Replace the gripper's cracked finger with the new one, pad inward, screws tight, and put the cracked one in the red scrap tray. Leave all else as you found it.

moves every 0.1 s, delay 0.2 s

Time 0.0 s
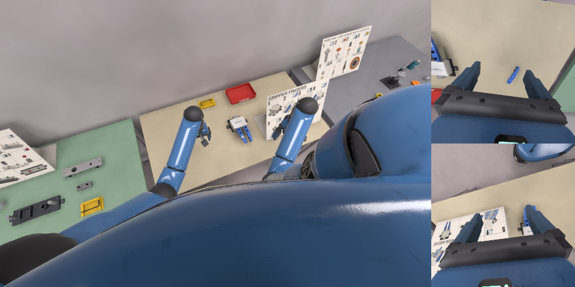C565 R585682348500600500404500471094e553648279 L477689344500600500404500471094e454642268

hold
L497500496
L492500491500501500500
L483500482500502500500
L474499473500502500500
L468500466500503500500
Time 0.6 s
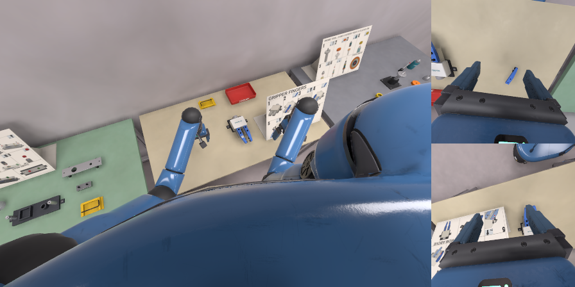C565 R585683348500600500404500471094e552648279 L473689339500600500404500472094e452644263

L465500463500504500500
L464500462500503500500
L464500462500503500500
L464500462499504501500
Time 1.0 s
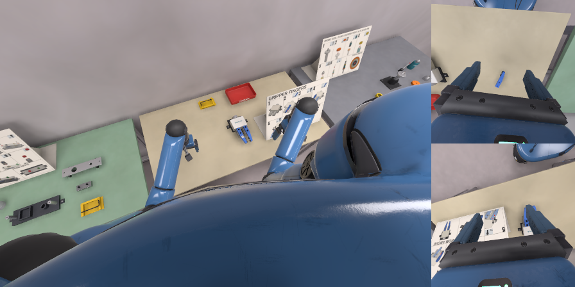C565 R585682348500600500404500471094e553648279 L458689324501600501403501477094e445648247

L464500462499504501500
L465501464500503501500
L467501465500503501500
L473500472499503501500
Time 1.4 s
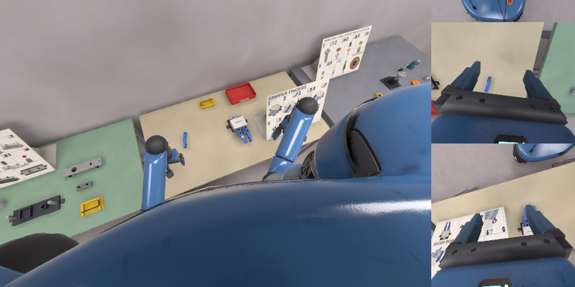C565 R585683348500600500404500471094e553648279 L443689307500600500402501482094e443649229

L481500481
L490500490500501500500
hold
hold
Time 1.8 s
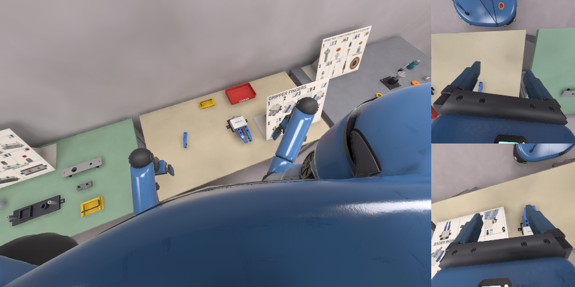C565 R585682348500600500404500471094e553648279 L434689299500600500401501485094e445648221

L500501500
hold
B502498498
B506492493
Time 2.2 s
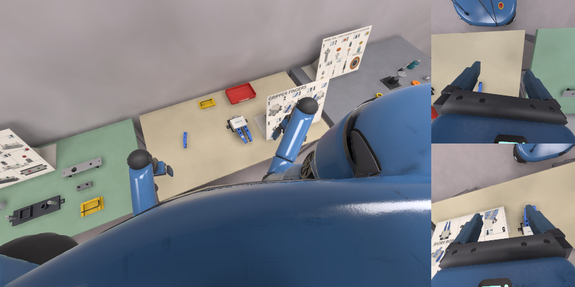C565 R585683348500600500404500471094e552648279 L434689298500600500401500485094e445648221

B511484487
B517476481
B522469475
B526462469
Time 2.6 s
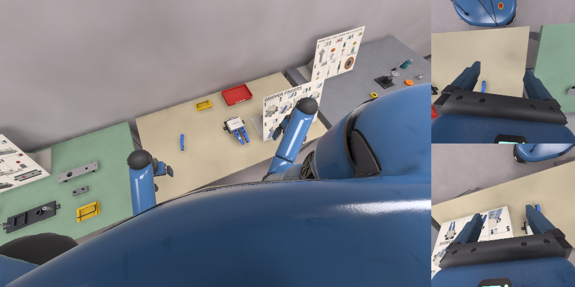C566 R591685344500600500404501473094e558651277 L439693299501600501401501488094e450651222

B529456464
B533452460
B535449458
B535447457
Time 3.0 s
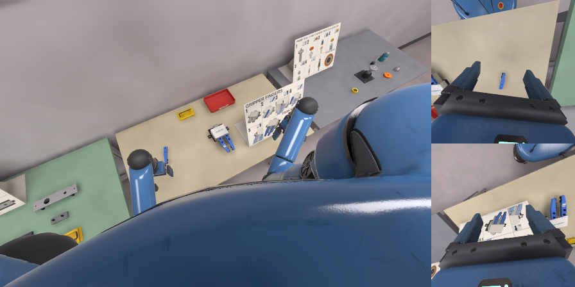C565 R590683347500600500404500472094e557648279 L438690300500600500401500487094e448649222

B535446456
L501499500 B536447456
B535448457
B533451460
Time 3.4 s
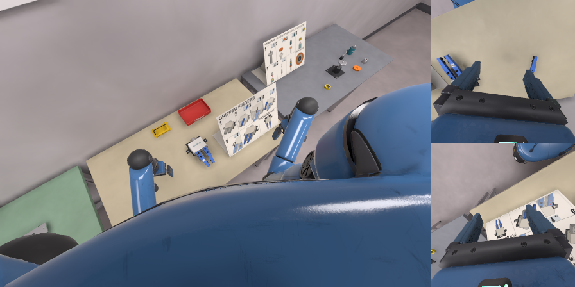C566 R596682349500600500404500474094e562647281 L444689304500600500401500488094e453647226

B530455464
B527461468
L499499497500500500500 B523467472
B519474478
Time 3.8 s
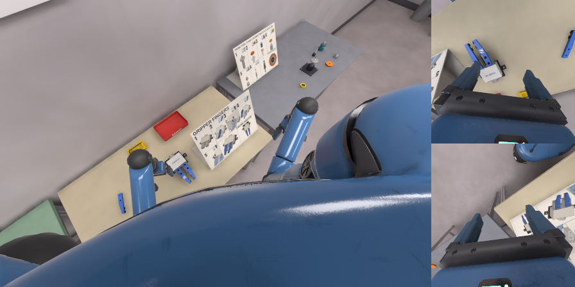C566 R591685350500600500404500473094e557649282 L439691305500600500401500488094e448649226

L498500498 B513482485
B507490491
hold
hold
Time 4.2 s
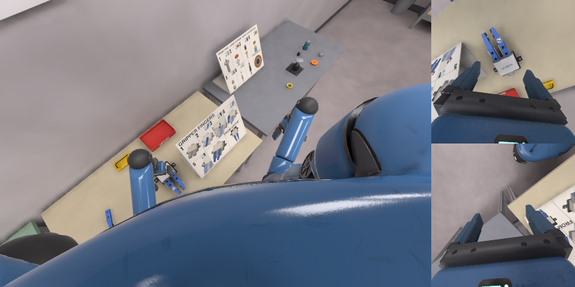C566 R586685345500600500404500471094e553649275 L435691295500600500401500486094e446649217

hold
hold
hold
hold
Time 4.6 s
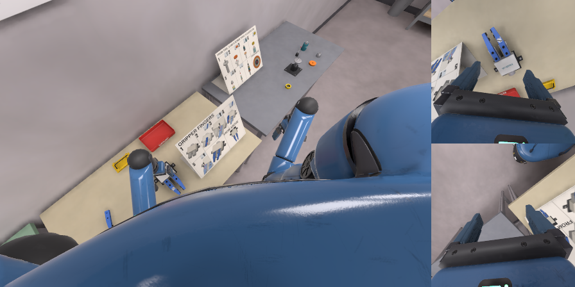C565 R587681347500600500405500470094e556646278 L437688296500600500401500485094e449646220

R501502501 L501501501
R500506499e500506500 L500506499e500506500
R499512498e500514500 L499513498e500514500
R499519499e500520500 L499520499e500520500
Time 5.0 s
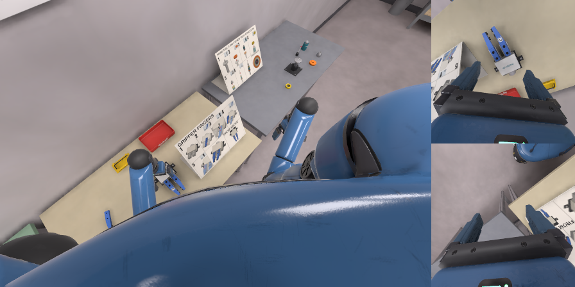C565 R584684348500600500405500470094e553649278 L434691296500600500401500484094e446649219

R500525500e500521499 L500525500e500521499
R500525501e500521499 L500525501e500521499
R500522501e500521500 L500522501e500520500
R500521500e500520500 L500521500e500520500
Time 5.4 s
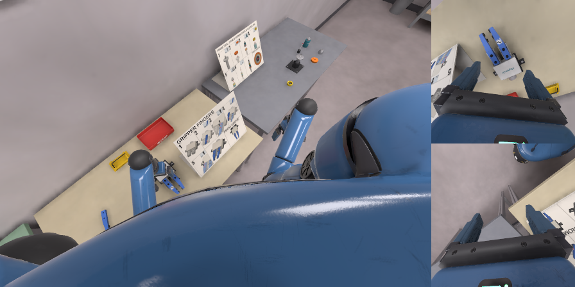C566 R585689345500600500404500471094e553653275 L434696294500600500401500485094e446653217

R500518499e500520500 L500518500e500520500
R500518499e500520501 L500518499e500520500
R500519500e500520501 L500519500e500520500
R500516500e501520501 L500517500e500520501
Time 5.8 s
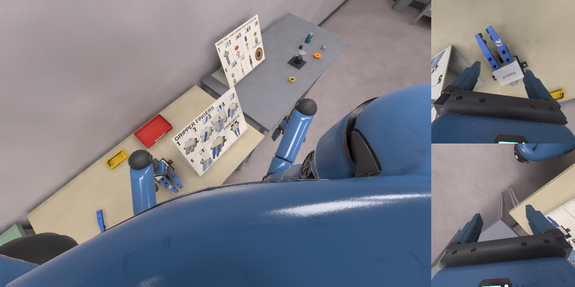C566 R590687343500600500404500471094e557651273 L439694293500600500401500486094e450651216

R500509500e501516502 L500509500e500516502
L500502500
hold
R500500500
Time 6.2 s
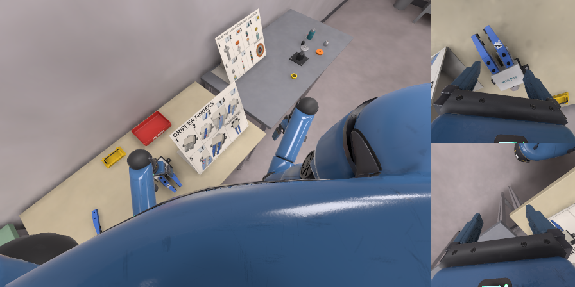C566 R586685345500600500405500470094e554650276 L435691294500600500401500485094e447650217

hold
hold
L500501500500506500460
L500502499500515500460
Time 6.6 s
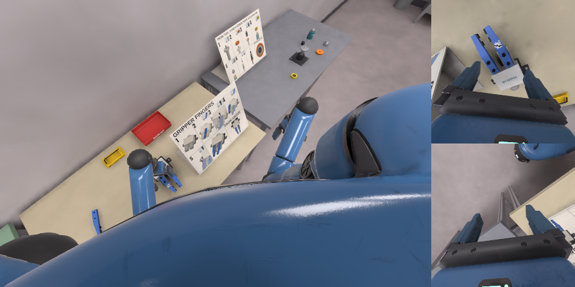C566 R587684346500600500405500470094e555649277 L436691295500600500401500485094e448649218

L501503498500526500460
L501503498500535500500
L500504498500544500460
L500505497500551500460
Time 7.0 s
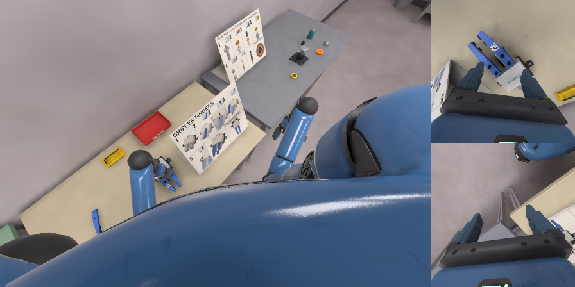C566 R586684345500600500405500470094e554650276 L435693293500600500402500522066e447650216

L501505497500554500465
L501505497500555500500
L500505496500555500500
L500505496500555500500
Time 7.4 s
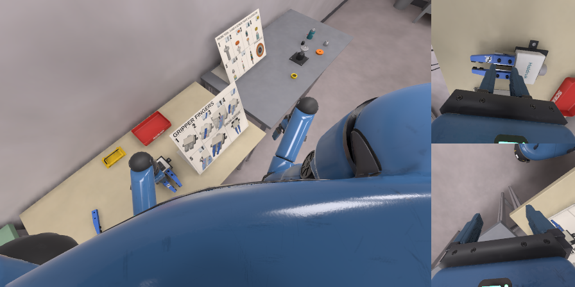C566 R586684345500600500405500470094e554650276 L436695292500600500448500585019e448649214

L501505497500555500500
L501505497500555500500
L501505497501555500500
L500505497501553500500
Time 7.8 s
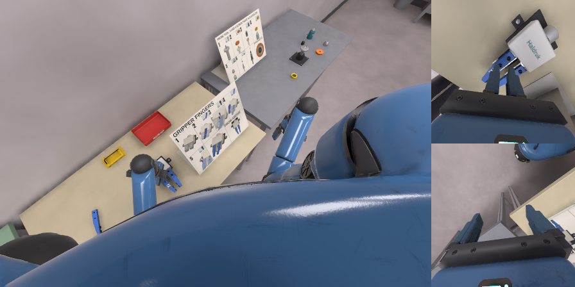C566 R587684346500600500405500470094e555649276 L437696292500600499529501596019e449648214

L500505497500548500500
L500504497500541500500
L501502498500530500500
L501501499500519500500
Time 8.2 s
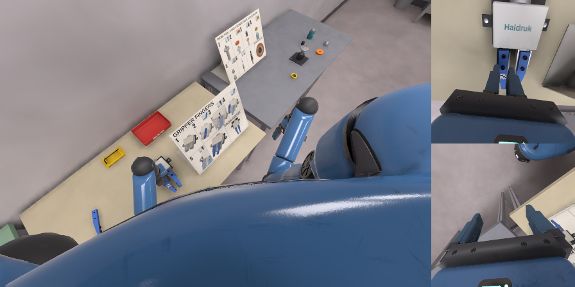C566 R587684346500600500405500470094e555649276 L437698290500600500585500552019e449648212

L500501500500509500500
L500500500500503500500
L500500500
hold
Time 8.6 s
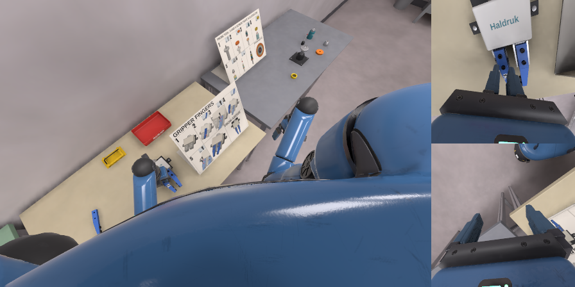C566 R586684345500600500405500470094e554650276 L436700289500600500593500536019e448649210

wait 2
L500502500500500500496
L500505500
L500508500
L500510499
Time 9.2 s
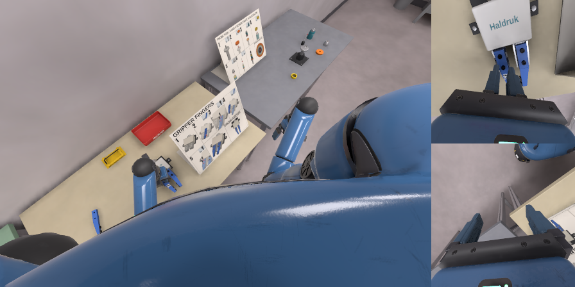C566 R586684345500600500405500470094e554650276 L436700289500600500593500536019e448649210

L500510500
L500510500
L500508500
L500508500
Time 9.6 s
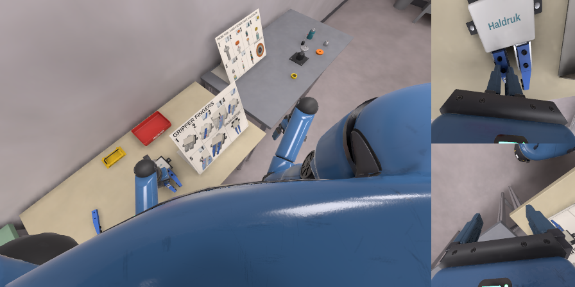C566 R586684345500600500405500470094e554650276 L436705289500600500593500536015e448649210

L500510500
L500512500
hold
hold
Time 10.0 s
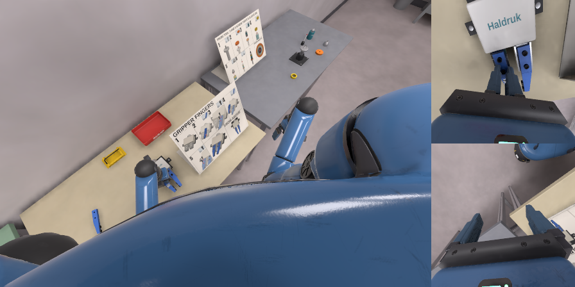C565 R587684346500600500405500470094e555649277 L437704291500600500593500536015e449648212

L500505500
L500500500500499500485
L500498500
L500498500500500500500
hold
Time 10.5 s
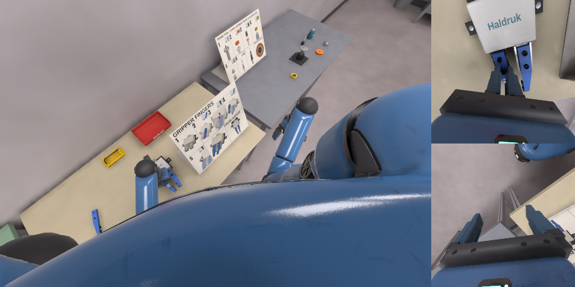C565 R587684346500600500405500470094e555649277 L437704290500600500593500537015e449648211

hold
hold
hold
hold
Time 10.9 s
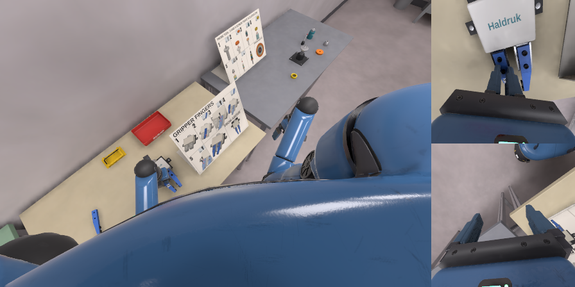C566 R587683346500600500405500470094e555649276 L437704290500600500593500537013e449648211

L500500500500496500500
L500500500500475500500
L500500500500453500500
L499500500500443500500
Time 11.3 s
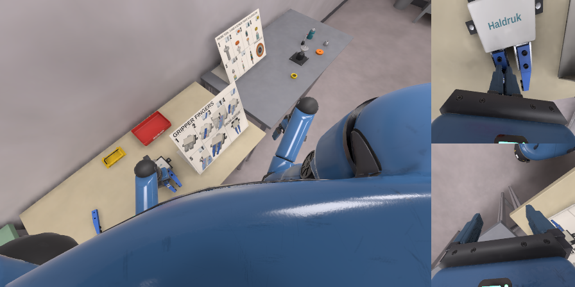C566 R587684346500600500405500470094e555649276 L437704290500600500586500551009e449648211

L499500500500441500500
L499500500500441501500
L499500500500441501500
L499500500500441500500
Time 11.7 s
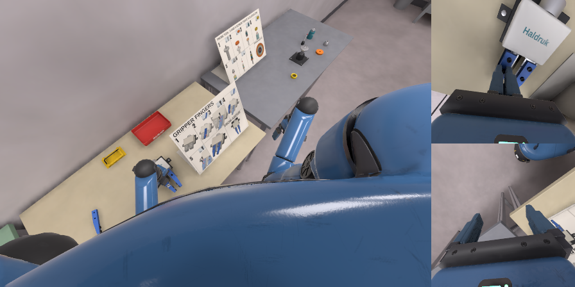C566 R587684346500600500405500470094e555649276 L437703290500600500526500596009e449648211

L499500500500441500500
L499500500500441500500
L499500500500441500500
L499500500500441500500
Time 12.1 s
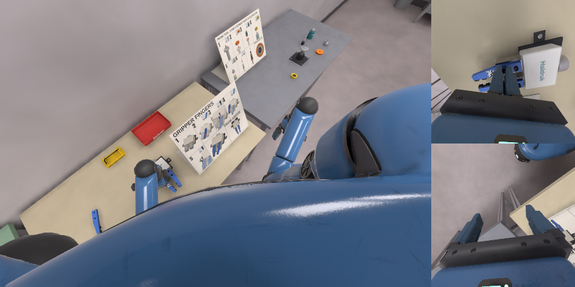C566 R587684346500600500405500470094e555649276 L437703290500600500441500581009e449648211

L499500500500441500500
L500500500500441500500
L500500500500441500500
L500500499500441500500
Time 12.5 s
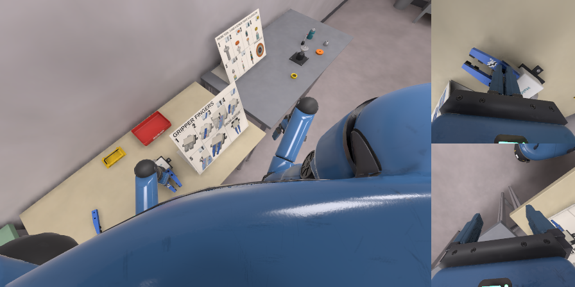C566 R587684346500600500405500470094e555649276 L437703290500600500400500504009e449648211

L500500499500441499500
L500500500500441499500
L500500500500441500500
L500500500500441500500
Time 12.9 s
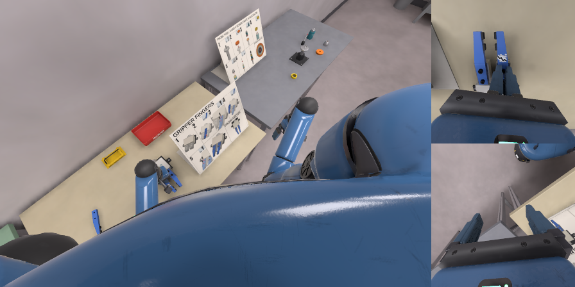C566 R586684345500600500405500470094e554650276 L436704289500600500435500424009e448649210

L500500500500441500500
L500500500500441500500
L500500500500441500500
L500500500500441500500
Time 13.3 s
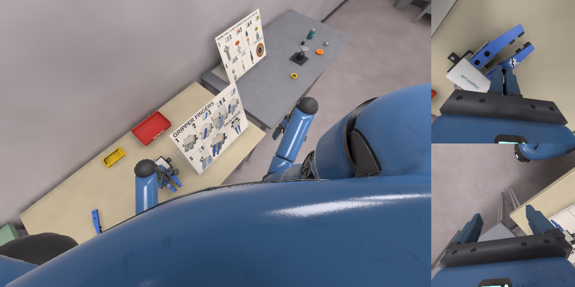C566 R587684346500600500405500470094e555649276 L437703290500600500519500402009e449648211

L500500500500441500500
L500500500500441500500
L500500500500445500510
L500500500500466500506
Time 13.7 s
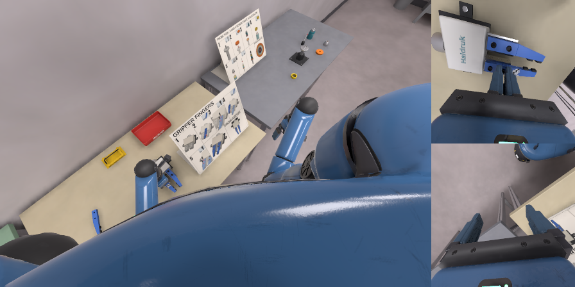C566 R587684346500600500405500470094e555649276 L437703290500600500588500453009e449648211

L500500500500488500500
hold
hold
hold
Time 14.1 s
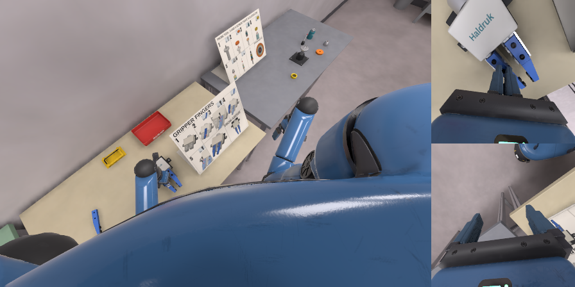C566 R587684346500600500405500470094e555649276 L437703290500600500600500494015e449648211

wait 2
L500500500500525500500
L500500500500550500500
L500500500500558500500
L500500500500559500500
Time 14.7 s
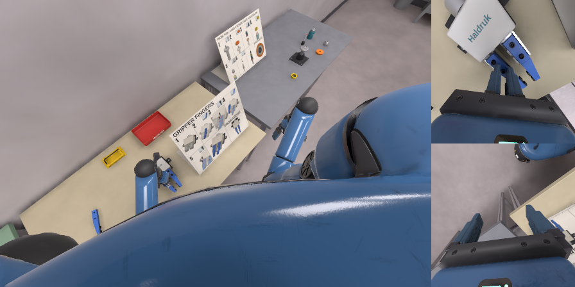C566 R586684345500600500405500470094e554650276 L436704289500600500595500468015e448649210

L500500500500559500500
L500500500500559500500
L500500500500559500500
L500500500500559500500
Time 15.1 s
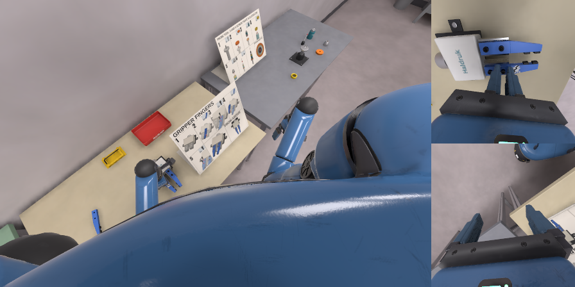C566 R586684345500600500405500470094e554650276 L436704289500600500534500406015e448649210

L500500500500559500500
L500500500500559500500
L499500499500559500500
L499500499500559500500
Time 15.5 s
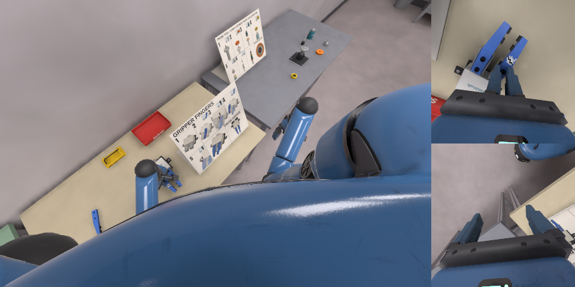C566 R586684345500600500405500470094e554650276 L436704289500600500438500421015e448649210

L500499500500559500500
L501499500499559500500
L500500500500559500500
L500500500500559500500
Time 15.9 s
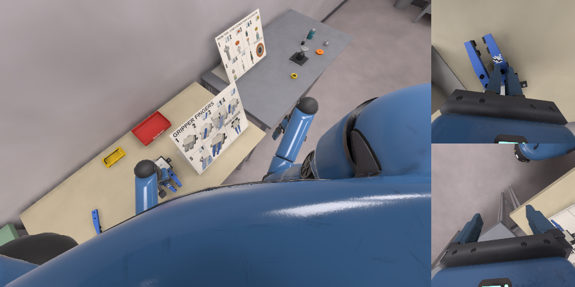C566 R586684345500600500405500470094e554650276 L436704289500600500401500488015e448649210

L500500500500559500500
L500500500500559500500
L500500500500559500500
L500500500500559500500
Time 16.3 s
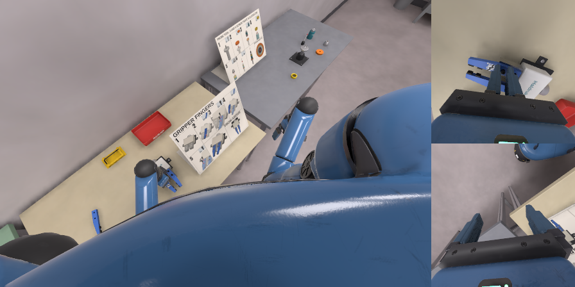C566 R586684345500600500405500470094e554650276 L436704289500600500429500570015e448649210

L500500500500559500500
L500500500500559500500
L500500500501559500500
L500500500501555500485
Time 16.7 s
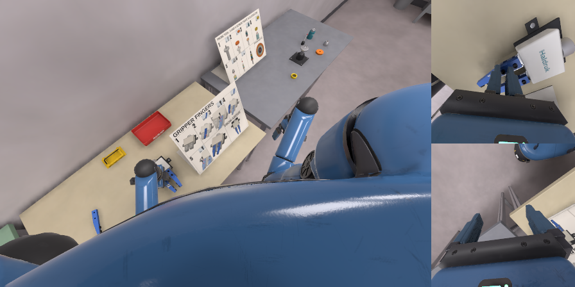C566 R586684345500600500405500470094e554650276 L436704289500600499511500599015e448649210

L500500500500534500500
hold
L500499500500502500500
hold
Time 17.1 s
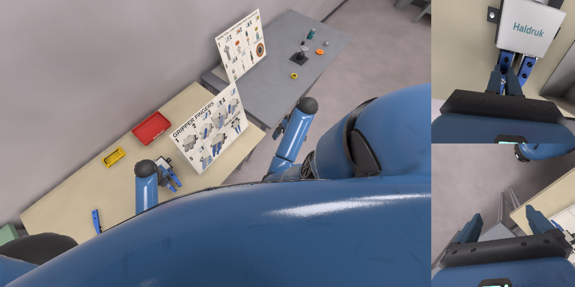C566 R586684345500600500405500470094e554650276 L436705289500600500568500574015e448649210

hold
L500499500500495500500
L500499500500475500500
L500499500500453500500
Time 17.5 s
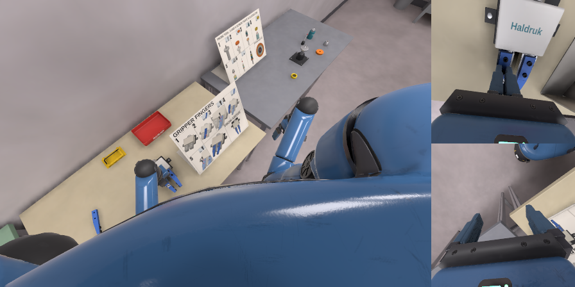C566 R586684345500600500405500470094e554650276 L436705289500600500568500574009e448649210

L500499500500443500500
L500499500500441500500
L500499500500441500500
L500499500500441500500
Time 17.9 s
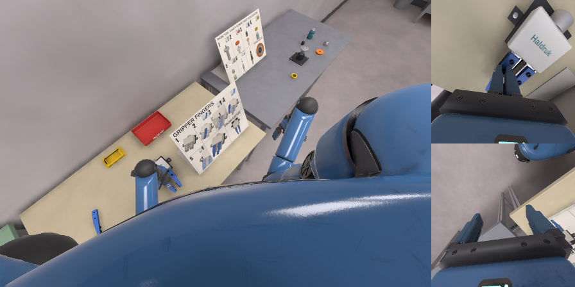C566 R586684345500600500405500470094e554650276 L436705289500600500493500600009e448649210

L500499500500441500500
L500499500500441500500
L500499500500441500500
L500499500500441500500
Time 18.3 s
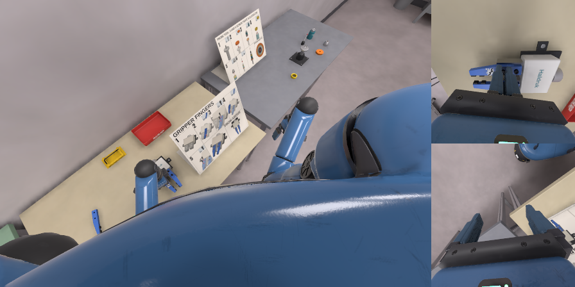C566 R586684345500600500405500470094e554650276 L436705289500600500424500565009e448649210

L500499500500441500500
L500499500500441500500
L500499500500441500500
L500499500500441500500
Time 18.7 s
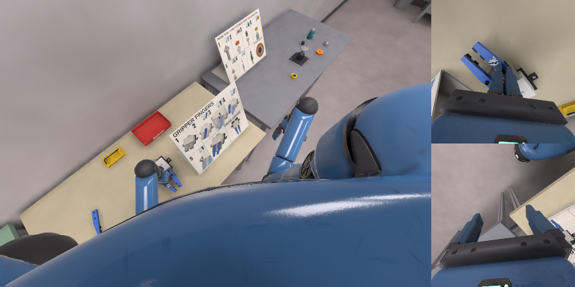C566 R586684345500600500405500470094e554650276 L436704289500600500402500482009e448649210

L499499500500441500500
L499499500500441500500
L499499500500441500500
L499499500500441500500
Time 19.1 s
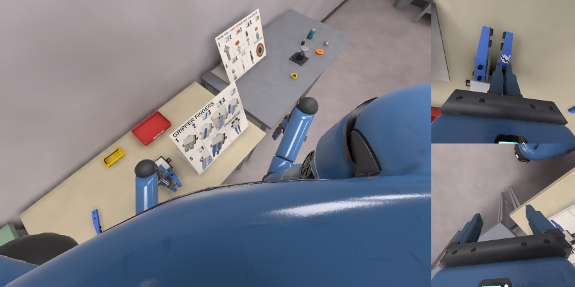C566 R586685345500600500405500470094e554650276 L436704289500600500453500412009e448649210

L499499500500441500500
L499499500500441500500
L499499500500441500500
L499499500500441501500
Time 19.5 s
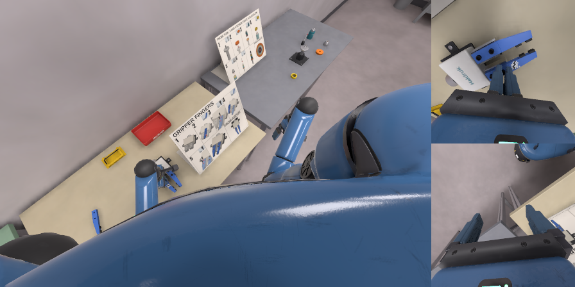C566 R587684346500600500405500470094e555649276 L437704290500600500540500408009e449648211

L499499500500441501500
L499499500500445500510
L499499500500466500506
L500499499500488500500
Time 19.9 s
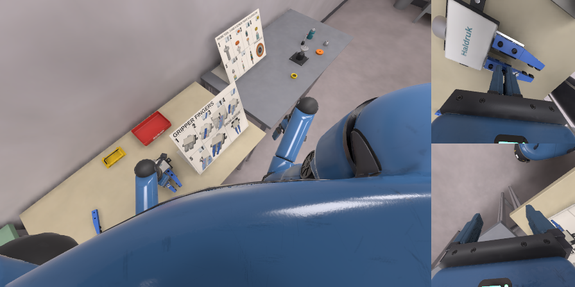C566 R587684346500600500405500470094e555649276 L437704290500600500596500473009e449648211

hold
hold
L500500500
hold
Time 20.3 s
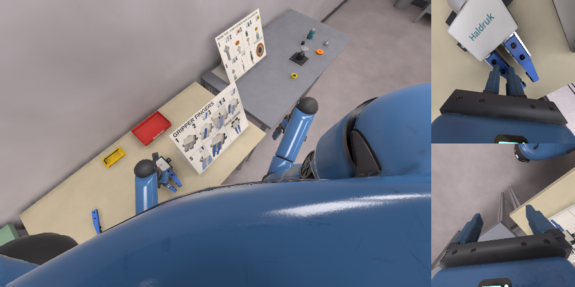C566 R586684345500600500405500470094e554650276 L436704289501600500600499493015e448649210

hold
L500500500500525500500
L500500500500550500500
L500500500500558500500
L500500500500559500500
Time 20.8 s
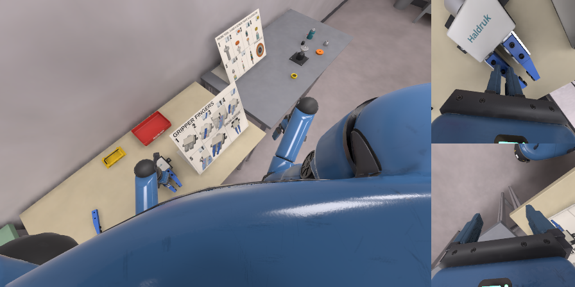C566 R586685345500600500405500470094e554650276 L436704289500600500595500468015e448649210

L500500500500559500500
L500500500500559500500
L500500500500559500500
L500499500500559500500
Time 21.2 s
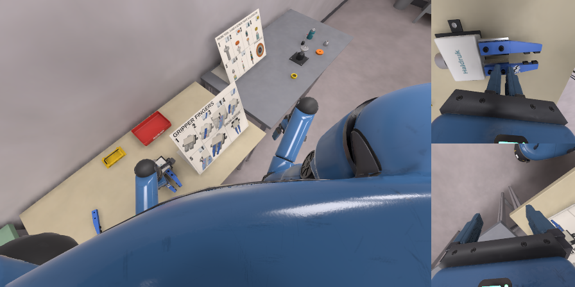C566 R586684345500600500405500470094e554650276 L436704289500600500534500406015e448649210

L499499499500559500500
L499500499500559500500
L500500500500559500500
L500500500500559500500
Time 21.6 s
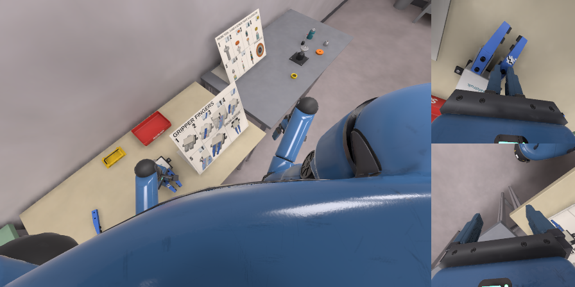C566 R586684345500600500405500470094e554650276 L436704289500600500448500415015e448649210

L500500500500559500500
L500500500500559500500
L500500500500559500500
L500500500500559500500
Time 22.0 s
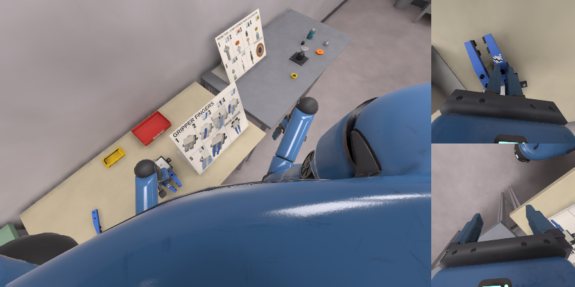C566 R586684345500600500405500470094e554650276 L436704289500600500401500488015e448649210

L500500500500559500500
L500500500500559500500
L500500500500559500500
L500500500500559500500
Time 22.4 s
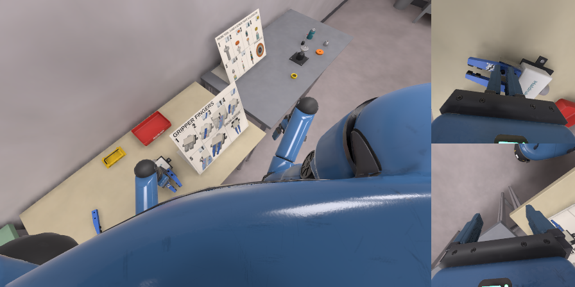C566 R586684345500600500405500470094e554650276 L436704289500600500429500570015e448649210

L500499500500559501500
L500499500500559501500
L500500500500559500500
L500500500500555500485
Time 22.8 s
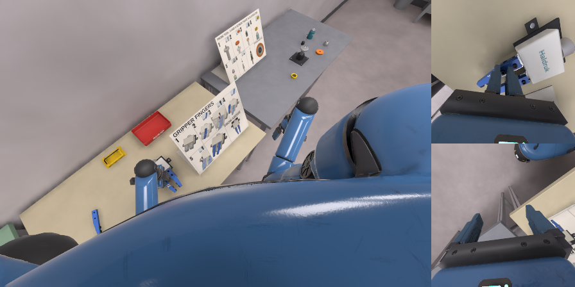C566 R586684345500600500405500470094e554650276 L436704289500600500511500599015e448649210

L500500500500534500500
hold
hold
hold
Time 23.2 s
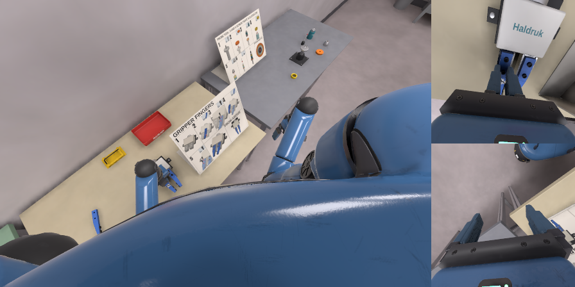C566 R586684345500600500405500470094e554650276 L436705289500600500568500573013e448649210

L500500500500500500500
L500500500500496500500
L500500500500475500500
L500500500500453500500
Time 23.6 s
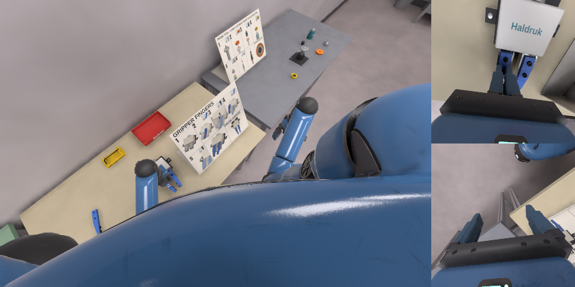C566 R586684345500600500405500470094e554650276 L436705289500600500567500574009e448649210

L500500500500443500500
L500500500500441500500
L500500500500441500500
L500500500500441500500
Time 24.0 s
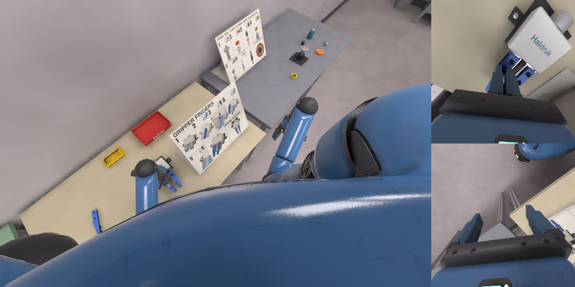C566 R587684346500600500405500470094e555649276 L437704290500600500504500600009e449648211

L500500500500441500500
L500500500500441500500
L500499500500441500500
L500499500500441500500
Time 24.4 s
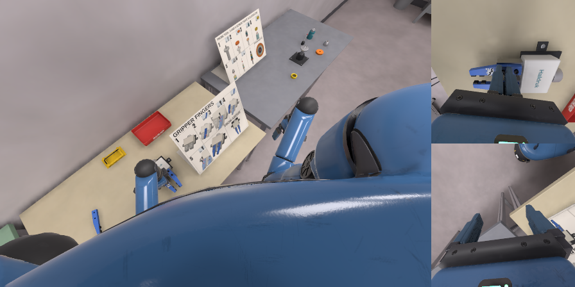C566 R587684346500600500405500470094e555649276 L437704290500600500424500566009e449648211

L500499500500441500500
L500499500500441500500
L500499500500441500500
L499499500500441501500
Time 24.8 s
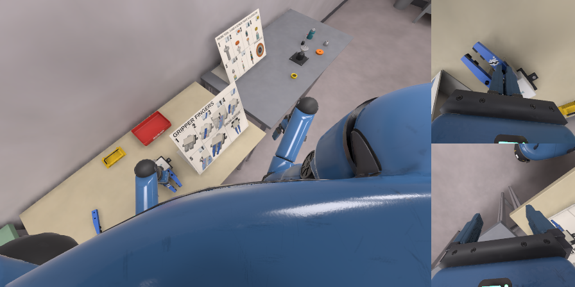C566 R586684345500600500405500470094e554650276 L436704289500600500402500481009e448649210

L499499500500441501500
L499499500500441500500
L499499500501441500500
L499499500500441501500
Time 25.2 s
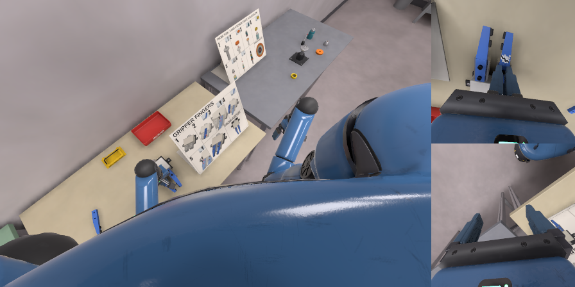C566 R587684346500600500405500470094e555649276 L437704290500600500453500412009e449648211

L499499500500441500500
L499499500500441500500
L499499500500441501500
L499499500500441501500
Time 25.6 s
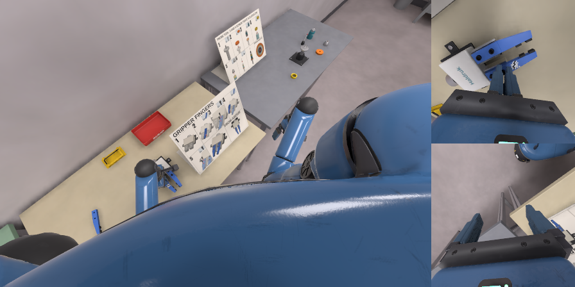C566 R587684346500600500405500470094e555649276 L437704290501600500540500408009e449648211

L499499500500441500500
L499499500500445500510
L499499499500466501506
L499499499500488501500
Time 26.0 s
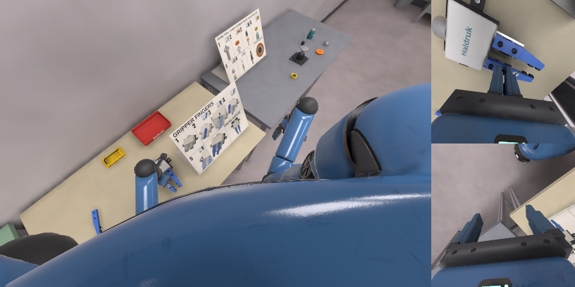C566 R587684346500600500405500470094e555649276 L437703290501600500596499473009e449648211

hold
hold
L500500500
hold
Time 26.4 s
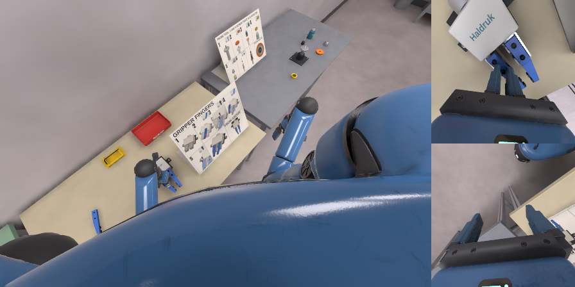C566 R585684345500600500405500470094e554650276 L436704289500600500600500494015e448649210

hold
hold
L500500500500525500500
L500500500500550500500
L500500499500558500500
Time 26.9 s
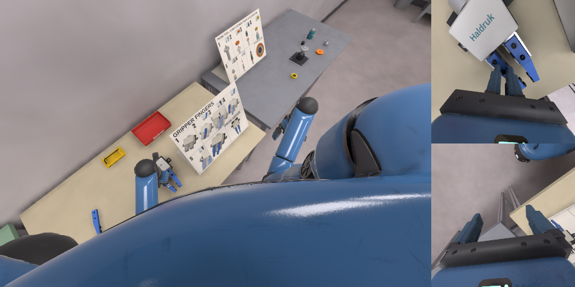C566 R586685345500600500405500470094e554650276 L436704289500600500599500488015e448649210

L500500499500559500500
L500500500500559500500
L500499500500559500500
L500499500500559500500
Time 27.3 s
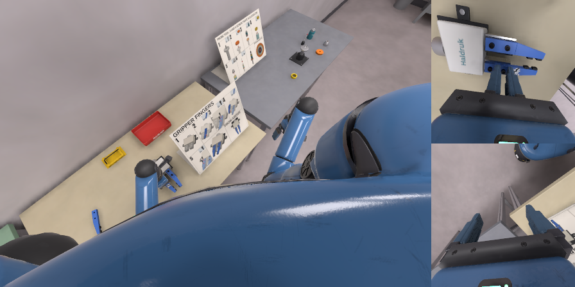C566 R586684345500600500405500470094e554650276 L436704289500600500554500416015e448649210

L500500500499559500500
L500500500499559500500
L500500500500559500500
L500500500500559500500
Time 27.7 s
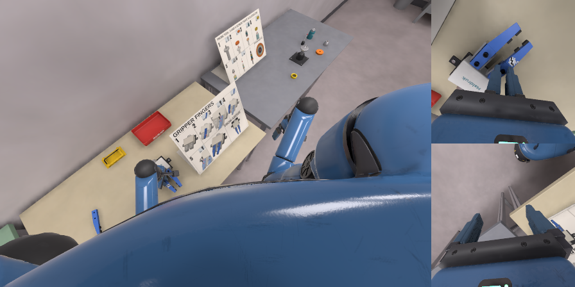C566 R586684345500600500405500470094e554650276 L436704289500600500457500410015e448649210

L500500500500559500500
L500499500500559500500
L500499500500558500500
L500500500499559500500
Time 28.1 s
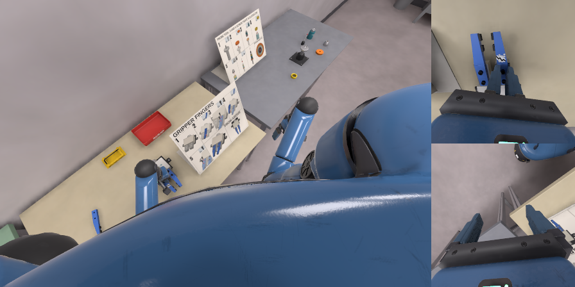C566 R586684345500600500405500470094e554650276 L436704289500600500406500466015e448649210

L500500500499559500500
L500500500500559500500
L500500500500559500500
L500500500500559500500
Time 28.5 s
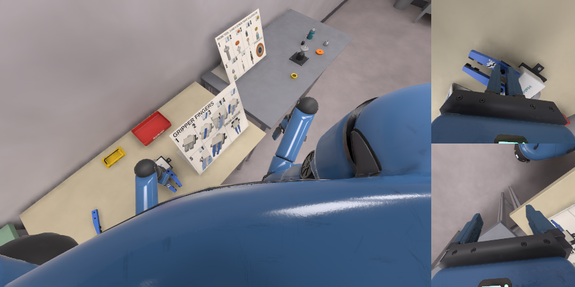C566 R587684346500600500405500470094e555649276 L437703290500600500415500553015e449648211

L500500500500559500500
L500500500500559500500
L500499500500559500500
L500499500500559500500
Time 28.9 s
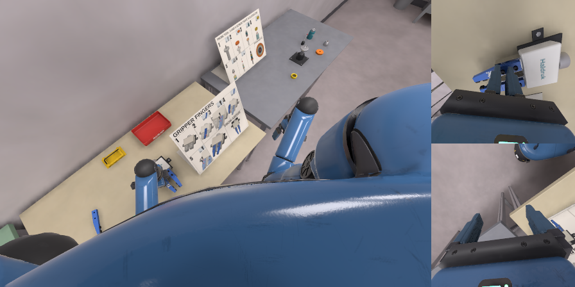C566 R586684345500600500405500470094e554650276 L436704289500600500499500600015e448649210

L500500500500555500485
L500500499500534500500
L500500499500512500500
L500500500
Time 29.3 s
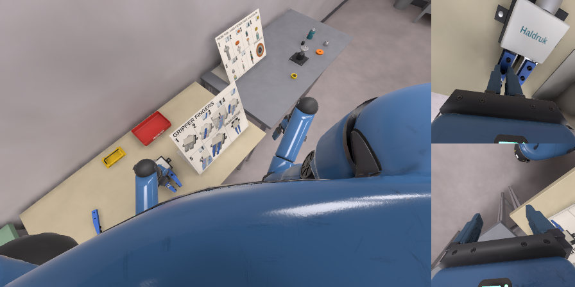C566 R586684345500600500405500470094e554650276 L436704289500600500565500576015e448649210

hold
hold
L500500500500496500500
L500500500500475500500
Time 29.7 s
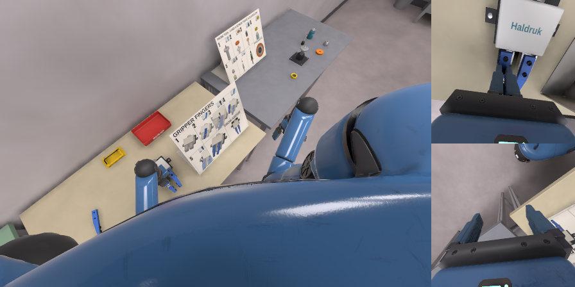C566 R587684346500600500405500470094e555649276 L437703290500600500568500573009e449648211

L500500500500453500500
L500500500500443500500
L500500500500441500500
L500500500500441500500
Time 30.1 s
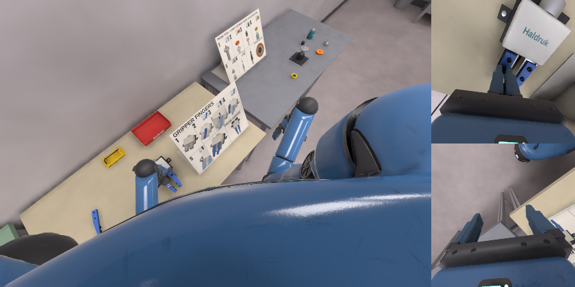C566 R587684346500600500405500470094e555649276 L437703290500600500527500596009e449648211

L499500500500441500500
L499500500500441500500
L500500500500441501500
L500500500500441501500
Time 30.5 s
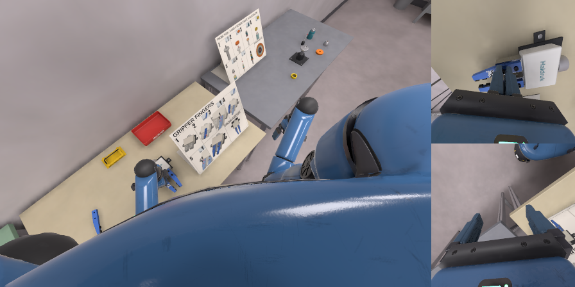C566 R587684346500600500405500470094e555649276 L437703290500600500433500574009e449648211

L500499500500441500500
L500499500500440500500
L500499500501440500500
L500499500501441500500
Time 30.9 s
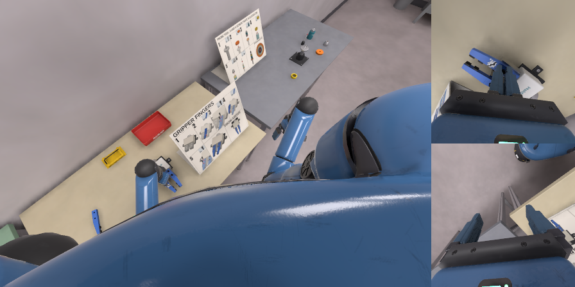C566 R586684345500600500405500470094e554650276 L436704289500600500400500504009e448649210

L500499500500442500500
L500499500500441500500
L500499500500441500500
L500499500500441500500
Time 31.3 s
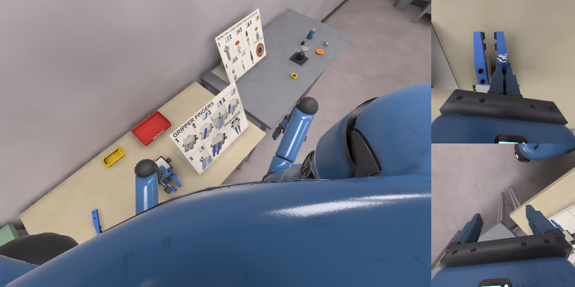C566 R586684345500600500405500470094e554650276 L436704289500600500434500424009e448649210

L500499500501441500500
L500499500501441500500
L500499500500441500500
L500499500500441500500
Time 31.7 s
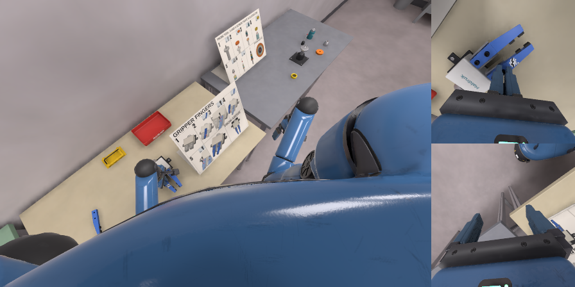C566 R586684345500600500405500470094e554650276 L436704289500600500518500402009e448649210

L500499500500441500500
L500499500500441500500
L500499500500445500510
L500499500500466500507
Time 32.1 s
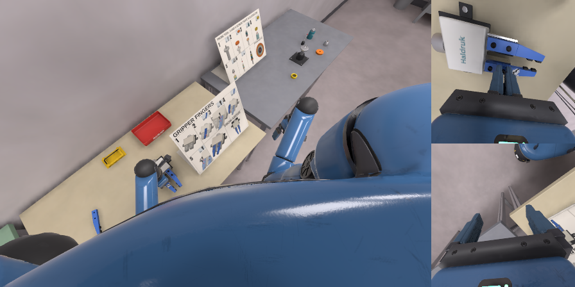C566 R586684345500600500405500470094e554650276 L436704289500600500588500453009e448649210

L500499500500488500500
hold
hold
hold
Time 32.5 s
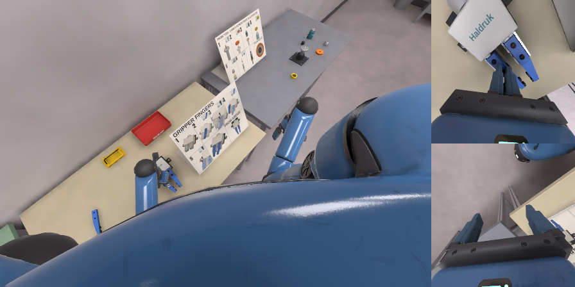C566 R586684345500600500405500470094e554650276 L436704289500600500600500494018e448649210

hold
hold
L500500500500525500500
L500500500500550500500
L500500500500558500500
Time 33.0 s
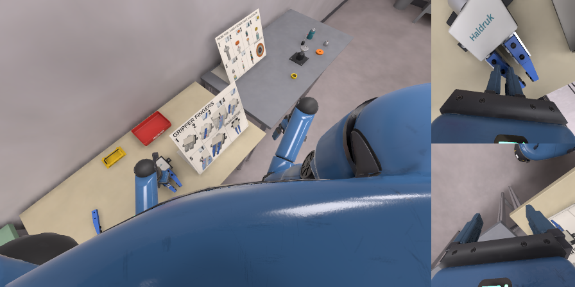C566 R586684345500600500405500470094e554650276 L436704289500600500599500488016e448649210

L500500499500559500500
L500500500500559500500
L500500500500559500500
L499500500500559500500
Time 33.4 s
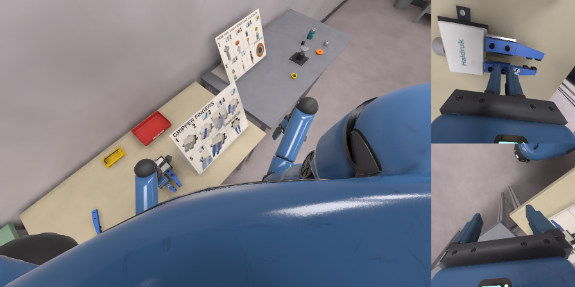C566 R586684345500600500405500470094e554650276 L436704289500600500554500416016e448649210

L499500500500559500500
L500500500500559500500
L500500500500559500500
L500500500500559500500
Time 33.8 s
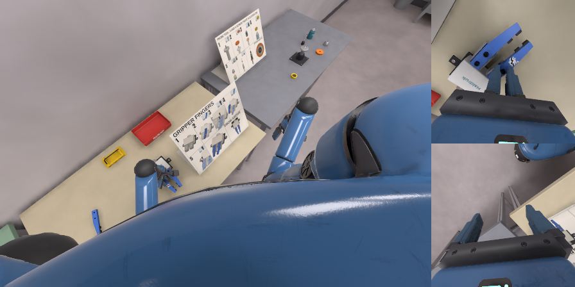C566 R586684345500600500405500470094e554650276 L436704289500600500468500405016e448649210

L500500500500559500500
L500500499500559500500
L500500499500559500500
L500499500500559500500
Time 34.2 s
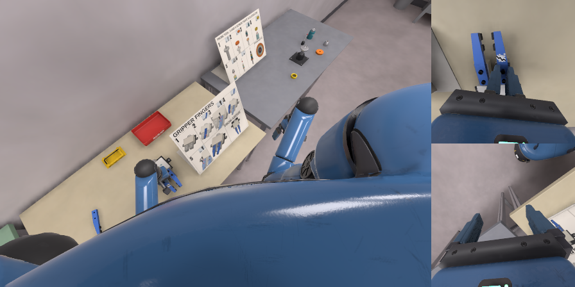C566 R586684345500600500405500470094e554650276 L436704289500600500406500466016e448649210

L500499500500559500500
L500500500500559500500
L500500500500559501500
L500500500500559501500
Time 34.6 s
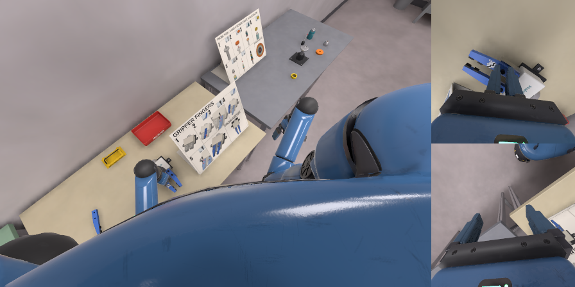C566 R586684345500600500405500470094e554650276 L436704289500600500415500552016e448649210

L500500500500559500500
L500500500500559500500
L500500500500559500500
L500500500500559500500
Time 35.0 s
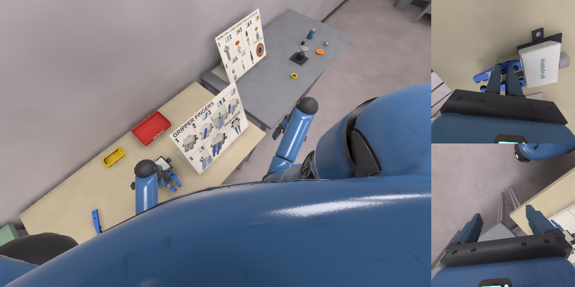C566 R586684345500600500405500470094e554650276 L436704289500600500488500599016e448649210

L500500500500555500485
L500500500500534501500
L500500500500512501500
L500499500500502500500
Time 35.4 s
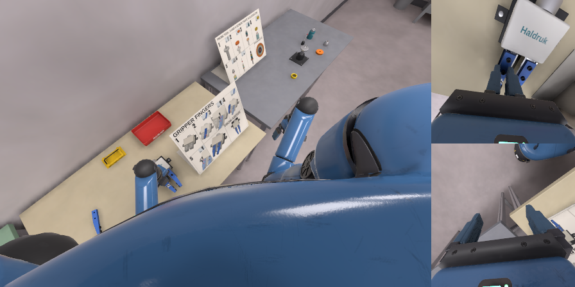C566 R586684345500600500405500470094e554650276 L436704289500600500565500576016e448649210

hold
hold
hold
hold
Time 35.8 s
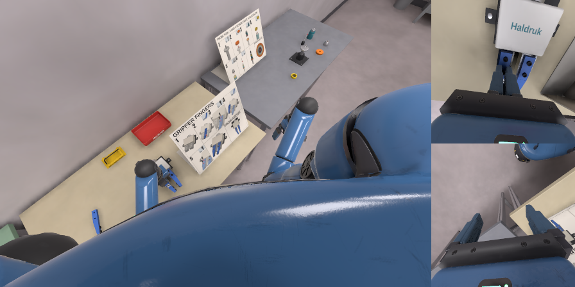C566 R586684345500600500405500470094e554650276 L436704289500600500568500573009e448649210

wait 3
L499498499
hold
hold
L499498499500475500500
L499498499500450500500
L499498499500441500500
L499498499500440500500
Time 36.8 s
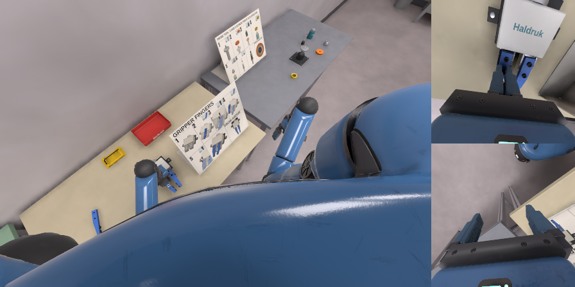C566 R586685345500600500405500470094e554650275 L436704289500600500547500588009e448649210

L499498499500441500500
L499498499500441500500
L499498499500440500500
L499498500500440500500
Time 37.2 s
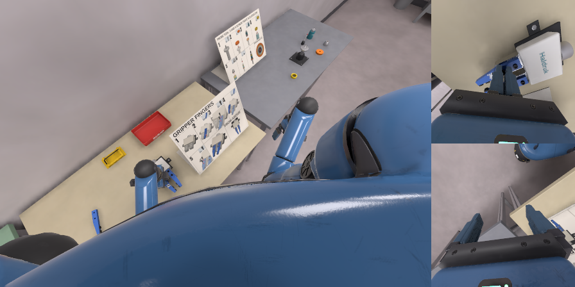C566 R586685345500600500405500470094e554650276 L436704289500600500461500592009e448648209

L499498500499440500500
L499498500499440500500
L499498500500440501500
L499498500500441501500
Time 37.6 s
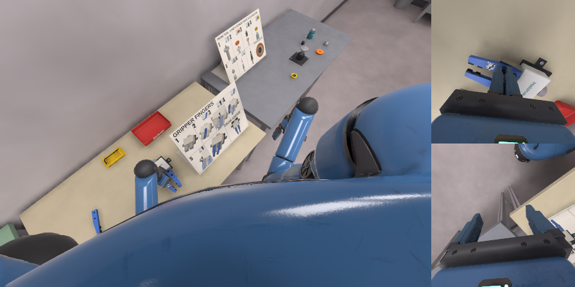C566 R587684345500600500405500470094e555649276 L437703290500600500404500527009e449648211

L499498500500441500500
L499498500501440500500
L499498500501440501500
L499498500500440500500
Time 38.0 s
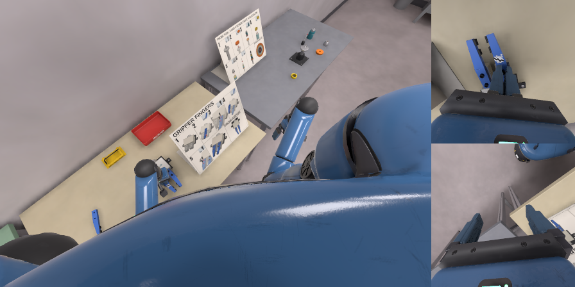C566 R586685345500600500405500470094e554650276 L436704289500600500419500441009e448649210

L499499499500440500500
L499500500500441500500
L500500500500441500500
L500500499500441500500
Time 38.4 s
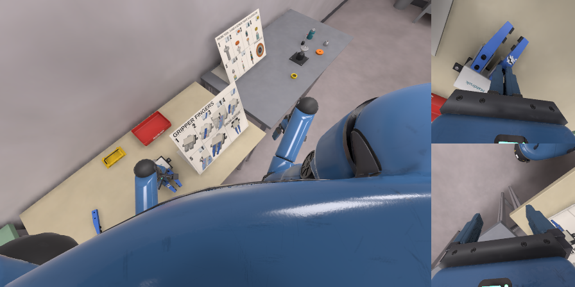C566 R587684346500600500405500470094e555649276 L437703290500600500507500400009e449648211

L500500499500441500500
L500500500500441500500
L500499500500441500500
L500499500500446500500
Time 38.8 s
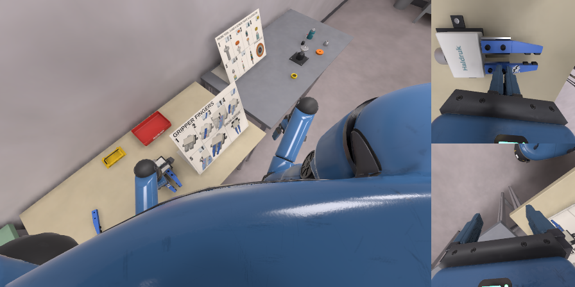C566 R586685345500600500405500470094e554650276 L436704289500600500576500435009e448649210

L499500500500466500500
L500500500500488500500
hold
hold
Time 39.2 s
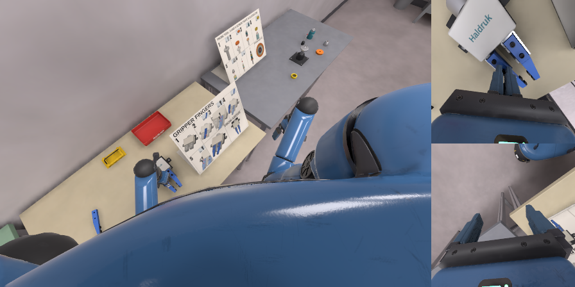C566 R586685345500600500405500470094e554650276 L436704289500600500600500493009e448649210

hold
hold
hold
hold
L500501500
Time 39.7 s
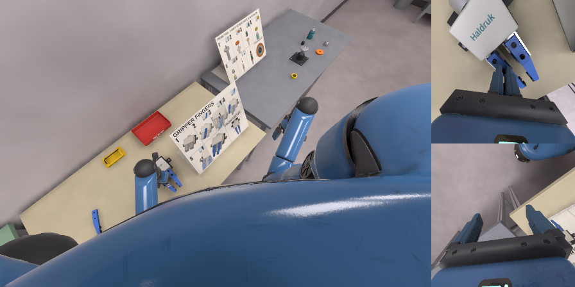C566 R586684345500600500405500470094e554650276 L436704289500600500600500493009e448649210

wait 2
L500499500
hold
L500498500
L500495500
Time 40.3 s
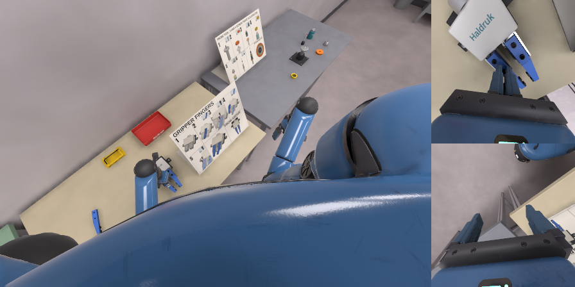C566 R586684345500600500405500470094e554650276 L436704289500600500600500493009e448649210

L500491500
L500489500
L500488500
L500490500
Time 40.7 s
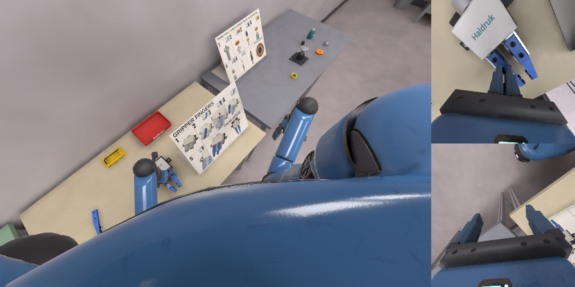C566 R586684345500600500405500470094e554650276 L436700289500600500600500493009e448649210

L499493500500501500500
L494494500500505500500
L486494499500511500500
L474495498500520501500
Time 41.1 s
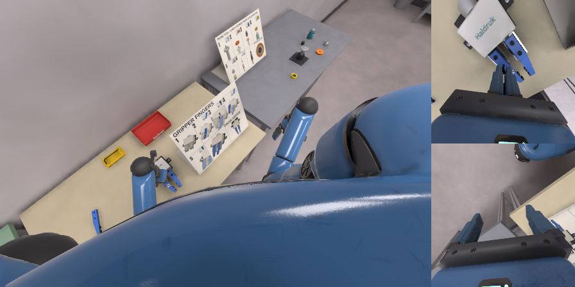C566 R586684345500600500405500470094e554650276 L435697289500600500599500490009e448649211

L462496497500530501500
L455498496500536500500
L453500495499539500500
L454501493499540501500
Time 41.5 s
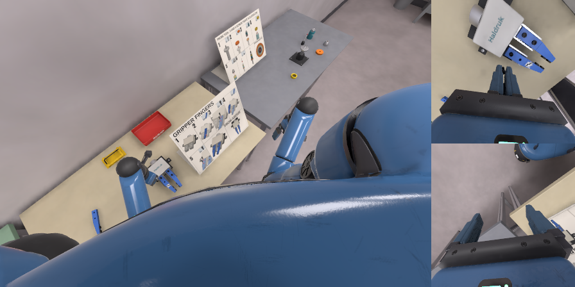C566 R587684346500600500405500470094e555649276 L421694289501600501587500450009e452649216

L456500491500540501500
L457500488500541501500
L457500487500542501500
L458501485500543501500
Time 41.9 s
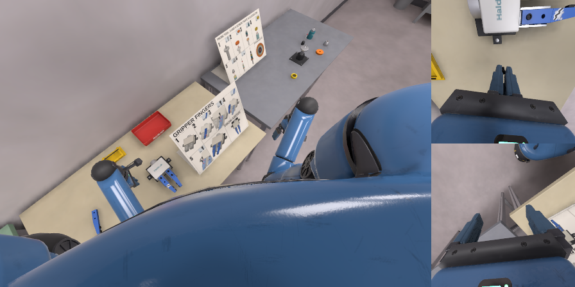C566 R586684345500600500405500470094e554650276 L398695283501600500535500406009e451650223

L458501484499545501500
L457501484499545501500
L456500483500546501500
L457500481500547501500
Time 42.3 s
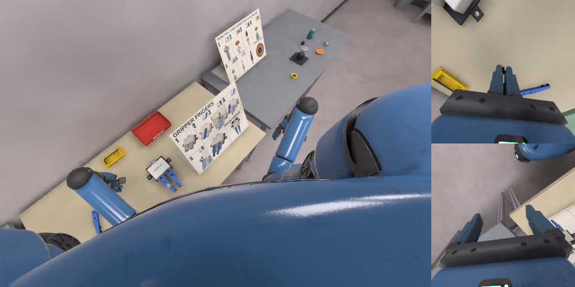C566 R587684346500600500405500470094e555649276 L383695278500600500477500403009e446650231

L459501479499547501500
L461501476499547501500
L464501474499547501500
L470504475499543500500
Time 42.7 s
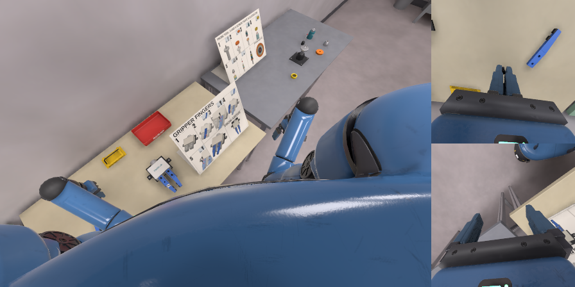C566 R586684345500600500405500470094e554650276 L364696268500600500419500441009e436650234

L475508478499536500500
L483512485500525501500
L491515491500514501500
L496514496500507501500
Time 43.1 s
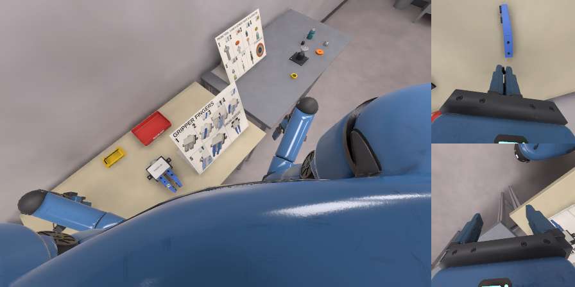C566 R586684345500600500405500470094e554650276 L353700258500600500400500491009e429649235

L499510499
L500505500500500500500
hold
L500500501
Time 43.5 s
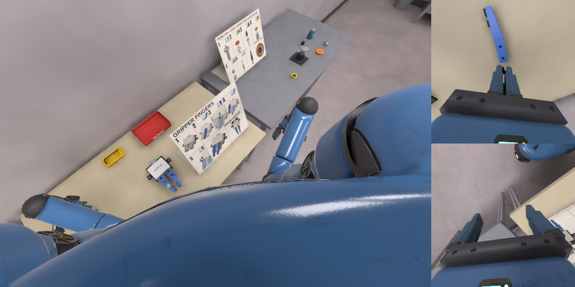C566 R586684345500600500405500470094e554650276 L352704257500600500400500497009e429649235

hold
L500500500
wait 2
L501502496
L501504492
L501507491
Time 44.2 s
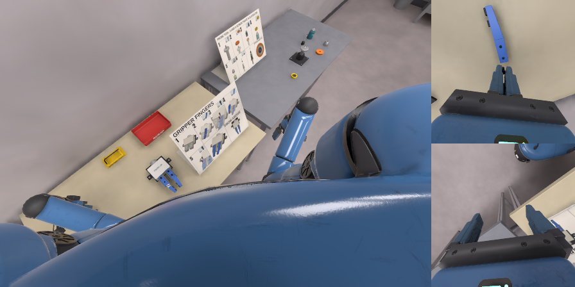C566 R586684345500600500405500470094e554650276 L352704257500600500400500497009e429649235

L502510492
L502511495
L500509499
L500507500
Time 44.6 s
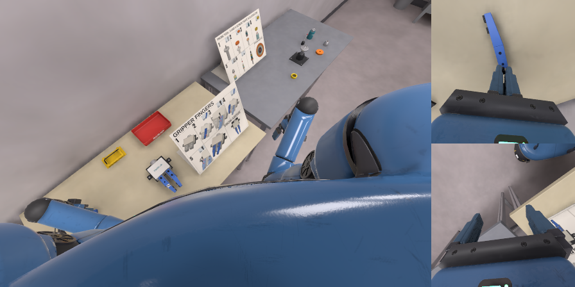C566 R586684345500600500405500470094e554650276 L353708254500600500400500497009e431650234

L500504500
hold
L500500500
L500500500
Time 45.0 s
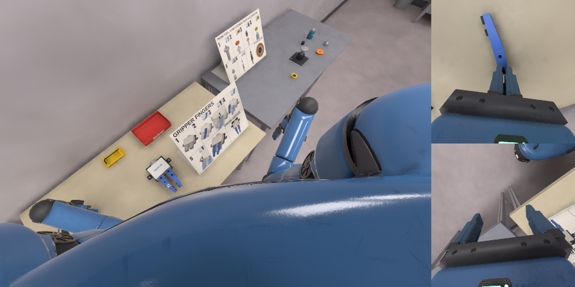C566 R586684345500600500405500470094e554650276 L353711254500600500400500497009e431650234

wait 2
L500503500
L500505500500500500510
L500504500500500500507
L500501500
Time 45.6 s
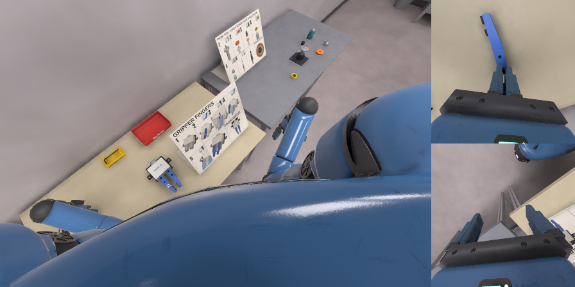C566 R586684345500600500405500470094e554650276 L353712254500600500400500497009e430650234

hold
hold
hold
hold
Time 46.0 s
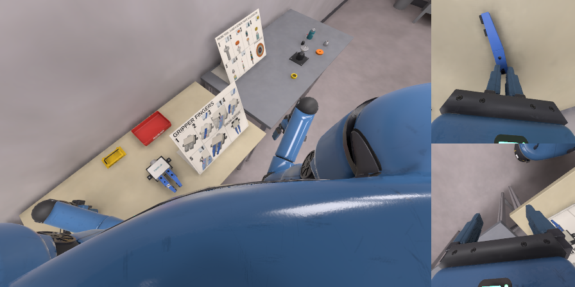C566 R586684345500600500405500470094e554650276 L353712254500600500400500497016e430650234

L500497500
L500494500
L500487500
L501481500
L502475501500502500500
L506472503500505500500
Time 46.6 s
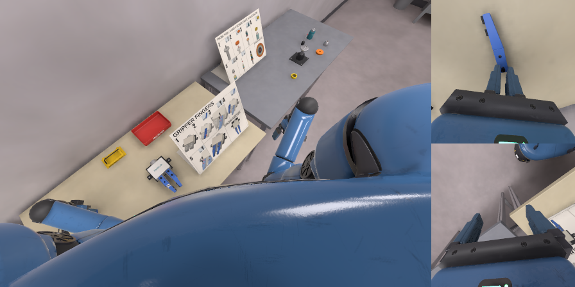C566 R586684345500600500405500470094e554650276 L353708254500600500400500497016e431650234

L514476508500513500500
L524483514500521499500
L535490520500530499500
L543496525500537500500
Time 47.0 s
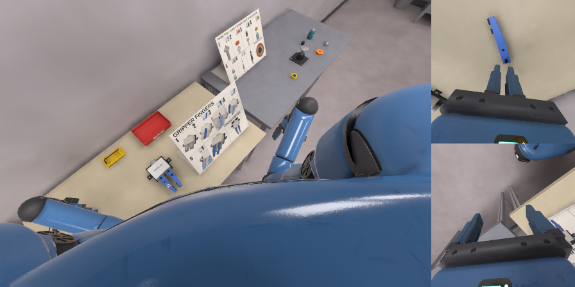C566 R586684345500600500405500470094e554650276 L357698256499600500401499511016e435650233

L547500527500540500500
L547501527500541500500
L547501527500541500500
L547501527500542499500
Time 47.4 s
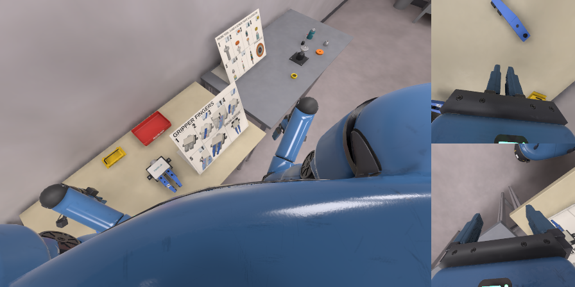C566 R586685345500600500405500470094e554650276 L376696267499600500422500562016e447651229

L546501525500544499500
L546500524501546499500
L546500522501549499500
L546501521500551499500
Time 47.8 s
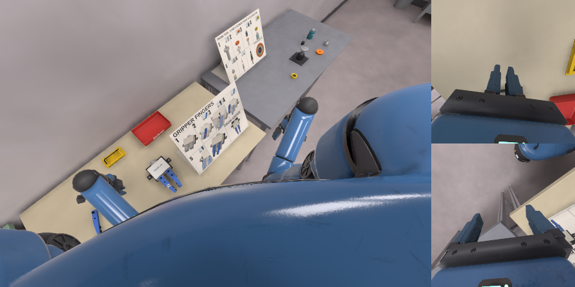C566 R587684346500600500405500470094e555649276 L398695280499600499476501597016e453649223

L546501520500553499500
L545501519501553499500
L540502517501548499500
L535504515500542499500
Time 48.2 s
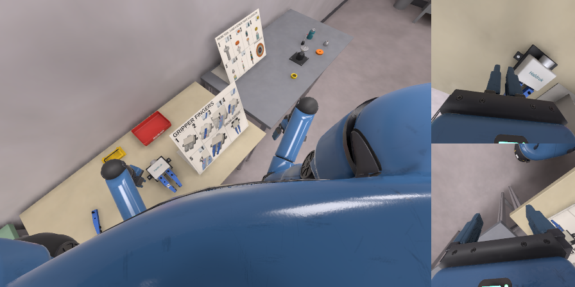C566 R587684346500600500405500470094e555649276 L418695289499600499552501586016e452649217

L525508511500530499500
L515511507501518499500
L507512503501508499500
L502512501
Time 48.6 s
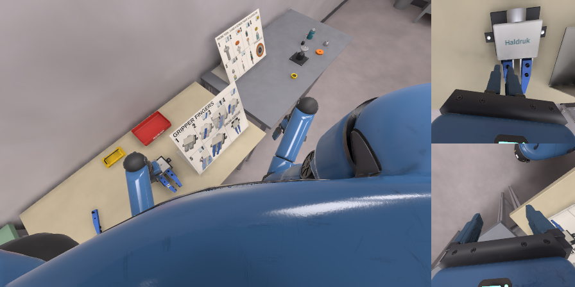C566 R587684346500600500405500470094e555649276 L431698294499600499589501546016e449649217

L500509501
L500505500500500500500
L500502500
L500501500
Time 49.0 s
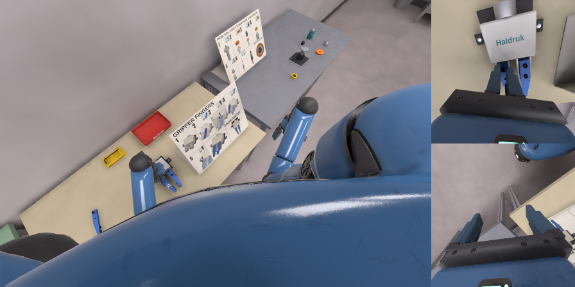C566 R586684345500600500405500470094e554650276 L431703294500600500591500542016e448650216

hold
hold
L500501500
L500502500500500500484
hold
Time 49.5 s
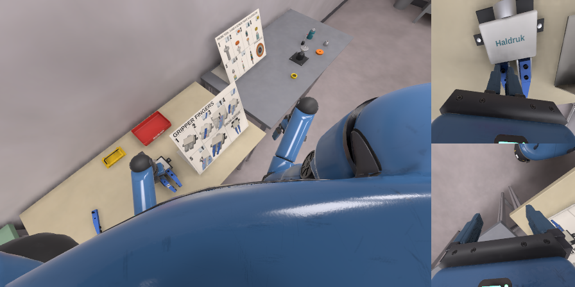C566 R586684345500600500405500470094e554650276 L431704294500600500591500542016e448650216

hold
L500500500
hold
hold
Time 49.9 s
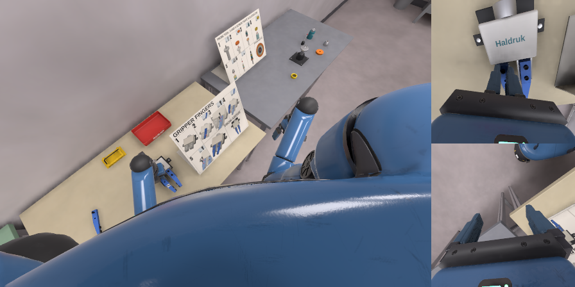C566 R586684345500600500405500470094e554650276 L431704294500600500591500542010e448650216

L500500500500496500500
L500500500500475500500
L500500500500453500500
L500500500500443500500
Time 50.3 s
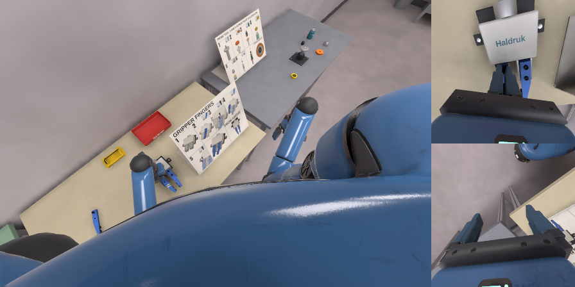C566 R587684346500600500405500470094e555649276 L432703295500600500587500549009e449649217

L500500500500441500500
L500500500500441500500
L500500500500441500500
L500500500500441500500
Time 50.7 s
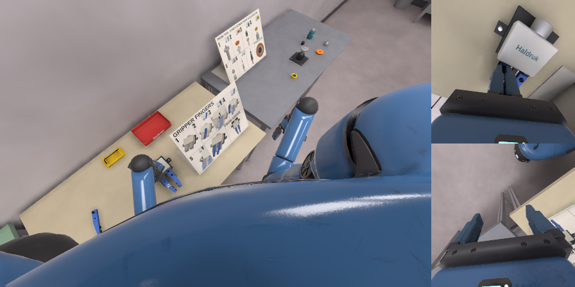C566 R586684345500600500405500470094e554650276 L431704294500600500520500598008e448650216

L500500500500441500500
L500500500500441500500
L500500500500441500500
L500500500500441500500
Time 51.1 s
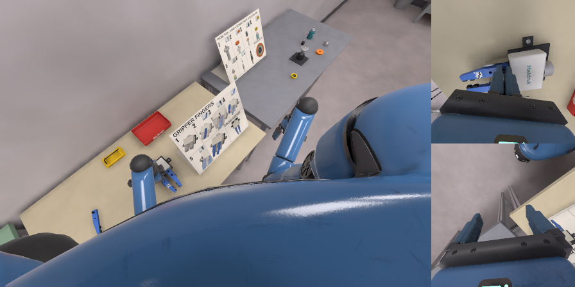C566 R587684346500600500405500470094e555649276 L432703295500600500436500577008e449649217

L500500500500441500500
L500500500500441500500
L500500500500441500500
L500500500500441500500
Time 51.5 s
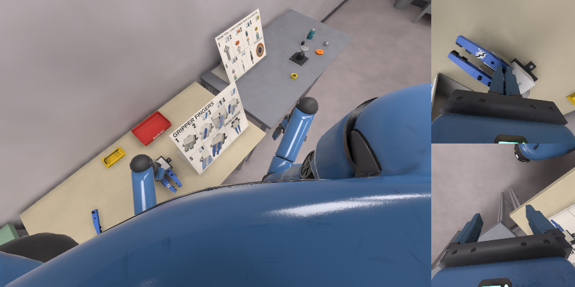C566 R587684346500600500405500470094e555649276 L432703295500600500400500498008e449649217

L500500500500441500500
L500500500500441500500
L499500500500441500500
L499500500500441500500
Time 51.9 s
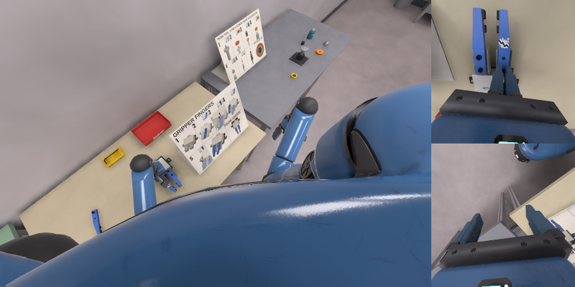C566 R587684346500600500405500470094e555649276 L432703295500600500439500421008e449649217

L499500500500441500500
L499500500500441500500
L500500500500441501500
L500500500500441501500
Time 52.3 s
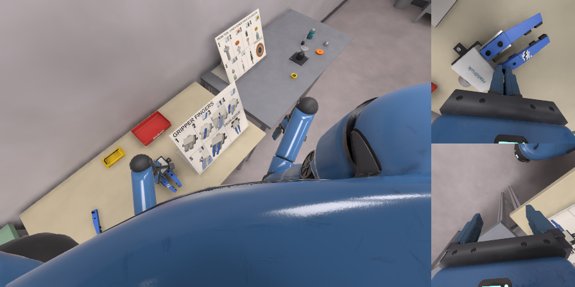C566 R587684346500600500405500470094e555649276 L432703295500600500524500403008e449649217

L500500500501441500500
L499500500501441500500
L499500500500445500510
L500500500500466500507
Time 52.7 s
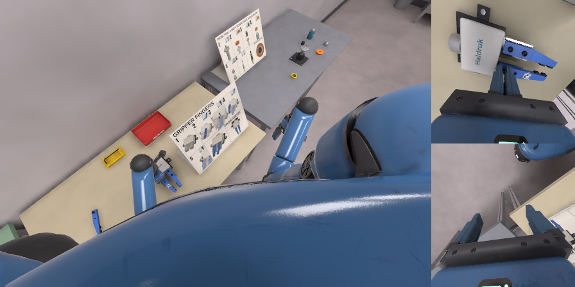C566 R586684345500600500405500470094e554650276 L431704294500600500591500459008e448650216

L500500500500488500500
hold
hold
L500499500
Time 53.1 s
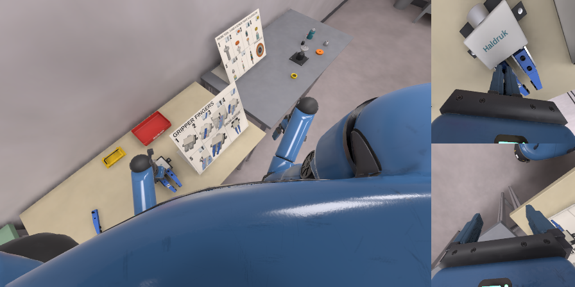C566 R587684346500600500405500470094e555649276 L432703295500600500600500499015e449649217

hold
hold
hold
L500500500500525500500
L500500500500550500500
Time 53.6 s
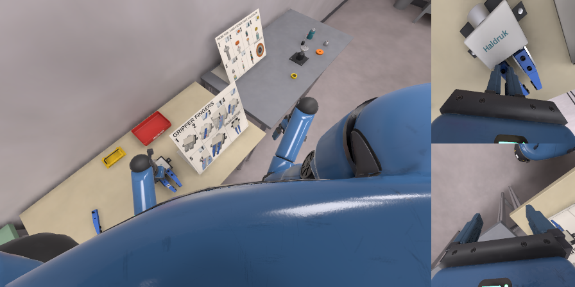C566 R587684346500600500405500470094e555649276 L432703295500600500600500499015e449649217

L500500500500558500500
L500500500500558500500
L500500499500559500500
L500500499500559500500
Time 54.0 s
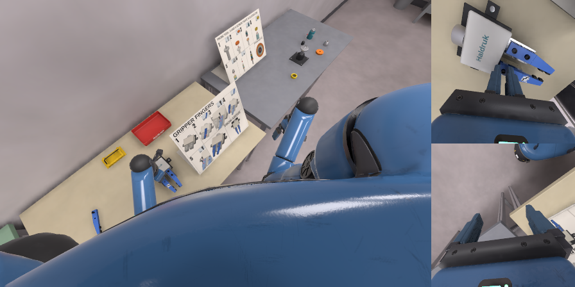C566 R586684345500600500405500470094e554650276 L431704294500600500576500435015e448650216

L500500500500559500500
L500500500500559500500
L500500500500559500500
L500500500500559500500
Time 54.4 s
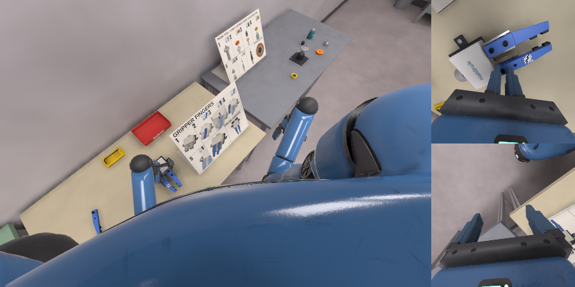C566 R586684345500600500405500470094e554650276 L431704294500600500496500400015e448650216

L500500500500559500500
L500500500500559500500
L500500500500559500500
L500500500500559500500
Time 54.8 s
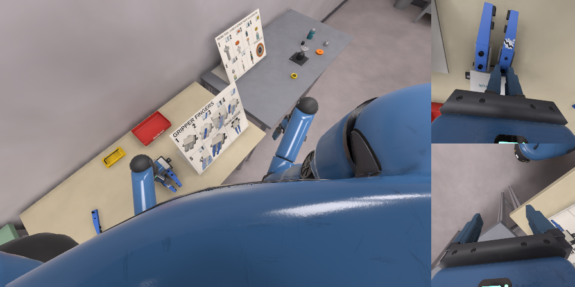C566 R586684345500600500405500470094e554650276 L431704294500600500419500441015e448650216

L500500500500559500500
L500500500500559501500
L500500500500559501500
L500500500500559500500
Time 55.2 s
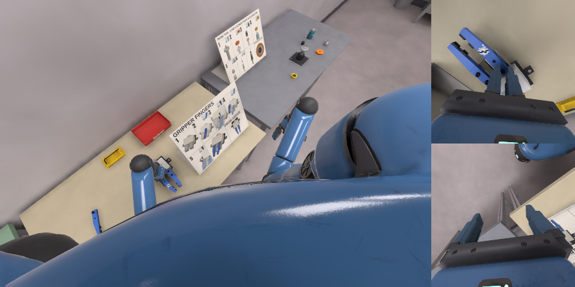C566 R586684345500600500405500470094e554650276 L431704294500600500403500526015e448650216

L500500500500559500500
L500500500500559500500
L500500500500559500500
L500500500500559500500
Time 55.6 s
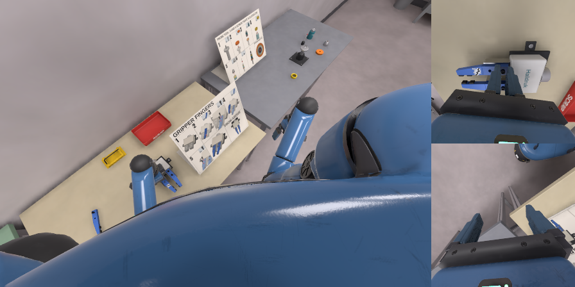C566 R586684345500600500405500470094e554650276 L431704294500600500460500592015e448650216

L500500500500559500500
L500500500500555500485
L500500500500534500500
L500500499500512500500
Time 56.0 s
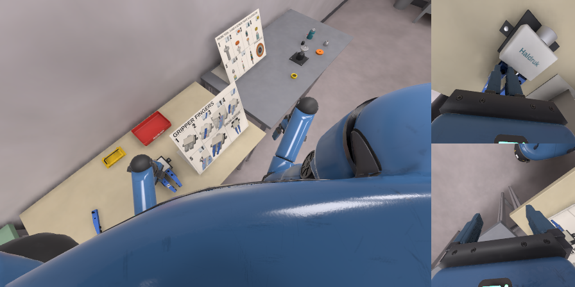C566 R586684345500600500405500470094e554650276 L431705294500600500546500589015e448650216

hold
hold
hold
L500500500500496500500
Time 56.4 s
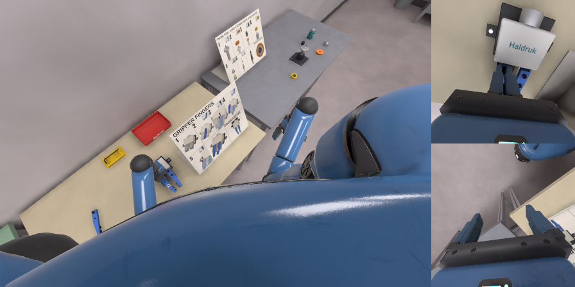C566 R586685345500600500405500470094e554650276 L431705294500600500563500577009e448650216

L500500500500475500500
L500500500500453500500
L500500500500443500500
L500500500500441500500
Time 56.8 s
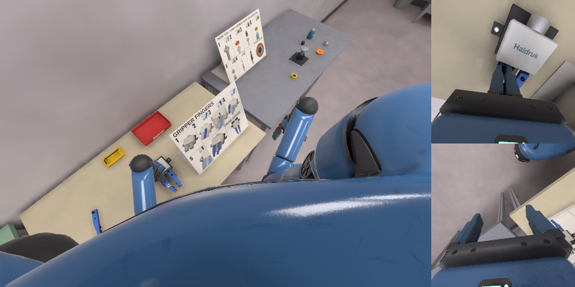C566 R587684346500600500405500470094e555649276 L432704295500600500521500598009e449649217

L500500500500441500500
L500500500500441500500
L500499500500441500500
L500499500500441500500
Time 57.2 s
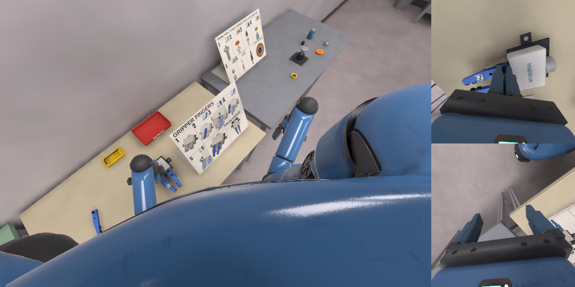C566 R587684346500600500405500470094e555649276 L432704295500600500445500584009e449649217

L500499500500441500500
L500499500500441500500
L500499500500441500500
L500499500500441500500
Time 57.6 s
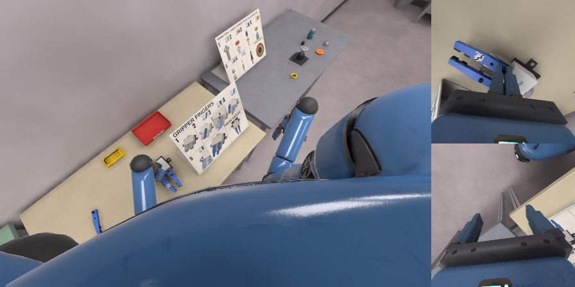C566 R586684345500600500405500470094e554650276 L431705294500600500400500509009e448650216

L500499500500441500500
L500499500500441500500
L499499500500441500500
L499499500500441500500
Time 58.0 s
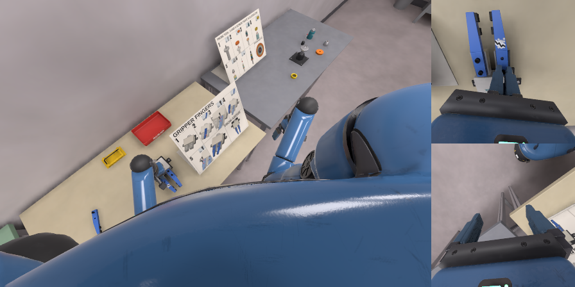C566 R586684345500600500405500470094e554650276 L431705294500600500431500428009e448650216

L499499500500441500500
L499499500500441501500
L499499500500441501500
L499499500500441500500
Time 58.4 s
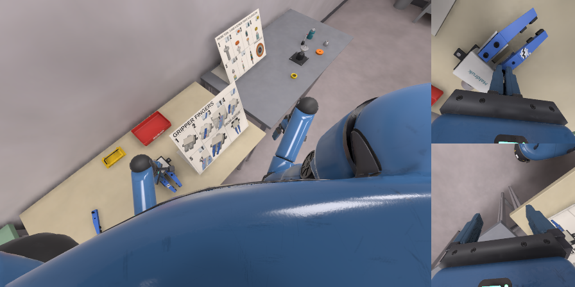C566 R587684346500600500405500470094e555649276 L432704295500600500513500401009e449649217

L499499500500441500500
L499499500500441501500
L499499500500441501500
L499499500500445500510
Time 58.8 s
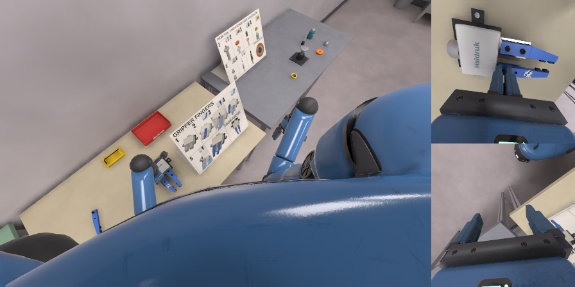C566 R587684346500600500405500470094e555649276 L432704295500600500586500448009e449649217

L499499500500466500507
L500499500500488501500
hold
hold
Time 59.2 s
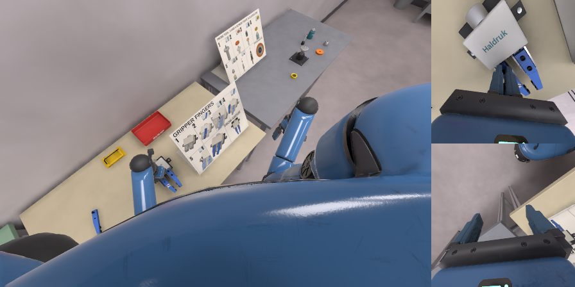C566 R587684346500600500405500470094e555649276 L432704295500600500600500499012e449649217

hold
L500500499
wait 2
L500500500500525500500
L500500500500550500500
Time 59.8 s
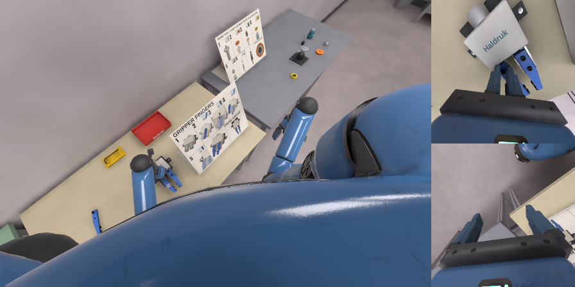C566 R586685345500600500405500470094e554650276 L431704294500600500600500499016e448650216

L500500500500558500500
L500500500500558500500
L500500500500559500500
L500500500500559500500
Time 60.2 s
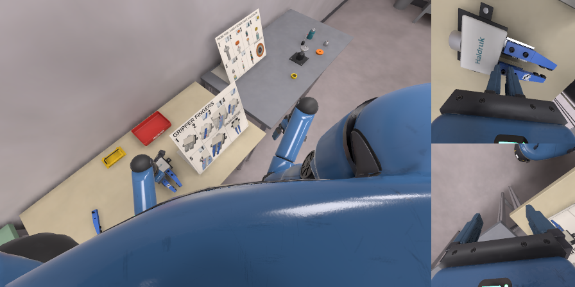C566 R586684345500600500405500470094e554650276 L431704294500600500568500427016e448650216

L500500500500559500500
L500499500500559500500
L500499500500559500500
L500500500499559500500
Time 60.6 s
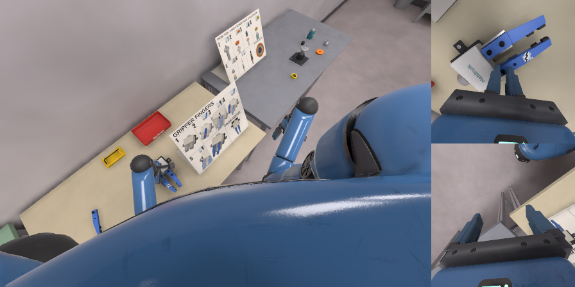C566 R586684345500600500405500470094e554650276 L431704294500600501485500401016e448650216

L500500500499559500500
L500500500500559500500
L500500500500559500500
L500500500500559500500
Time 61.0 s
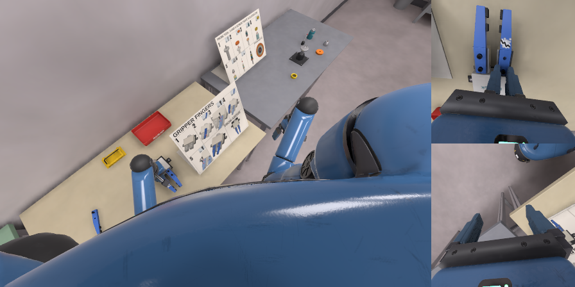C566 R586684345500600500405500470094e554650276 L431704294500600500413500450016e448650216

L500499500500559500500
L500499499500559500500
L500500500500559500500
L500500500500559500500
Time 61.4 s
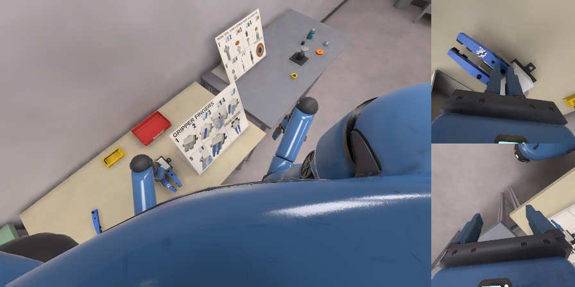C566 R586684345500600500405500470094e554650276 L431704294500600500407500537016e448650216

L500500500500559500500
L500500500500559500500
L500500500500559500500
L500500500500559500500
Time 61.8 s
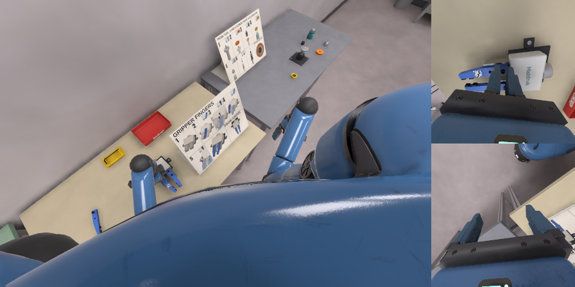C566 R586684345500600500405500470094e554650276 L431704294500600500470500596016e448650216

L500500500501559500500
L500499500501555500484
L500499499500534501500
L500500500500512501500
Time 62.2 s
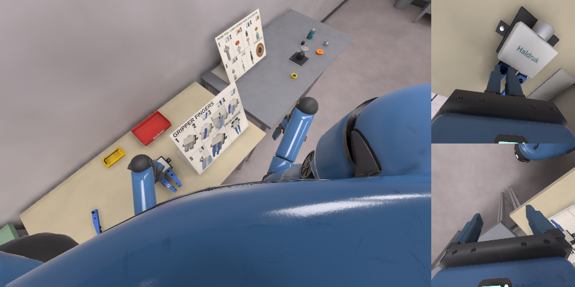C566 R586684345500600500405500470094e554650276 L431704294500600500559500580016e448650216

L500500500500502500500
L500500500500496500500
L500500500500475500500
L500500500500453500500
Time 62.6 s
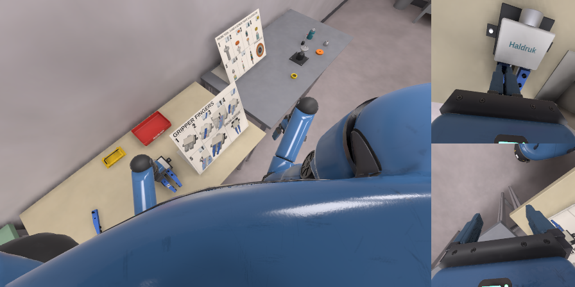C566 R587684346500600500405500470094e555649276 L432703295500600500562500579009e449649217

L500500500500443500500
L500500500500441500500
L500500500500441500500
L500500500500441500500
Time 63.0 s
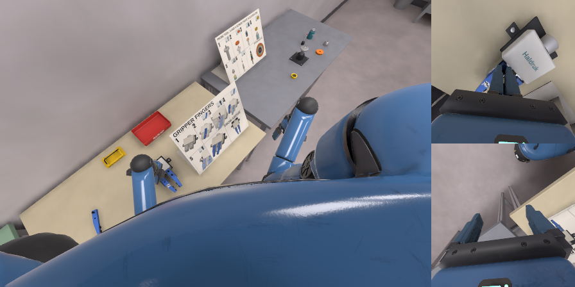C566 R586684345500600500405500470094e554650276 L431704294500600500487500599009e448650216

L500500500501441500500
L500500500501441500500
L500500500500441500500
L500500500500441499500
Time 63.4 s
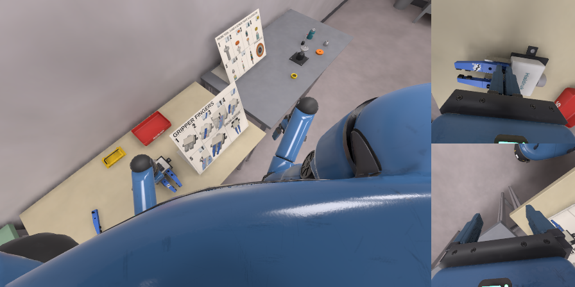C566 R586684345500600500405500470094e554650276 L431704294500600500414499551009e448650216

L500500500500441499500
L500500500500441500500
L500500500500441500500
L500500500500441500500
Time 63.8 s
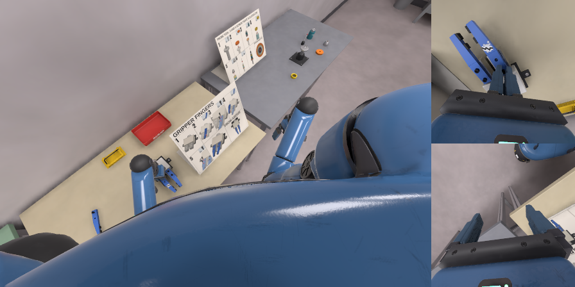C566 R587684346500600500405500470094e555649276 L432703295500600500411500455009e449649217

L500500500500441500500
L500500500500441500500
L500500500500441500500
L500500500500441500500
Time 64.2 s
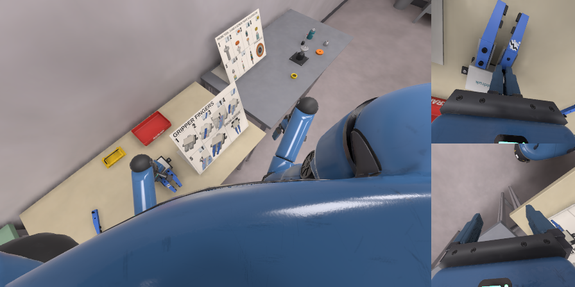C566 R587684346500600500405500470094e555649276 L432703295500600500469500405009e449649217

L500500500500441500500
L500500500501441500500
L500500500501441500500
L500500500500441500500
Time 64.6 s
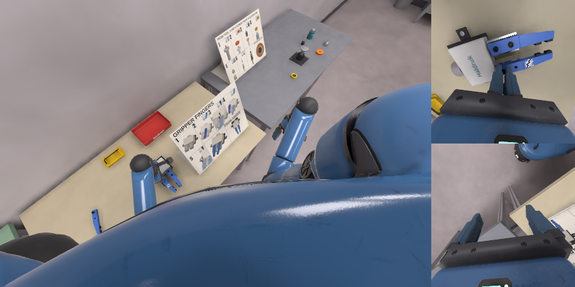C566 R587684346500600500405500470094e555649276 L432703295500600500555500416009e449649217

L500500500500441500500
L500500500500445500510
L500500500500466500506
L500500500500488500500
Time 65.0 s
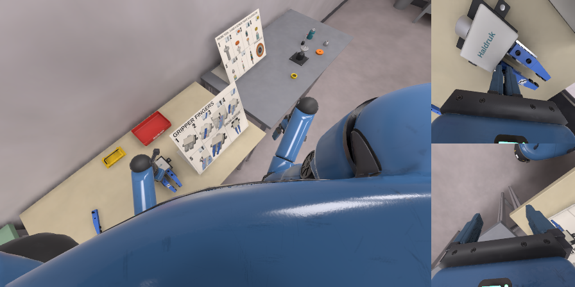C566 R587684346500600500405500470094e555649276 L432703295500600500599500488009e449649217

hold
hold
hold
hold
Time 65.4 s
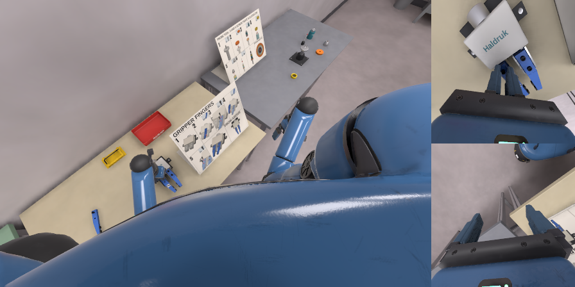C566 R586684345500600500405500470094e554650276 L431704294500600500600500499015e448650216

hold
L500499500500525500500
L500499500500550500500
L500500500500558500500
L500500500500559500500
L500500500500559500500
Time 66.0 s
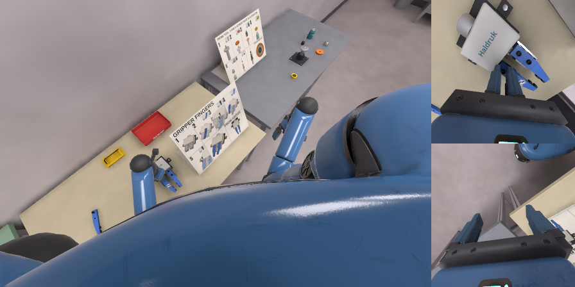C566 R586684345500600500405500470094e554650276 L431704294500600500588500453015e448650216

L500500500500559500500
L500500500500559500500
L500500500500559500500
L500500500500559500500
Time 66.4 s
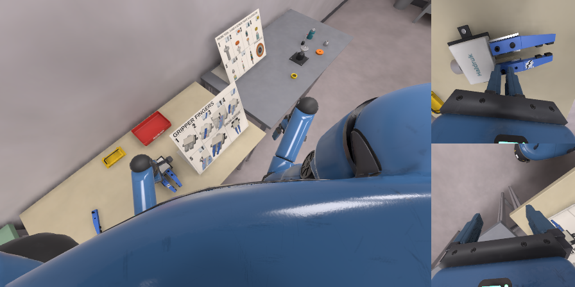C566 R586684345500600500405500470094e554650276 L431704294500600500507500400015e448650216

L500500499500559500500
L500499499500559500500
L500499500500559500500
L500500500500559500500
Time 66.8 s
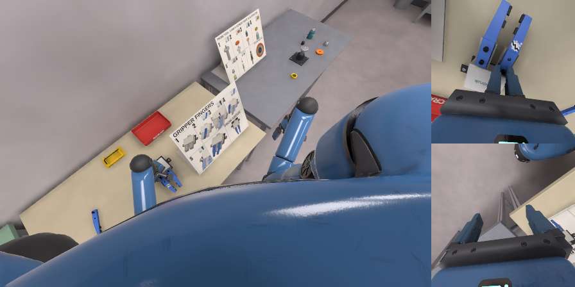C566 R586684345500600500405500470094e554650276 L431704294500600500434500424015e448650216

L500500500500559500500
L500500500500559501500
L500500500500559501500
L500500500500559500500
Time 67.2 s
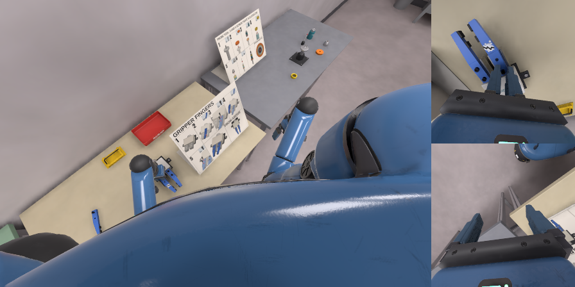C566 R586684345500600500405500470094e554650276 L431704294500600500400500504015e448650216

L499500500500559500500
L499499500500559500500
L500499500500559500500
L500500500500559500500
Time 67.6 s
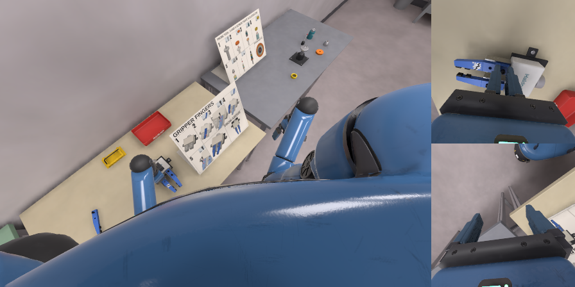C566 R587684346500600500405500470094e555649276 L432703295500600500441500581015e449649217

L500500500500559501500
L500500500500559501500
L500500500500555500485
L500500500500534500500
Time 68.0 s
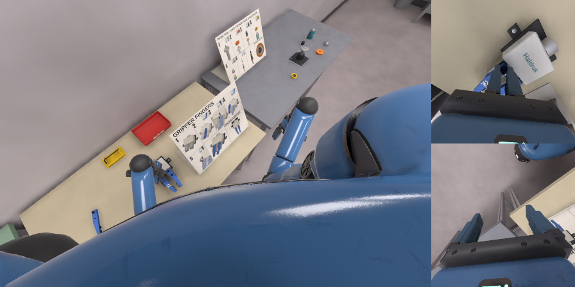C566 R586684345500600500405500470094e554650276 L431704294500600500537500593015e448650216

hold
hold
L500500499500496500500
L500499499500475500500
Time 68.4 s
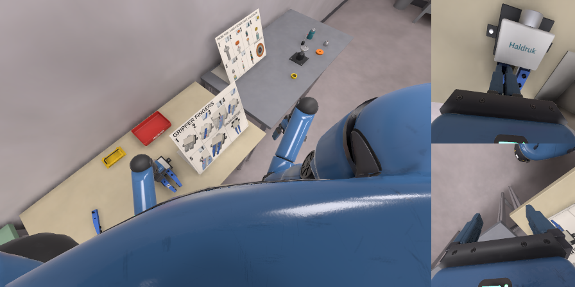C566 R586684345500600500405500470094e554650276 L431704294500600500563500578009e448650216

L500499499500453500500
L500499500500443500500
L500499500500441499500
L500499500500441500500
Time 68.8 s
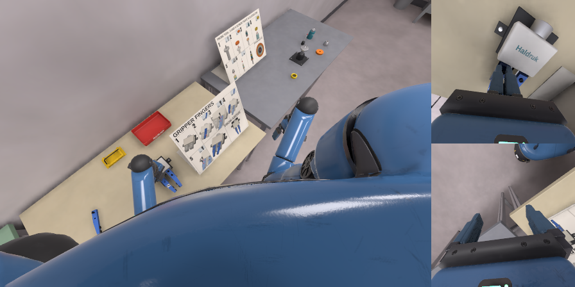C566 R586685345500600500405500470094e554650276 L431704294500600500520500598009e448650216

L500499500500441500500
L500499500500441500500
L500499500500441500500
L500499500500441500500
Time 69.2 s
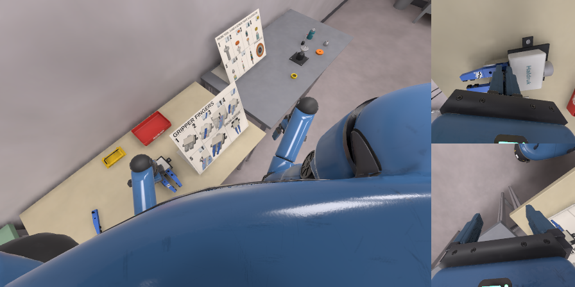C566 R587684346500600500405500470094e555649276 L432703295500600500436500577009e449649217

L500499501500441500500
L500499501500441500500
L500499501501441500500
L500499501501441500500
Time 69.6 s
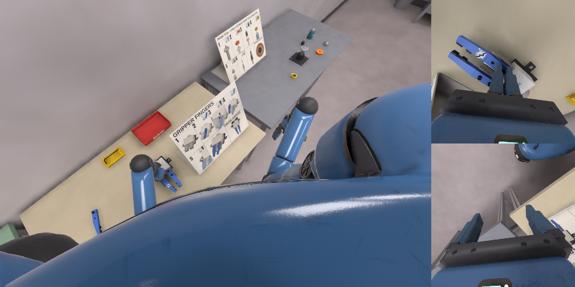C566 R587684346500600500405500470094e555649276 L432703295500600500401500487009e449649217

L499499501500441500500
L499499501500441500500
L499499500500442500500
L499499500501442500500
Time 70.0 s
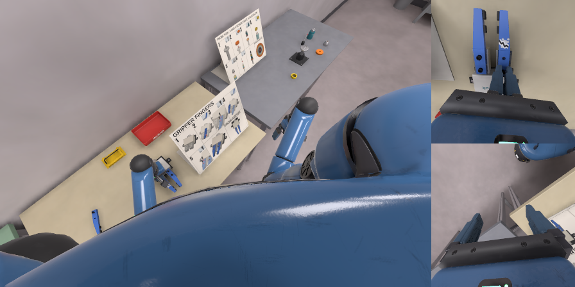C566 R587684346500600500405500470094e555649276 L432703295500600500440500420009e449649217

L499499500500441501500
L499499500500441501500
L499499500500440500500
L499499500500440500500
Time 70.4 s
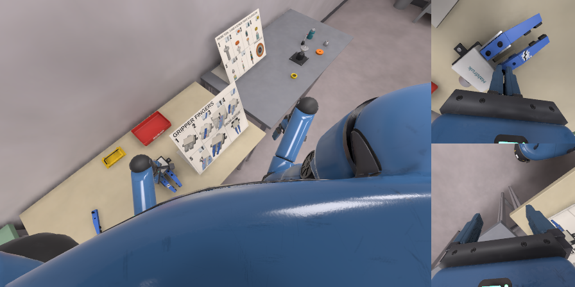C566 R586685345500600500405500470094e554650276 L431704294500600500524500403009e448650216

L499499500500441500500
L499499499500441500500
L499499499500445500510
L499499499500466501506
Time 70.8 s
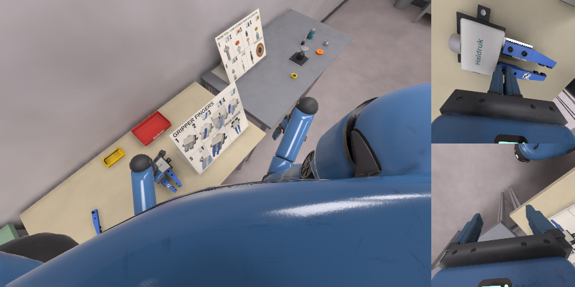C566 R586685345500600500405500470094e554650276 L431704294501600500591500459009e448650216

L500499499500488501500
hold
hold
hold
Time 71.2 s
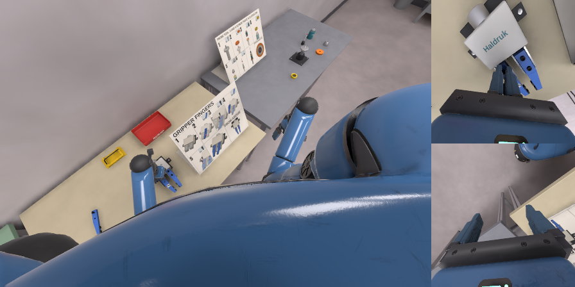C566 R586684345500600500405500470094e554650276 L431704294500600501600500500015e448650215

L500500500
hold
hold
L500500500500525500500
L500500500500550500500
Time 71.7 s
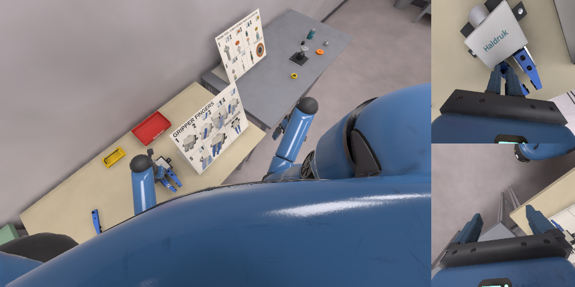C566 R586685345500600500405500470094e554650276 L431704294500600500600500499015e448650216

L500500500500558500500
L500500500500559500500
L500500500499559500500
L500500500499559500500
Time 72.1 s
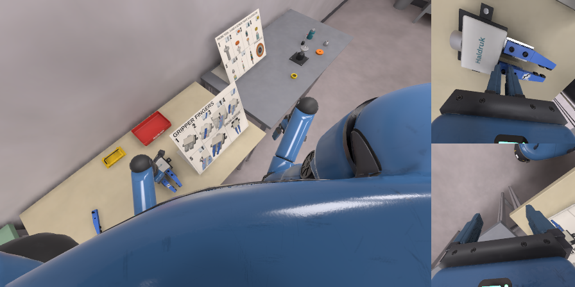C566 R586684345500600500405500470094e554650276 L431704294500600501568500427015e448650216

L500500500500559500500
L500500499500559500500
L500500499500559500500
L500499500500559500500
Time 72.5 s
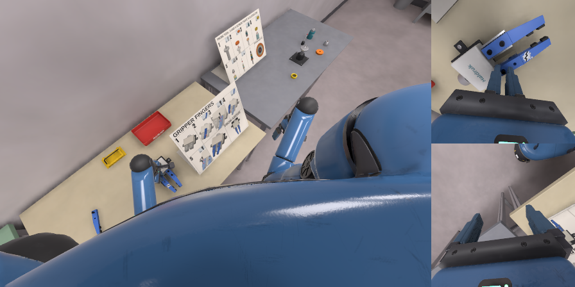C566 R586684345500600500405500470094e554650276 L431704294500600500485500401015e448650216

L500499500500559500500
L500500500500559500500
L500500500500559500500
L500500500500559500500
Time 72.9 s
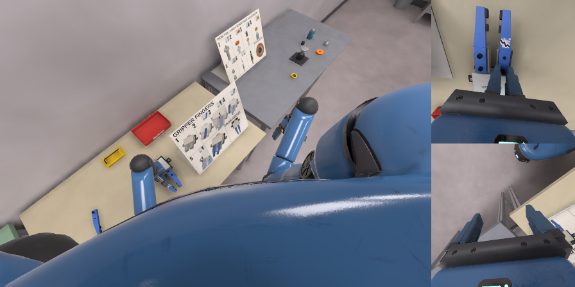C566 R587684346500600500405500470094e555649276 L432703295500600500413500451015e449649217

L500500500500559500500
L500500500500559500500
L500500500500559500500
L500500500500559500500
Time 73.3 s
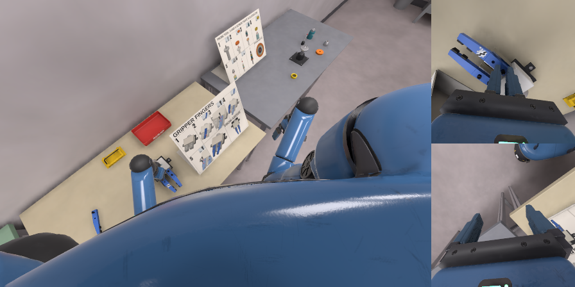C566 R586684345500600500405500470094e554650276 L431704294500600500407500537015e448650216

L500500500500559500500
L500500500500559500500
L500500500500559500500
L500500500500558500500
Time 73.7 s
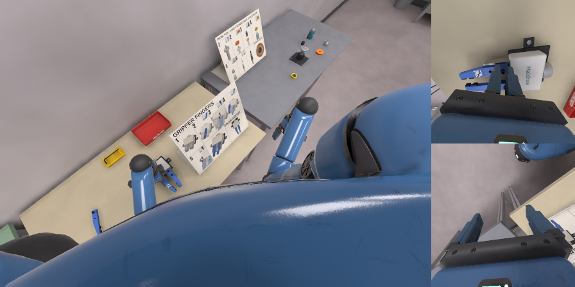C566 R586684345500600500405500470094e554650276 L431704294501600500471500596015e448650216

L500500500501559500500
L500500499501555500485
L500499499500534500500
L500499500500512500500
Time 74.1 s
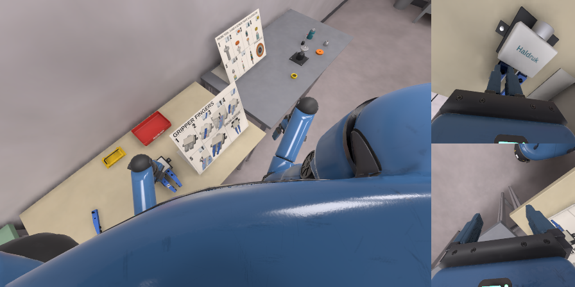C566 R586684345500600500405500470094e554650276 L431704294501600500555500584015e448650216

hold
hold
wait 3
L500500500500475500500
L500500500500450500500
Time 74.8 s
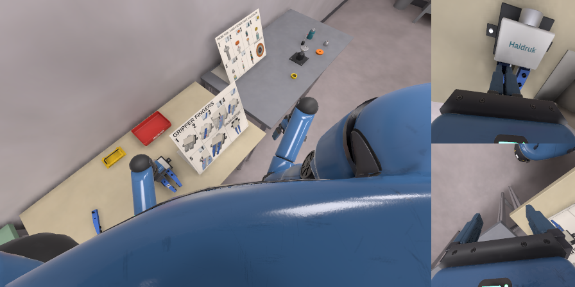C566 R586684345500600500405500470094e554650276 L431704294501600500563500577009e448650216

L500500500500441500500
L500500500500441500500
L500500500500441500500
L500500500499441500500
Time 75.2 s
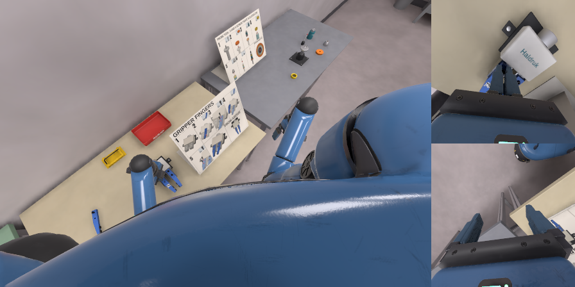C566 R587684346500600500405500470094e555649276 L432703295500600500498500600009e449649217

L500500500499441500500
L500500500500441500500
L500500500500441500500
L500500500500441500500
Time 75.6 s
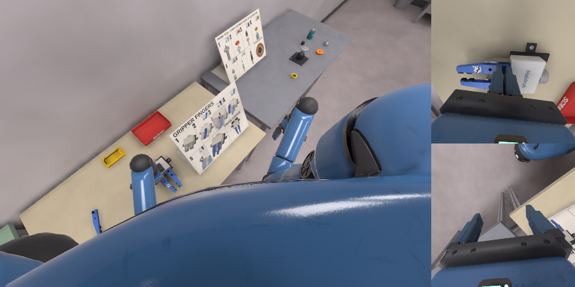C566 R587684346500600500405500470094e555649276 L432703295500600500420500560009e449649217

L500500500500441500500
L500500500500441500500
L500500500500441500500
L500500500500441500500
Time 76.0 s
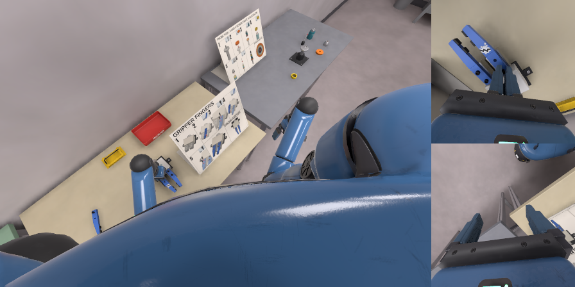C566 R587684346500600500405500470094e555649276 L432703295500600500403500475009e449649217

L500500500500441500500
L500500500500442500500
L500500500500441500500
L500500500500441500500
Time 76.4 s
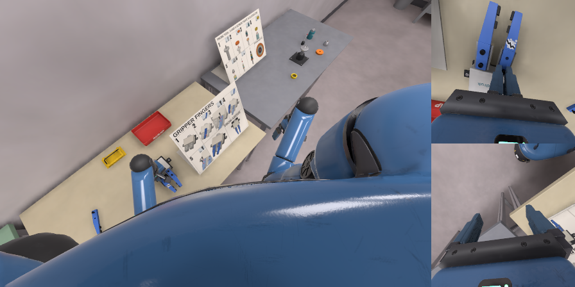C566 R587684346500600500405500470094e555649276 L432703295500600500458500409009e449649217

L500500500500441500500
L500500500500441500500
L500500500500441500500
L500500500500441500500
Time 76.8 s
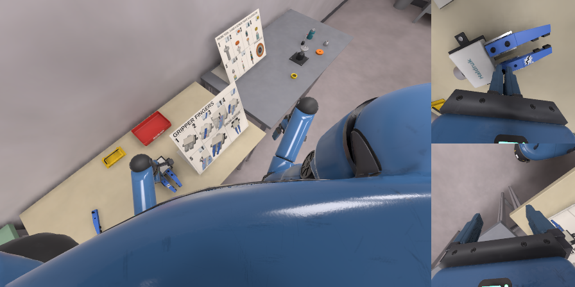C566 R587684346500600500405500470094e555649276 L432703295500600500545500411009e449649217

L500500500500441500500
L500499500500445500500
L500499500500466500500
L500500500500488500500
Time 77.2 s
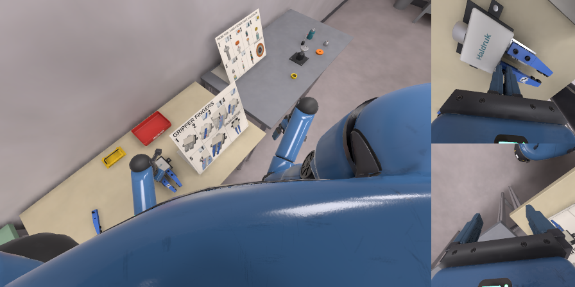C566 R587684346500600500405500470094e555649276 L432703295500600500598500479009e449649217

hold
hold
L499498500
L499496499
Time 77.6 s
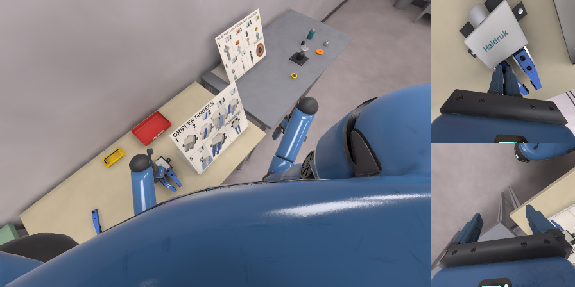C566 R586684345500600500405500470094e554650276 L431704294501600500600499500009e448650216

L499493500
L500491500
L500489500
L500488500
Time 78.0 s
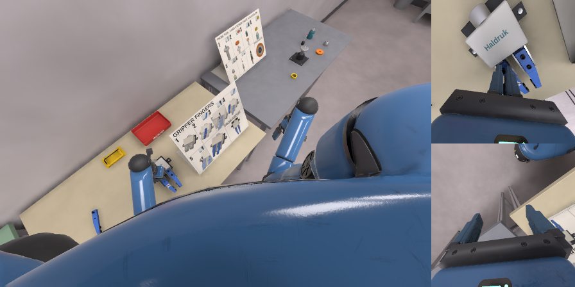C566 R587684346500600500405500470094e555649276 L432701295500600500600500499009e449649217

L499490500
L497494499500501500500
L489495496500504500500
L479494491500508500500
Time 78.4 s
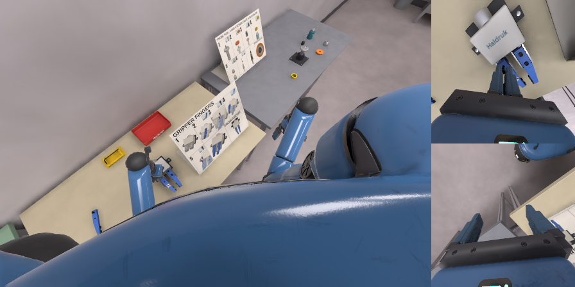C566 R586684345500600500405500470094e554650276 L431697294500600500600500499009e448650217

L467496486500513501500
L456498483500516501500
L450499481500518501500
L448501480499519501500
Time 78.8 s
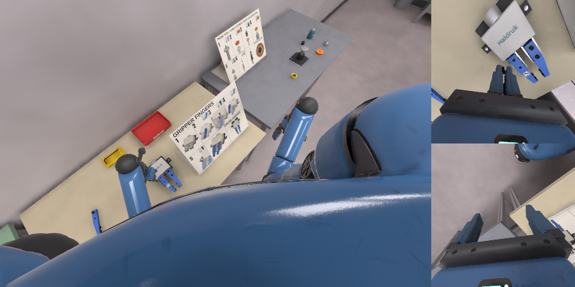C566 R586684345500600500405500470094e554650276 L419695289501600500599500484009e451650217

L447501479499519501500
L448501478500520501500
L450501475500520501500
L452501471499520501500
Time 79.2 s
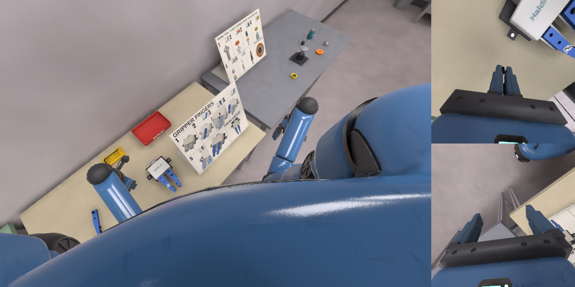C566 R587684346500600500405500470094e555649276 L398695281501600501590499457009e452650225

L455501467499521501500
L457501464499521501500
L458500462499521501500
L459501462499521501500
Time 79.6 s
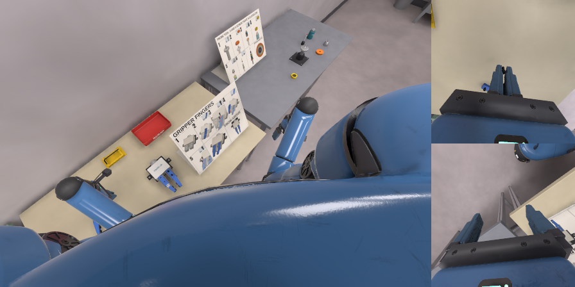C566 R586684345500600500405500470094e554650276 L377696267501600501573500431009e445651230

L463504467500519500500
L470508473500516500500
L480512481499511501500
L489515490499506501500
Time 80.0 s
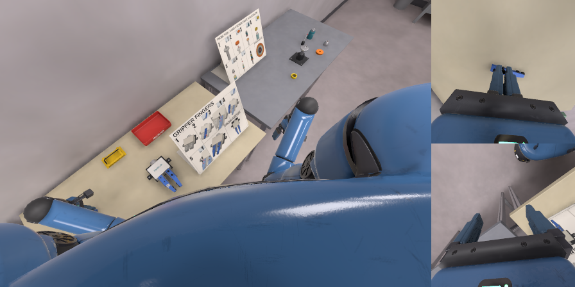C566 R586684345500600500405500470094e554650276 L360697251501600501550500413009e435650232

L495513496
L498509499
L500505500
hold
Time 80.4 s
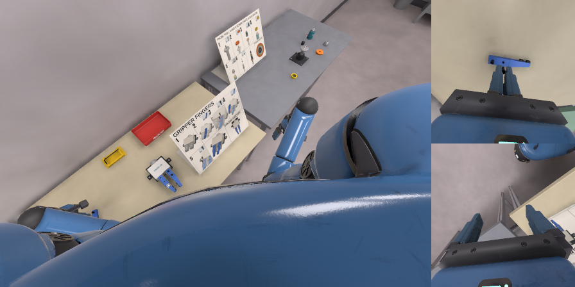C566 R586684345500600500405500470094e554650276 L356703247500600500543500409009e434650232

hold
hold
hold
L500502500
L500506500
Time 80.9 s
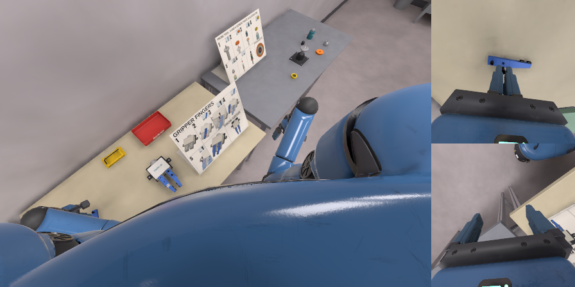C566 R586684345500600500405500470094e554650276 L356704247500600500543500410009e434650232

L500509500
L500510500
L500509500
L500508500
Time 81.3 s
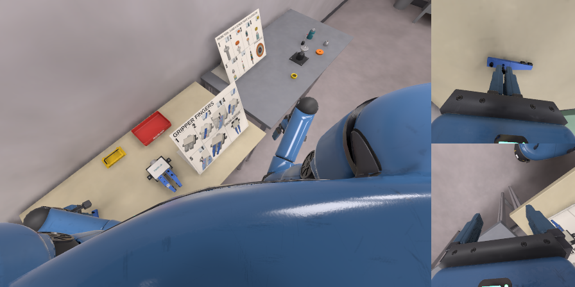C566 R586684345500600500405500470094e554650276 L356708247500600500543500410009e434650232

L500505500
L500503500
hold
hold
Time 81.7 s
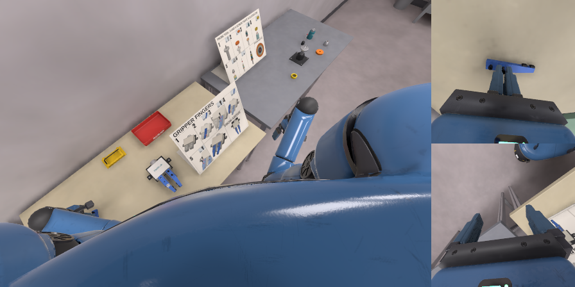C566 R586684345500600500405500470094e554650276 L356710247500600500543500410009e434650232

hold
L500503500
L500505500500500500510
L500504500500500500506
hold
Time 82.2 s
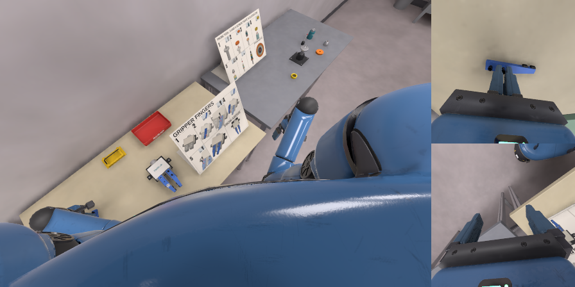C566 R586684345500600500405500470094e554650276 L356712247500600500543500410009e434650232

hold
hold
hold
L500499500
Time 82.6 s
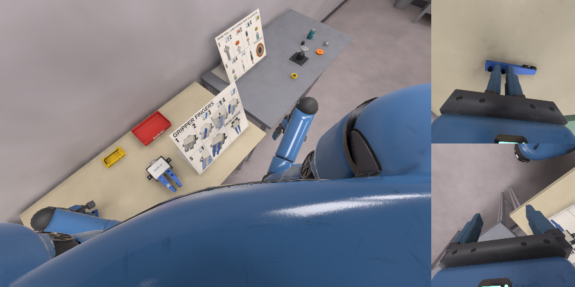C566 R586684345500600500405500470094e554650276 L356712247500600500543500410015e434650232

L500497500
L500494500
L500489500
L500483500
L499477501
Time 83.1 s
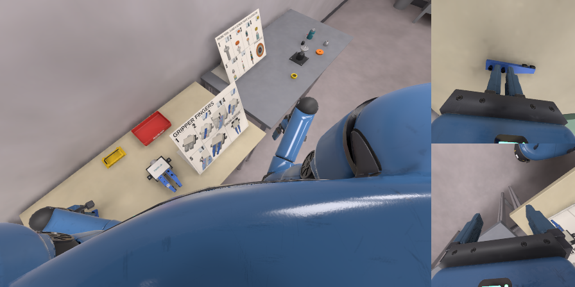C566 R586684345500600500405500470094e554650276 L356709247500600500543500410015e434650232

L497473504500500500519
L496475510500502500500
L497481516500504500500
L506490521500508500500
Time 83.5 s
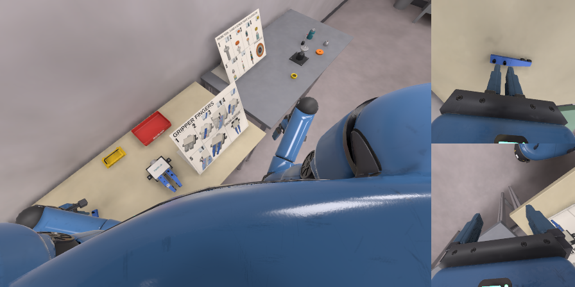C566 R587684346500600500405500470094e555649276 L355698251500600500541500409015e433649234

L518496525500512500500
L533499526500516499500
L544500525500519499500
L548500525500521500500
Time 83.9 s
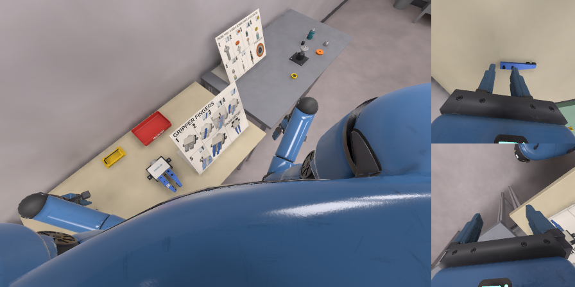C566 R586684345500600500405500470094e554650276 L362696260500600500525500403034e437650233

L549500525501521500500
L549500524501520500500
L548501524500520499500
L548501525500521499500
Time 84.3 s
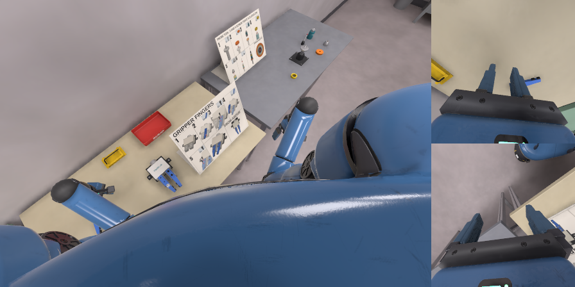C566 R587684346500600500405500470094e555649276 L384695272499600500494500400034e450650228

L549501525501521499500
L549500525501520499500
L549500525501520499500
L548500525501521499500
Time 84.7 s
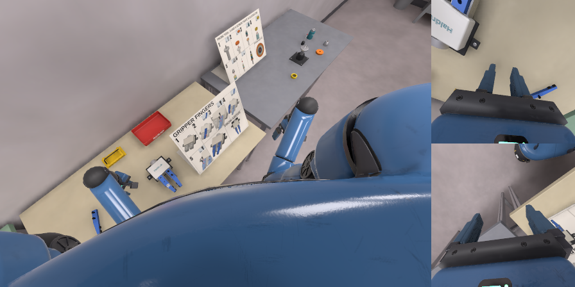C566 R586684345500600500405500470094e554650276 L405696282500600499463499407034e453650220

L548501522500520499500
L546502515500516499500
L542503506501513499500
L532505498501508499500
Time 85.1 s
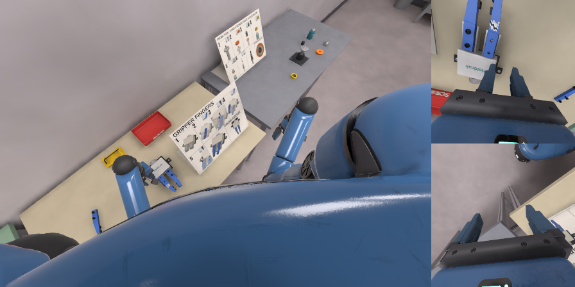C566 R587684346500600500405500470094e555649276 L426696292500600499438499421034e450649217

L522507493501504499500
L512508494
L505507497
L501505499
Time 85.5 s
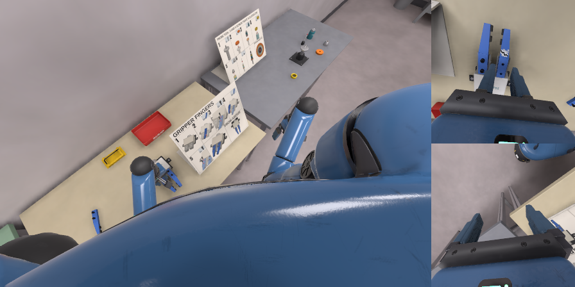C566 R587684345500600500405500470094e555649276 L437698290500600500432500427034e449648212

hold
L500500500
hold
hold
L500503500
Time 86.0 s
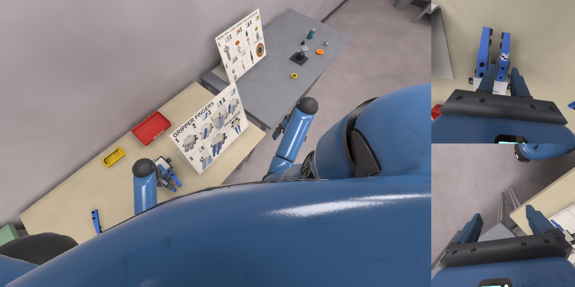C566 R586684345500600500405500470094e554650276 L436700289500600500432500427034e448649210

L500507501
L500510501
L500511500
L500510499
L500506500
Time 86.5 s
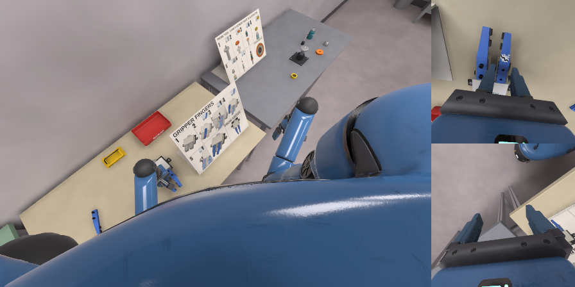C566 R586684345500600500405500470094e554650276 L436704289500600500432500427034e448649210

L500503500
hold
hold
L500500500500500500466
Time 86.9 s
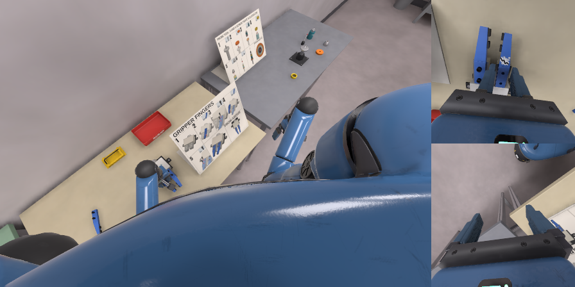C566 R587684346500600500405500470094e555649276 L437706290500600500432500427034e449648211

hold
hold
hold
hold
hold
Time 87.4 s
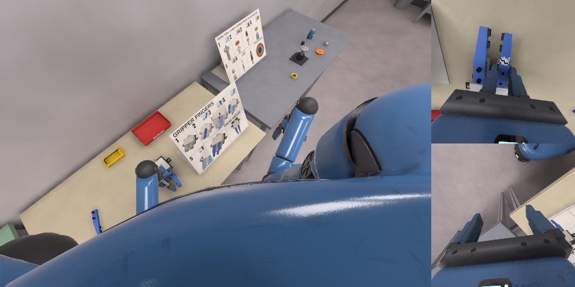C566 R586684345500600500405500470094e554650276 L436707289500600500432500427022e448649210

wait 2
L500497500
L500494500
L500488500
L499483502499499500500
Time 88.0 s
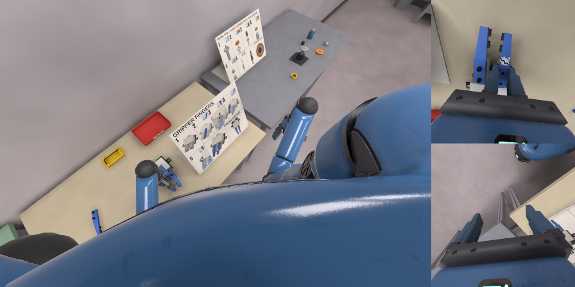C566 R586684345500600500405500470094e554650276 L436705289500600500432501427021e448649210

L496481510500495501500
L491482518501489501500
L485487529501482501500
L480493539501477501500
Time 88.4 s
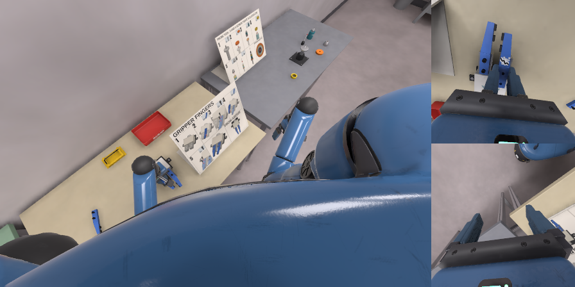C566 R587684346500600500405500470094e555649277 L435697294499600501438500421021e448649216

L477497546502473501500
L476499548503471502500
L475500549503471502500
L475500549503471501500
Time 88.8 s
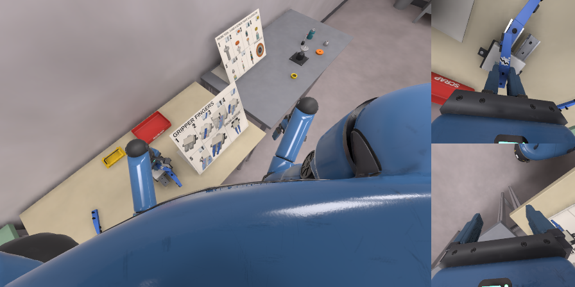C566 R587684346500600500405500470094e555649276 L426695313497600502474502404021e445650235

L475499549504471501500
L476499549504471501500
L476500549504471500500
L475500549505471500500
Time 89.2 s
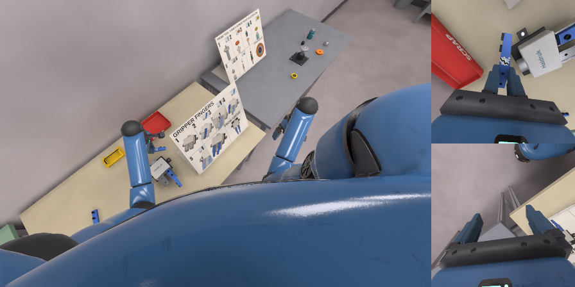C566 R586684345500600500405500470094e554650276 L413696334494600505518506402021e438647255

L476500548505471500500
L477500545505472500500
L481502538504477500500
L486505529504483500500
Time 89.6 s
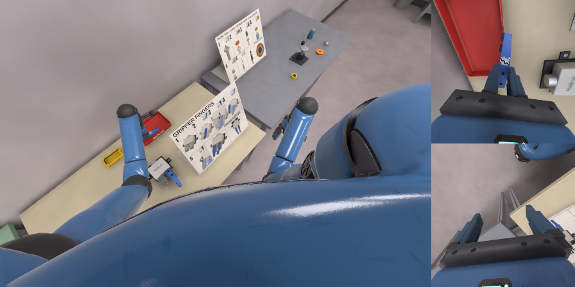C566 R586684345500600500405500470094e554650276 L403697355492599508558511420021e431638274

L492506517503490500500
L496505508501496500500
L499503502501499500500
hold
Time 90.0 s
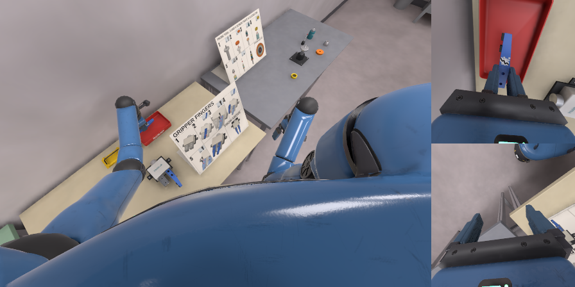C566 R586685345500600500405500470094e554650275 L398699363490599509572513431021e428632282

hold
hold
L501500500
hold
hold
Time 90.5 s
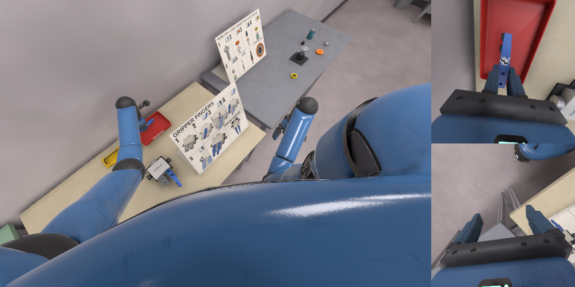C566 R586685345500600500405500470094e554650276 L398699364490599510572514432021e428632282

hold
L502502496498500498500
L504506492496500496500
L506512489494500495500
L506517488494500494500
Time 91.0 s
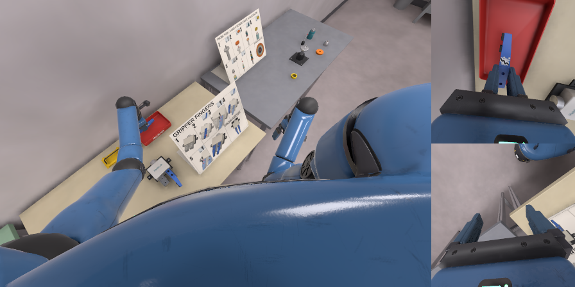C566 R586684345500600500405500470094e554650276 L399700363492599508572511431021e428632283

L504520491496500495500
L502521495498500497500
L501517499
L501514500
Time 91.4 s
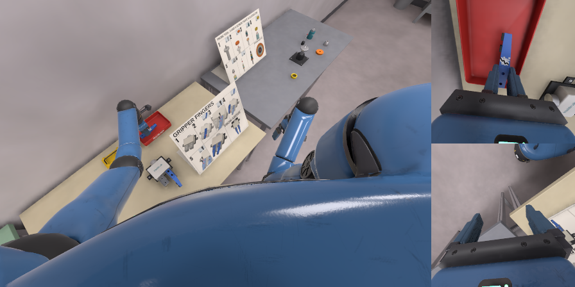C566 R586684345500600500405500470094e554650276 L401708358500600500572500431021e426630285

L500509500
L500505500
hold
hold
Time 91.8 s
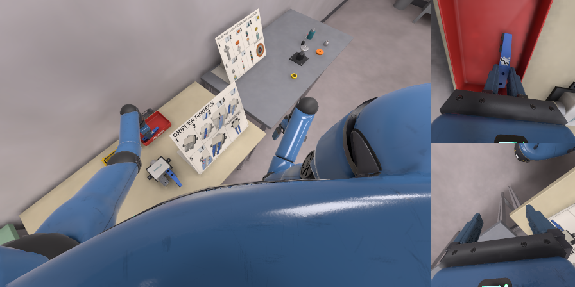C566 R586685345500600500405500470094e554650276 L401714358500600500572500431021e425628287

hold
L500500500500500500510
hold
L500499500
hold
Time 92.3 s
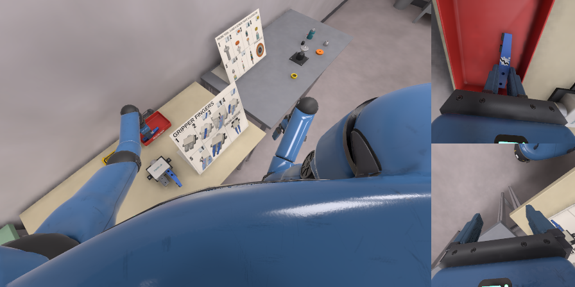C566 R586685345500600500405500470094e554650276 L401714359500600500572500431021e425628288

hold
hold
hold
hold
hold
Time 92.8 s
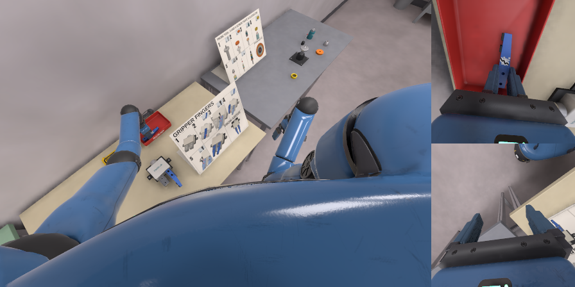C566 R586684345500600500405500470094e554650276 L401714358500600500572500431031e425628287

hold
L500498499
L500494499
L500488500
L500481501
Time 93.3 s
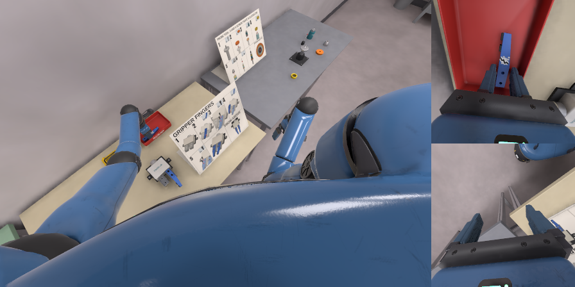C566 R586685345500600500405500470094e554650276 L401713358500600500572500431031e426629286

L500476499
L499473497499501500500
L497473492499504500507
L493478484500508500500
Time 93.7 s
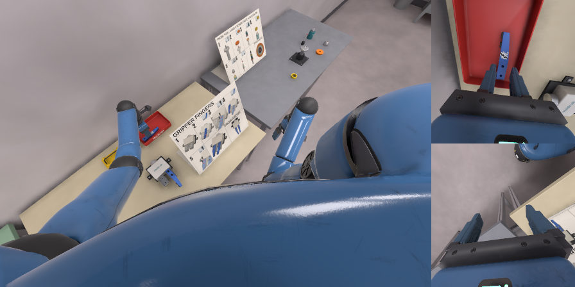C566 R586685345500600500405500470094e554650276 L401703358500600500572500431031e427631283

L488485472500514500500
L484492461500520500500
L481498453499523500500
L479500450499525500500
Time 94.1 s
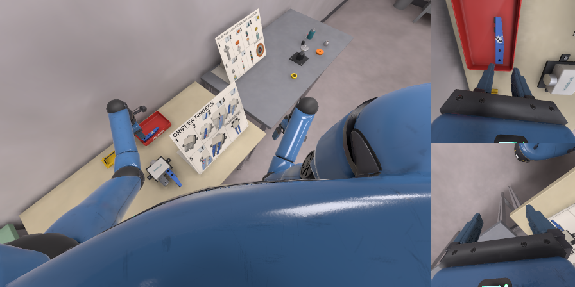C566 R586685345500600500405500470094e554650276 L396696347500600501556501417038e427638272

L479501449499525500500
L479501449499525500500
L479501449500526500500
L479501449500526500500
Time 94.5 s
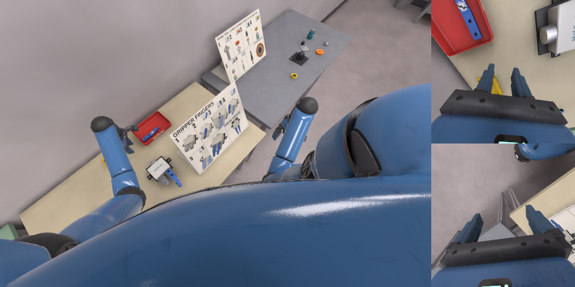C566 R586684345500600500405500470094e554650276 L387696325500600500522500402038e429645257

L479501449499525500500
L479501449499525500500
L479501450499525501500
L479501450499525501500
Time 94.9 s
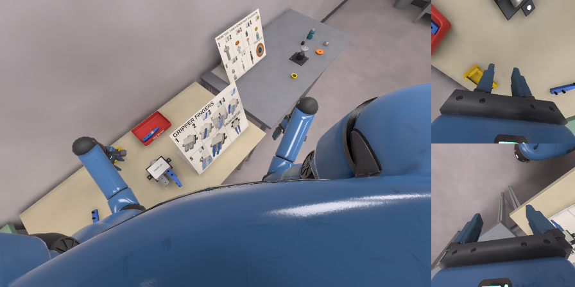C566 R586684345500600500405500470094e554650276 L378696302500600501483501401038e432649244

L479501449499526500500
L479500449499526500500
L478500450499525500500
L479501450499525500500
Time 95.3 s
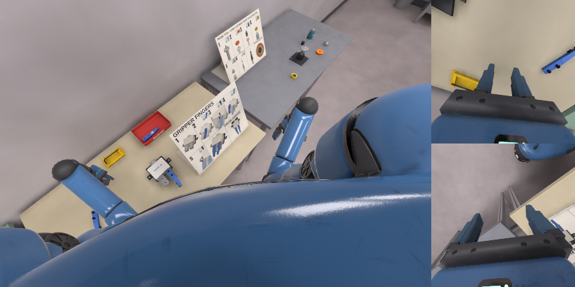C566 R586684345500600500405500470094e554650276 L369696280500600500447500415038e435650237

L479501450499525501500
L479501451500524501500
L481504456500522500500
L485509465499518500500
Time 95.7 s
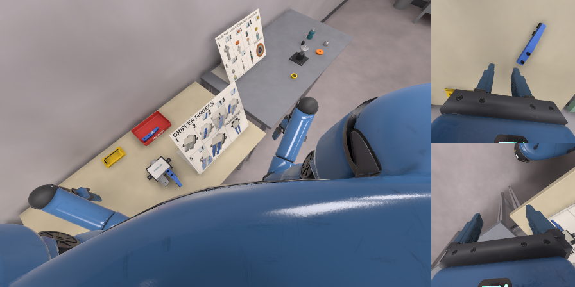C566 R586684345500600500405500470094e554650276 L361696258500600501420500440038e435650233

L489513477499512501500
R500500500 L494517488499506501500
L497516495
L499512498
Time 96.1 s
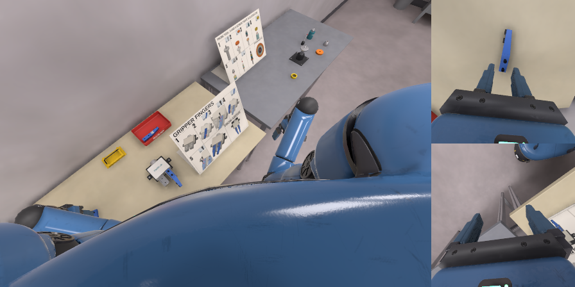C566 R587684346500600500405500470094e555649277 L357701249500600500410500457038e435649233

L500507500
hold
hold
hold
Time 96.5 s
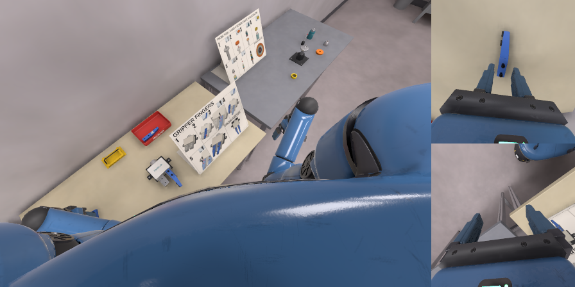C566 R586685345500600500405500470094e554650276 L356705247500600500410500457038e434650232

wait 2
L500504500
L500509499
L500513499
L500515500
L500515500
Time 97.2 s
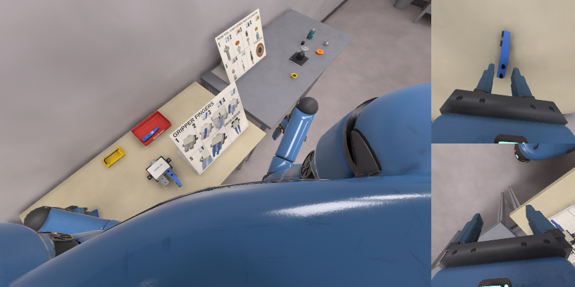C566 R586685345500600500405500470094e554650276 L356708247500600500410500457038e434650232

L500514500
L500510500
L500506500
L500503500
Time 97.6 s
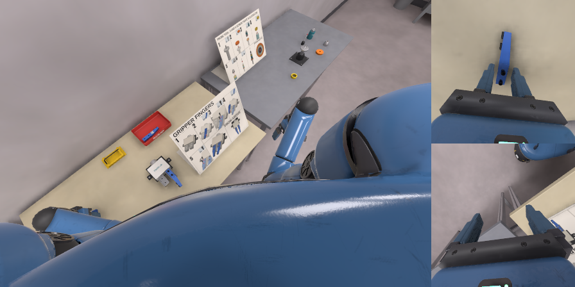C566 R586685345500600500405500470094e554650276 L356714247500600500410500457038e434650232

hold
hold
L500499500500500500462
hold
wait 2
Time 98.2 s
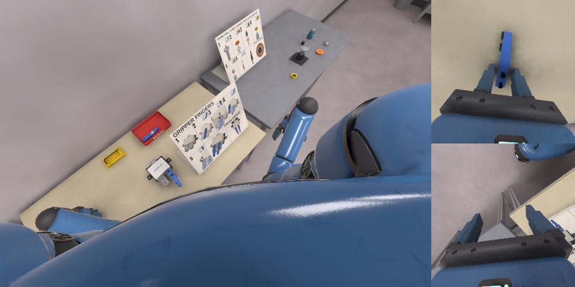C566 R586685345500600500405500470094e554650276 L356715247500600500410500457038e434650232

hold
hold
hold
hold
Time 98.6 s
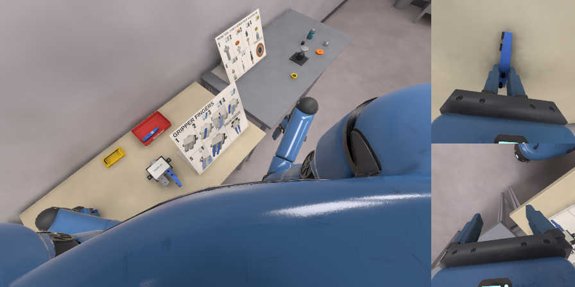C566 R586685345500600500405500470094e554650276 L356715247500600500410500457021e434650232

L500498500
L500494500
L500487500
L500481500
L500473500
L499468501
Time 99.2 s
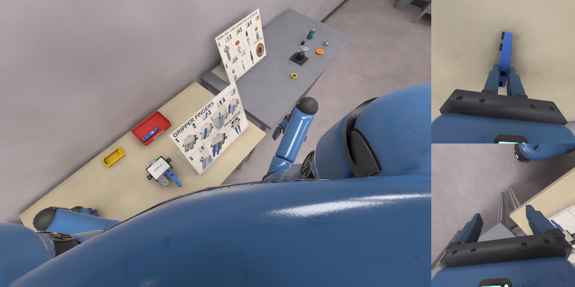C566 R586684345500600500405500470094e554650276 L356712247499600500410499457021e435650232

L496470506
L494476513
L500485520500498499500
L511493524500497499500
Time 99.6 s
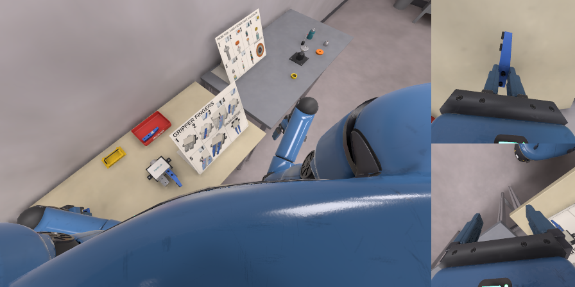C566 R587684346500600500405500470094e555649276 L356698250499600500410499457021e433649234

L527497526500495500500
L540499526500494500500
L548500525501494500500
L550500525501493500500
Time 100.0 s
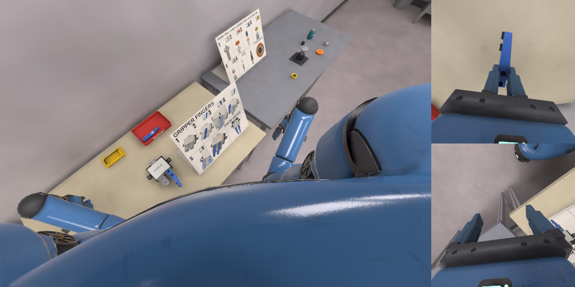C566 R586684345500600500405500470094e554650276 L363696260500600499412499452021e439651233

L550501525500493500500
L549501525500493499500
L549501525501493499500
L549500525501493499500
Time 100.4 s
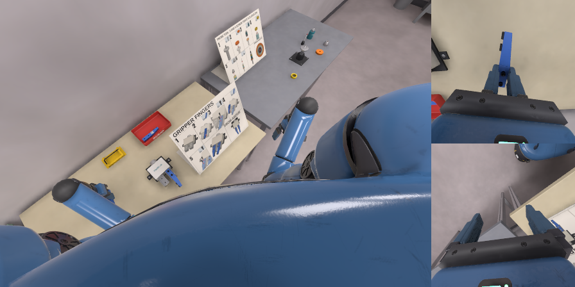C566 R587684346500600500405500470094e555649276 L385695272499600499418499443021e451650227

L550500525501493499500
L550501525501493499500
L550501525501493499500
L549500524500494499500
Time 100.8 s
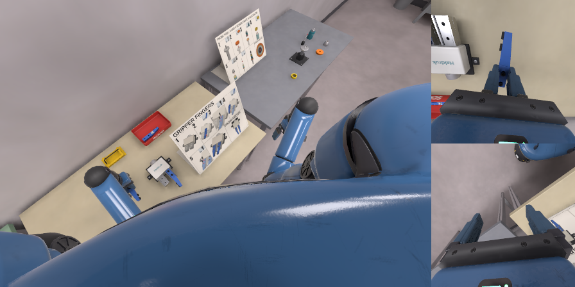C566 R586685345500600500405500470094e554650276 L405696282499600499424499435021e453650219

L547500517500494499500
L544502509501495499500
L536505500501497499500
L526507493
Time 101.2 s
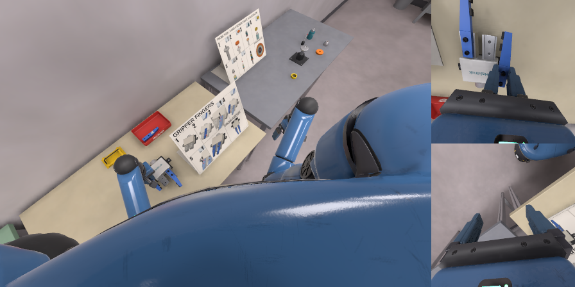C566 R587684346500600500405500470094e555649276 L430696292499600500431499428021e450649216

L515510493500499499500
L506512496
L502510499
L500506500
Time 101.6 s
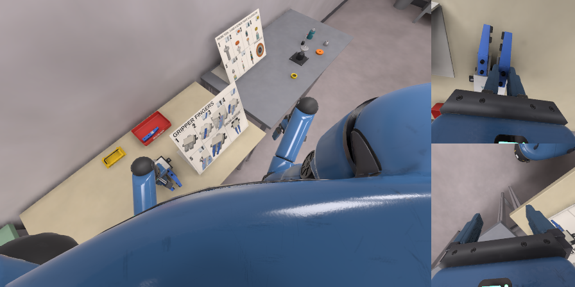C566 R587684345500600500405500470094e555649276 L437699290500600500432500426021e449648212

L500503500
hold
hold
hold
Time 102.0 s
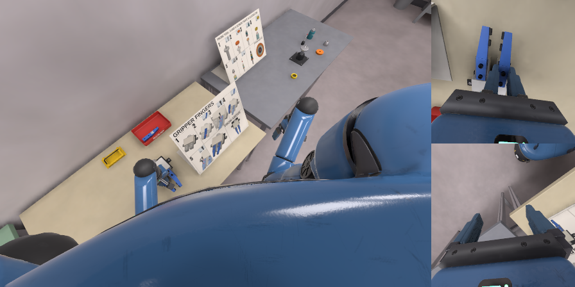C566 R586685345500600500405500470094e554650276 L436703289500600500433500426021e448649210

hold
hold
L501500501
L501502501
L500503500
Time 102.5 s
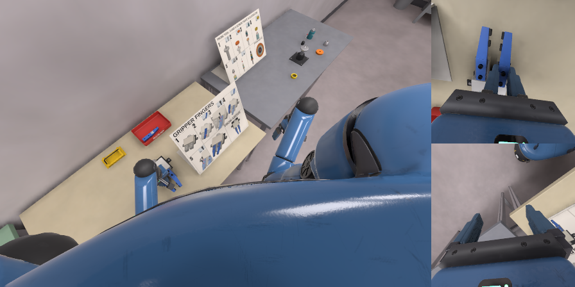C566 R586685345500600500405500470094e554650276 L436703289500600500433500426021e448649210

L500505499
L500507500
L500507500
L500504500
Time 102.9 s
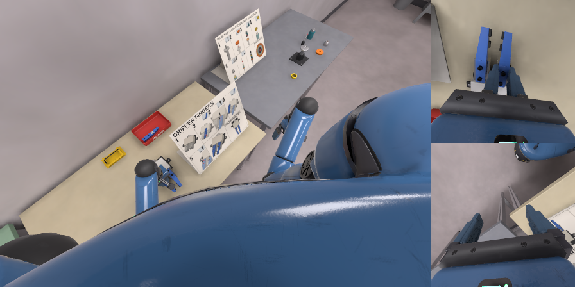C566 R586685345500600500405500470094e554650276 L436706289500600500433500426021e448649210

L500502500
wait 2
L500502500500500500510
L500502500500500500509
hold
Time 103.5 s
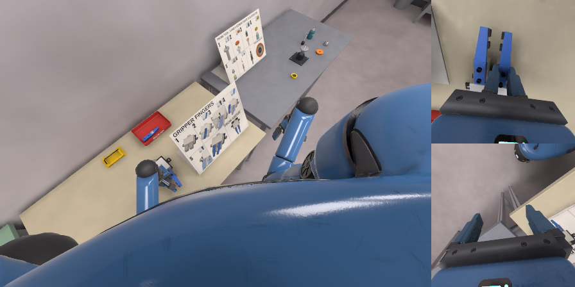C566 R587684346500600500405500470094e555649276 L437706290500600500432500426021e449648211

hold
hold
hold
L500498500
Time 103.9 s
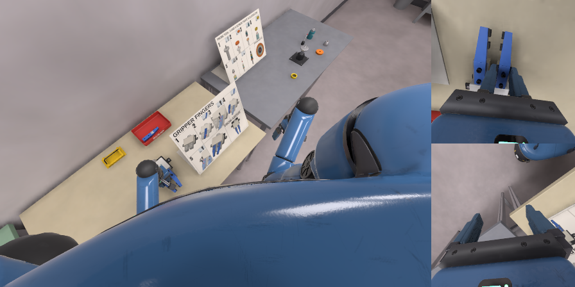C566 R586685345500600500405500470094e554650276 L436707289500600500432500426030e448649210

L500495500
L500491500500499500500
L500487500500496500500
L500488500500485500500
L500492500500470500500
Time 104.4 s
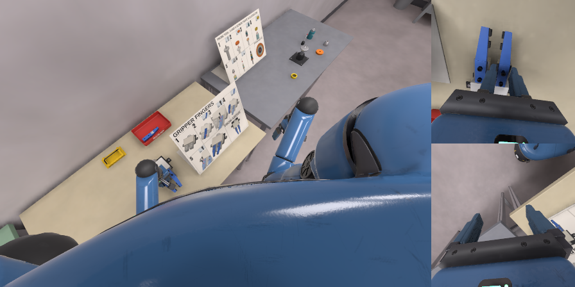C566 R586684345500600500405500470094e554650276 L436703289500600500435500424030e448649210

L499496500500457500500
L499498500500450500500
L500499500500446500500
L500500500500444500500
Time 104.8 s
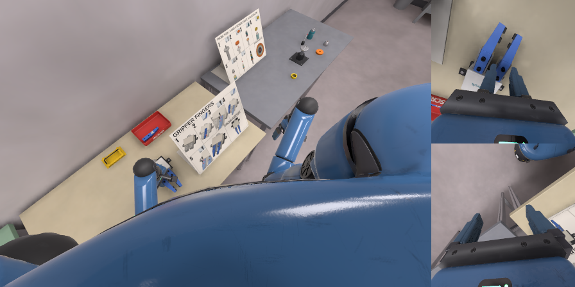C566 R587684346500600500405500470094e555649276 L437700290500600500478500402030e449648211

L500500500500444500500
L500500500500444500500
L500500500500445500500
L500500500500446500500
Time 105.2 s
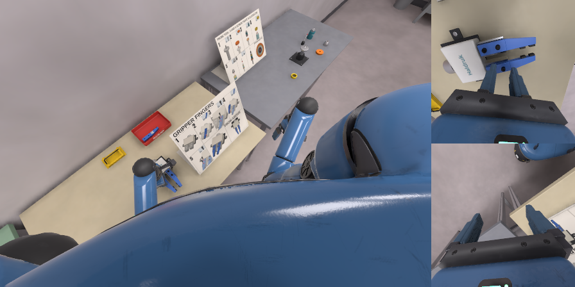C566 R586685345500600500405500470094e554650276 L436701289500600500558500419030e448649211

L500500500500453500500
L500499500500466501500
L500499500500479501500
L500500500
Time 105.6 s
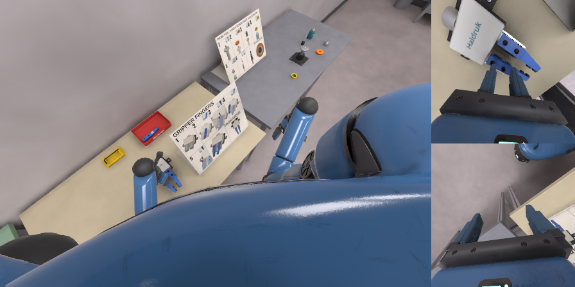C566 R586685345500600500405500470094e554650276 L436701289500600500598500480030e448649211

hold
hold
hold
L500500499500500500485
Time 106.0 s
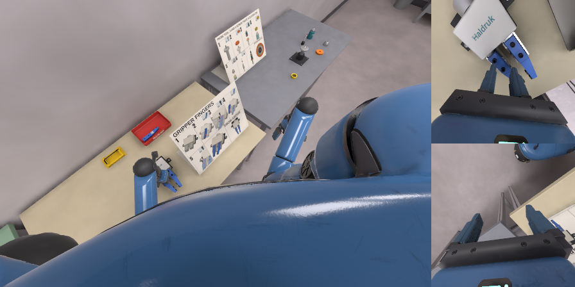C566 R586685345500600500405500470094e554650276 L436701289500600500600500492030e448649211

hold
hold
hold
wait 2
L500501500
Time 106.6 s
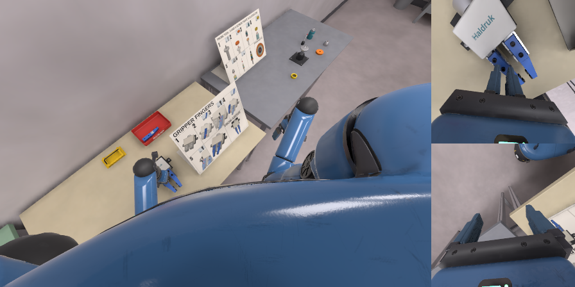C566 R587684346500600500405500470094e555649276 L437700290500600500600500492015e449648211

L500504500
L500506500
L500506500
L500505500500500499485
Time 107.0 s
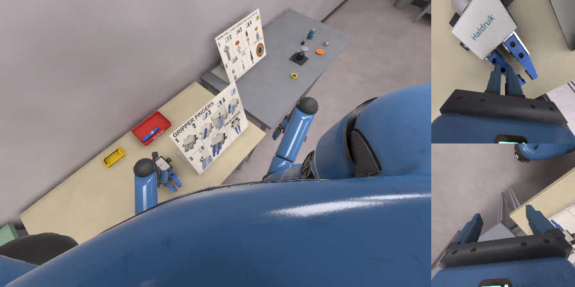C566 R586685345500600500405500470094e554650276 L436703289500600500600500493015e448649210

hold
L500500500
hold
hold
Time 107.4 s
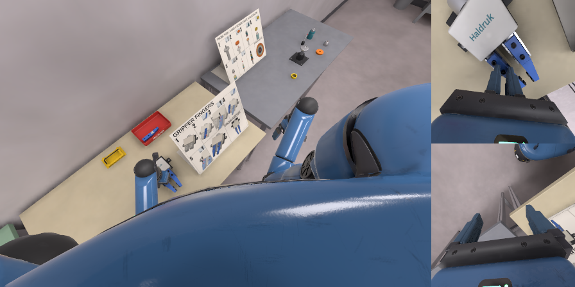C566 R586685345500600500405500470094e554650276 L436704289501600500600499493009e448649210

hold
L500499500500513501500
L500499500500537501500
L500499500500553500500
L499500500500558499500
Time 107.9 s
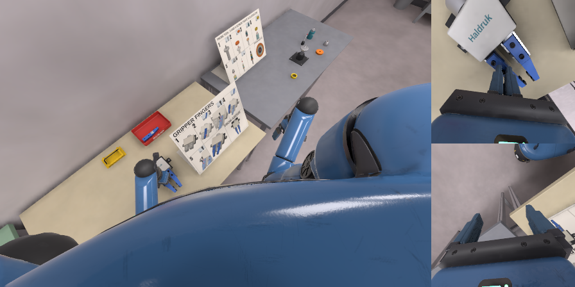C566 R586685345500600500405500470094e554650276 L436704289500600500597500477009e448649210

L499500500500559500500
L499500500500559500500
L499500500500559500500
L500500500500559500500
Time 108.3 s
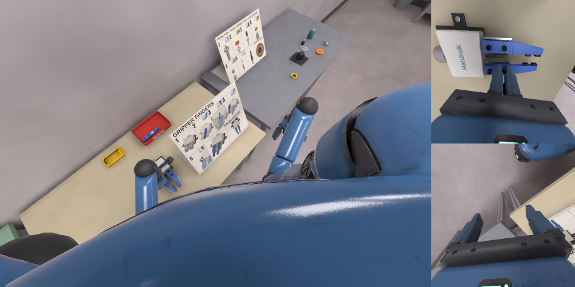C566 R587684346500600500405500470094e555649276 L437703290500600500544500410009e449648211

L500500500500559500500
L500500500500559500500
L499500500500559500500
L499500500500559500500
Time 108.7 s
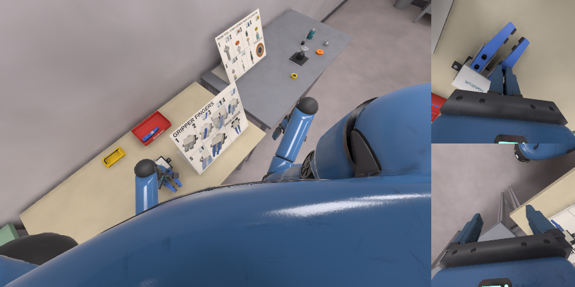C566 R586685345500600500405500470094e554650276 L436704289500600500447500415009e448649210

L499500500500559500500
L499500500500559500500
L500500500500559500500
L500500500500559500500
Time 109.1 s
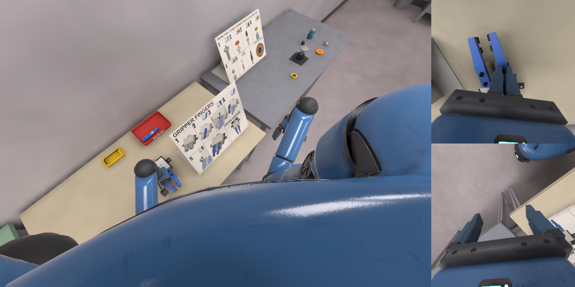C566 R587684346500600500405500470094e555649276 L437703290500600500403500477009e449648211

L500500500500559500500
L499500500500559500500
L499500500500559500500
L499500500501559500500
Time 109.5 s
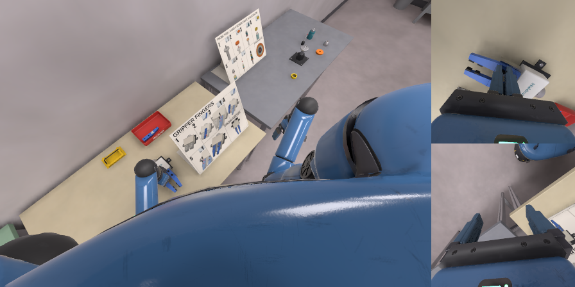C566 R586685345500600500405500470094e554650276 L436704289500600500422500562009e448649210

L499500500501559500500
L499500500500559500500
L499500500500559500500
L500500500500559500500
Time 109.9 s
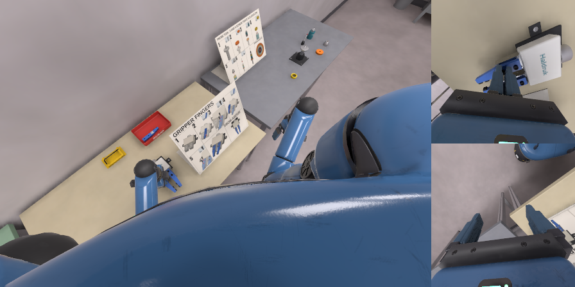C566 R587684346500600500405500470094e555649276 L437703290500600500500500600009e449648211

L500500500500559501500
L499500500501559500500
L499500500500546500510
L499500500500522500506
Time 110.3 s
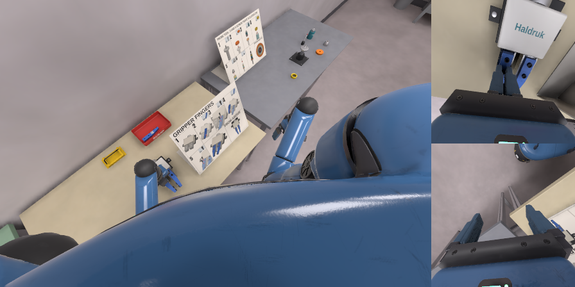C566 R587684346500600500405500470094e555649276 L437703290500600500578500562009e449648211

hold
hold
hold
hold
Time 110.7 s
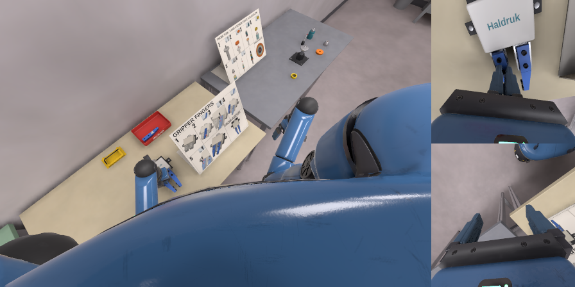C566 R587684346500600500405500470094e555649276 L437703290500600500593500536015e449648211

hold
hold
L501499500500475500500
L501500500500450500500
L500500500500442500500
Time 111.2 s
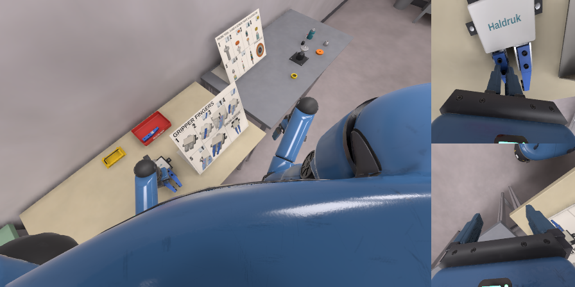C566 R586685345500600500405500470094e554650276 L436704289500600500591500541015e448649210

L500500499500442500500
L500500499500441500500
L500500500500441500500
L500499500500441500500
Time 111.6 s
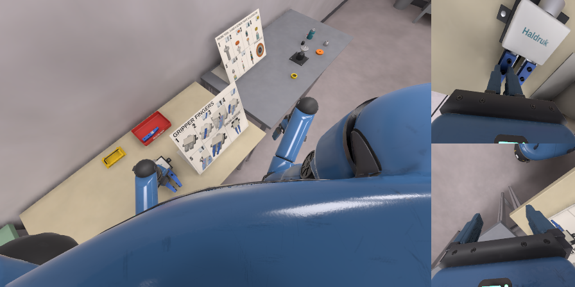C566 R586685345500600500405500470094e554650276 L436704289500600500527500596015e448649210

L500499500500441500500
L500500500499441500500
L500500500500441500500
L500500500500441500500
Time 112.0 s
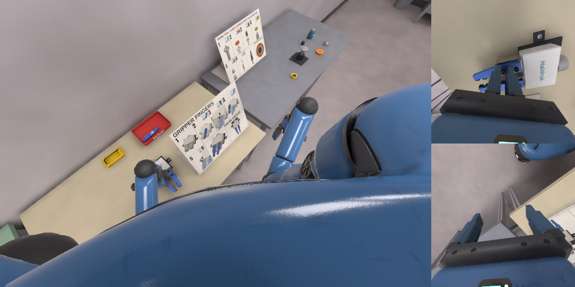C566 R587684346500600500405500470094e555649276 L437703290500600500442500581015e449648211

L500500500500441500500
L500500500500441500500
L500500500500441500500
L500499500500441500500
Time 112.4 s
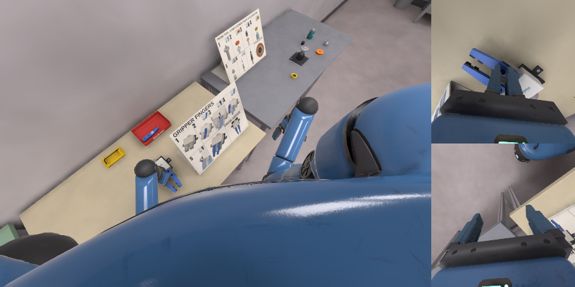C566 R586685345500600500405500470094e554650276 L436704289500600500400500505015e448649210

L500499500500441500500
L500500500500441500500
L500500500501441500500
L500500500501441500500
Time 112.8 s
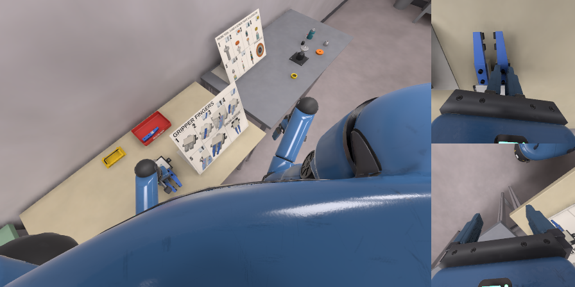C566 R586685345500600500405500470094e554650276 L436704289500600500434500425015e448649210

L500500500500441500500
L500500500500441500500
L501499500500441500500
L501499500500441500500
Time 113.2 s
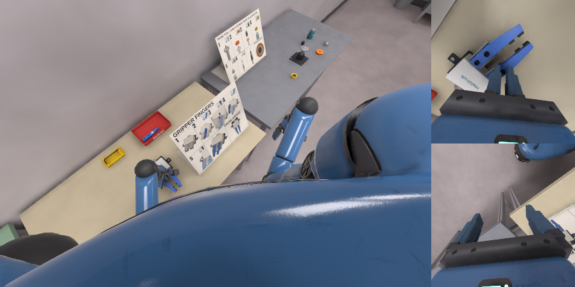C566 R586685345500600500405500470094e554650276 L436704289500600500518500402015e448649210

L500500500501440500500
L500500500501440500500
L500500499500445500485
L500500500500466500500
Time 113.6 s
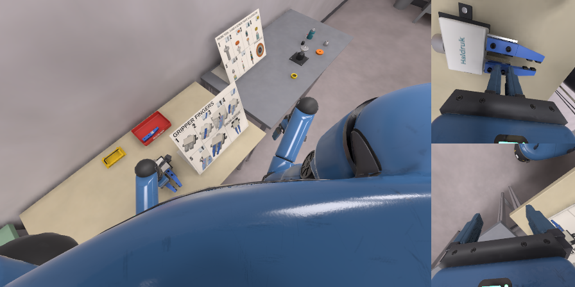C566 R586685345500600500405500470094e554650276 L436704289500600500588500453015e448649210

hold
hold
hold
hold
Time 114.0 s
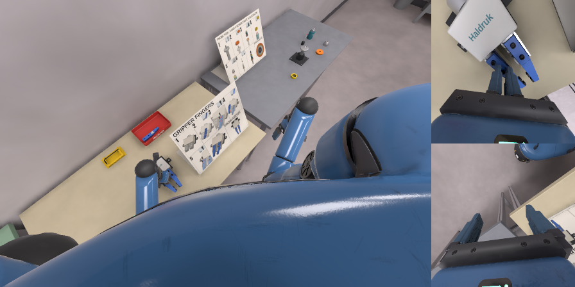C566 R587684346500600500405500470094e555649276 L437703290500600500600500492009e449648211

L501500500500504500500
L500500500500524500500
L500500500500547499500
L500500500500557500500
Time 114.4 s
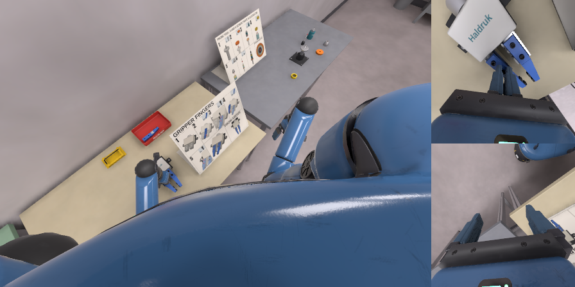C566 R586684345500600500405500470094e554650276 L436704289500600500597500477009e448649210

L501500500500559500500
L501500500500559500500
L501500500500559500500
L500500500499559500500
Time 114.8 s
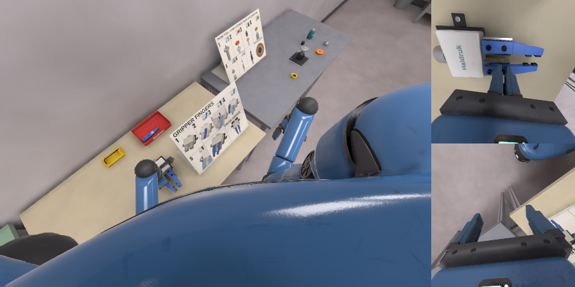C566 R587684346500600500405500470094e555649276 L437703290500600500544500410009e449648211

L500500500499559500500
L500500500500559500500
L500500500500559500500
L501500500500559500500
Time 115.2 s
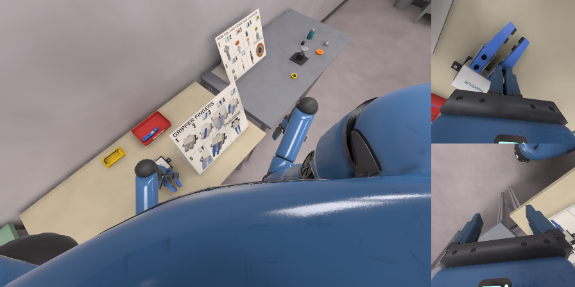C566 R587684346500600500405500470094e555649276 L437704290500600500457500410009e449648211

L501500500500559500500
L501500500500559500500
L500500500500559500500
L500500500500559500500
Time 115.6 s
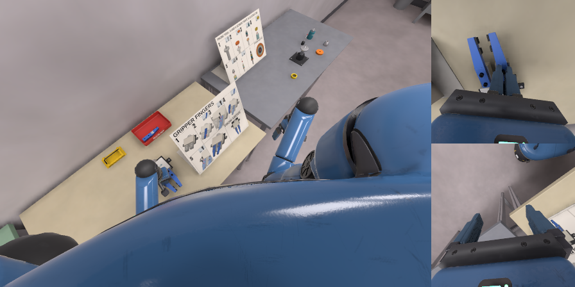C566 R586684345500600500405500470094e554650276 L436704289500600500403500477009e448649210

L501500500500559500500
L501500500500559500500
L501500500500559500500
L501500500500559500500
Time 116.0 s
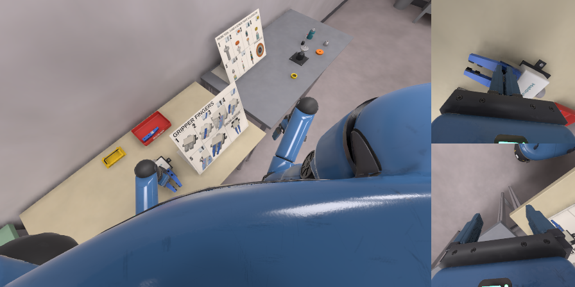C566 R587684346500600500405500470094e555649276 L437704290500600500422500562009e449648211

L501500500500559500500
L501500500500559500500
L501500500500559500500
L501500500500559500500
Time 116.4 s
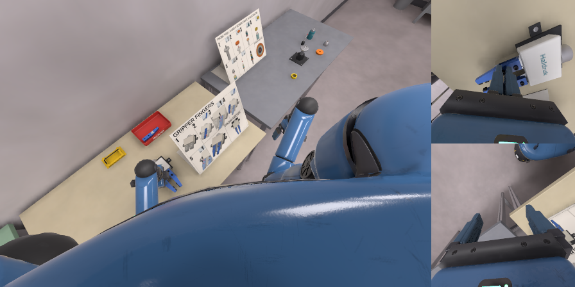C566 R586684345500600500405500470094e554650276 L436704289500600500500500600009e448649210

L501500500500559500500
L501500500500559500500
L501500500500555500510
L501500500500534500506
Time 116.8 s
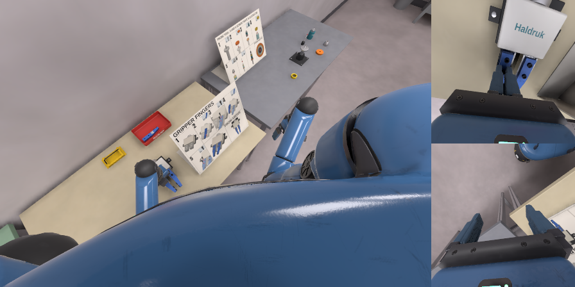C566 R586684345500600500405500470094e554650276 L436705289500600500578500562009e448649210

L501500500500512500500
hold
hold
hold
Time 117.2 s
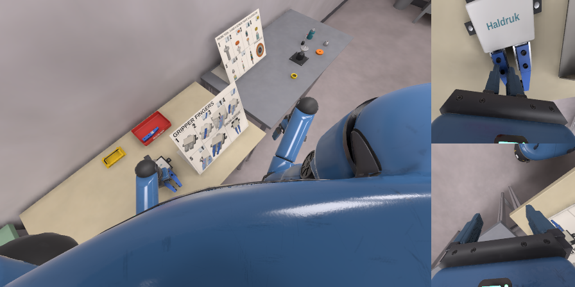C566 R586685345500600500405500470094e554650276 L437705289500600500593500536015e448649210

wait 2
L499500500500475500500
L500499500500450500500
L500499500500442500500
L500500500500441500500
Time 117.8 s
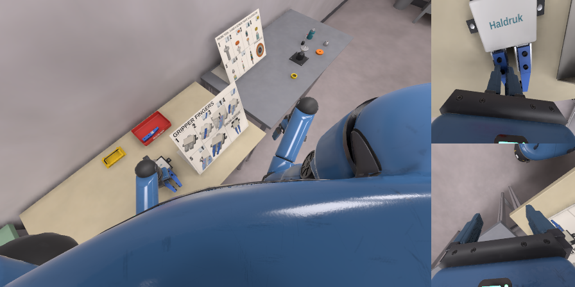C566 R586685345500600500405500470094e554650276 L436705289500600500581500559015e448649210

L500500500500441500500
L500500500500441500500
L500499500500441500500
L500499500500441500500
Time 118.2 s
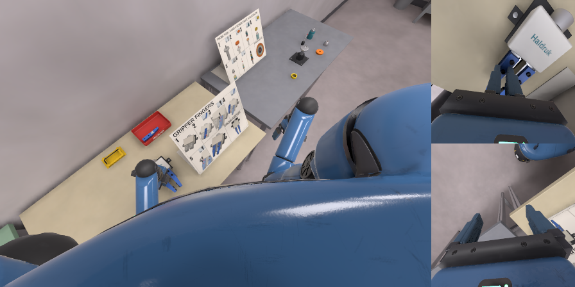C566 R586685345500600500405500470094e554650276 L436705289500600500505500600015e448649210

L500500500500441500500
L500500500500441500500
L499500499500441500500
L499499499500441500500
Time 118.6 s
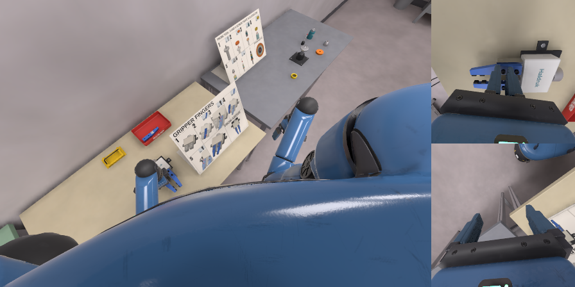C566 R586685345500600500405500470094e554650276 L436704289500600500425500566015e448649210

L500499500500441500500
L500500500500441500500
L500500500500441500500
L500500500500441500500
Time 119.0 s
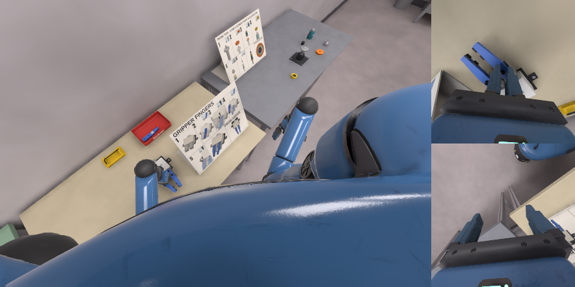C566 R586685345500600500405500470094e554650276 L436704289500600500402500482015e448649210

L500500500500441500500
L500500500500441500500
L500499500500441500500
L500499500501441500500
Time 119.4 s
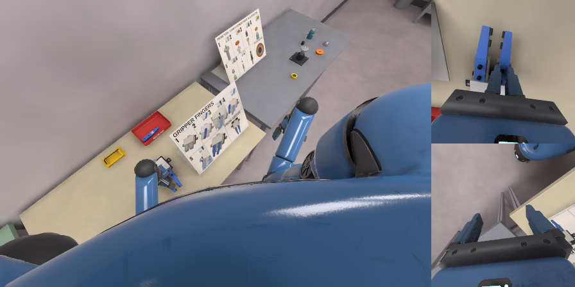C566 R586685345500600500405500470094e554650276 L436704289500600500453500412015e448649210

L500500500501441500500
L500500500500441500500
L500500500500441500500
L500499500500441500500
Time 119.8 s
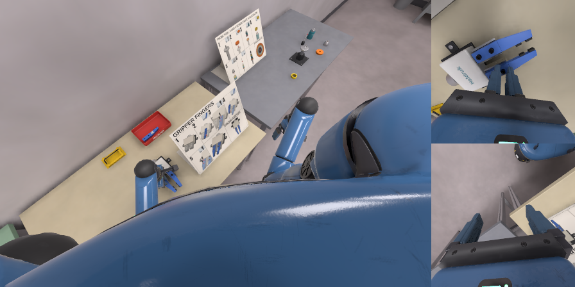C566 R586685345500600500405500470094e554650276 L436704289500600500540500408015e448649210

L500499499500441500500
L500500500500445500485
L500500500500466500500
L500500500500488500500
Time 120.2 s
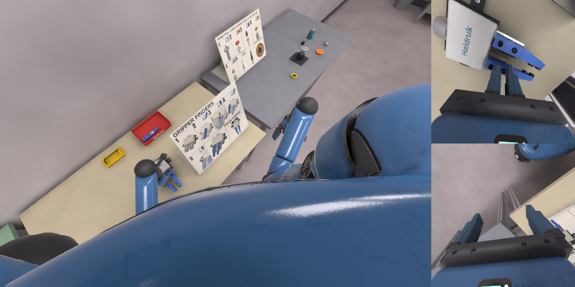C566 R586685345500600500405500470094e554650276 L436704289500600500596500473015e448649210

hold
hold
hold
L499500500500504500500
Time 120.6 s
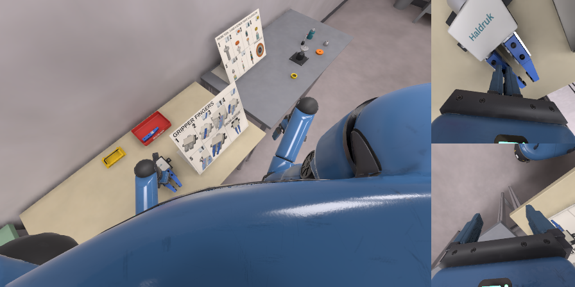C566 R587684346500600500405500470094e555649276 L437703290500600500600500493009e449648211

L499500500500525500500
L499500500500547500500
L499500500500557500500
L499500500500559500500
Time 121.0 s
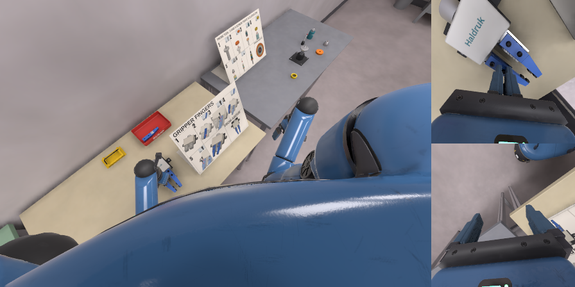C566 R587684346500600500405500470094e555649276 L437703290500600500590500457009e449648211

L499500500500560500500
L500500500500560500500
L500500500500559500500
L500500500500559500500
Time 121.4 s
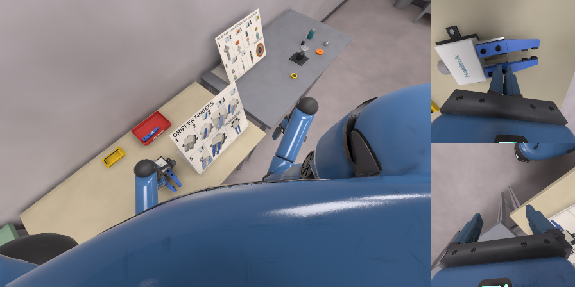C566 R587684346500600500405500470094e555649276 L437703290500600500523500403009e449648211

L500500500500559500500
L500500499500559500500
L499500499500559500500
L499500499500559500500
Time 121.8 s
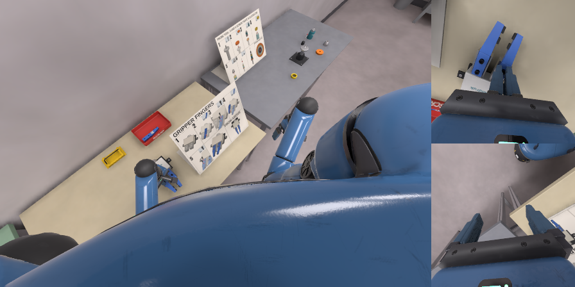C566 R586685345500600500405500470094e554650276 L436704289500600500438500421009e448649210

L499500499500559500500
L499500499500559500500
L499500499500559500500
L499500499500559500500
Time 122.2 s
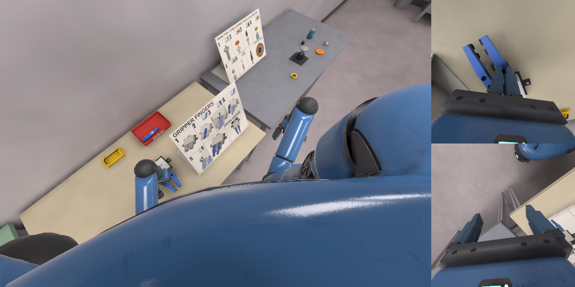C566 R587684345500600500405500470094e555649276 L437703290500600500400500500009e449648211

L499500499500559501500
L499500499500559501500
L499500499500559501500
L499500499500559500500
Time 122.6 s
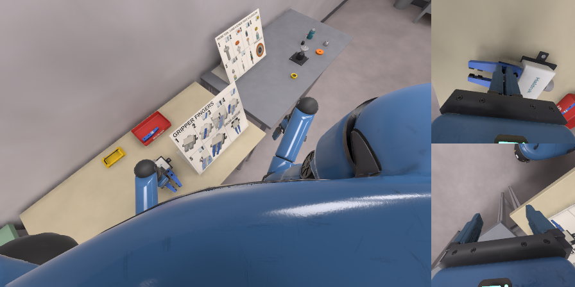C566 R587684345500600500405500470094e555649276 L437704290500600500438500578009e449648211

L499500499500559500500
L499500499500559501500
L499500500500559501500
L499500500500559500500
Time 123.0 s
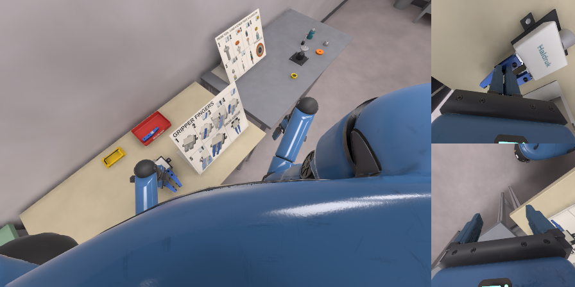C566 R587684346500600500405500470094e555649276 L437704290500600500522500597009e449648211

L499500500500559500500
L499500500500555501510
L499500500500534501506
L499500500500512500500
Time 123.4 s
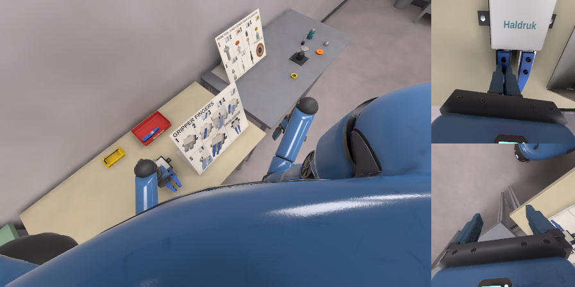C566 R587684346500600500405500470094e555649276 L437704290500600500589500545009e449648211

hold
hold
hold
hold
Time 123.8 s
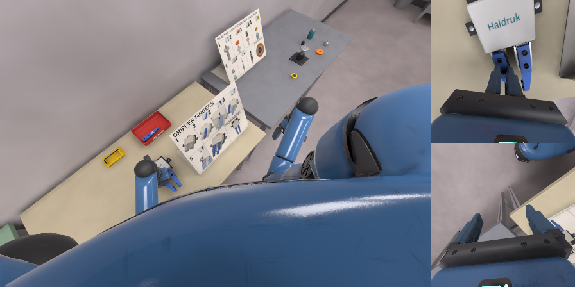C566 R587684346500600500405500470094e555649276 L437704290500600500593500536015e449648211

hold
L500500500500475500500
L500500500500450500500
L500500500500441500500
L500499499500441500500
L500499499500441500500
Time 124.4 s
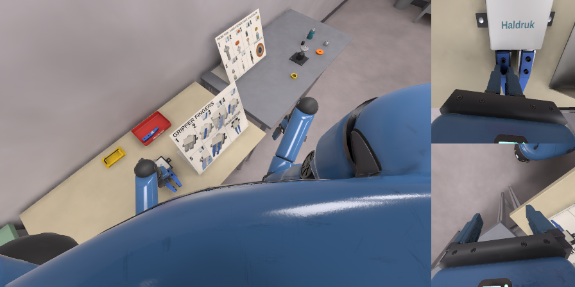C566 R587684346500600500405500470094e555649276 L437704290500600500566500575015e449648211

L500500500500441500500
L500500500500441500500
L501500500500441500500
L501500500500441500500
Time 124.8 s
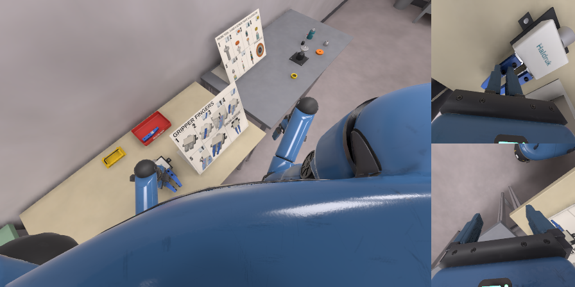C566 R586685345500600500405500470094e554650276 L436704289500600500471500596015e448649210

L500500500500441500500
L500499500500441500500
L500499500500441500500
L500499500500441500500
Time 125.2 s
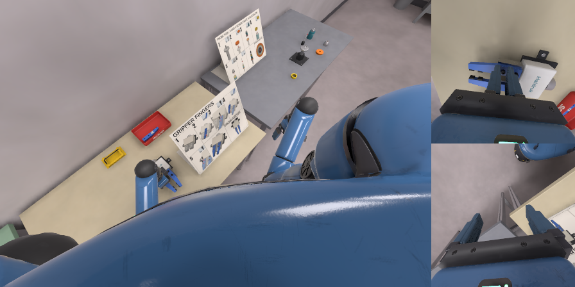C566 R586685345500600500405500470094e554650276 L436705289500600500412500547015e448649210

L500500500500441500500
L500500500500441500500
L500500500500441500500
L500500500500441500500
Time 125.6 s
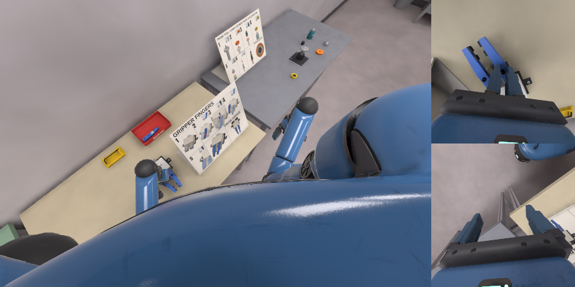C566 R586685345500600500405500470094e554650276 L436704289500600500408500461015e448649210

L500500500501441500500
L500499500501441500500
L500499500500441500500
L500500500500441499500
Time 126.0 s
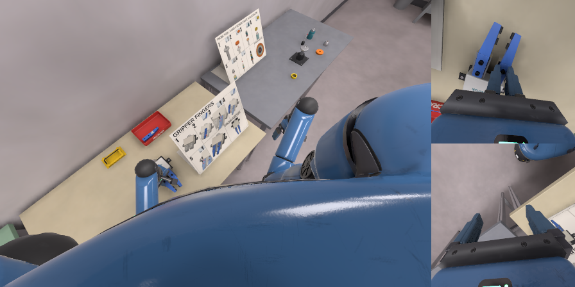C566 R586685345500600500405500470094e554650276 L436704289500600500473500404015e448649210

L500500500500441500500
L500500500500441500500
L500499500500441500500
L500499499500441500500
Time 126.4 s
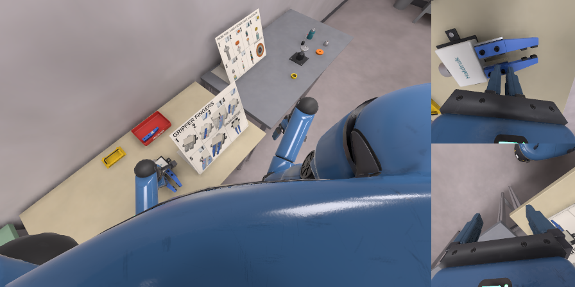C566 R586685345500600500405500470094e554650276 L436704289500600500559500419015e448649210

L500500500500445500485
L500500500500466500500
L500500500500488500500
hold
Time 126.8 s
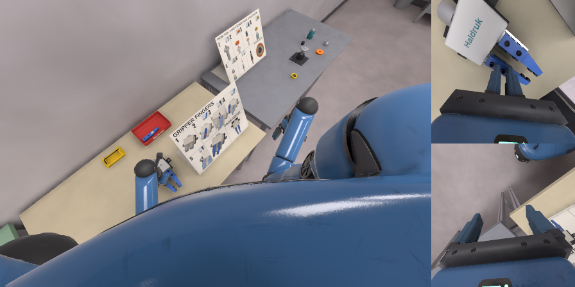C566 R586685345500600500405500470094e554650276 L436704289500600500599500488014e448649210

L500499500500504500500
L500500500500525500500
L500500500501548500500
L500500500501557500500
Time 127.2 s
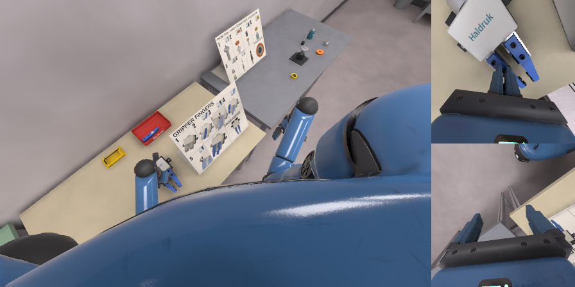C566 R587684346500600500405500470094e555649276 L437703290500600500599500485009e449648211

L500500500500559500500
L500500500500559501500
L500500500500559500500
L500500500500559500500
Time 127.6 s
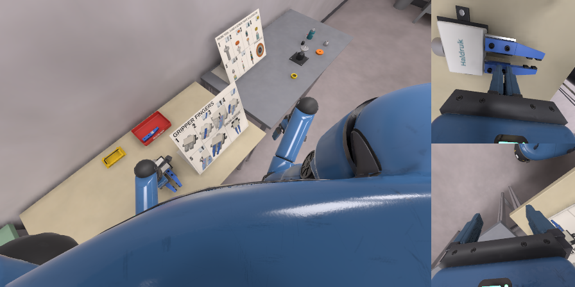C566 R587684346500600500405500470094e555649276 L437703290500600500553500415009e449648211

L500500500500559500500
L500500500500559500500
L500500500500559500500
L500500499500559500500
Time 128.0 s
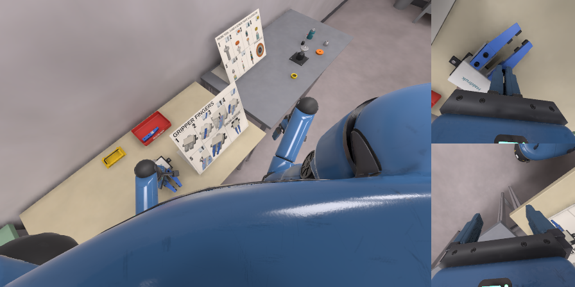C566 R586685345500600500405500470094e554650276 L436704289500600500468500405009e448649210

L500500499500559500500
L500500499500559500500
L500500499500559501500
L500500499500559501500
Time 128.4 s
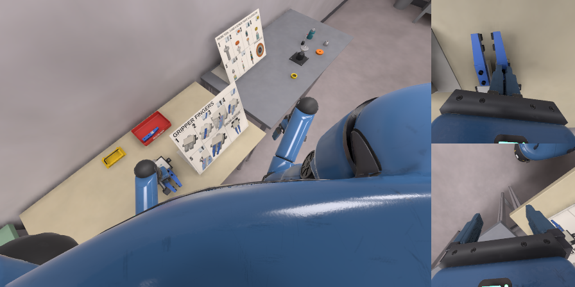C566 R586685345500600500405500470094e554650276 L436704289500600501406501467009e448649210

L500500499499559500500
L500500499499559500500
L500500499500559500500
L500500499500559500500
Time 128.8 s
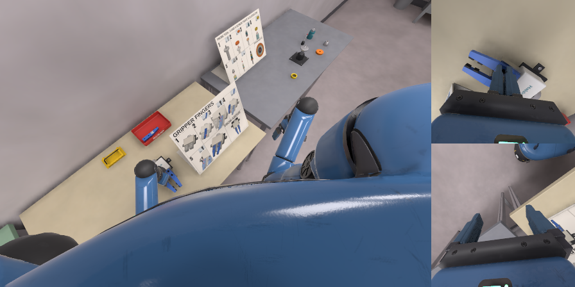C566 R586685345500600500405500470094e554650276 L436704289500600500415500553009e448649210

L500500500500559501500
L500500500500559501500
L500500500500559500500
L500500500500559500500
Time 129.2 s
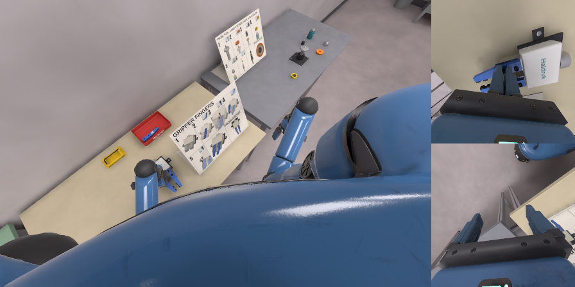C566 R586685345500600500405500470094e554650276 L436704289500600500489500599009e448649210

L500500500500559500500
L500500500500559500500
L500500500500555500510
L500500500500534500507
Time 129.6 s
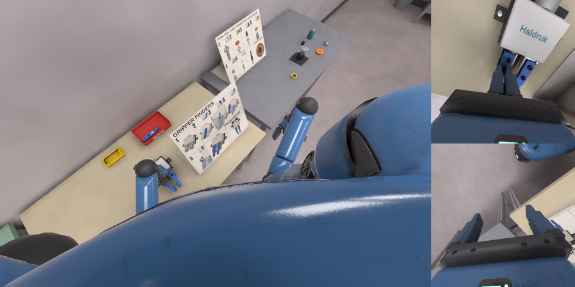C566 R586685345500600500405500470094e554650276 L436705289500600500571500571009e448649210

L500500500500512500500
hold
hold
hold
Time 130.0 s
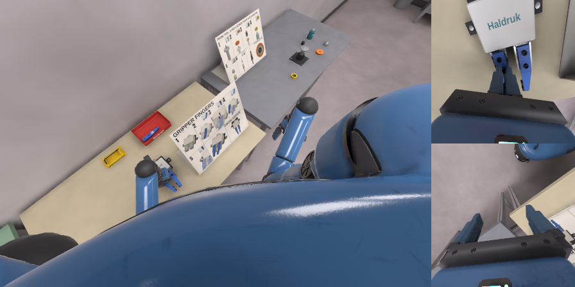C566 R586685345500600500405500470094e554650276 L436705289500600500593500535016e448649210

hold
hold
L500500500500475500500
L500500500500450500500
L500499500500441500500
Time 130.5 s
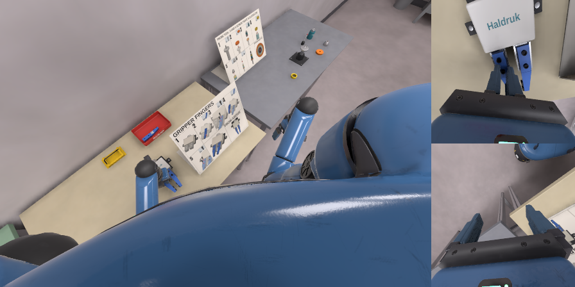C566 R586685345500600500405500470094e554650276 L436705289500600500587500549016e448649210

L500499500500441500500
L500500500500441500500
L500500500500441500500
L500500500500441500500
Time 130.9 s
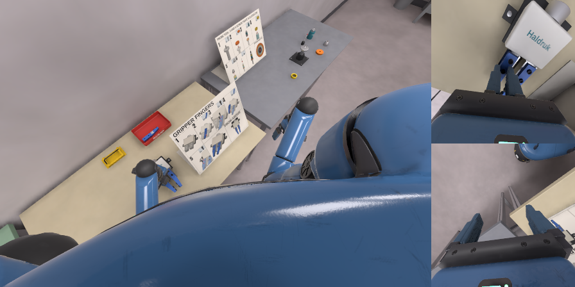C566 R586685345500600500405500470094e554650276 L436705289500600500516500599016e448649210

L500500500500441500500
L500500500500441500500
L500500500500441500500
L500499500500441500500
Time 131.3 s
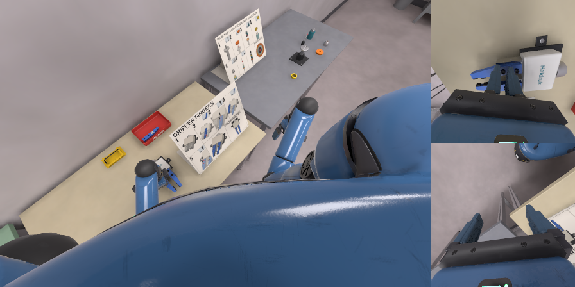C566 R586685345500600500405500470094e554650276 L436705289500600500433500574016e448649210

L500499500500441500500
L500500500500441500500
L500500500500441500500
L500500500500441500500
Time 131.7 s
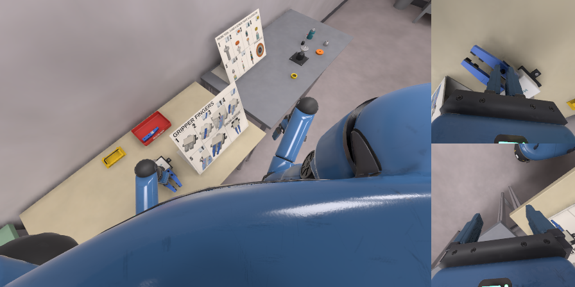C566 R586685345500600500405500470094e554650276 L436705289500600500400500493016e448649210

L500500500500441500500
L500500500500441500500
L500500499500441500500
L500500499500441500500
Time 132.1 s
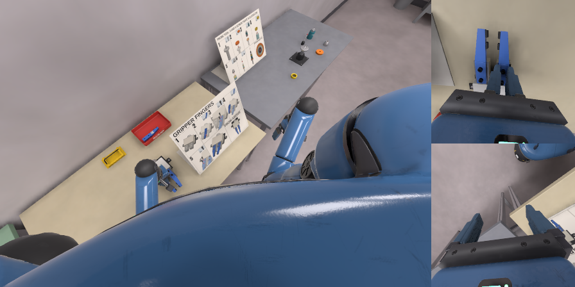C566 R586685345500600500405500470094e554650276 L436705289500600500443500418016e448649210

L500499500500441500500
L500499500500441500500
L500500500500441500500
L500500500500441500500
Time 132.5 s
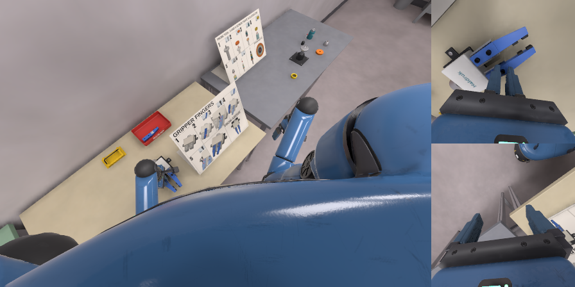C566 R586685345500600500405500470094e554650276 L436704289500600500529500404016e448649210

L500500500500441500500
L500500500500441500500
L500500500500445500484
L500500500500466501500
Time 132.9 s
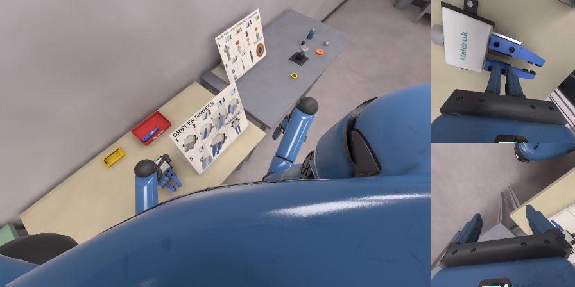C566 R586685345500600500405500470094e554650276 L436705289501600500593499463016e448649210

hold
L500499500500499500500
hold
hold
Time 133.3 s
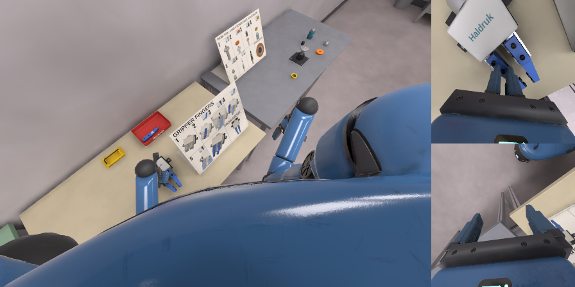C566 R586685345500600500405500470094e554650276 L436705289500600500600500493009e448649210

L500499500500504500500
L500499500500525500500
L500499500500547500500
L500499500500557500500
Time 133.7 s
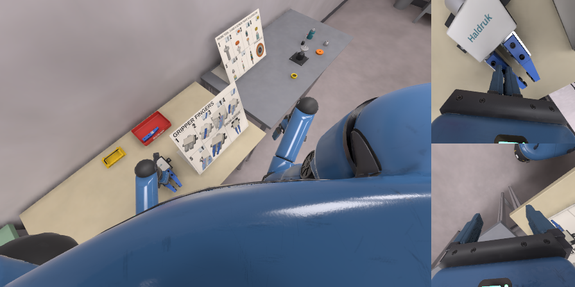C566 R586684345500600500405500470094e554650276 L436705289500600500594500467009e448649210

L500499500500559500500
L500499500500559500500
L500499500500559500500
L500499500500559500500
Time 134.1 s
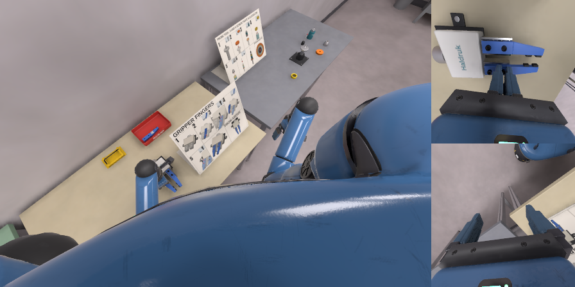C566 R586684345500600500405500470094e554650276 L436705289500600500544500410009e448649210

L500499500500559500500
L500499500500559500500
L500499500500559500500
L500499500500559500500
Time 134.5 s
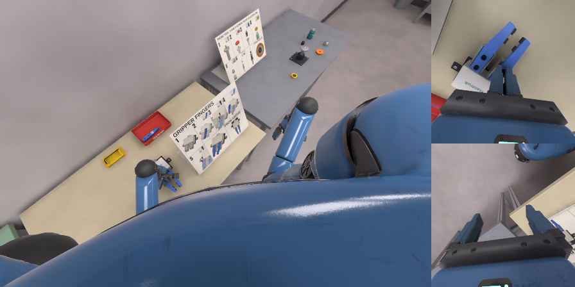C566 R586684345500600500405500470094e554650276 L436705289500600500457500410009e448649210

L500499500500559500500
L500499499500559500500
L500499499500559500500
L500499500500559500500
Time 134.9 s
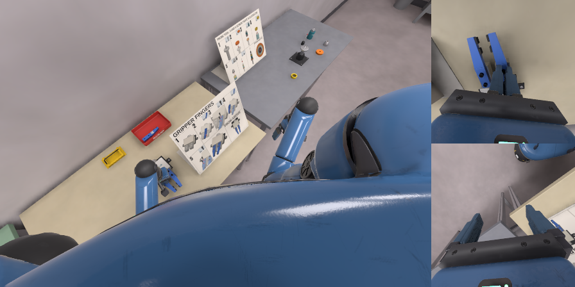C566 R586685345500600500405500470094e554650276 L436705289500600500403500477009e448649210

L500499500500560500500
L500500500500559501500
L500500500500559501500
L500500500500559500500
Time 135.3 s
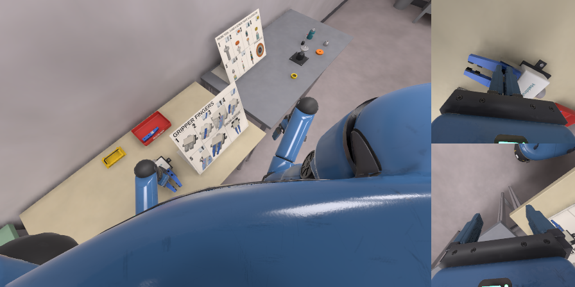C566 R586684345500600500405500470094e554650276 L436705289500600500421500562009e448649210

L500500500500560500500
L500500500500559500500
L500500500500559500500
L500500500500559500500
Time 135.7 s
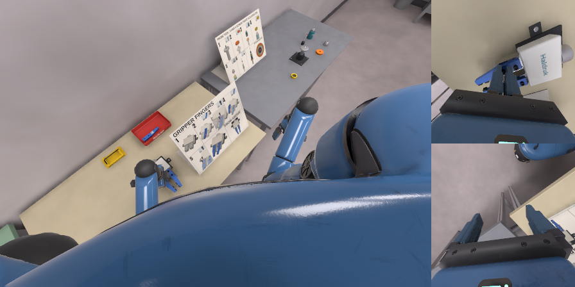C566 R587684346500600500405500470094e555649276 L437704290500600500500500600009e449648211

L500500500500560500500
L500499500500560500500
L500499500501555500510
L500500500501534500506
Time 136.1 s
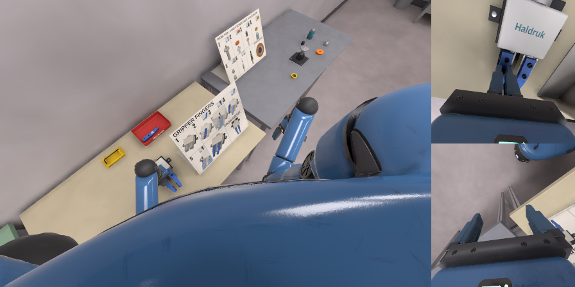C566 R586685345500600500405500470094e554650276 L436705289500600499578500563009e448649210

L500500500500512500500
hold
hold
hold
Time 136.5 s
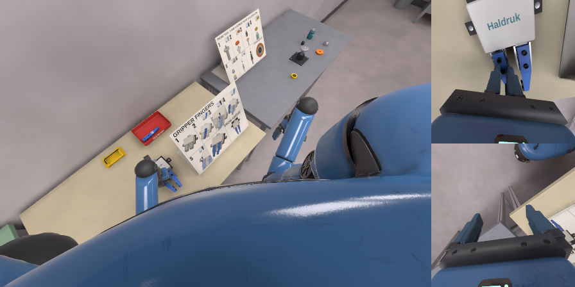C566 R587684346500600500405500470094e555649276 L437704290500600500593500536015e449648211

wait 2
L500496499500493500500
L500493500500484500500
L500492500500472500500
L499492501500460500500
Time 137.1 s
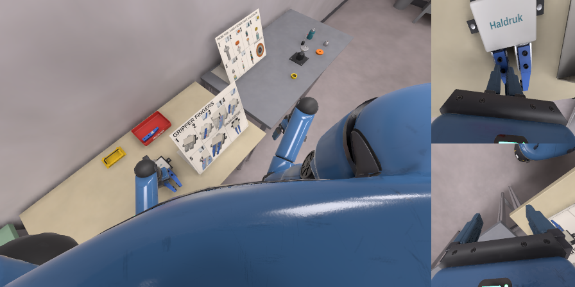C566 R586685345500600500405500470094e554650276 L436703289500600500588500547015e448649210

L499494501500453500500
L499497502500449500500
L498500501500447500500
L498500501500446500500
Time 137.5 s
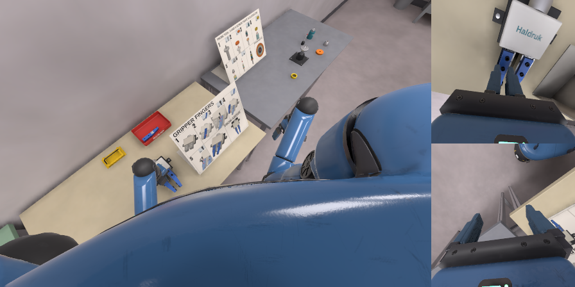C566 R586685345500600500405500470094e554650276 L436701290500600500539500592015e448649211

L498500501500446500500
L498500501500447500500
L498500501500447500500
L499500502500446500500
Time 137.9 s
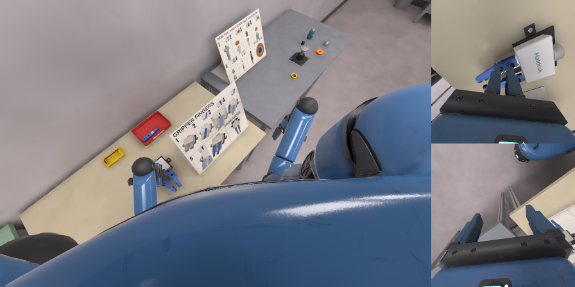C566 R586685345500600500405500470094e554650276 L435701290500600500460500592015e448649211

L499500502500446500500
L498499501500446500500
L498499501500447500500
L498500502500447500500
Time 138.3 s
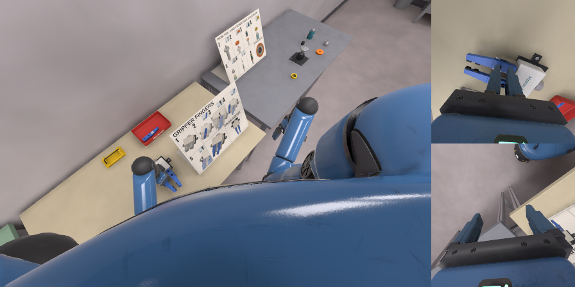C566 R586685345500600500405500470094e554650276 L434701291500600500406500533015e448649212

L498500502500446499500
L498500501500446499500
L499500501500447500500
L499500502500447500500
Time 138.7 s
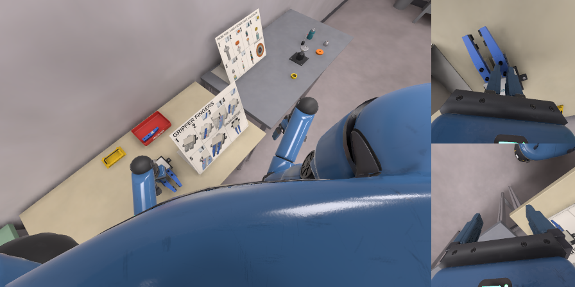C566 R587684346500600500405500470094e555649276 L434700292500600500411500454015e449648214

L498500502500446500500
L498500501500446500500
L499499501500447500500
L499499501500447500500
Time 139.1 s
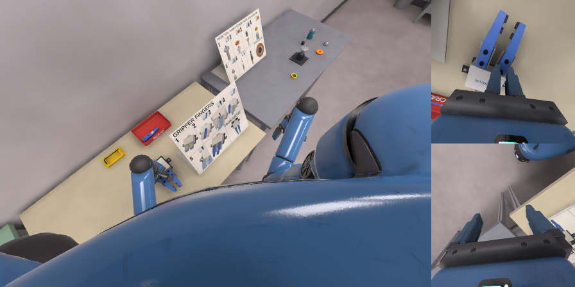C566 R587684346500600500405500470094e555649276 L434700293500600500472500404015e449649215

L498500501500446500500
L498500502500446500500
L498500502500446500500
L498500502500447500500
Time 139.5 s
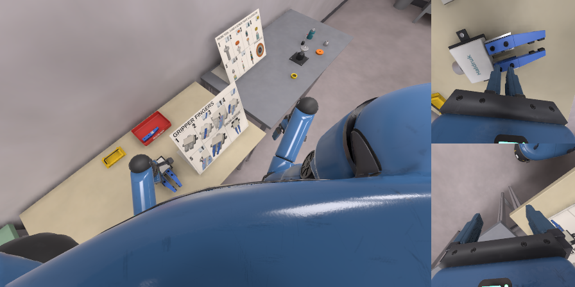C566 R586685345500600500405500470094e554650276 L432701293500600500551500414015e448650215

L498500502500448500500
L499500501500451500500
L499503501500462500500
L499506501500474500500
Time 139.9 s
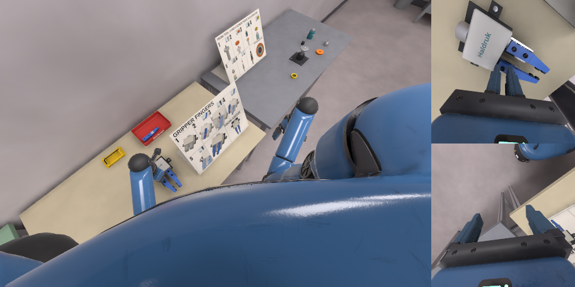C566 R586685345500600500405500470094e554650276 L431701294500600500597500475015e448650216

L500506500500487500500
L500505500
L500503500
hold
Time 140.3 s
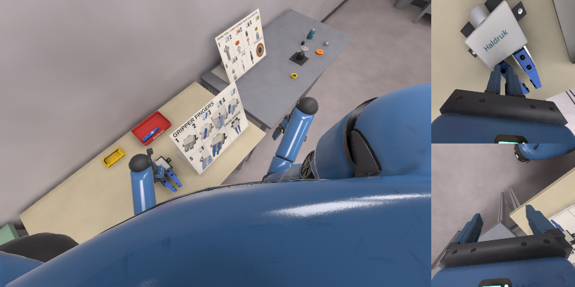C566 R586685345500600500405500470094e554650276 L431704294500600500600500500015e448650216

hold
L500500499500500500485
hold
hold
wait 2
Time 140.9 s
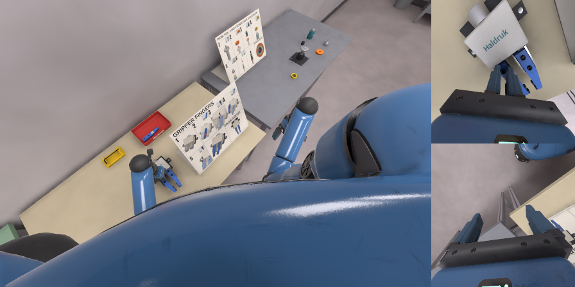C566 R586685345500600500405500470094e554650276 L431704294500600500600500499010e448650216

hold
L500499500500513500500
L500499500500537500500
L500500500500554500500
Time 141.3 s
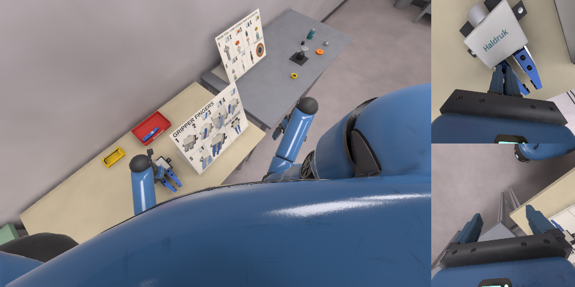C566 R587684346500600500405500470094e555649276 L432703295500600500600500491009e449649217

L500500500500558500500
L500500500500559500500
L500500500500559500500
L500500500500559500500
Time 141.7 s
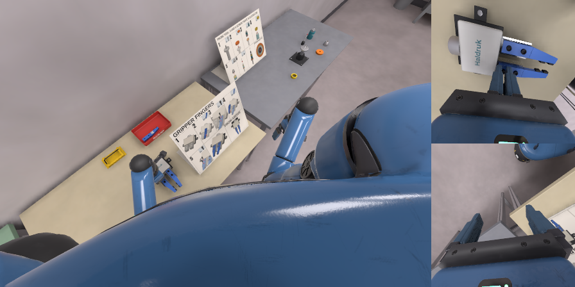C566 R586685345500600500405500470094e554650276 L431704294500600500559500419009e448650216

L500500500500559500500
L501500500500559500500
L501500500500559500500
L501500499500559499500
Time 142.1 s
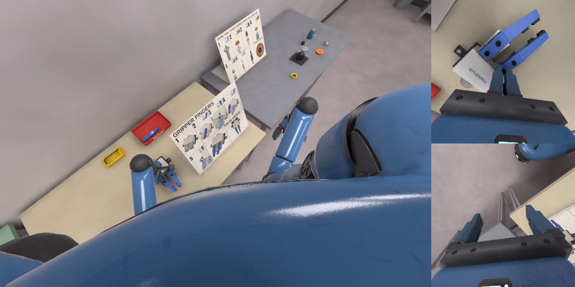C566 R586685345500600500405500470094e554650276 L431704294500600500474500403009e448650216

L500500499500559499500
L500500499500559500500
L500500499500559500500
L500500499500559500500
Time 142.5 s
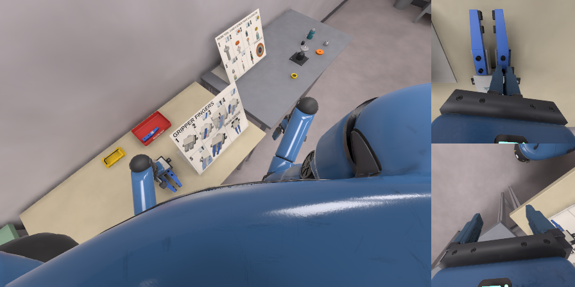C566 R586685345500600500405500470094e554650276 L431704294500600500408500460009e448650216

L500500499500559500500
L500500499500559500500
L500500499500559501500
L499500499500559501500
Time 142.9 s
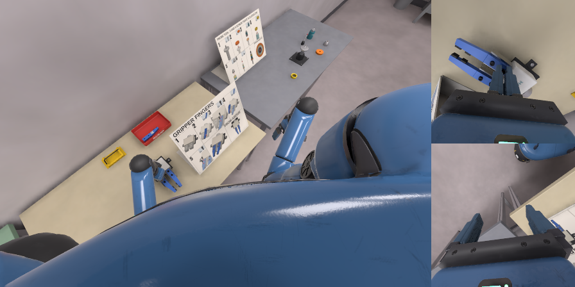C566 R586685345500600500405500470094e554650276 L431704294501600500412500547009e448650216

L499500499500559500500
L499500499500559500500
L499500499500558501500
L499500499500559501500
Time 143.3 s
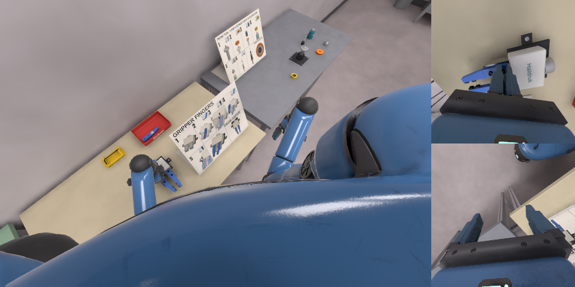C566 R587684345500600500405500470094e555649276 L432703295501600500483500598009e449649217

L499500500500559500500
L499500500500559500500
L499500500500559500500
L499500500500545500510
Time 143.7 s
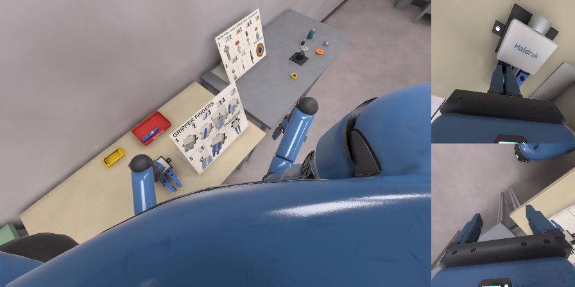C566 R587684345500600500405500470094e555649276 L432703295500600500566500575009e449649217

L499500500500522500506
hold
hold
hold
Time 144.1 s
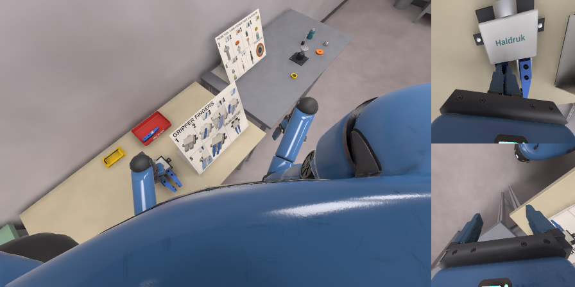C566 R587684346500600500405500470094e555649276 L432703295500600500591500541009e449649217

hold
hold
hold
L500499500500475500500
L500499500500450500500
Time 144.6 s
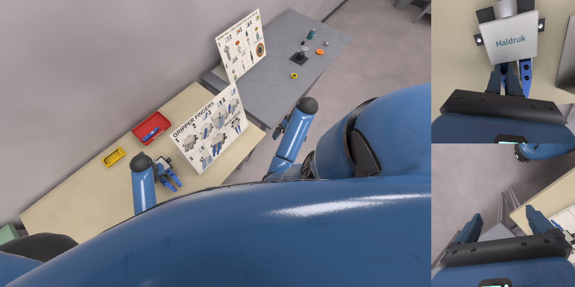C566 R586685345500600500405500470094e554650276 L431704294500600500591500542015e448650216

L500500500500442500500
L500500500500441500500
L500500500500441500500
L500500500500441500500
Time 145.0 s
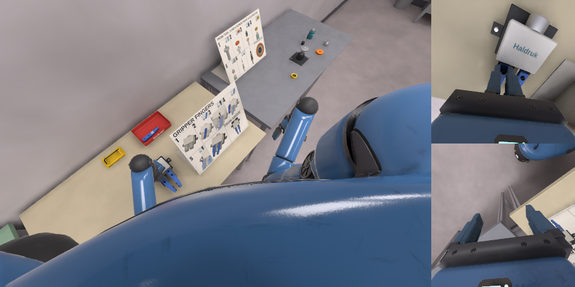C566 R586685345500600500405500470094e554650276 L431704294500600500531500595015e448650216

L500500500500441500500
L500500500500441500500
L500500500500441500500
L500500500500441500500
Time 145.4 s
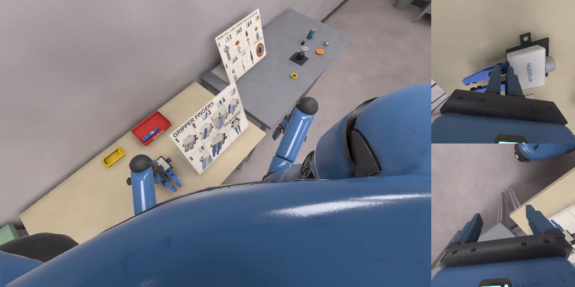C566 R586685345500600500405500470094e554650276 L431704294500600500445500584015e448650216

L500499500500441500500
L500499500500441500500
L500500500500441500500
L500500500500441500500
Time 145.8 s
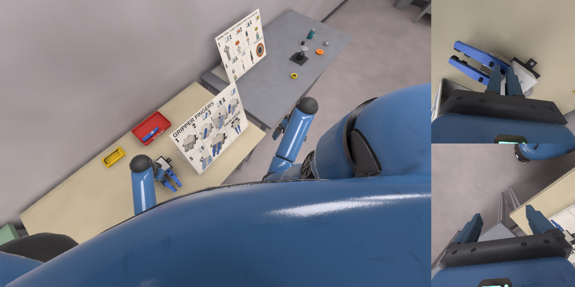C566 R586685345500600500405500470094e554650276 L431704294500600500400500509015e448650216

L500500500500441500500
L500500500500441499500
L500500499500441499500
L500499499500441500500
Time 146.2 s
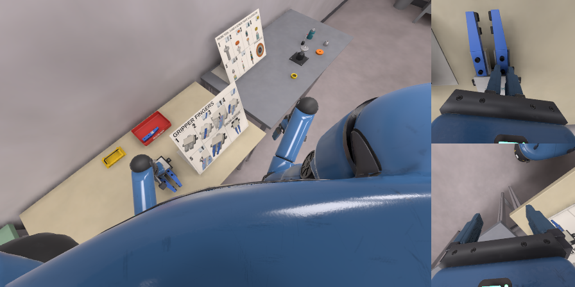C566 R586685345500600500405500470094e554650276 L431704294500600500431500428015e448650216

L501499500500441500500
L501500500500441500500
L500500500500441500500
L500500500500441500500
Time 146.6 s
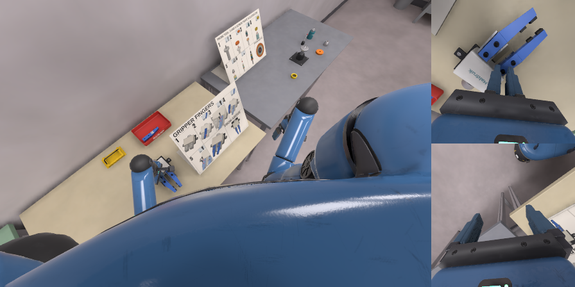C566 R586685345500600500405500470094e554650276 L431704294500600500514500401015e448650216

L500500500500441500500
L500500500500441500500
L500500500500441500500
L500500500500445500485
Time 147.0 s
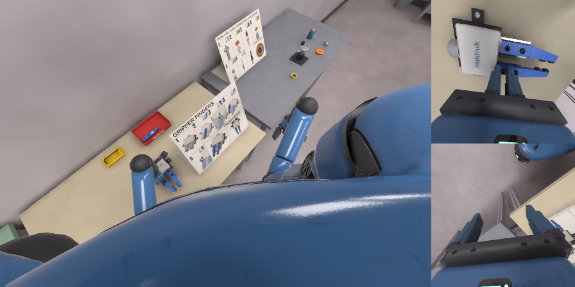C566 R586685345500600500405500470094e554650276 L431704294500600500586500449015e448650216

L500499500500466500500
L500499500500488500500
hold
hold
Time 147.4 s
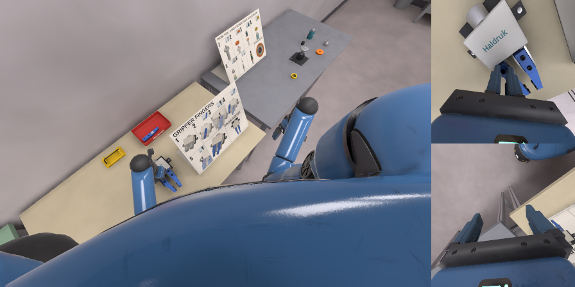C566 R586685345500600500405500470094e554650276 L431704294500600500600500500013e448650216

hold
L500500500500505500500
L500500500500525500500
L500500500501547500500
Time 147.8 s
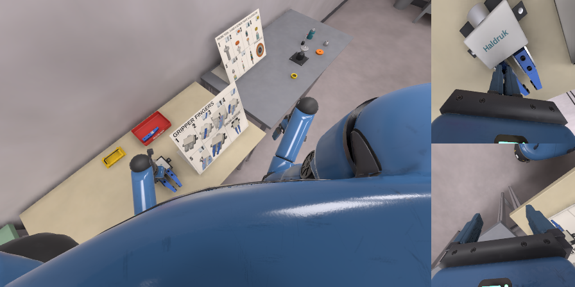C566 R586685345500600500405500470094e554650276 L431704294500600500600500497009e448650216

L500500500501557500500
L500500500500559500500
L500500500500559501500
L500500500500559500500
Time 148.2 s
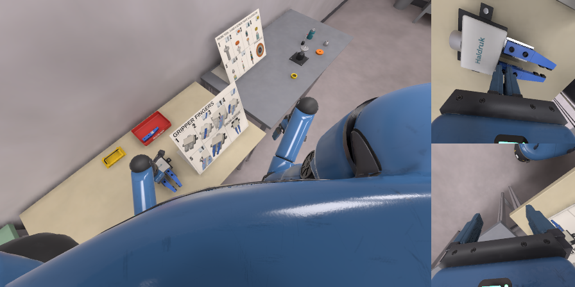C566 R586685345500600500405500470094e554650276 L431704294500600500568500426009e448650216

L500500500500559500500
L500500500500559500500
L500500500500559500500
L500500500500559500500
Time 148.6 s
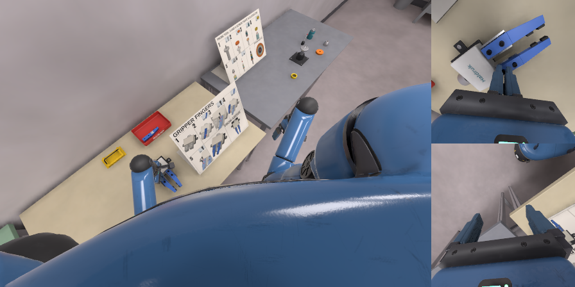C566 R586685345500600500405500470094e554650276 L431704294500600500474500404009e448650216

L500500500500559500500
L500500500500559500500
L500500499500559501500
L500500499500559501500
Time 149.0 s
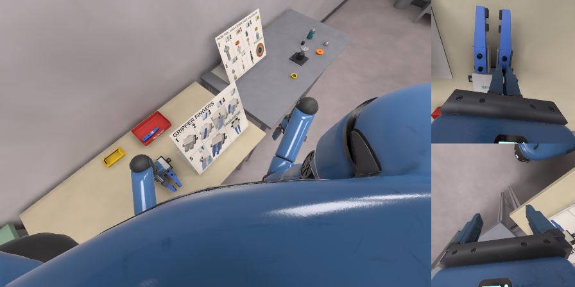C566 R586685345500600500405500470094e554650276 L431704294500600500413500451009e448650216

L500500500500559500500
L500500500499559500500
L500500500500559500500
L500500500500559500500
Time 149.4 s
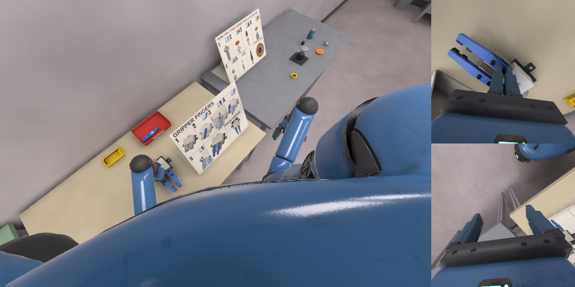C566 R586685345500600500405500470094e554650276 L431704294500600500407500537009e448650216

L500500499500559501500
L500500500500559501500
L500501500500559500500
L500501500500559500500
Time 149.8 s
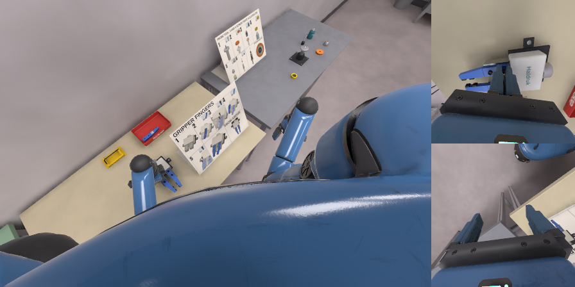C566 R586685345500600500405500470094e554650276 L431704294500600500471500596009e448650216

L500501499500559500500
L500501500500559500500
L500501500500559500500
L500501500500554500510
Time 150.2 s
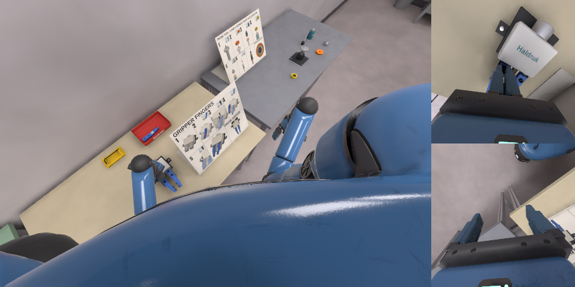C566 R587684346500600500405500470094e555649276 L432703295500600500557500582009e449649217

L500501500500534500507
L500500500500512500500
hold
L500500500
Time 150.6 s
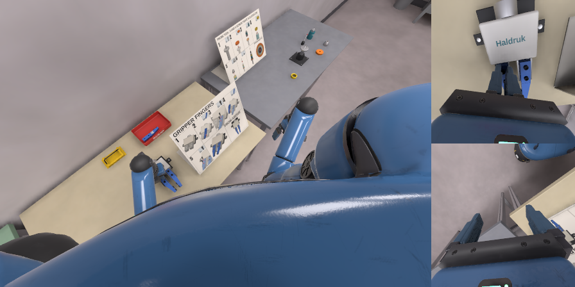C566 R587684346500600500405500470094e555649276 L432704295500600500591500542019e449649217

L500500499500500500500
hold
hold
hold
hold
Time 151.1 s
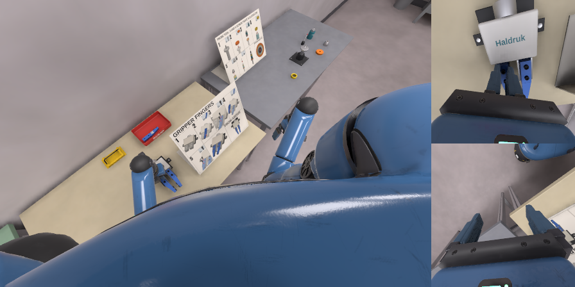C566 R586684345500600500405500470094e554650276 L431704294500600500591500542016e448650216

hold
L500500500500475500500
L500500500500450500500
L500500501500442500500
L500500501500441500500
L500499500500441500500
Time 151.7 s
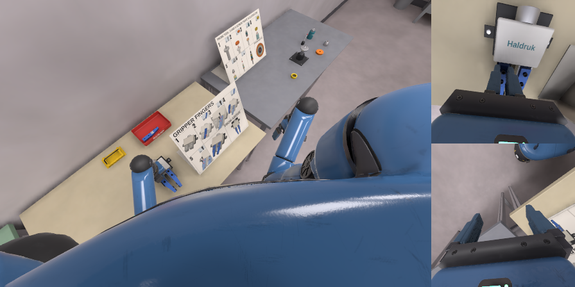C566 R586685345500600500405500470094e554650276 L431705294500600500552500586016e448650216

L500499500500441500500
L500500500500441500500
L500500500500441500500
L500500500500441500500
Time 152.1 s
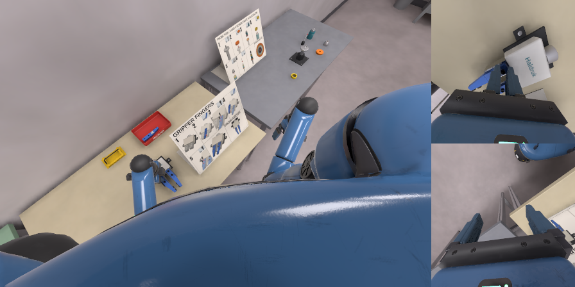C566 R586685345500600500405500470094e554650276 L431704294500600500465500594016e448650216

L500500500500440500500
L499500500500441500500
L499500500500441500500
L500500500500441500500
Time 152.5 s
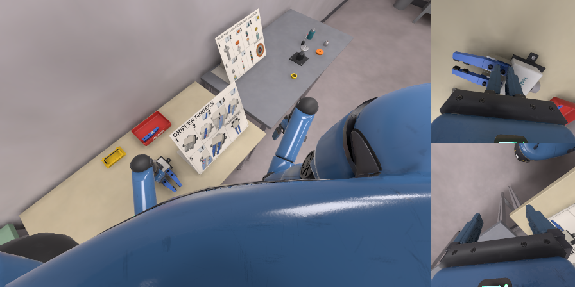C566 R586685345500600500405500470094e554650276 L431705294500600500405500531016e448650216

L500499500500441500500
L500499500501441500500
L500500500501441500500
L500500499500441499500
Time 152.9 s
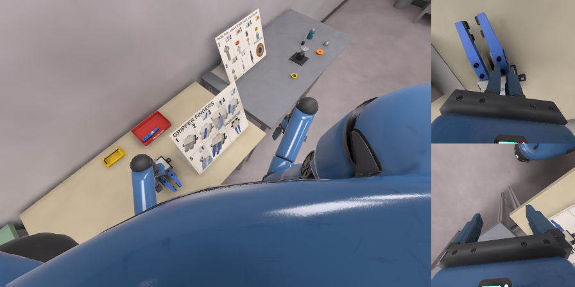C566 R586685345500600500405500470094e554650276 L431704294499600500417500445016e448650216

L500500500500441499500
L500500500500442500500
L500500500500441500500
L500499500500441500500
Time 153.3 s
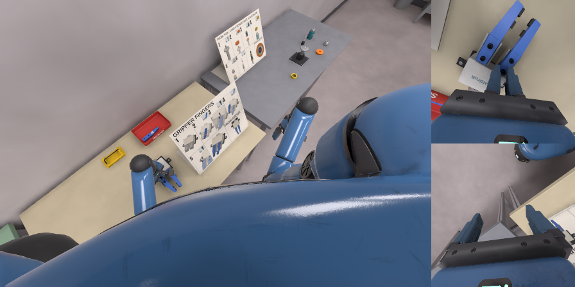C566 R587684346500600500405500470094e555649276 L432704295500600500491500400016e449649217

L500499500500441500500
L500500500500441500500
L500500500500441500500
L500500500500441500500
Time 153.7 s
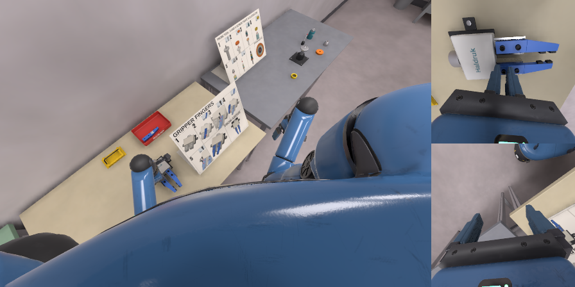C566 R586685345500600500405500470094e554650276 L431704294500600500573500431016e448650216

L500500500500445500484
L500500500500466500500
hold
L500500500500498501500
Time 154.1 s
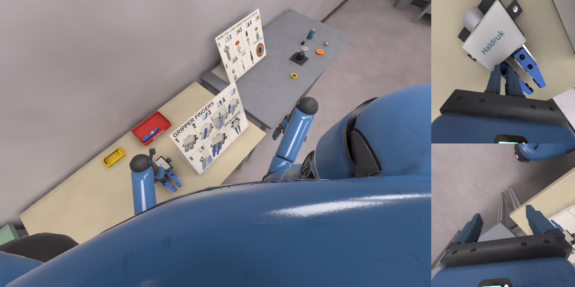C566 R586685345500600500405500470094e554650276 L431705294500600500600500498010e448650216

L499500500500504501500
L499500500500525500500
L499500500500547500500
L499500500500558500500
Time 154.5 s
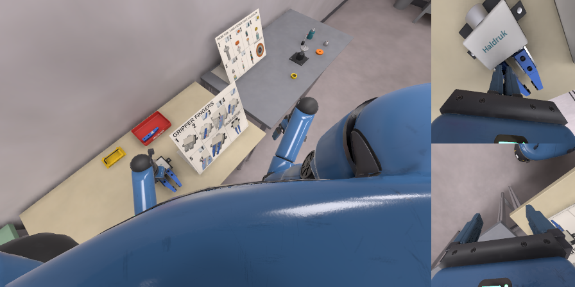C566 R587684346500600500405500470094e555649276 L432704295500600500599500484009e449649217

L499500500500560500500
L499500500500560500500
L499500500500560500500
L499500500500560500500
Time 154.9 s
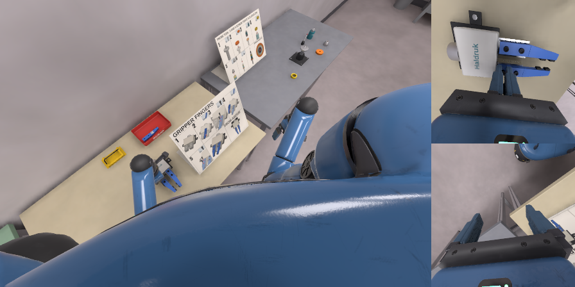C566 R587684346500600500405500470094e555649276 L432704295500600500550500414009e449649217

L499500500500560500500
L499500500500560500500
L499500501500560500500
L499500501500560500500
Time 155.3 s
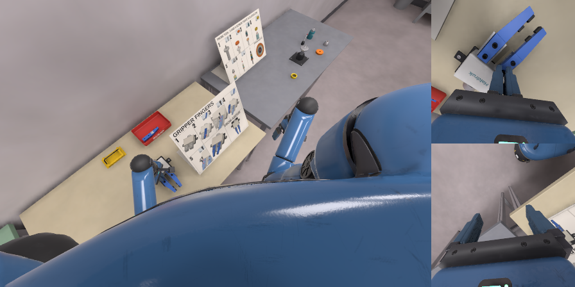C566 R587684346500600500405500470094e555649276 L432704295500600500464500407009e449649217

L499500501501560500500
L499500501501560500500
L499500501500560500500
L499500501500560501500
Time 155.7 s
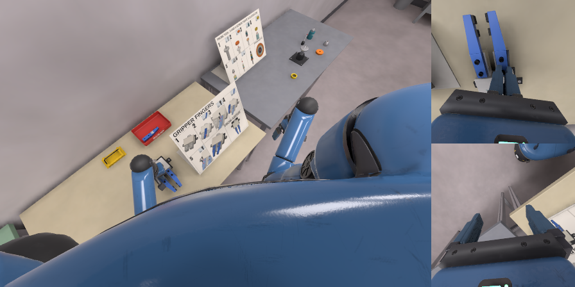C566 R587684346500600500405500470094e555649277 L432704295500600500404500470009e449649217

L499500501500560501500
L499500501500559500500
L500500501500559500500
L500500501501559500500
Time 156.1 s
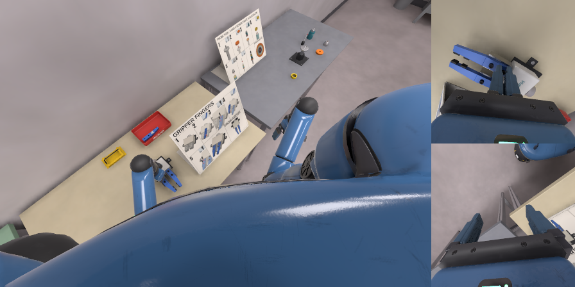C566 R587684346500600500405500470094e555649276 L432704295500600500418500557009e449649217

L500500501501559500500
L500500501500559500500
L500500501500559500500
L500500501500559500500
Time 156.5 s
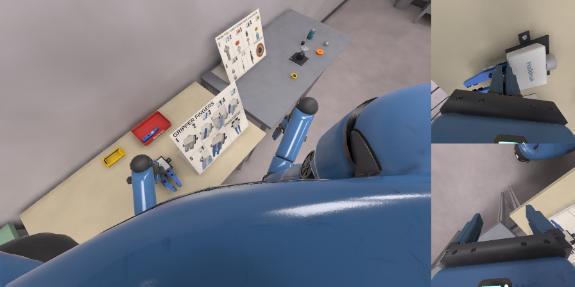C566 R586684345500600500405500470094e554650276 L431705294500600500493500600009e448650216

L500500500500559500500
L500500500500559500500
L500500500500555500510
L500500500500534500506
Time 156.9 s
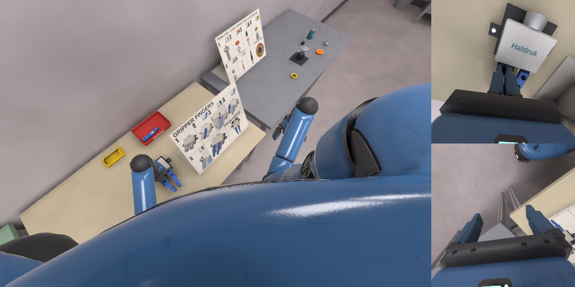C566 R587684346500600500405500470094e555649276 L432704295500600500580500560009e449649217

L500500500501512500500
hold
L500500500500500500500
hold
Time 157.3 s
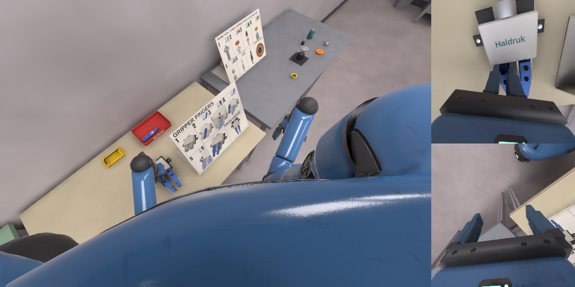C566 R586685345500600500405500470094e554650276 L431705294500600501591500542015e448650216

hold
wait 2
L500499500500475500500
L500499500500450500500
L500500500500442500500
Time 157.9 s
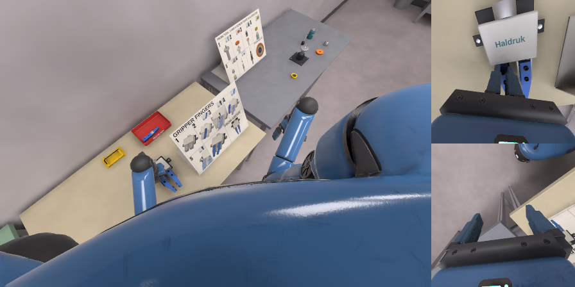C566 R586685345500600500405500470094e554650276 L431705294500600500588500547015e448650216

L500500500500441500500
L500500500500441500500
L500499500500441500500
L500500499500441500500
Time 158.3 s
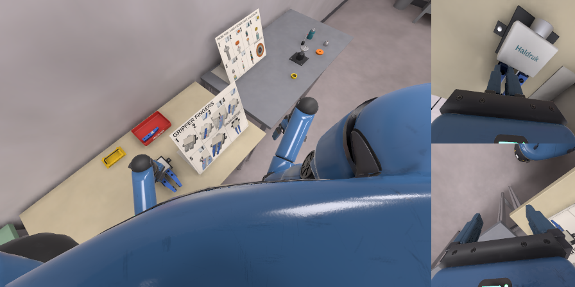C566 R586685345500600500405500470094e554650276 L431705294500600500520500598015e448650216

L500500500500441500500
L500500500500441500500
L500499500500441500500
L500499499500441500500
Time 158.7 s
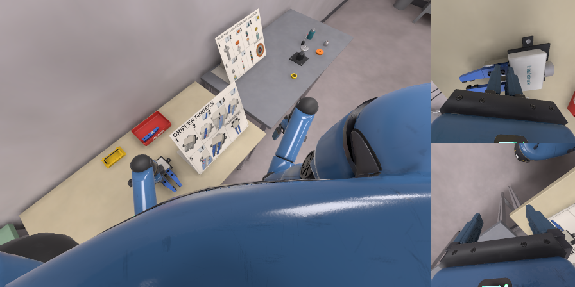C566 R586685345500600500405500470094e554650276 L431705294500600500436500577015e448650216

L500500500500441500500
L500500500500441500500
L500500500501441500500
L500499500501441500500
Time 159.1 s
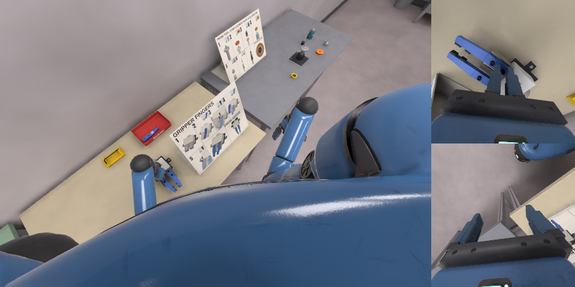C566 R586685345500600500405500470094e554650276 L431705294500600500400500498015e448650216

L500499500500441500500
L500500500500441499500
L500500500500441499500
L500500500500441500500
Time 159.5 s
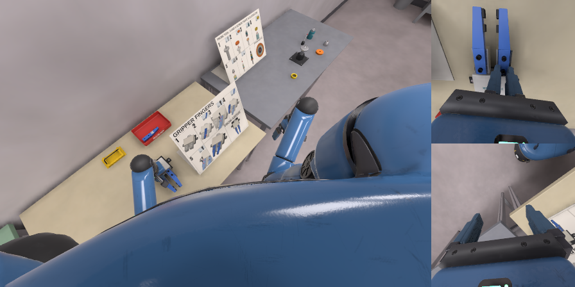C566 R586685345500600500405500470094e554650276 L431704294500600500440500420015e448650216

L500500500500441500500
L500500499500441500500
L500499499500441500500
L500499500500441500500
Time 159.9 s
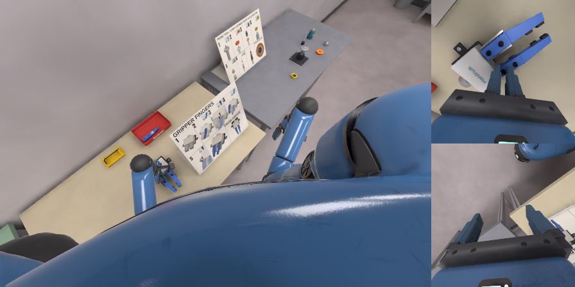C566 R586685345500600500405500470094e554650276 L431705294500600500525500403015e448650216

L500500500500441500500
L500500500500441500500
L500500500500445500485
L500500500500466500500
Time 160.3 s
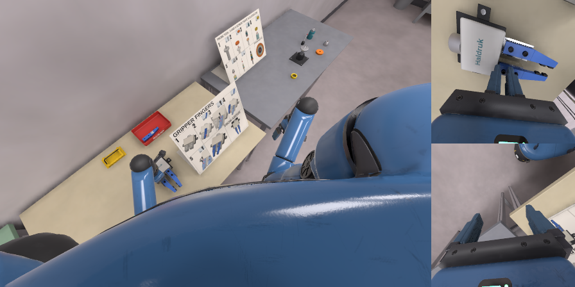C566 R587684346500600500405500470094e555649276 L432704295500600500591500459015e449649217

hold
L500499500
hold
hold
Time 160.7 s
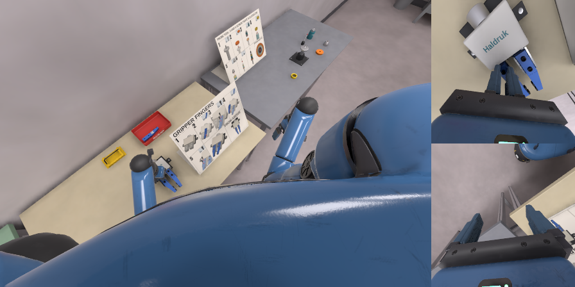C566 R586685345500600500405500470094e554650276 L431705294500600500600500499009e448650216

L499499500500504500500
L499499500500524501500
L499499500501547501500
L499499500500558500500
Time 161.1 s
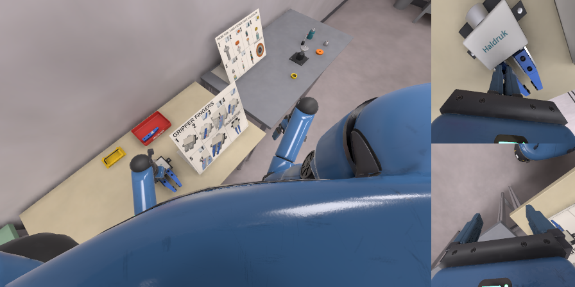C566 R586685345500600500405500470094e554650276 L431705294500600500600500492009e448650216

L499499500500559500500
L499499500500559500500
L499499500500560500500
L499499500500560501500
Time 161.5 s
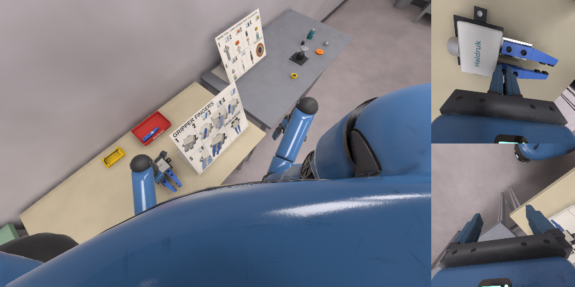C566 R587684346500600500405500470094e555649276 L432704295500600500560500420009e449649217

L499499500500560501500
L499499500500559500500
L499499501500559500500
L499500501500559500500
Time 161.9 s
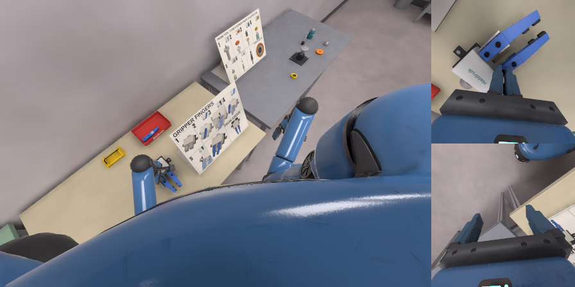C566 R587684346500600500405500470094e555649276 L432704295500600500463500407009e449649217

L499500501500560500500
L499500501500560500500
L499500501500559500500
L499500501501560500500
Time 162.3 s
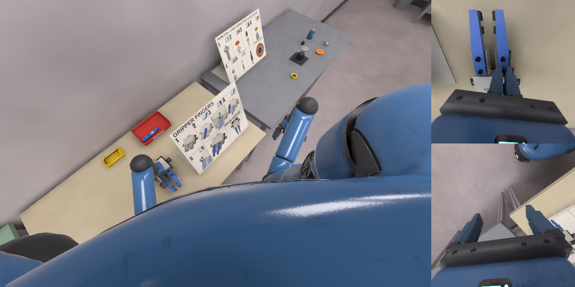C566 R587684346500600500405500470094e555649276 L432704295500600500408500460009e449649217

L499500501501560500500
L499500501501559501500
L499500501500559501500
L500500501500559501500
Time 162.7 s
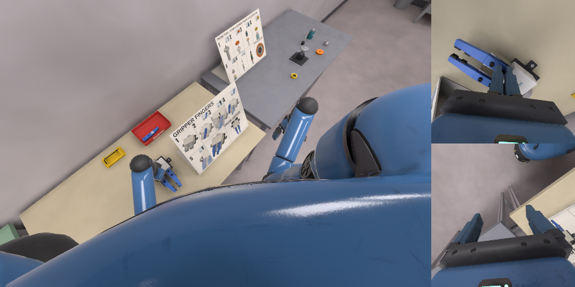C566 R587684346500600500405500470094e555649276 L432704295500600500412500547009e449649217

L500500501500559500500
L500500501500559500500
L500500501500559500500
L500500500501559500500
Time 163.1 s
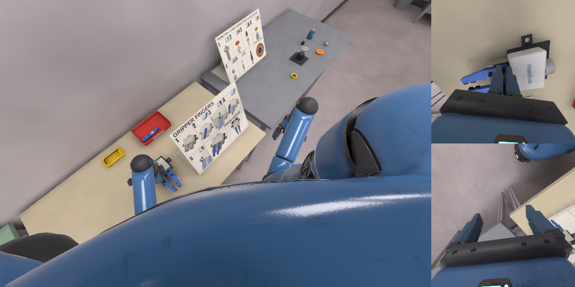C566 R587684346500600500405500470094e555649276 L432704295500600500482500598009e449649217

L500500500501559500500
L500500500500559500500
L500500500500555500510
L500500500500534500506
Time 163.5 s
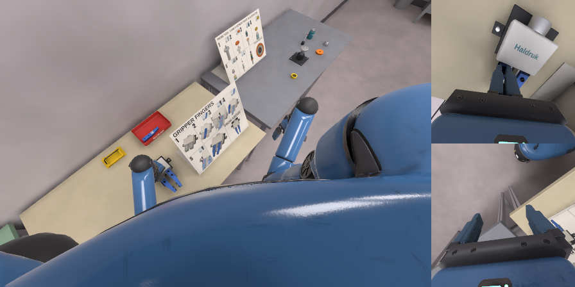C566 R587684346500600500405500470094e555649276 L432704295500600500566500575009e449649217

L500500500500512500500
hold
hold
hold
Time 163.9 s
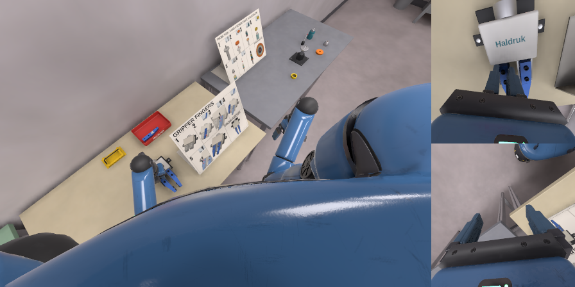C566 R586685345500600500405500470094e554650276 L431705294500600500591500542018e448650216

hold
hold
L500499500500475500500
L500499500500450500500
L500500500500442500500
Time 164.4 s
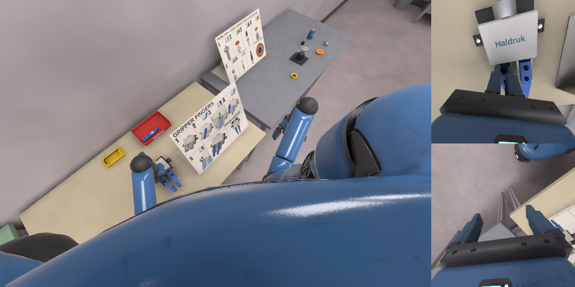C566 R586685345500600500405500470094e554650276 L431705294500600500583500555015e448650216

L500500500500441500500
L500500500500440500500
L500499500500441500500
L500499500500442500500
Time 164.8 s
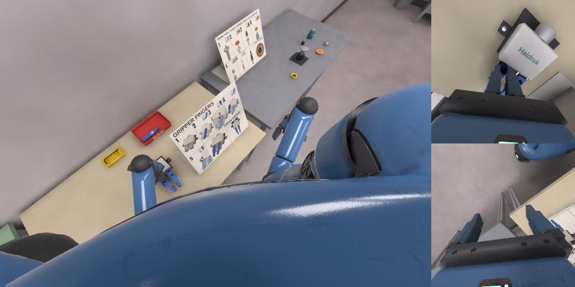C566 R586685345500600500405500470094e554650276 L431705294500600500509500600015e448650216

L500500500500441500500
L500500500500440500500
L500500500500441500500
L500500500500441500500
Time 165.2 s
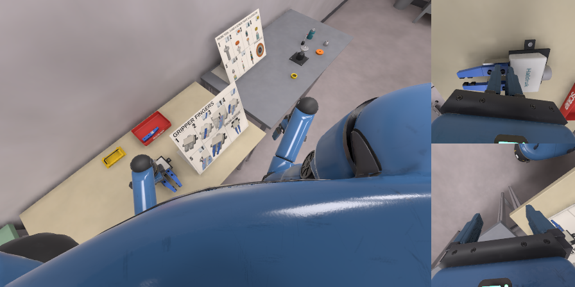C566 R586685345500600500405500470094e554650276 L431705294500600500428500569015e448650216

L499500500500441500500
L499499500500441500500
L500499500501441500500
L501500500501441500500
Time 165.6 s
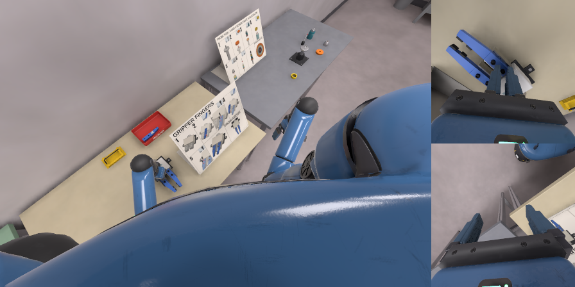C566 R586685345500600500405500470094e554650276 L431705294500600500401499487015e448650216

L500500499500441499500
L500499500500441499500
L500499500500441500500
L500500500500441500500
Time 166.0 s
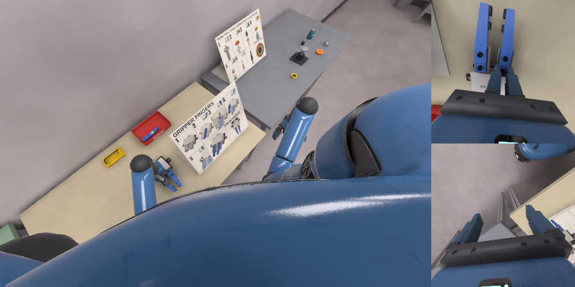C566 R587684346500600500405500470094e555649276 L432704295500600500449500414015e449649217

L500500500500441500500
L500500500500441500500
L500500500500441500500
L500500500500441500500
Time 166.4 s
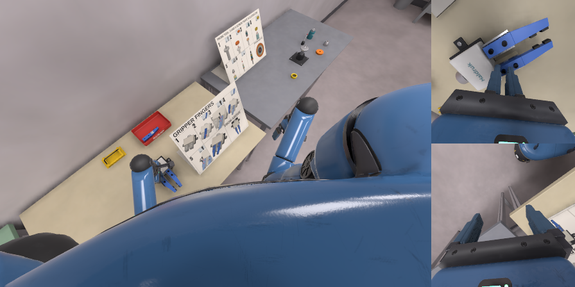C566 R586685345500600500405500470094e554650276 L431705294500600500535500406015e448650216

L500499500501441500500
L500499499501441500500
L500500499500445500485
L500500500500466500500
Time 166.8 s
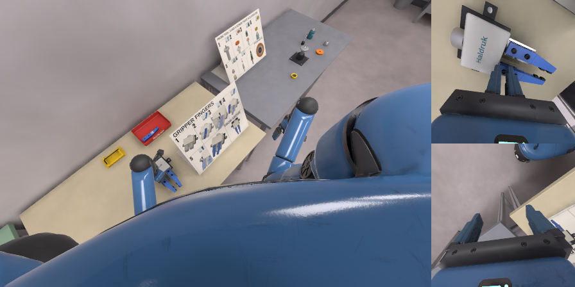C566 R586685345500600500405500470094e554650276 L431704294500600500595500469015e448650216

L500500500500488500500
hold
hold
hold
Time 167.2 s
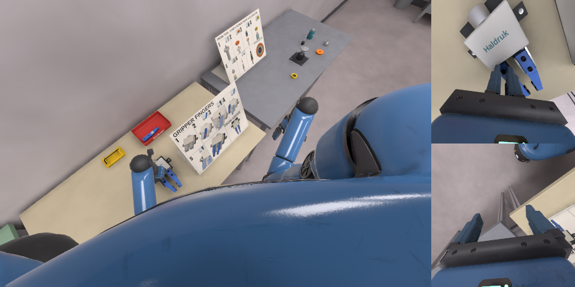C566 R586685345500600500405500470094e554650276 L431705294500600500600500500015e448650216

hold
hold
L499499500500504500500
L499499500500525500500
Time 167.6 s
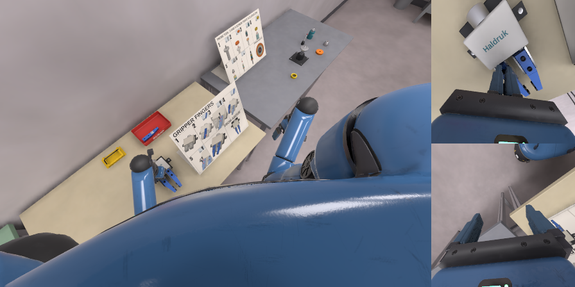C566 R587684346500600500405500470094e555649276 L432704295500600500600500499009e449649217

L499499500500547500500
L499499500500557501500
L499499500500560501500
L499499500500560500500
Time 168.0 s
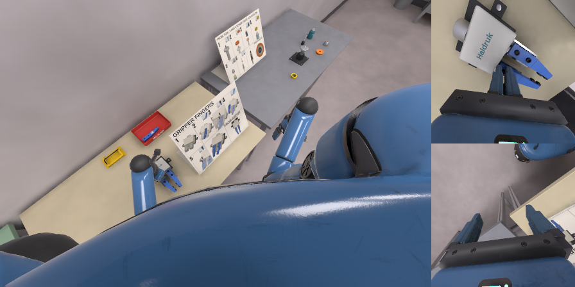C566 R587684345500600500405500470094e555649276 L432704295500600500583500444009e449649217

L499499500500559500500
L499499500500560500500
L499499500500560501500
L499499500500560501500
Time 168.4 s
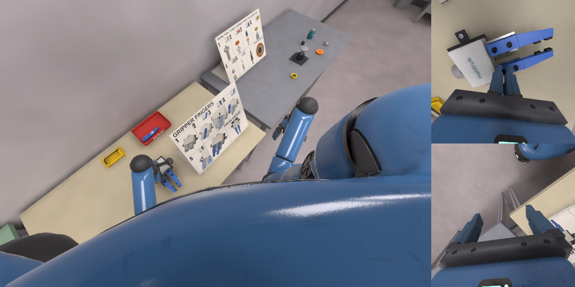C566 R587684346500600500405500470094e555649276 L432704295500600500508500400009e449649217

L499499501500560500500
L499499501500559500500
L499499501500559500500
L500499500500560500500
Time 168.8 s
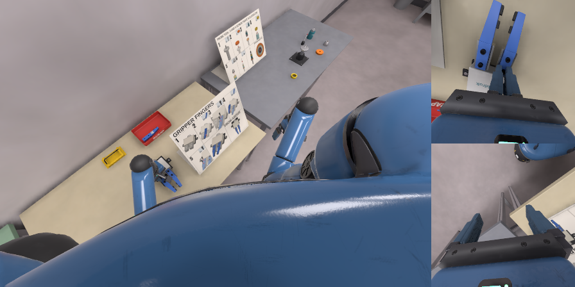C566 R587684346500600500405500470094e555649276 L432704295500600500427500432009e449649217

L500499499500559501500
L500499499500559501500
L499499499500559500500
L499499500500560500500
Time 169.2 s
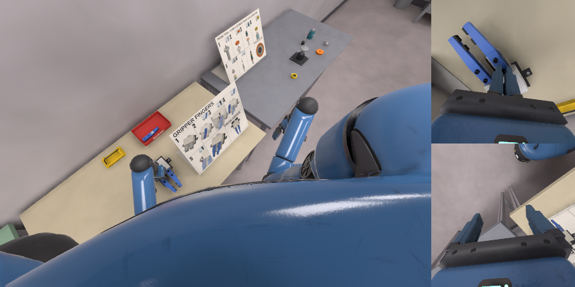C566 R586685345500600500405500470094e554650275 L431705294500600500401500515009e448650216

L499500500500560501500
L499500500500559501500
L499500500500559500500
L500500501500560500500
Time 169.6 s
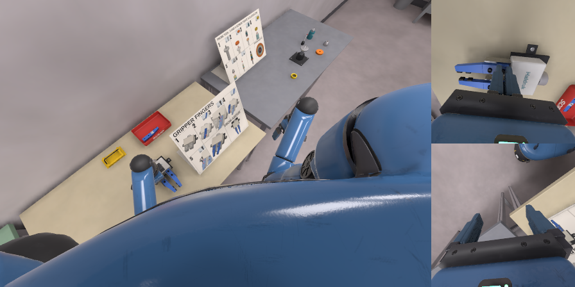C566 R587684346500600500405500470094e555649276 L432704295500600500450500587009e449649217

L500500501500560500500
L500500500500559500500
L500500500501559500500
L500500500501559500500
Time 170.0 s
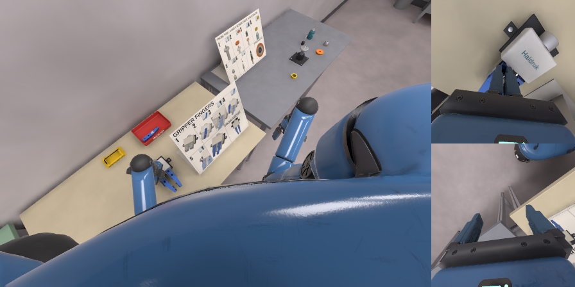C566 R587684346500600500405500470094e555649276 L432704295500600500537500593009e449649217

L500500500500555500510
L500500500500535500505
hold
L500499500500502500500
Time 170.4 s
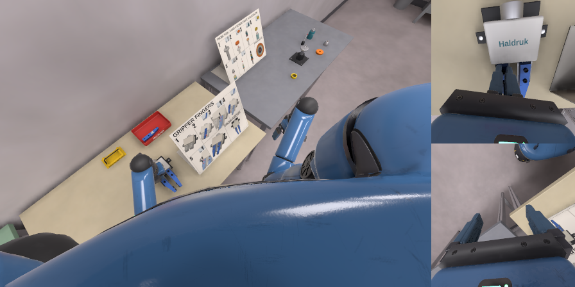C566 R586685345500600500405500470094e554650276 L431705294500600500590500544009e448650216

hold
L500500500
hold
hold
hold
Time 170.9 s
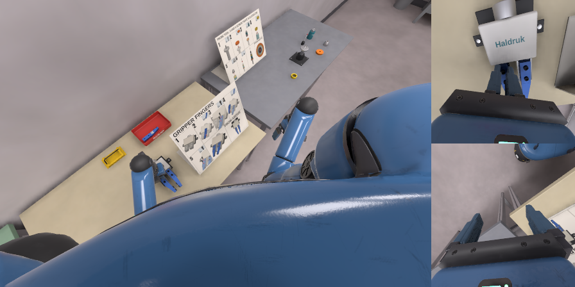C566 R586685345500600500405500470094e554650276 L431705294500600500591500542015e448650216

L500497500
L500493500500499500540
L502488501500496500540
L505482503500493500540
L508478506500487500540
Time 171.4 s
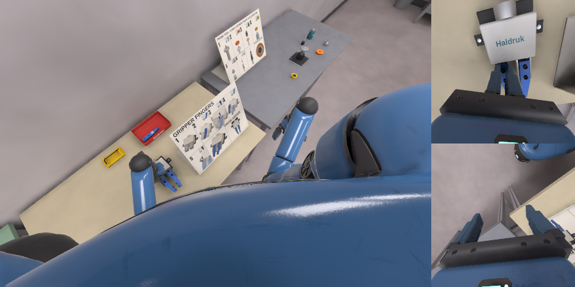C566 R586685345500600500405500470094e554650276 L431702294500600500589500545015e448650216

L510476508500482500540
L509481507500484500540
L507487505500489500540
L504493502499494500500
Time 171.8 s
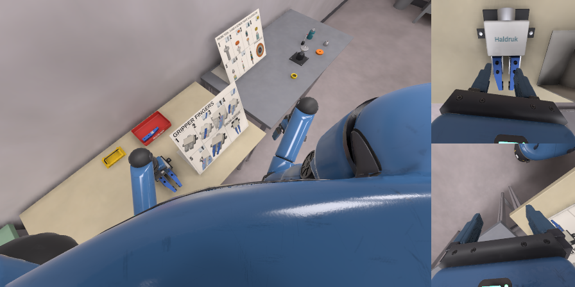C566 R587684346500600500405500470094e555649276 L436691298500600501578500563064e447649220

hold
hold
hold
hold
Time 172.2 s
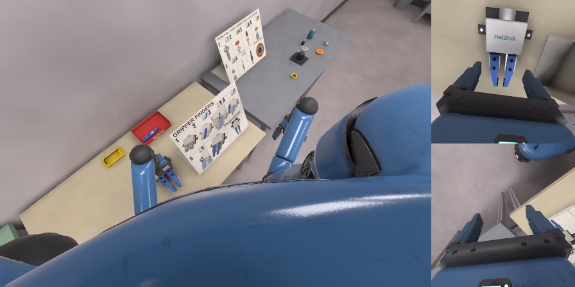C566 R586685345500600500405500470094e554650276 L436691298500600500574501567090e446650221

hold
hold
hold
hold
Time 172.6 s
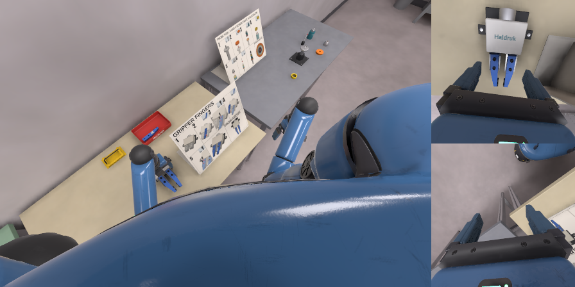C566 R586685345500600500405500470094e554650276 L436691298500600500574501567090e446650221

hold
hold
hold
hold
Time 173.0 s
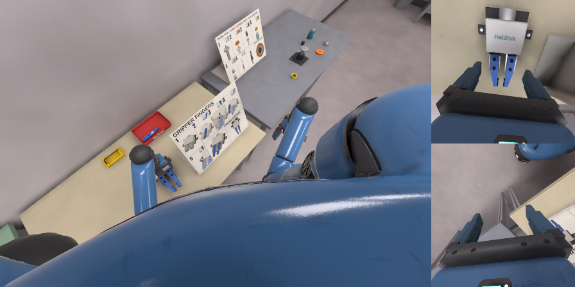C566 R586685345500600500405500470094e554650276 L436691298500600500574501567090e446650221

done
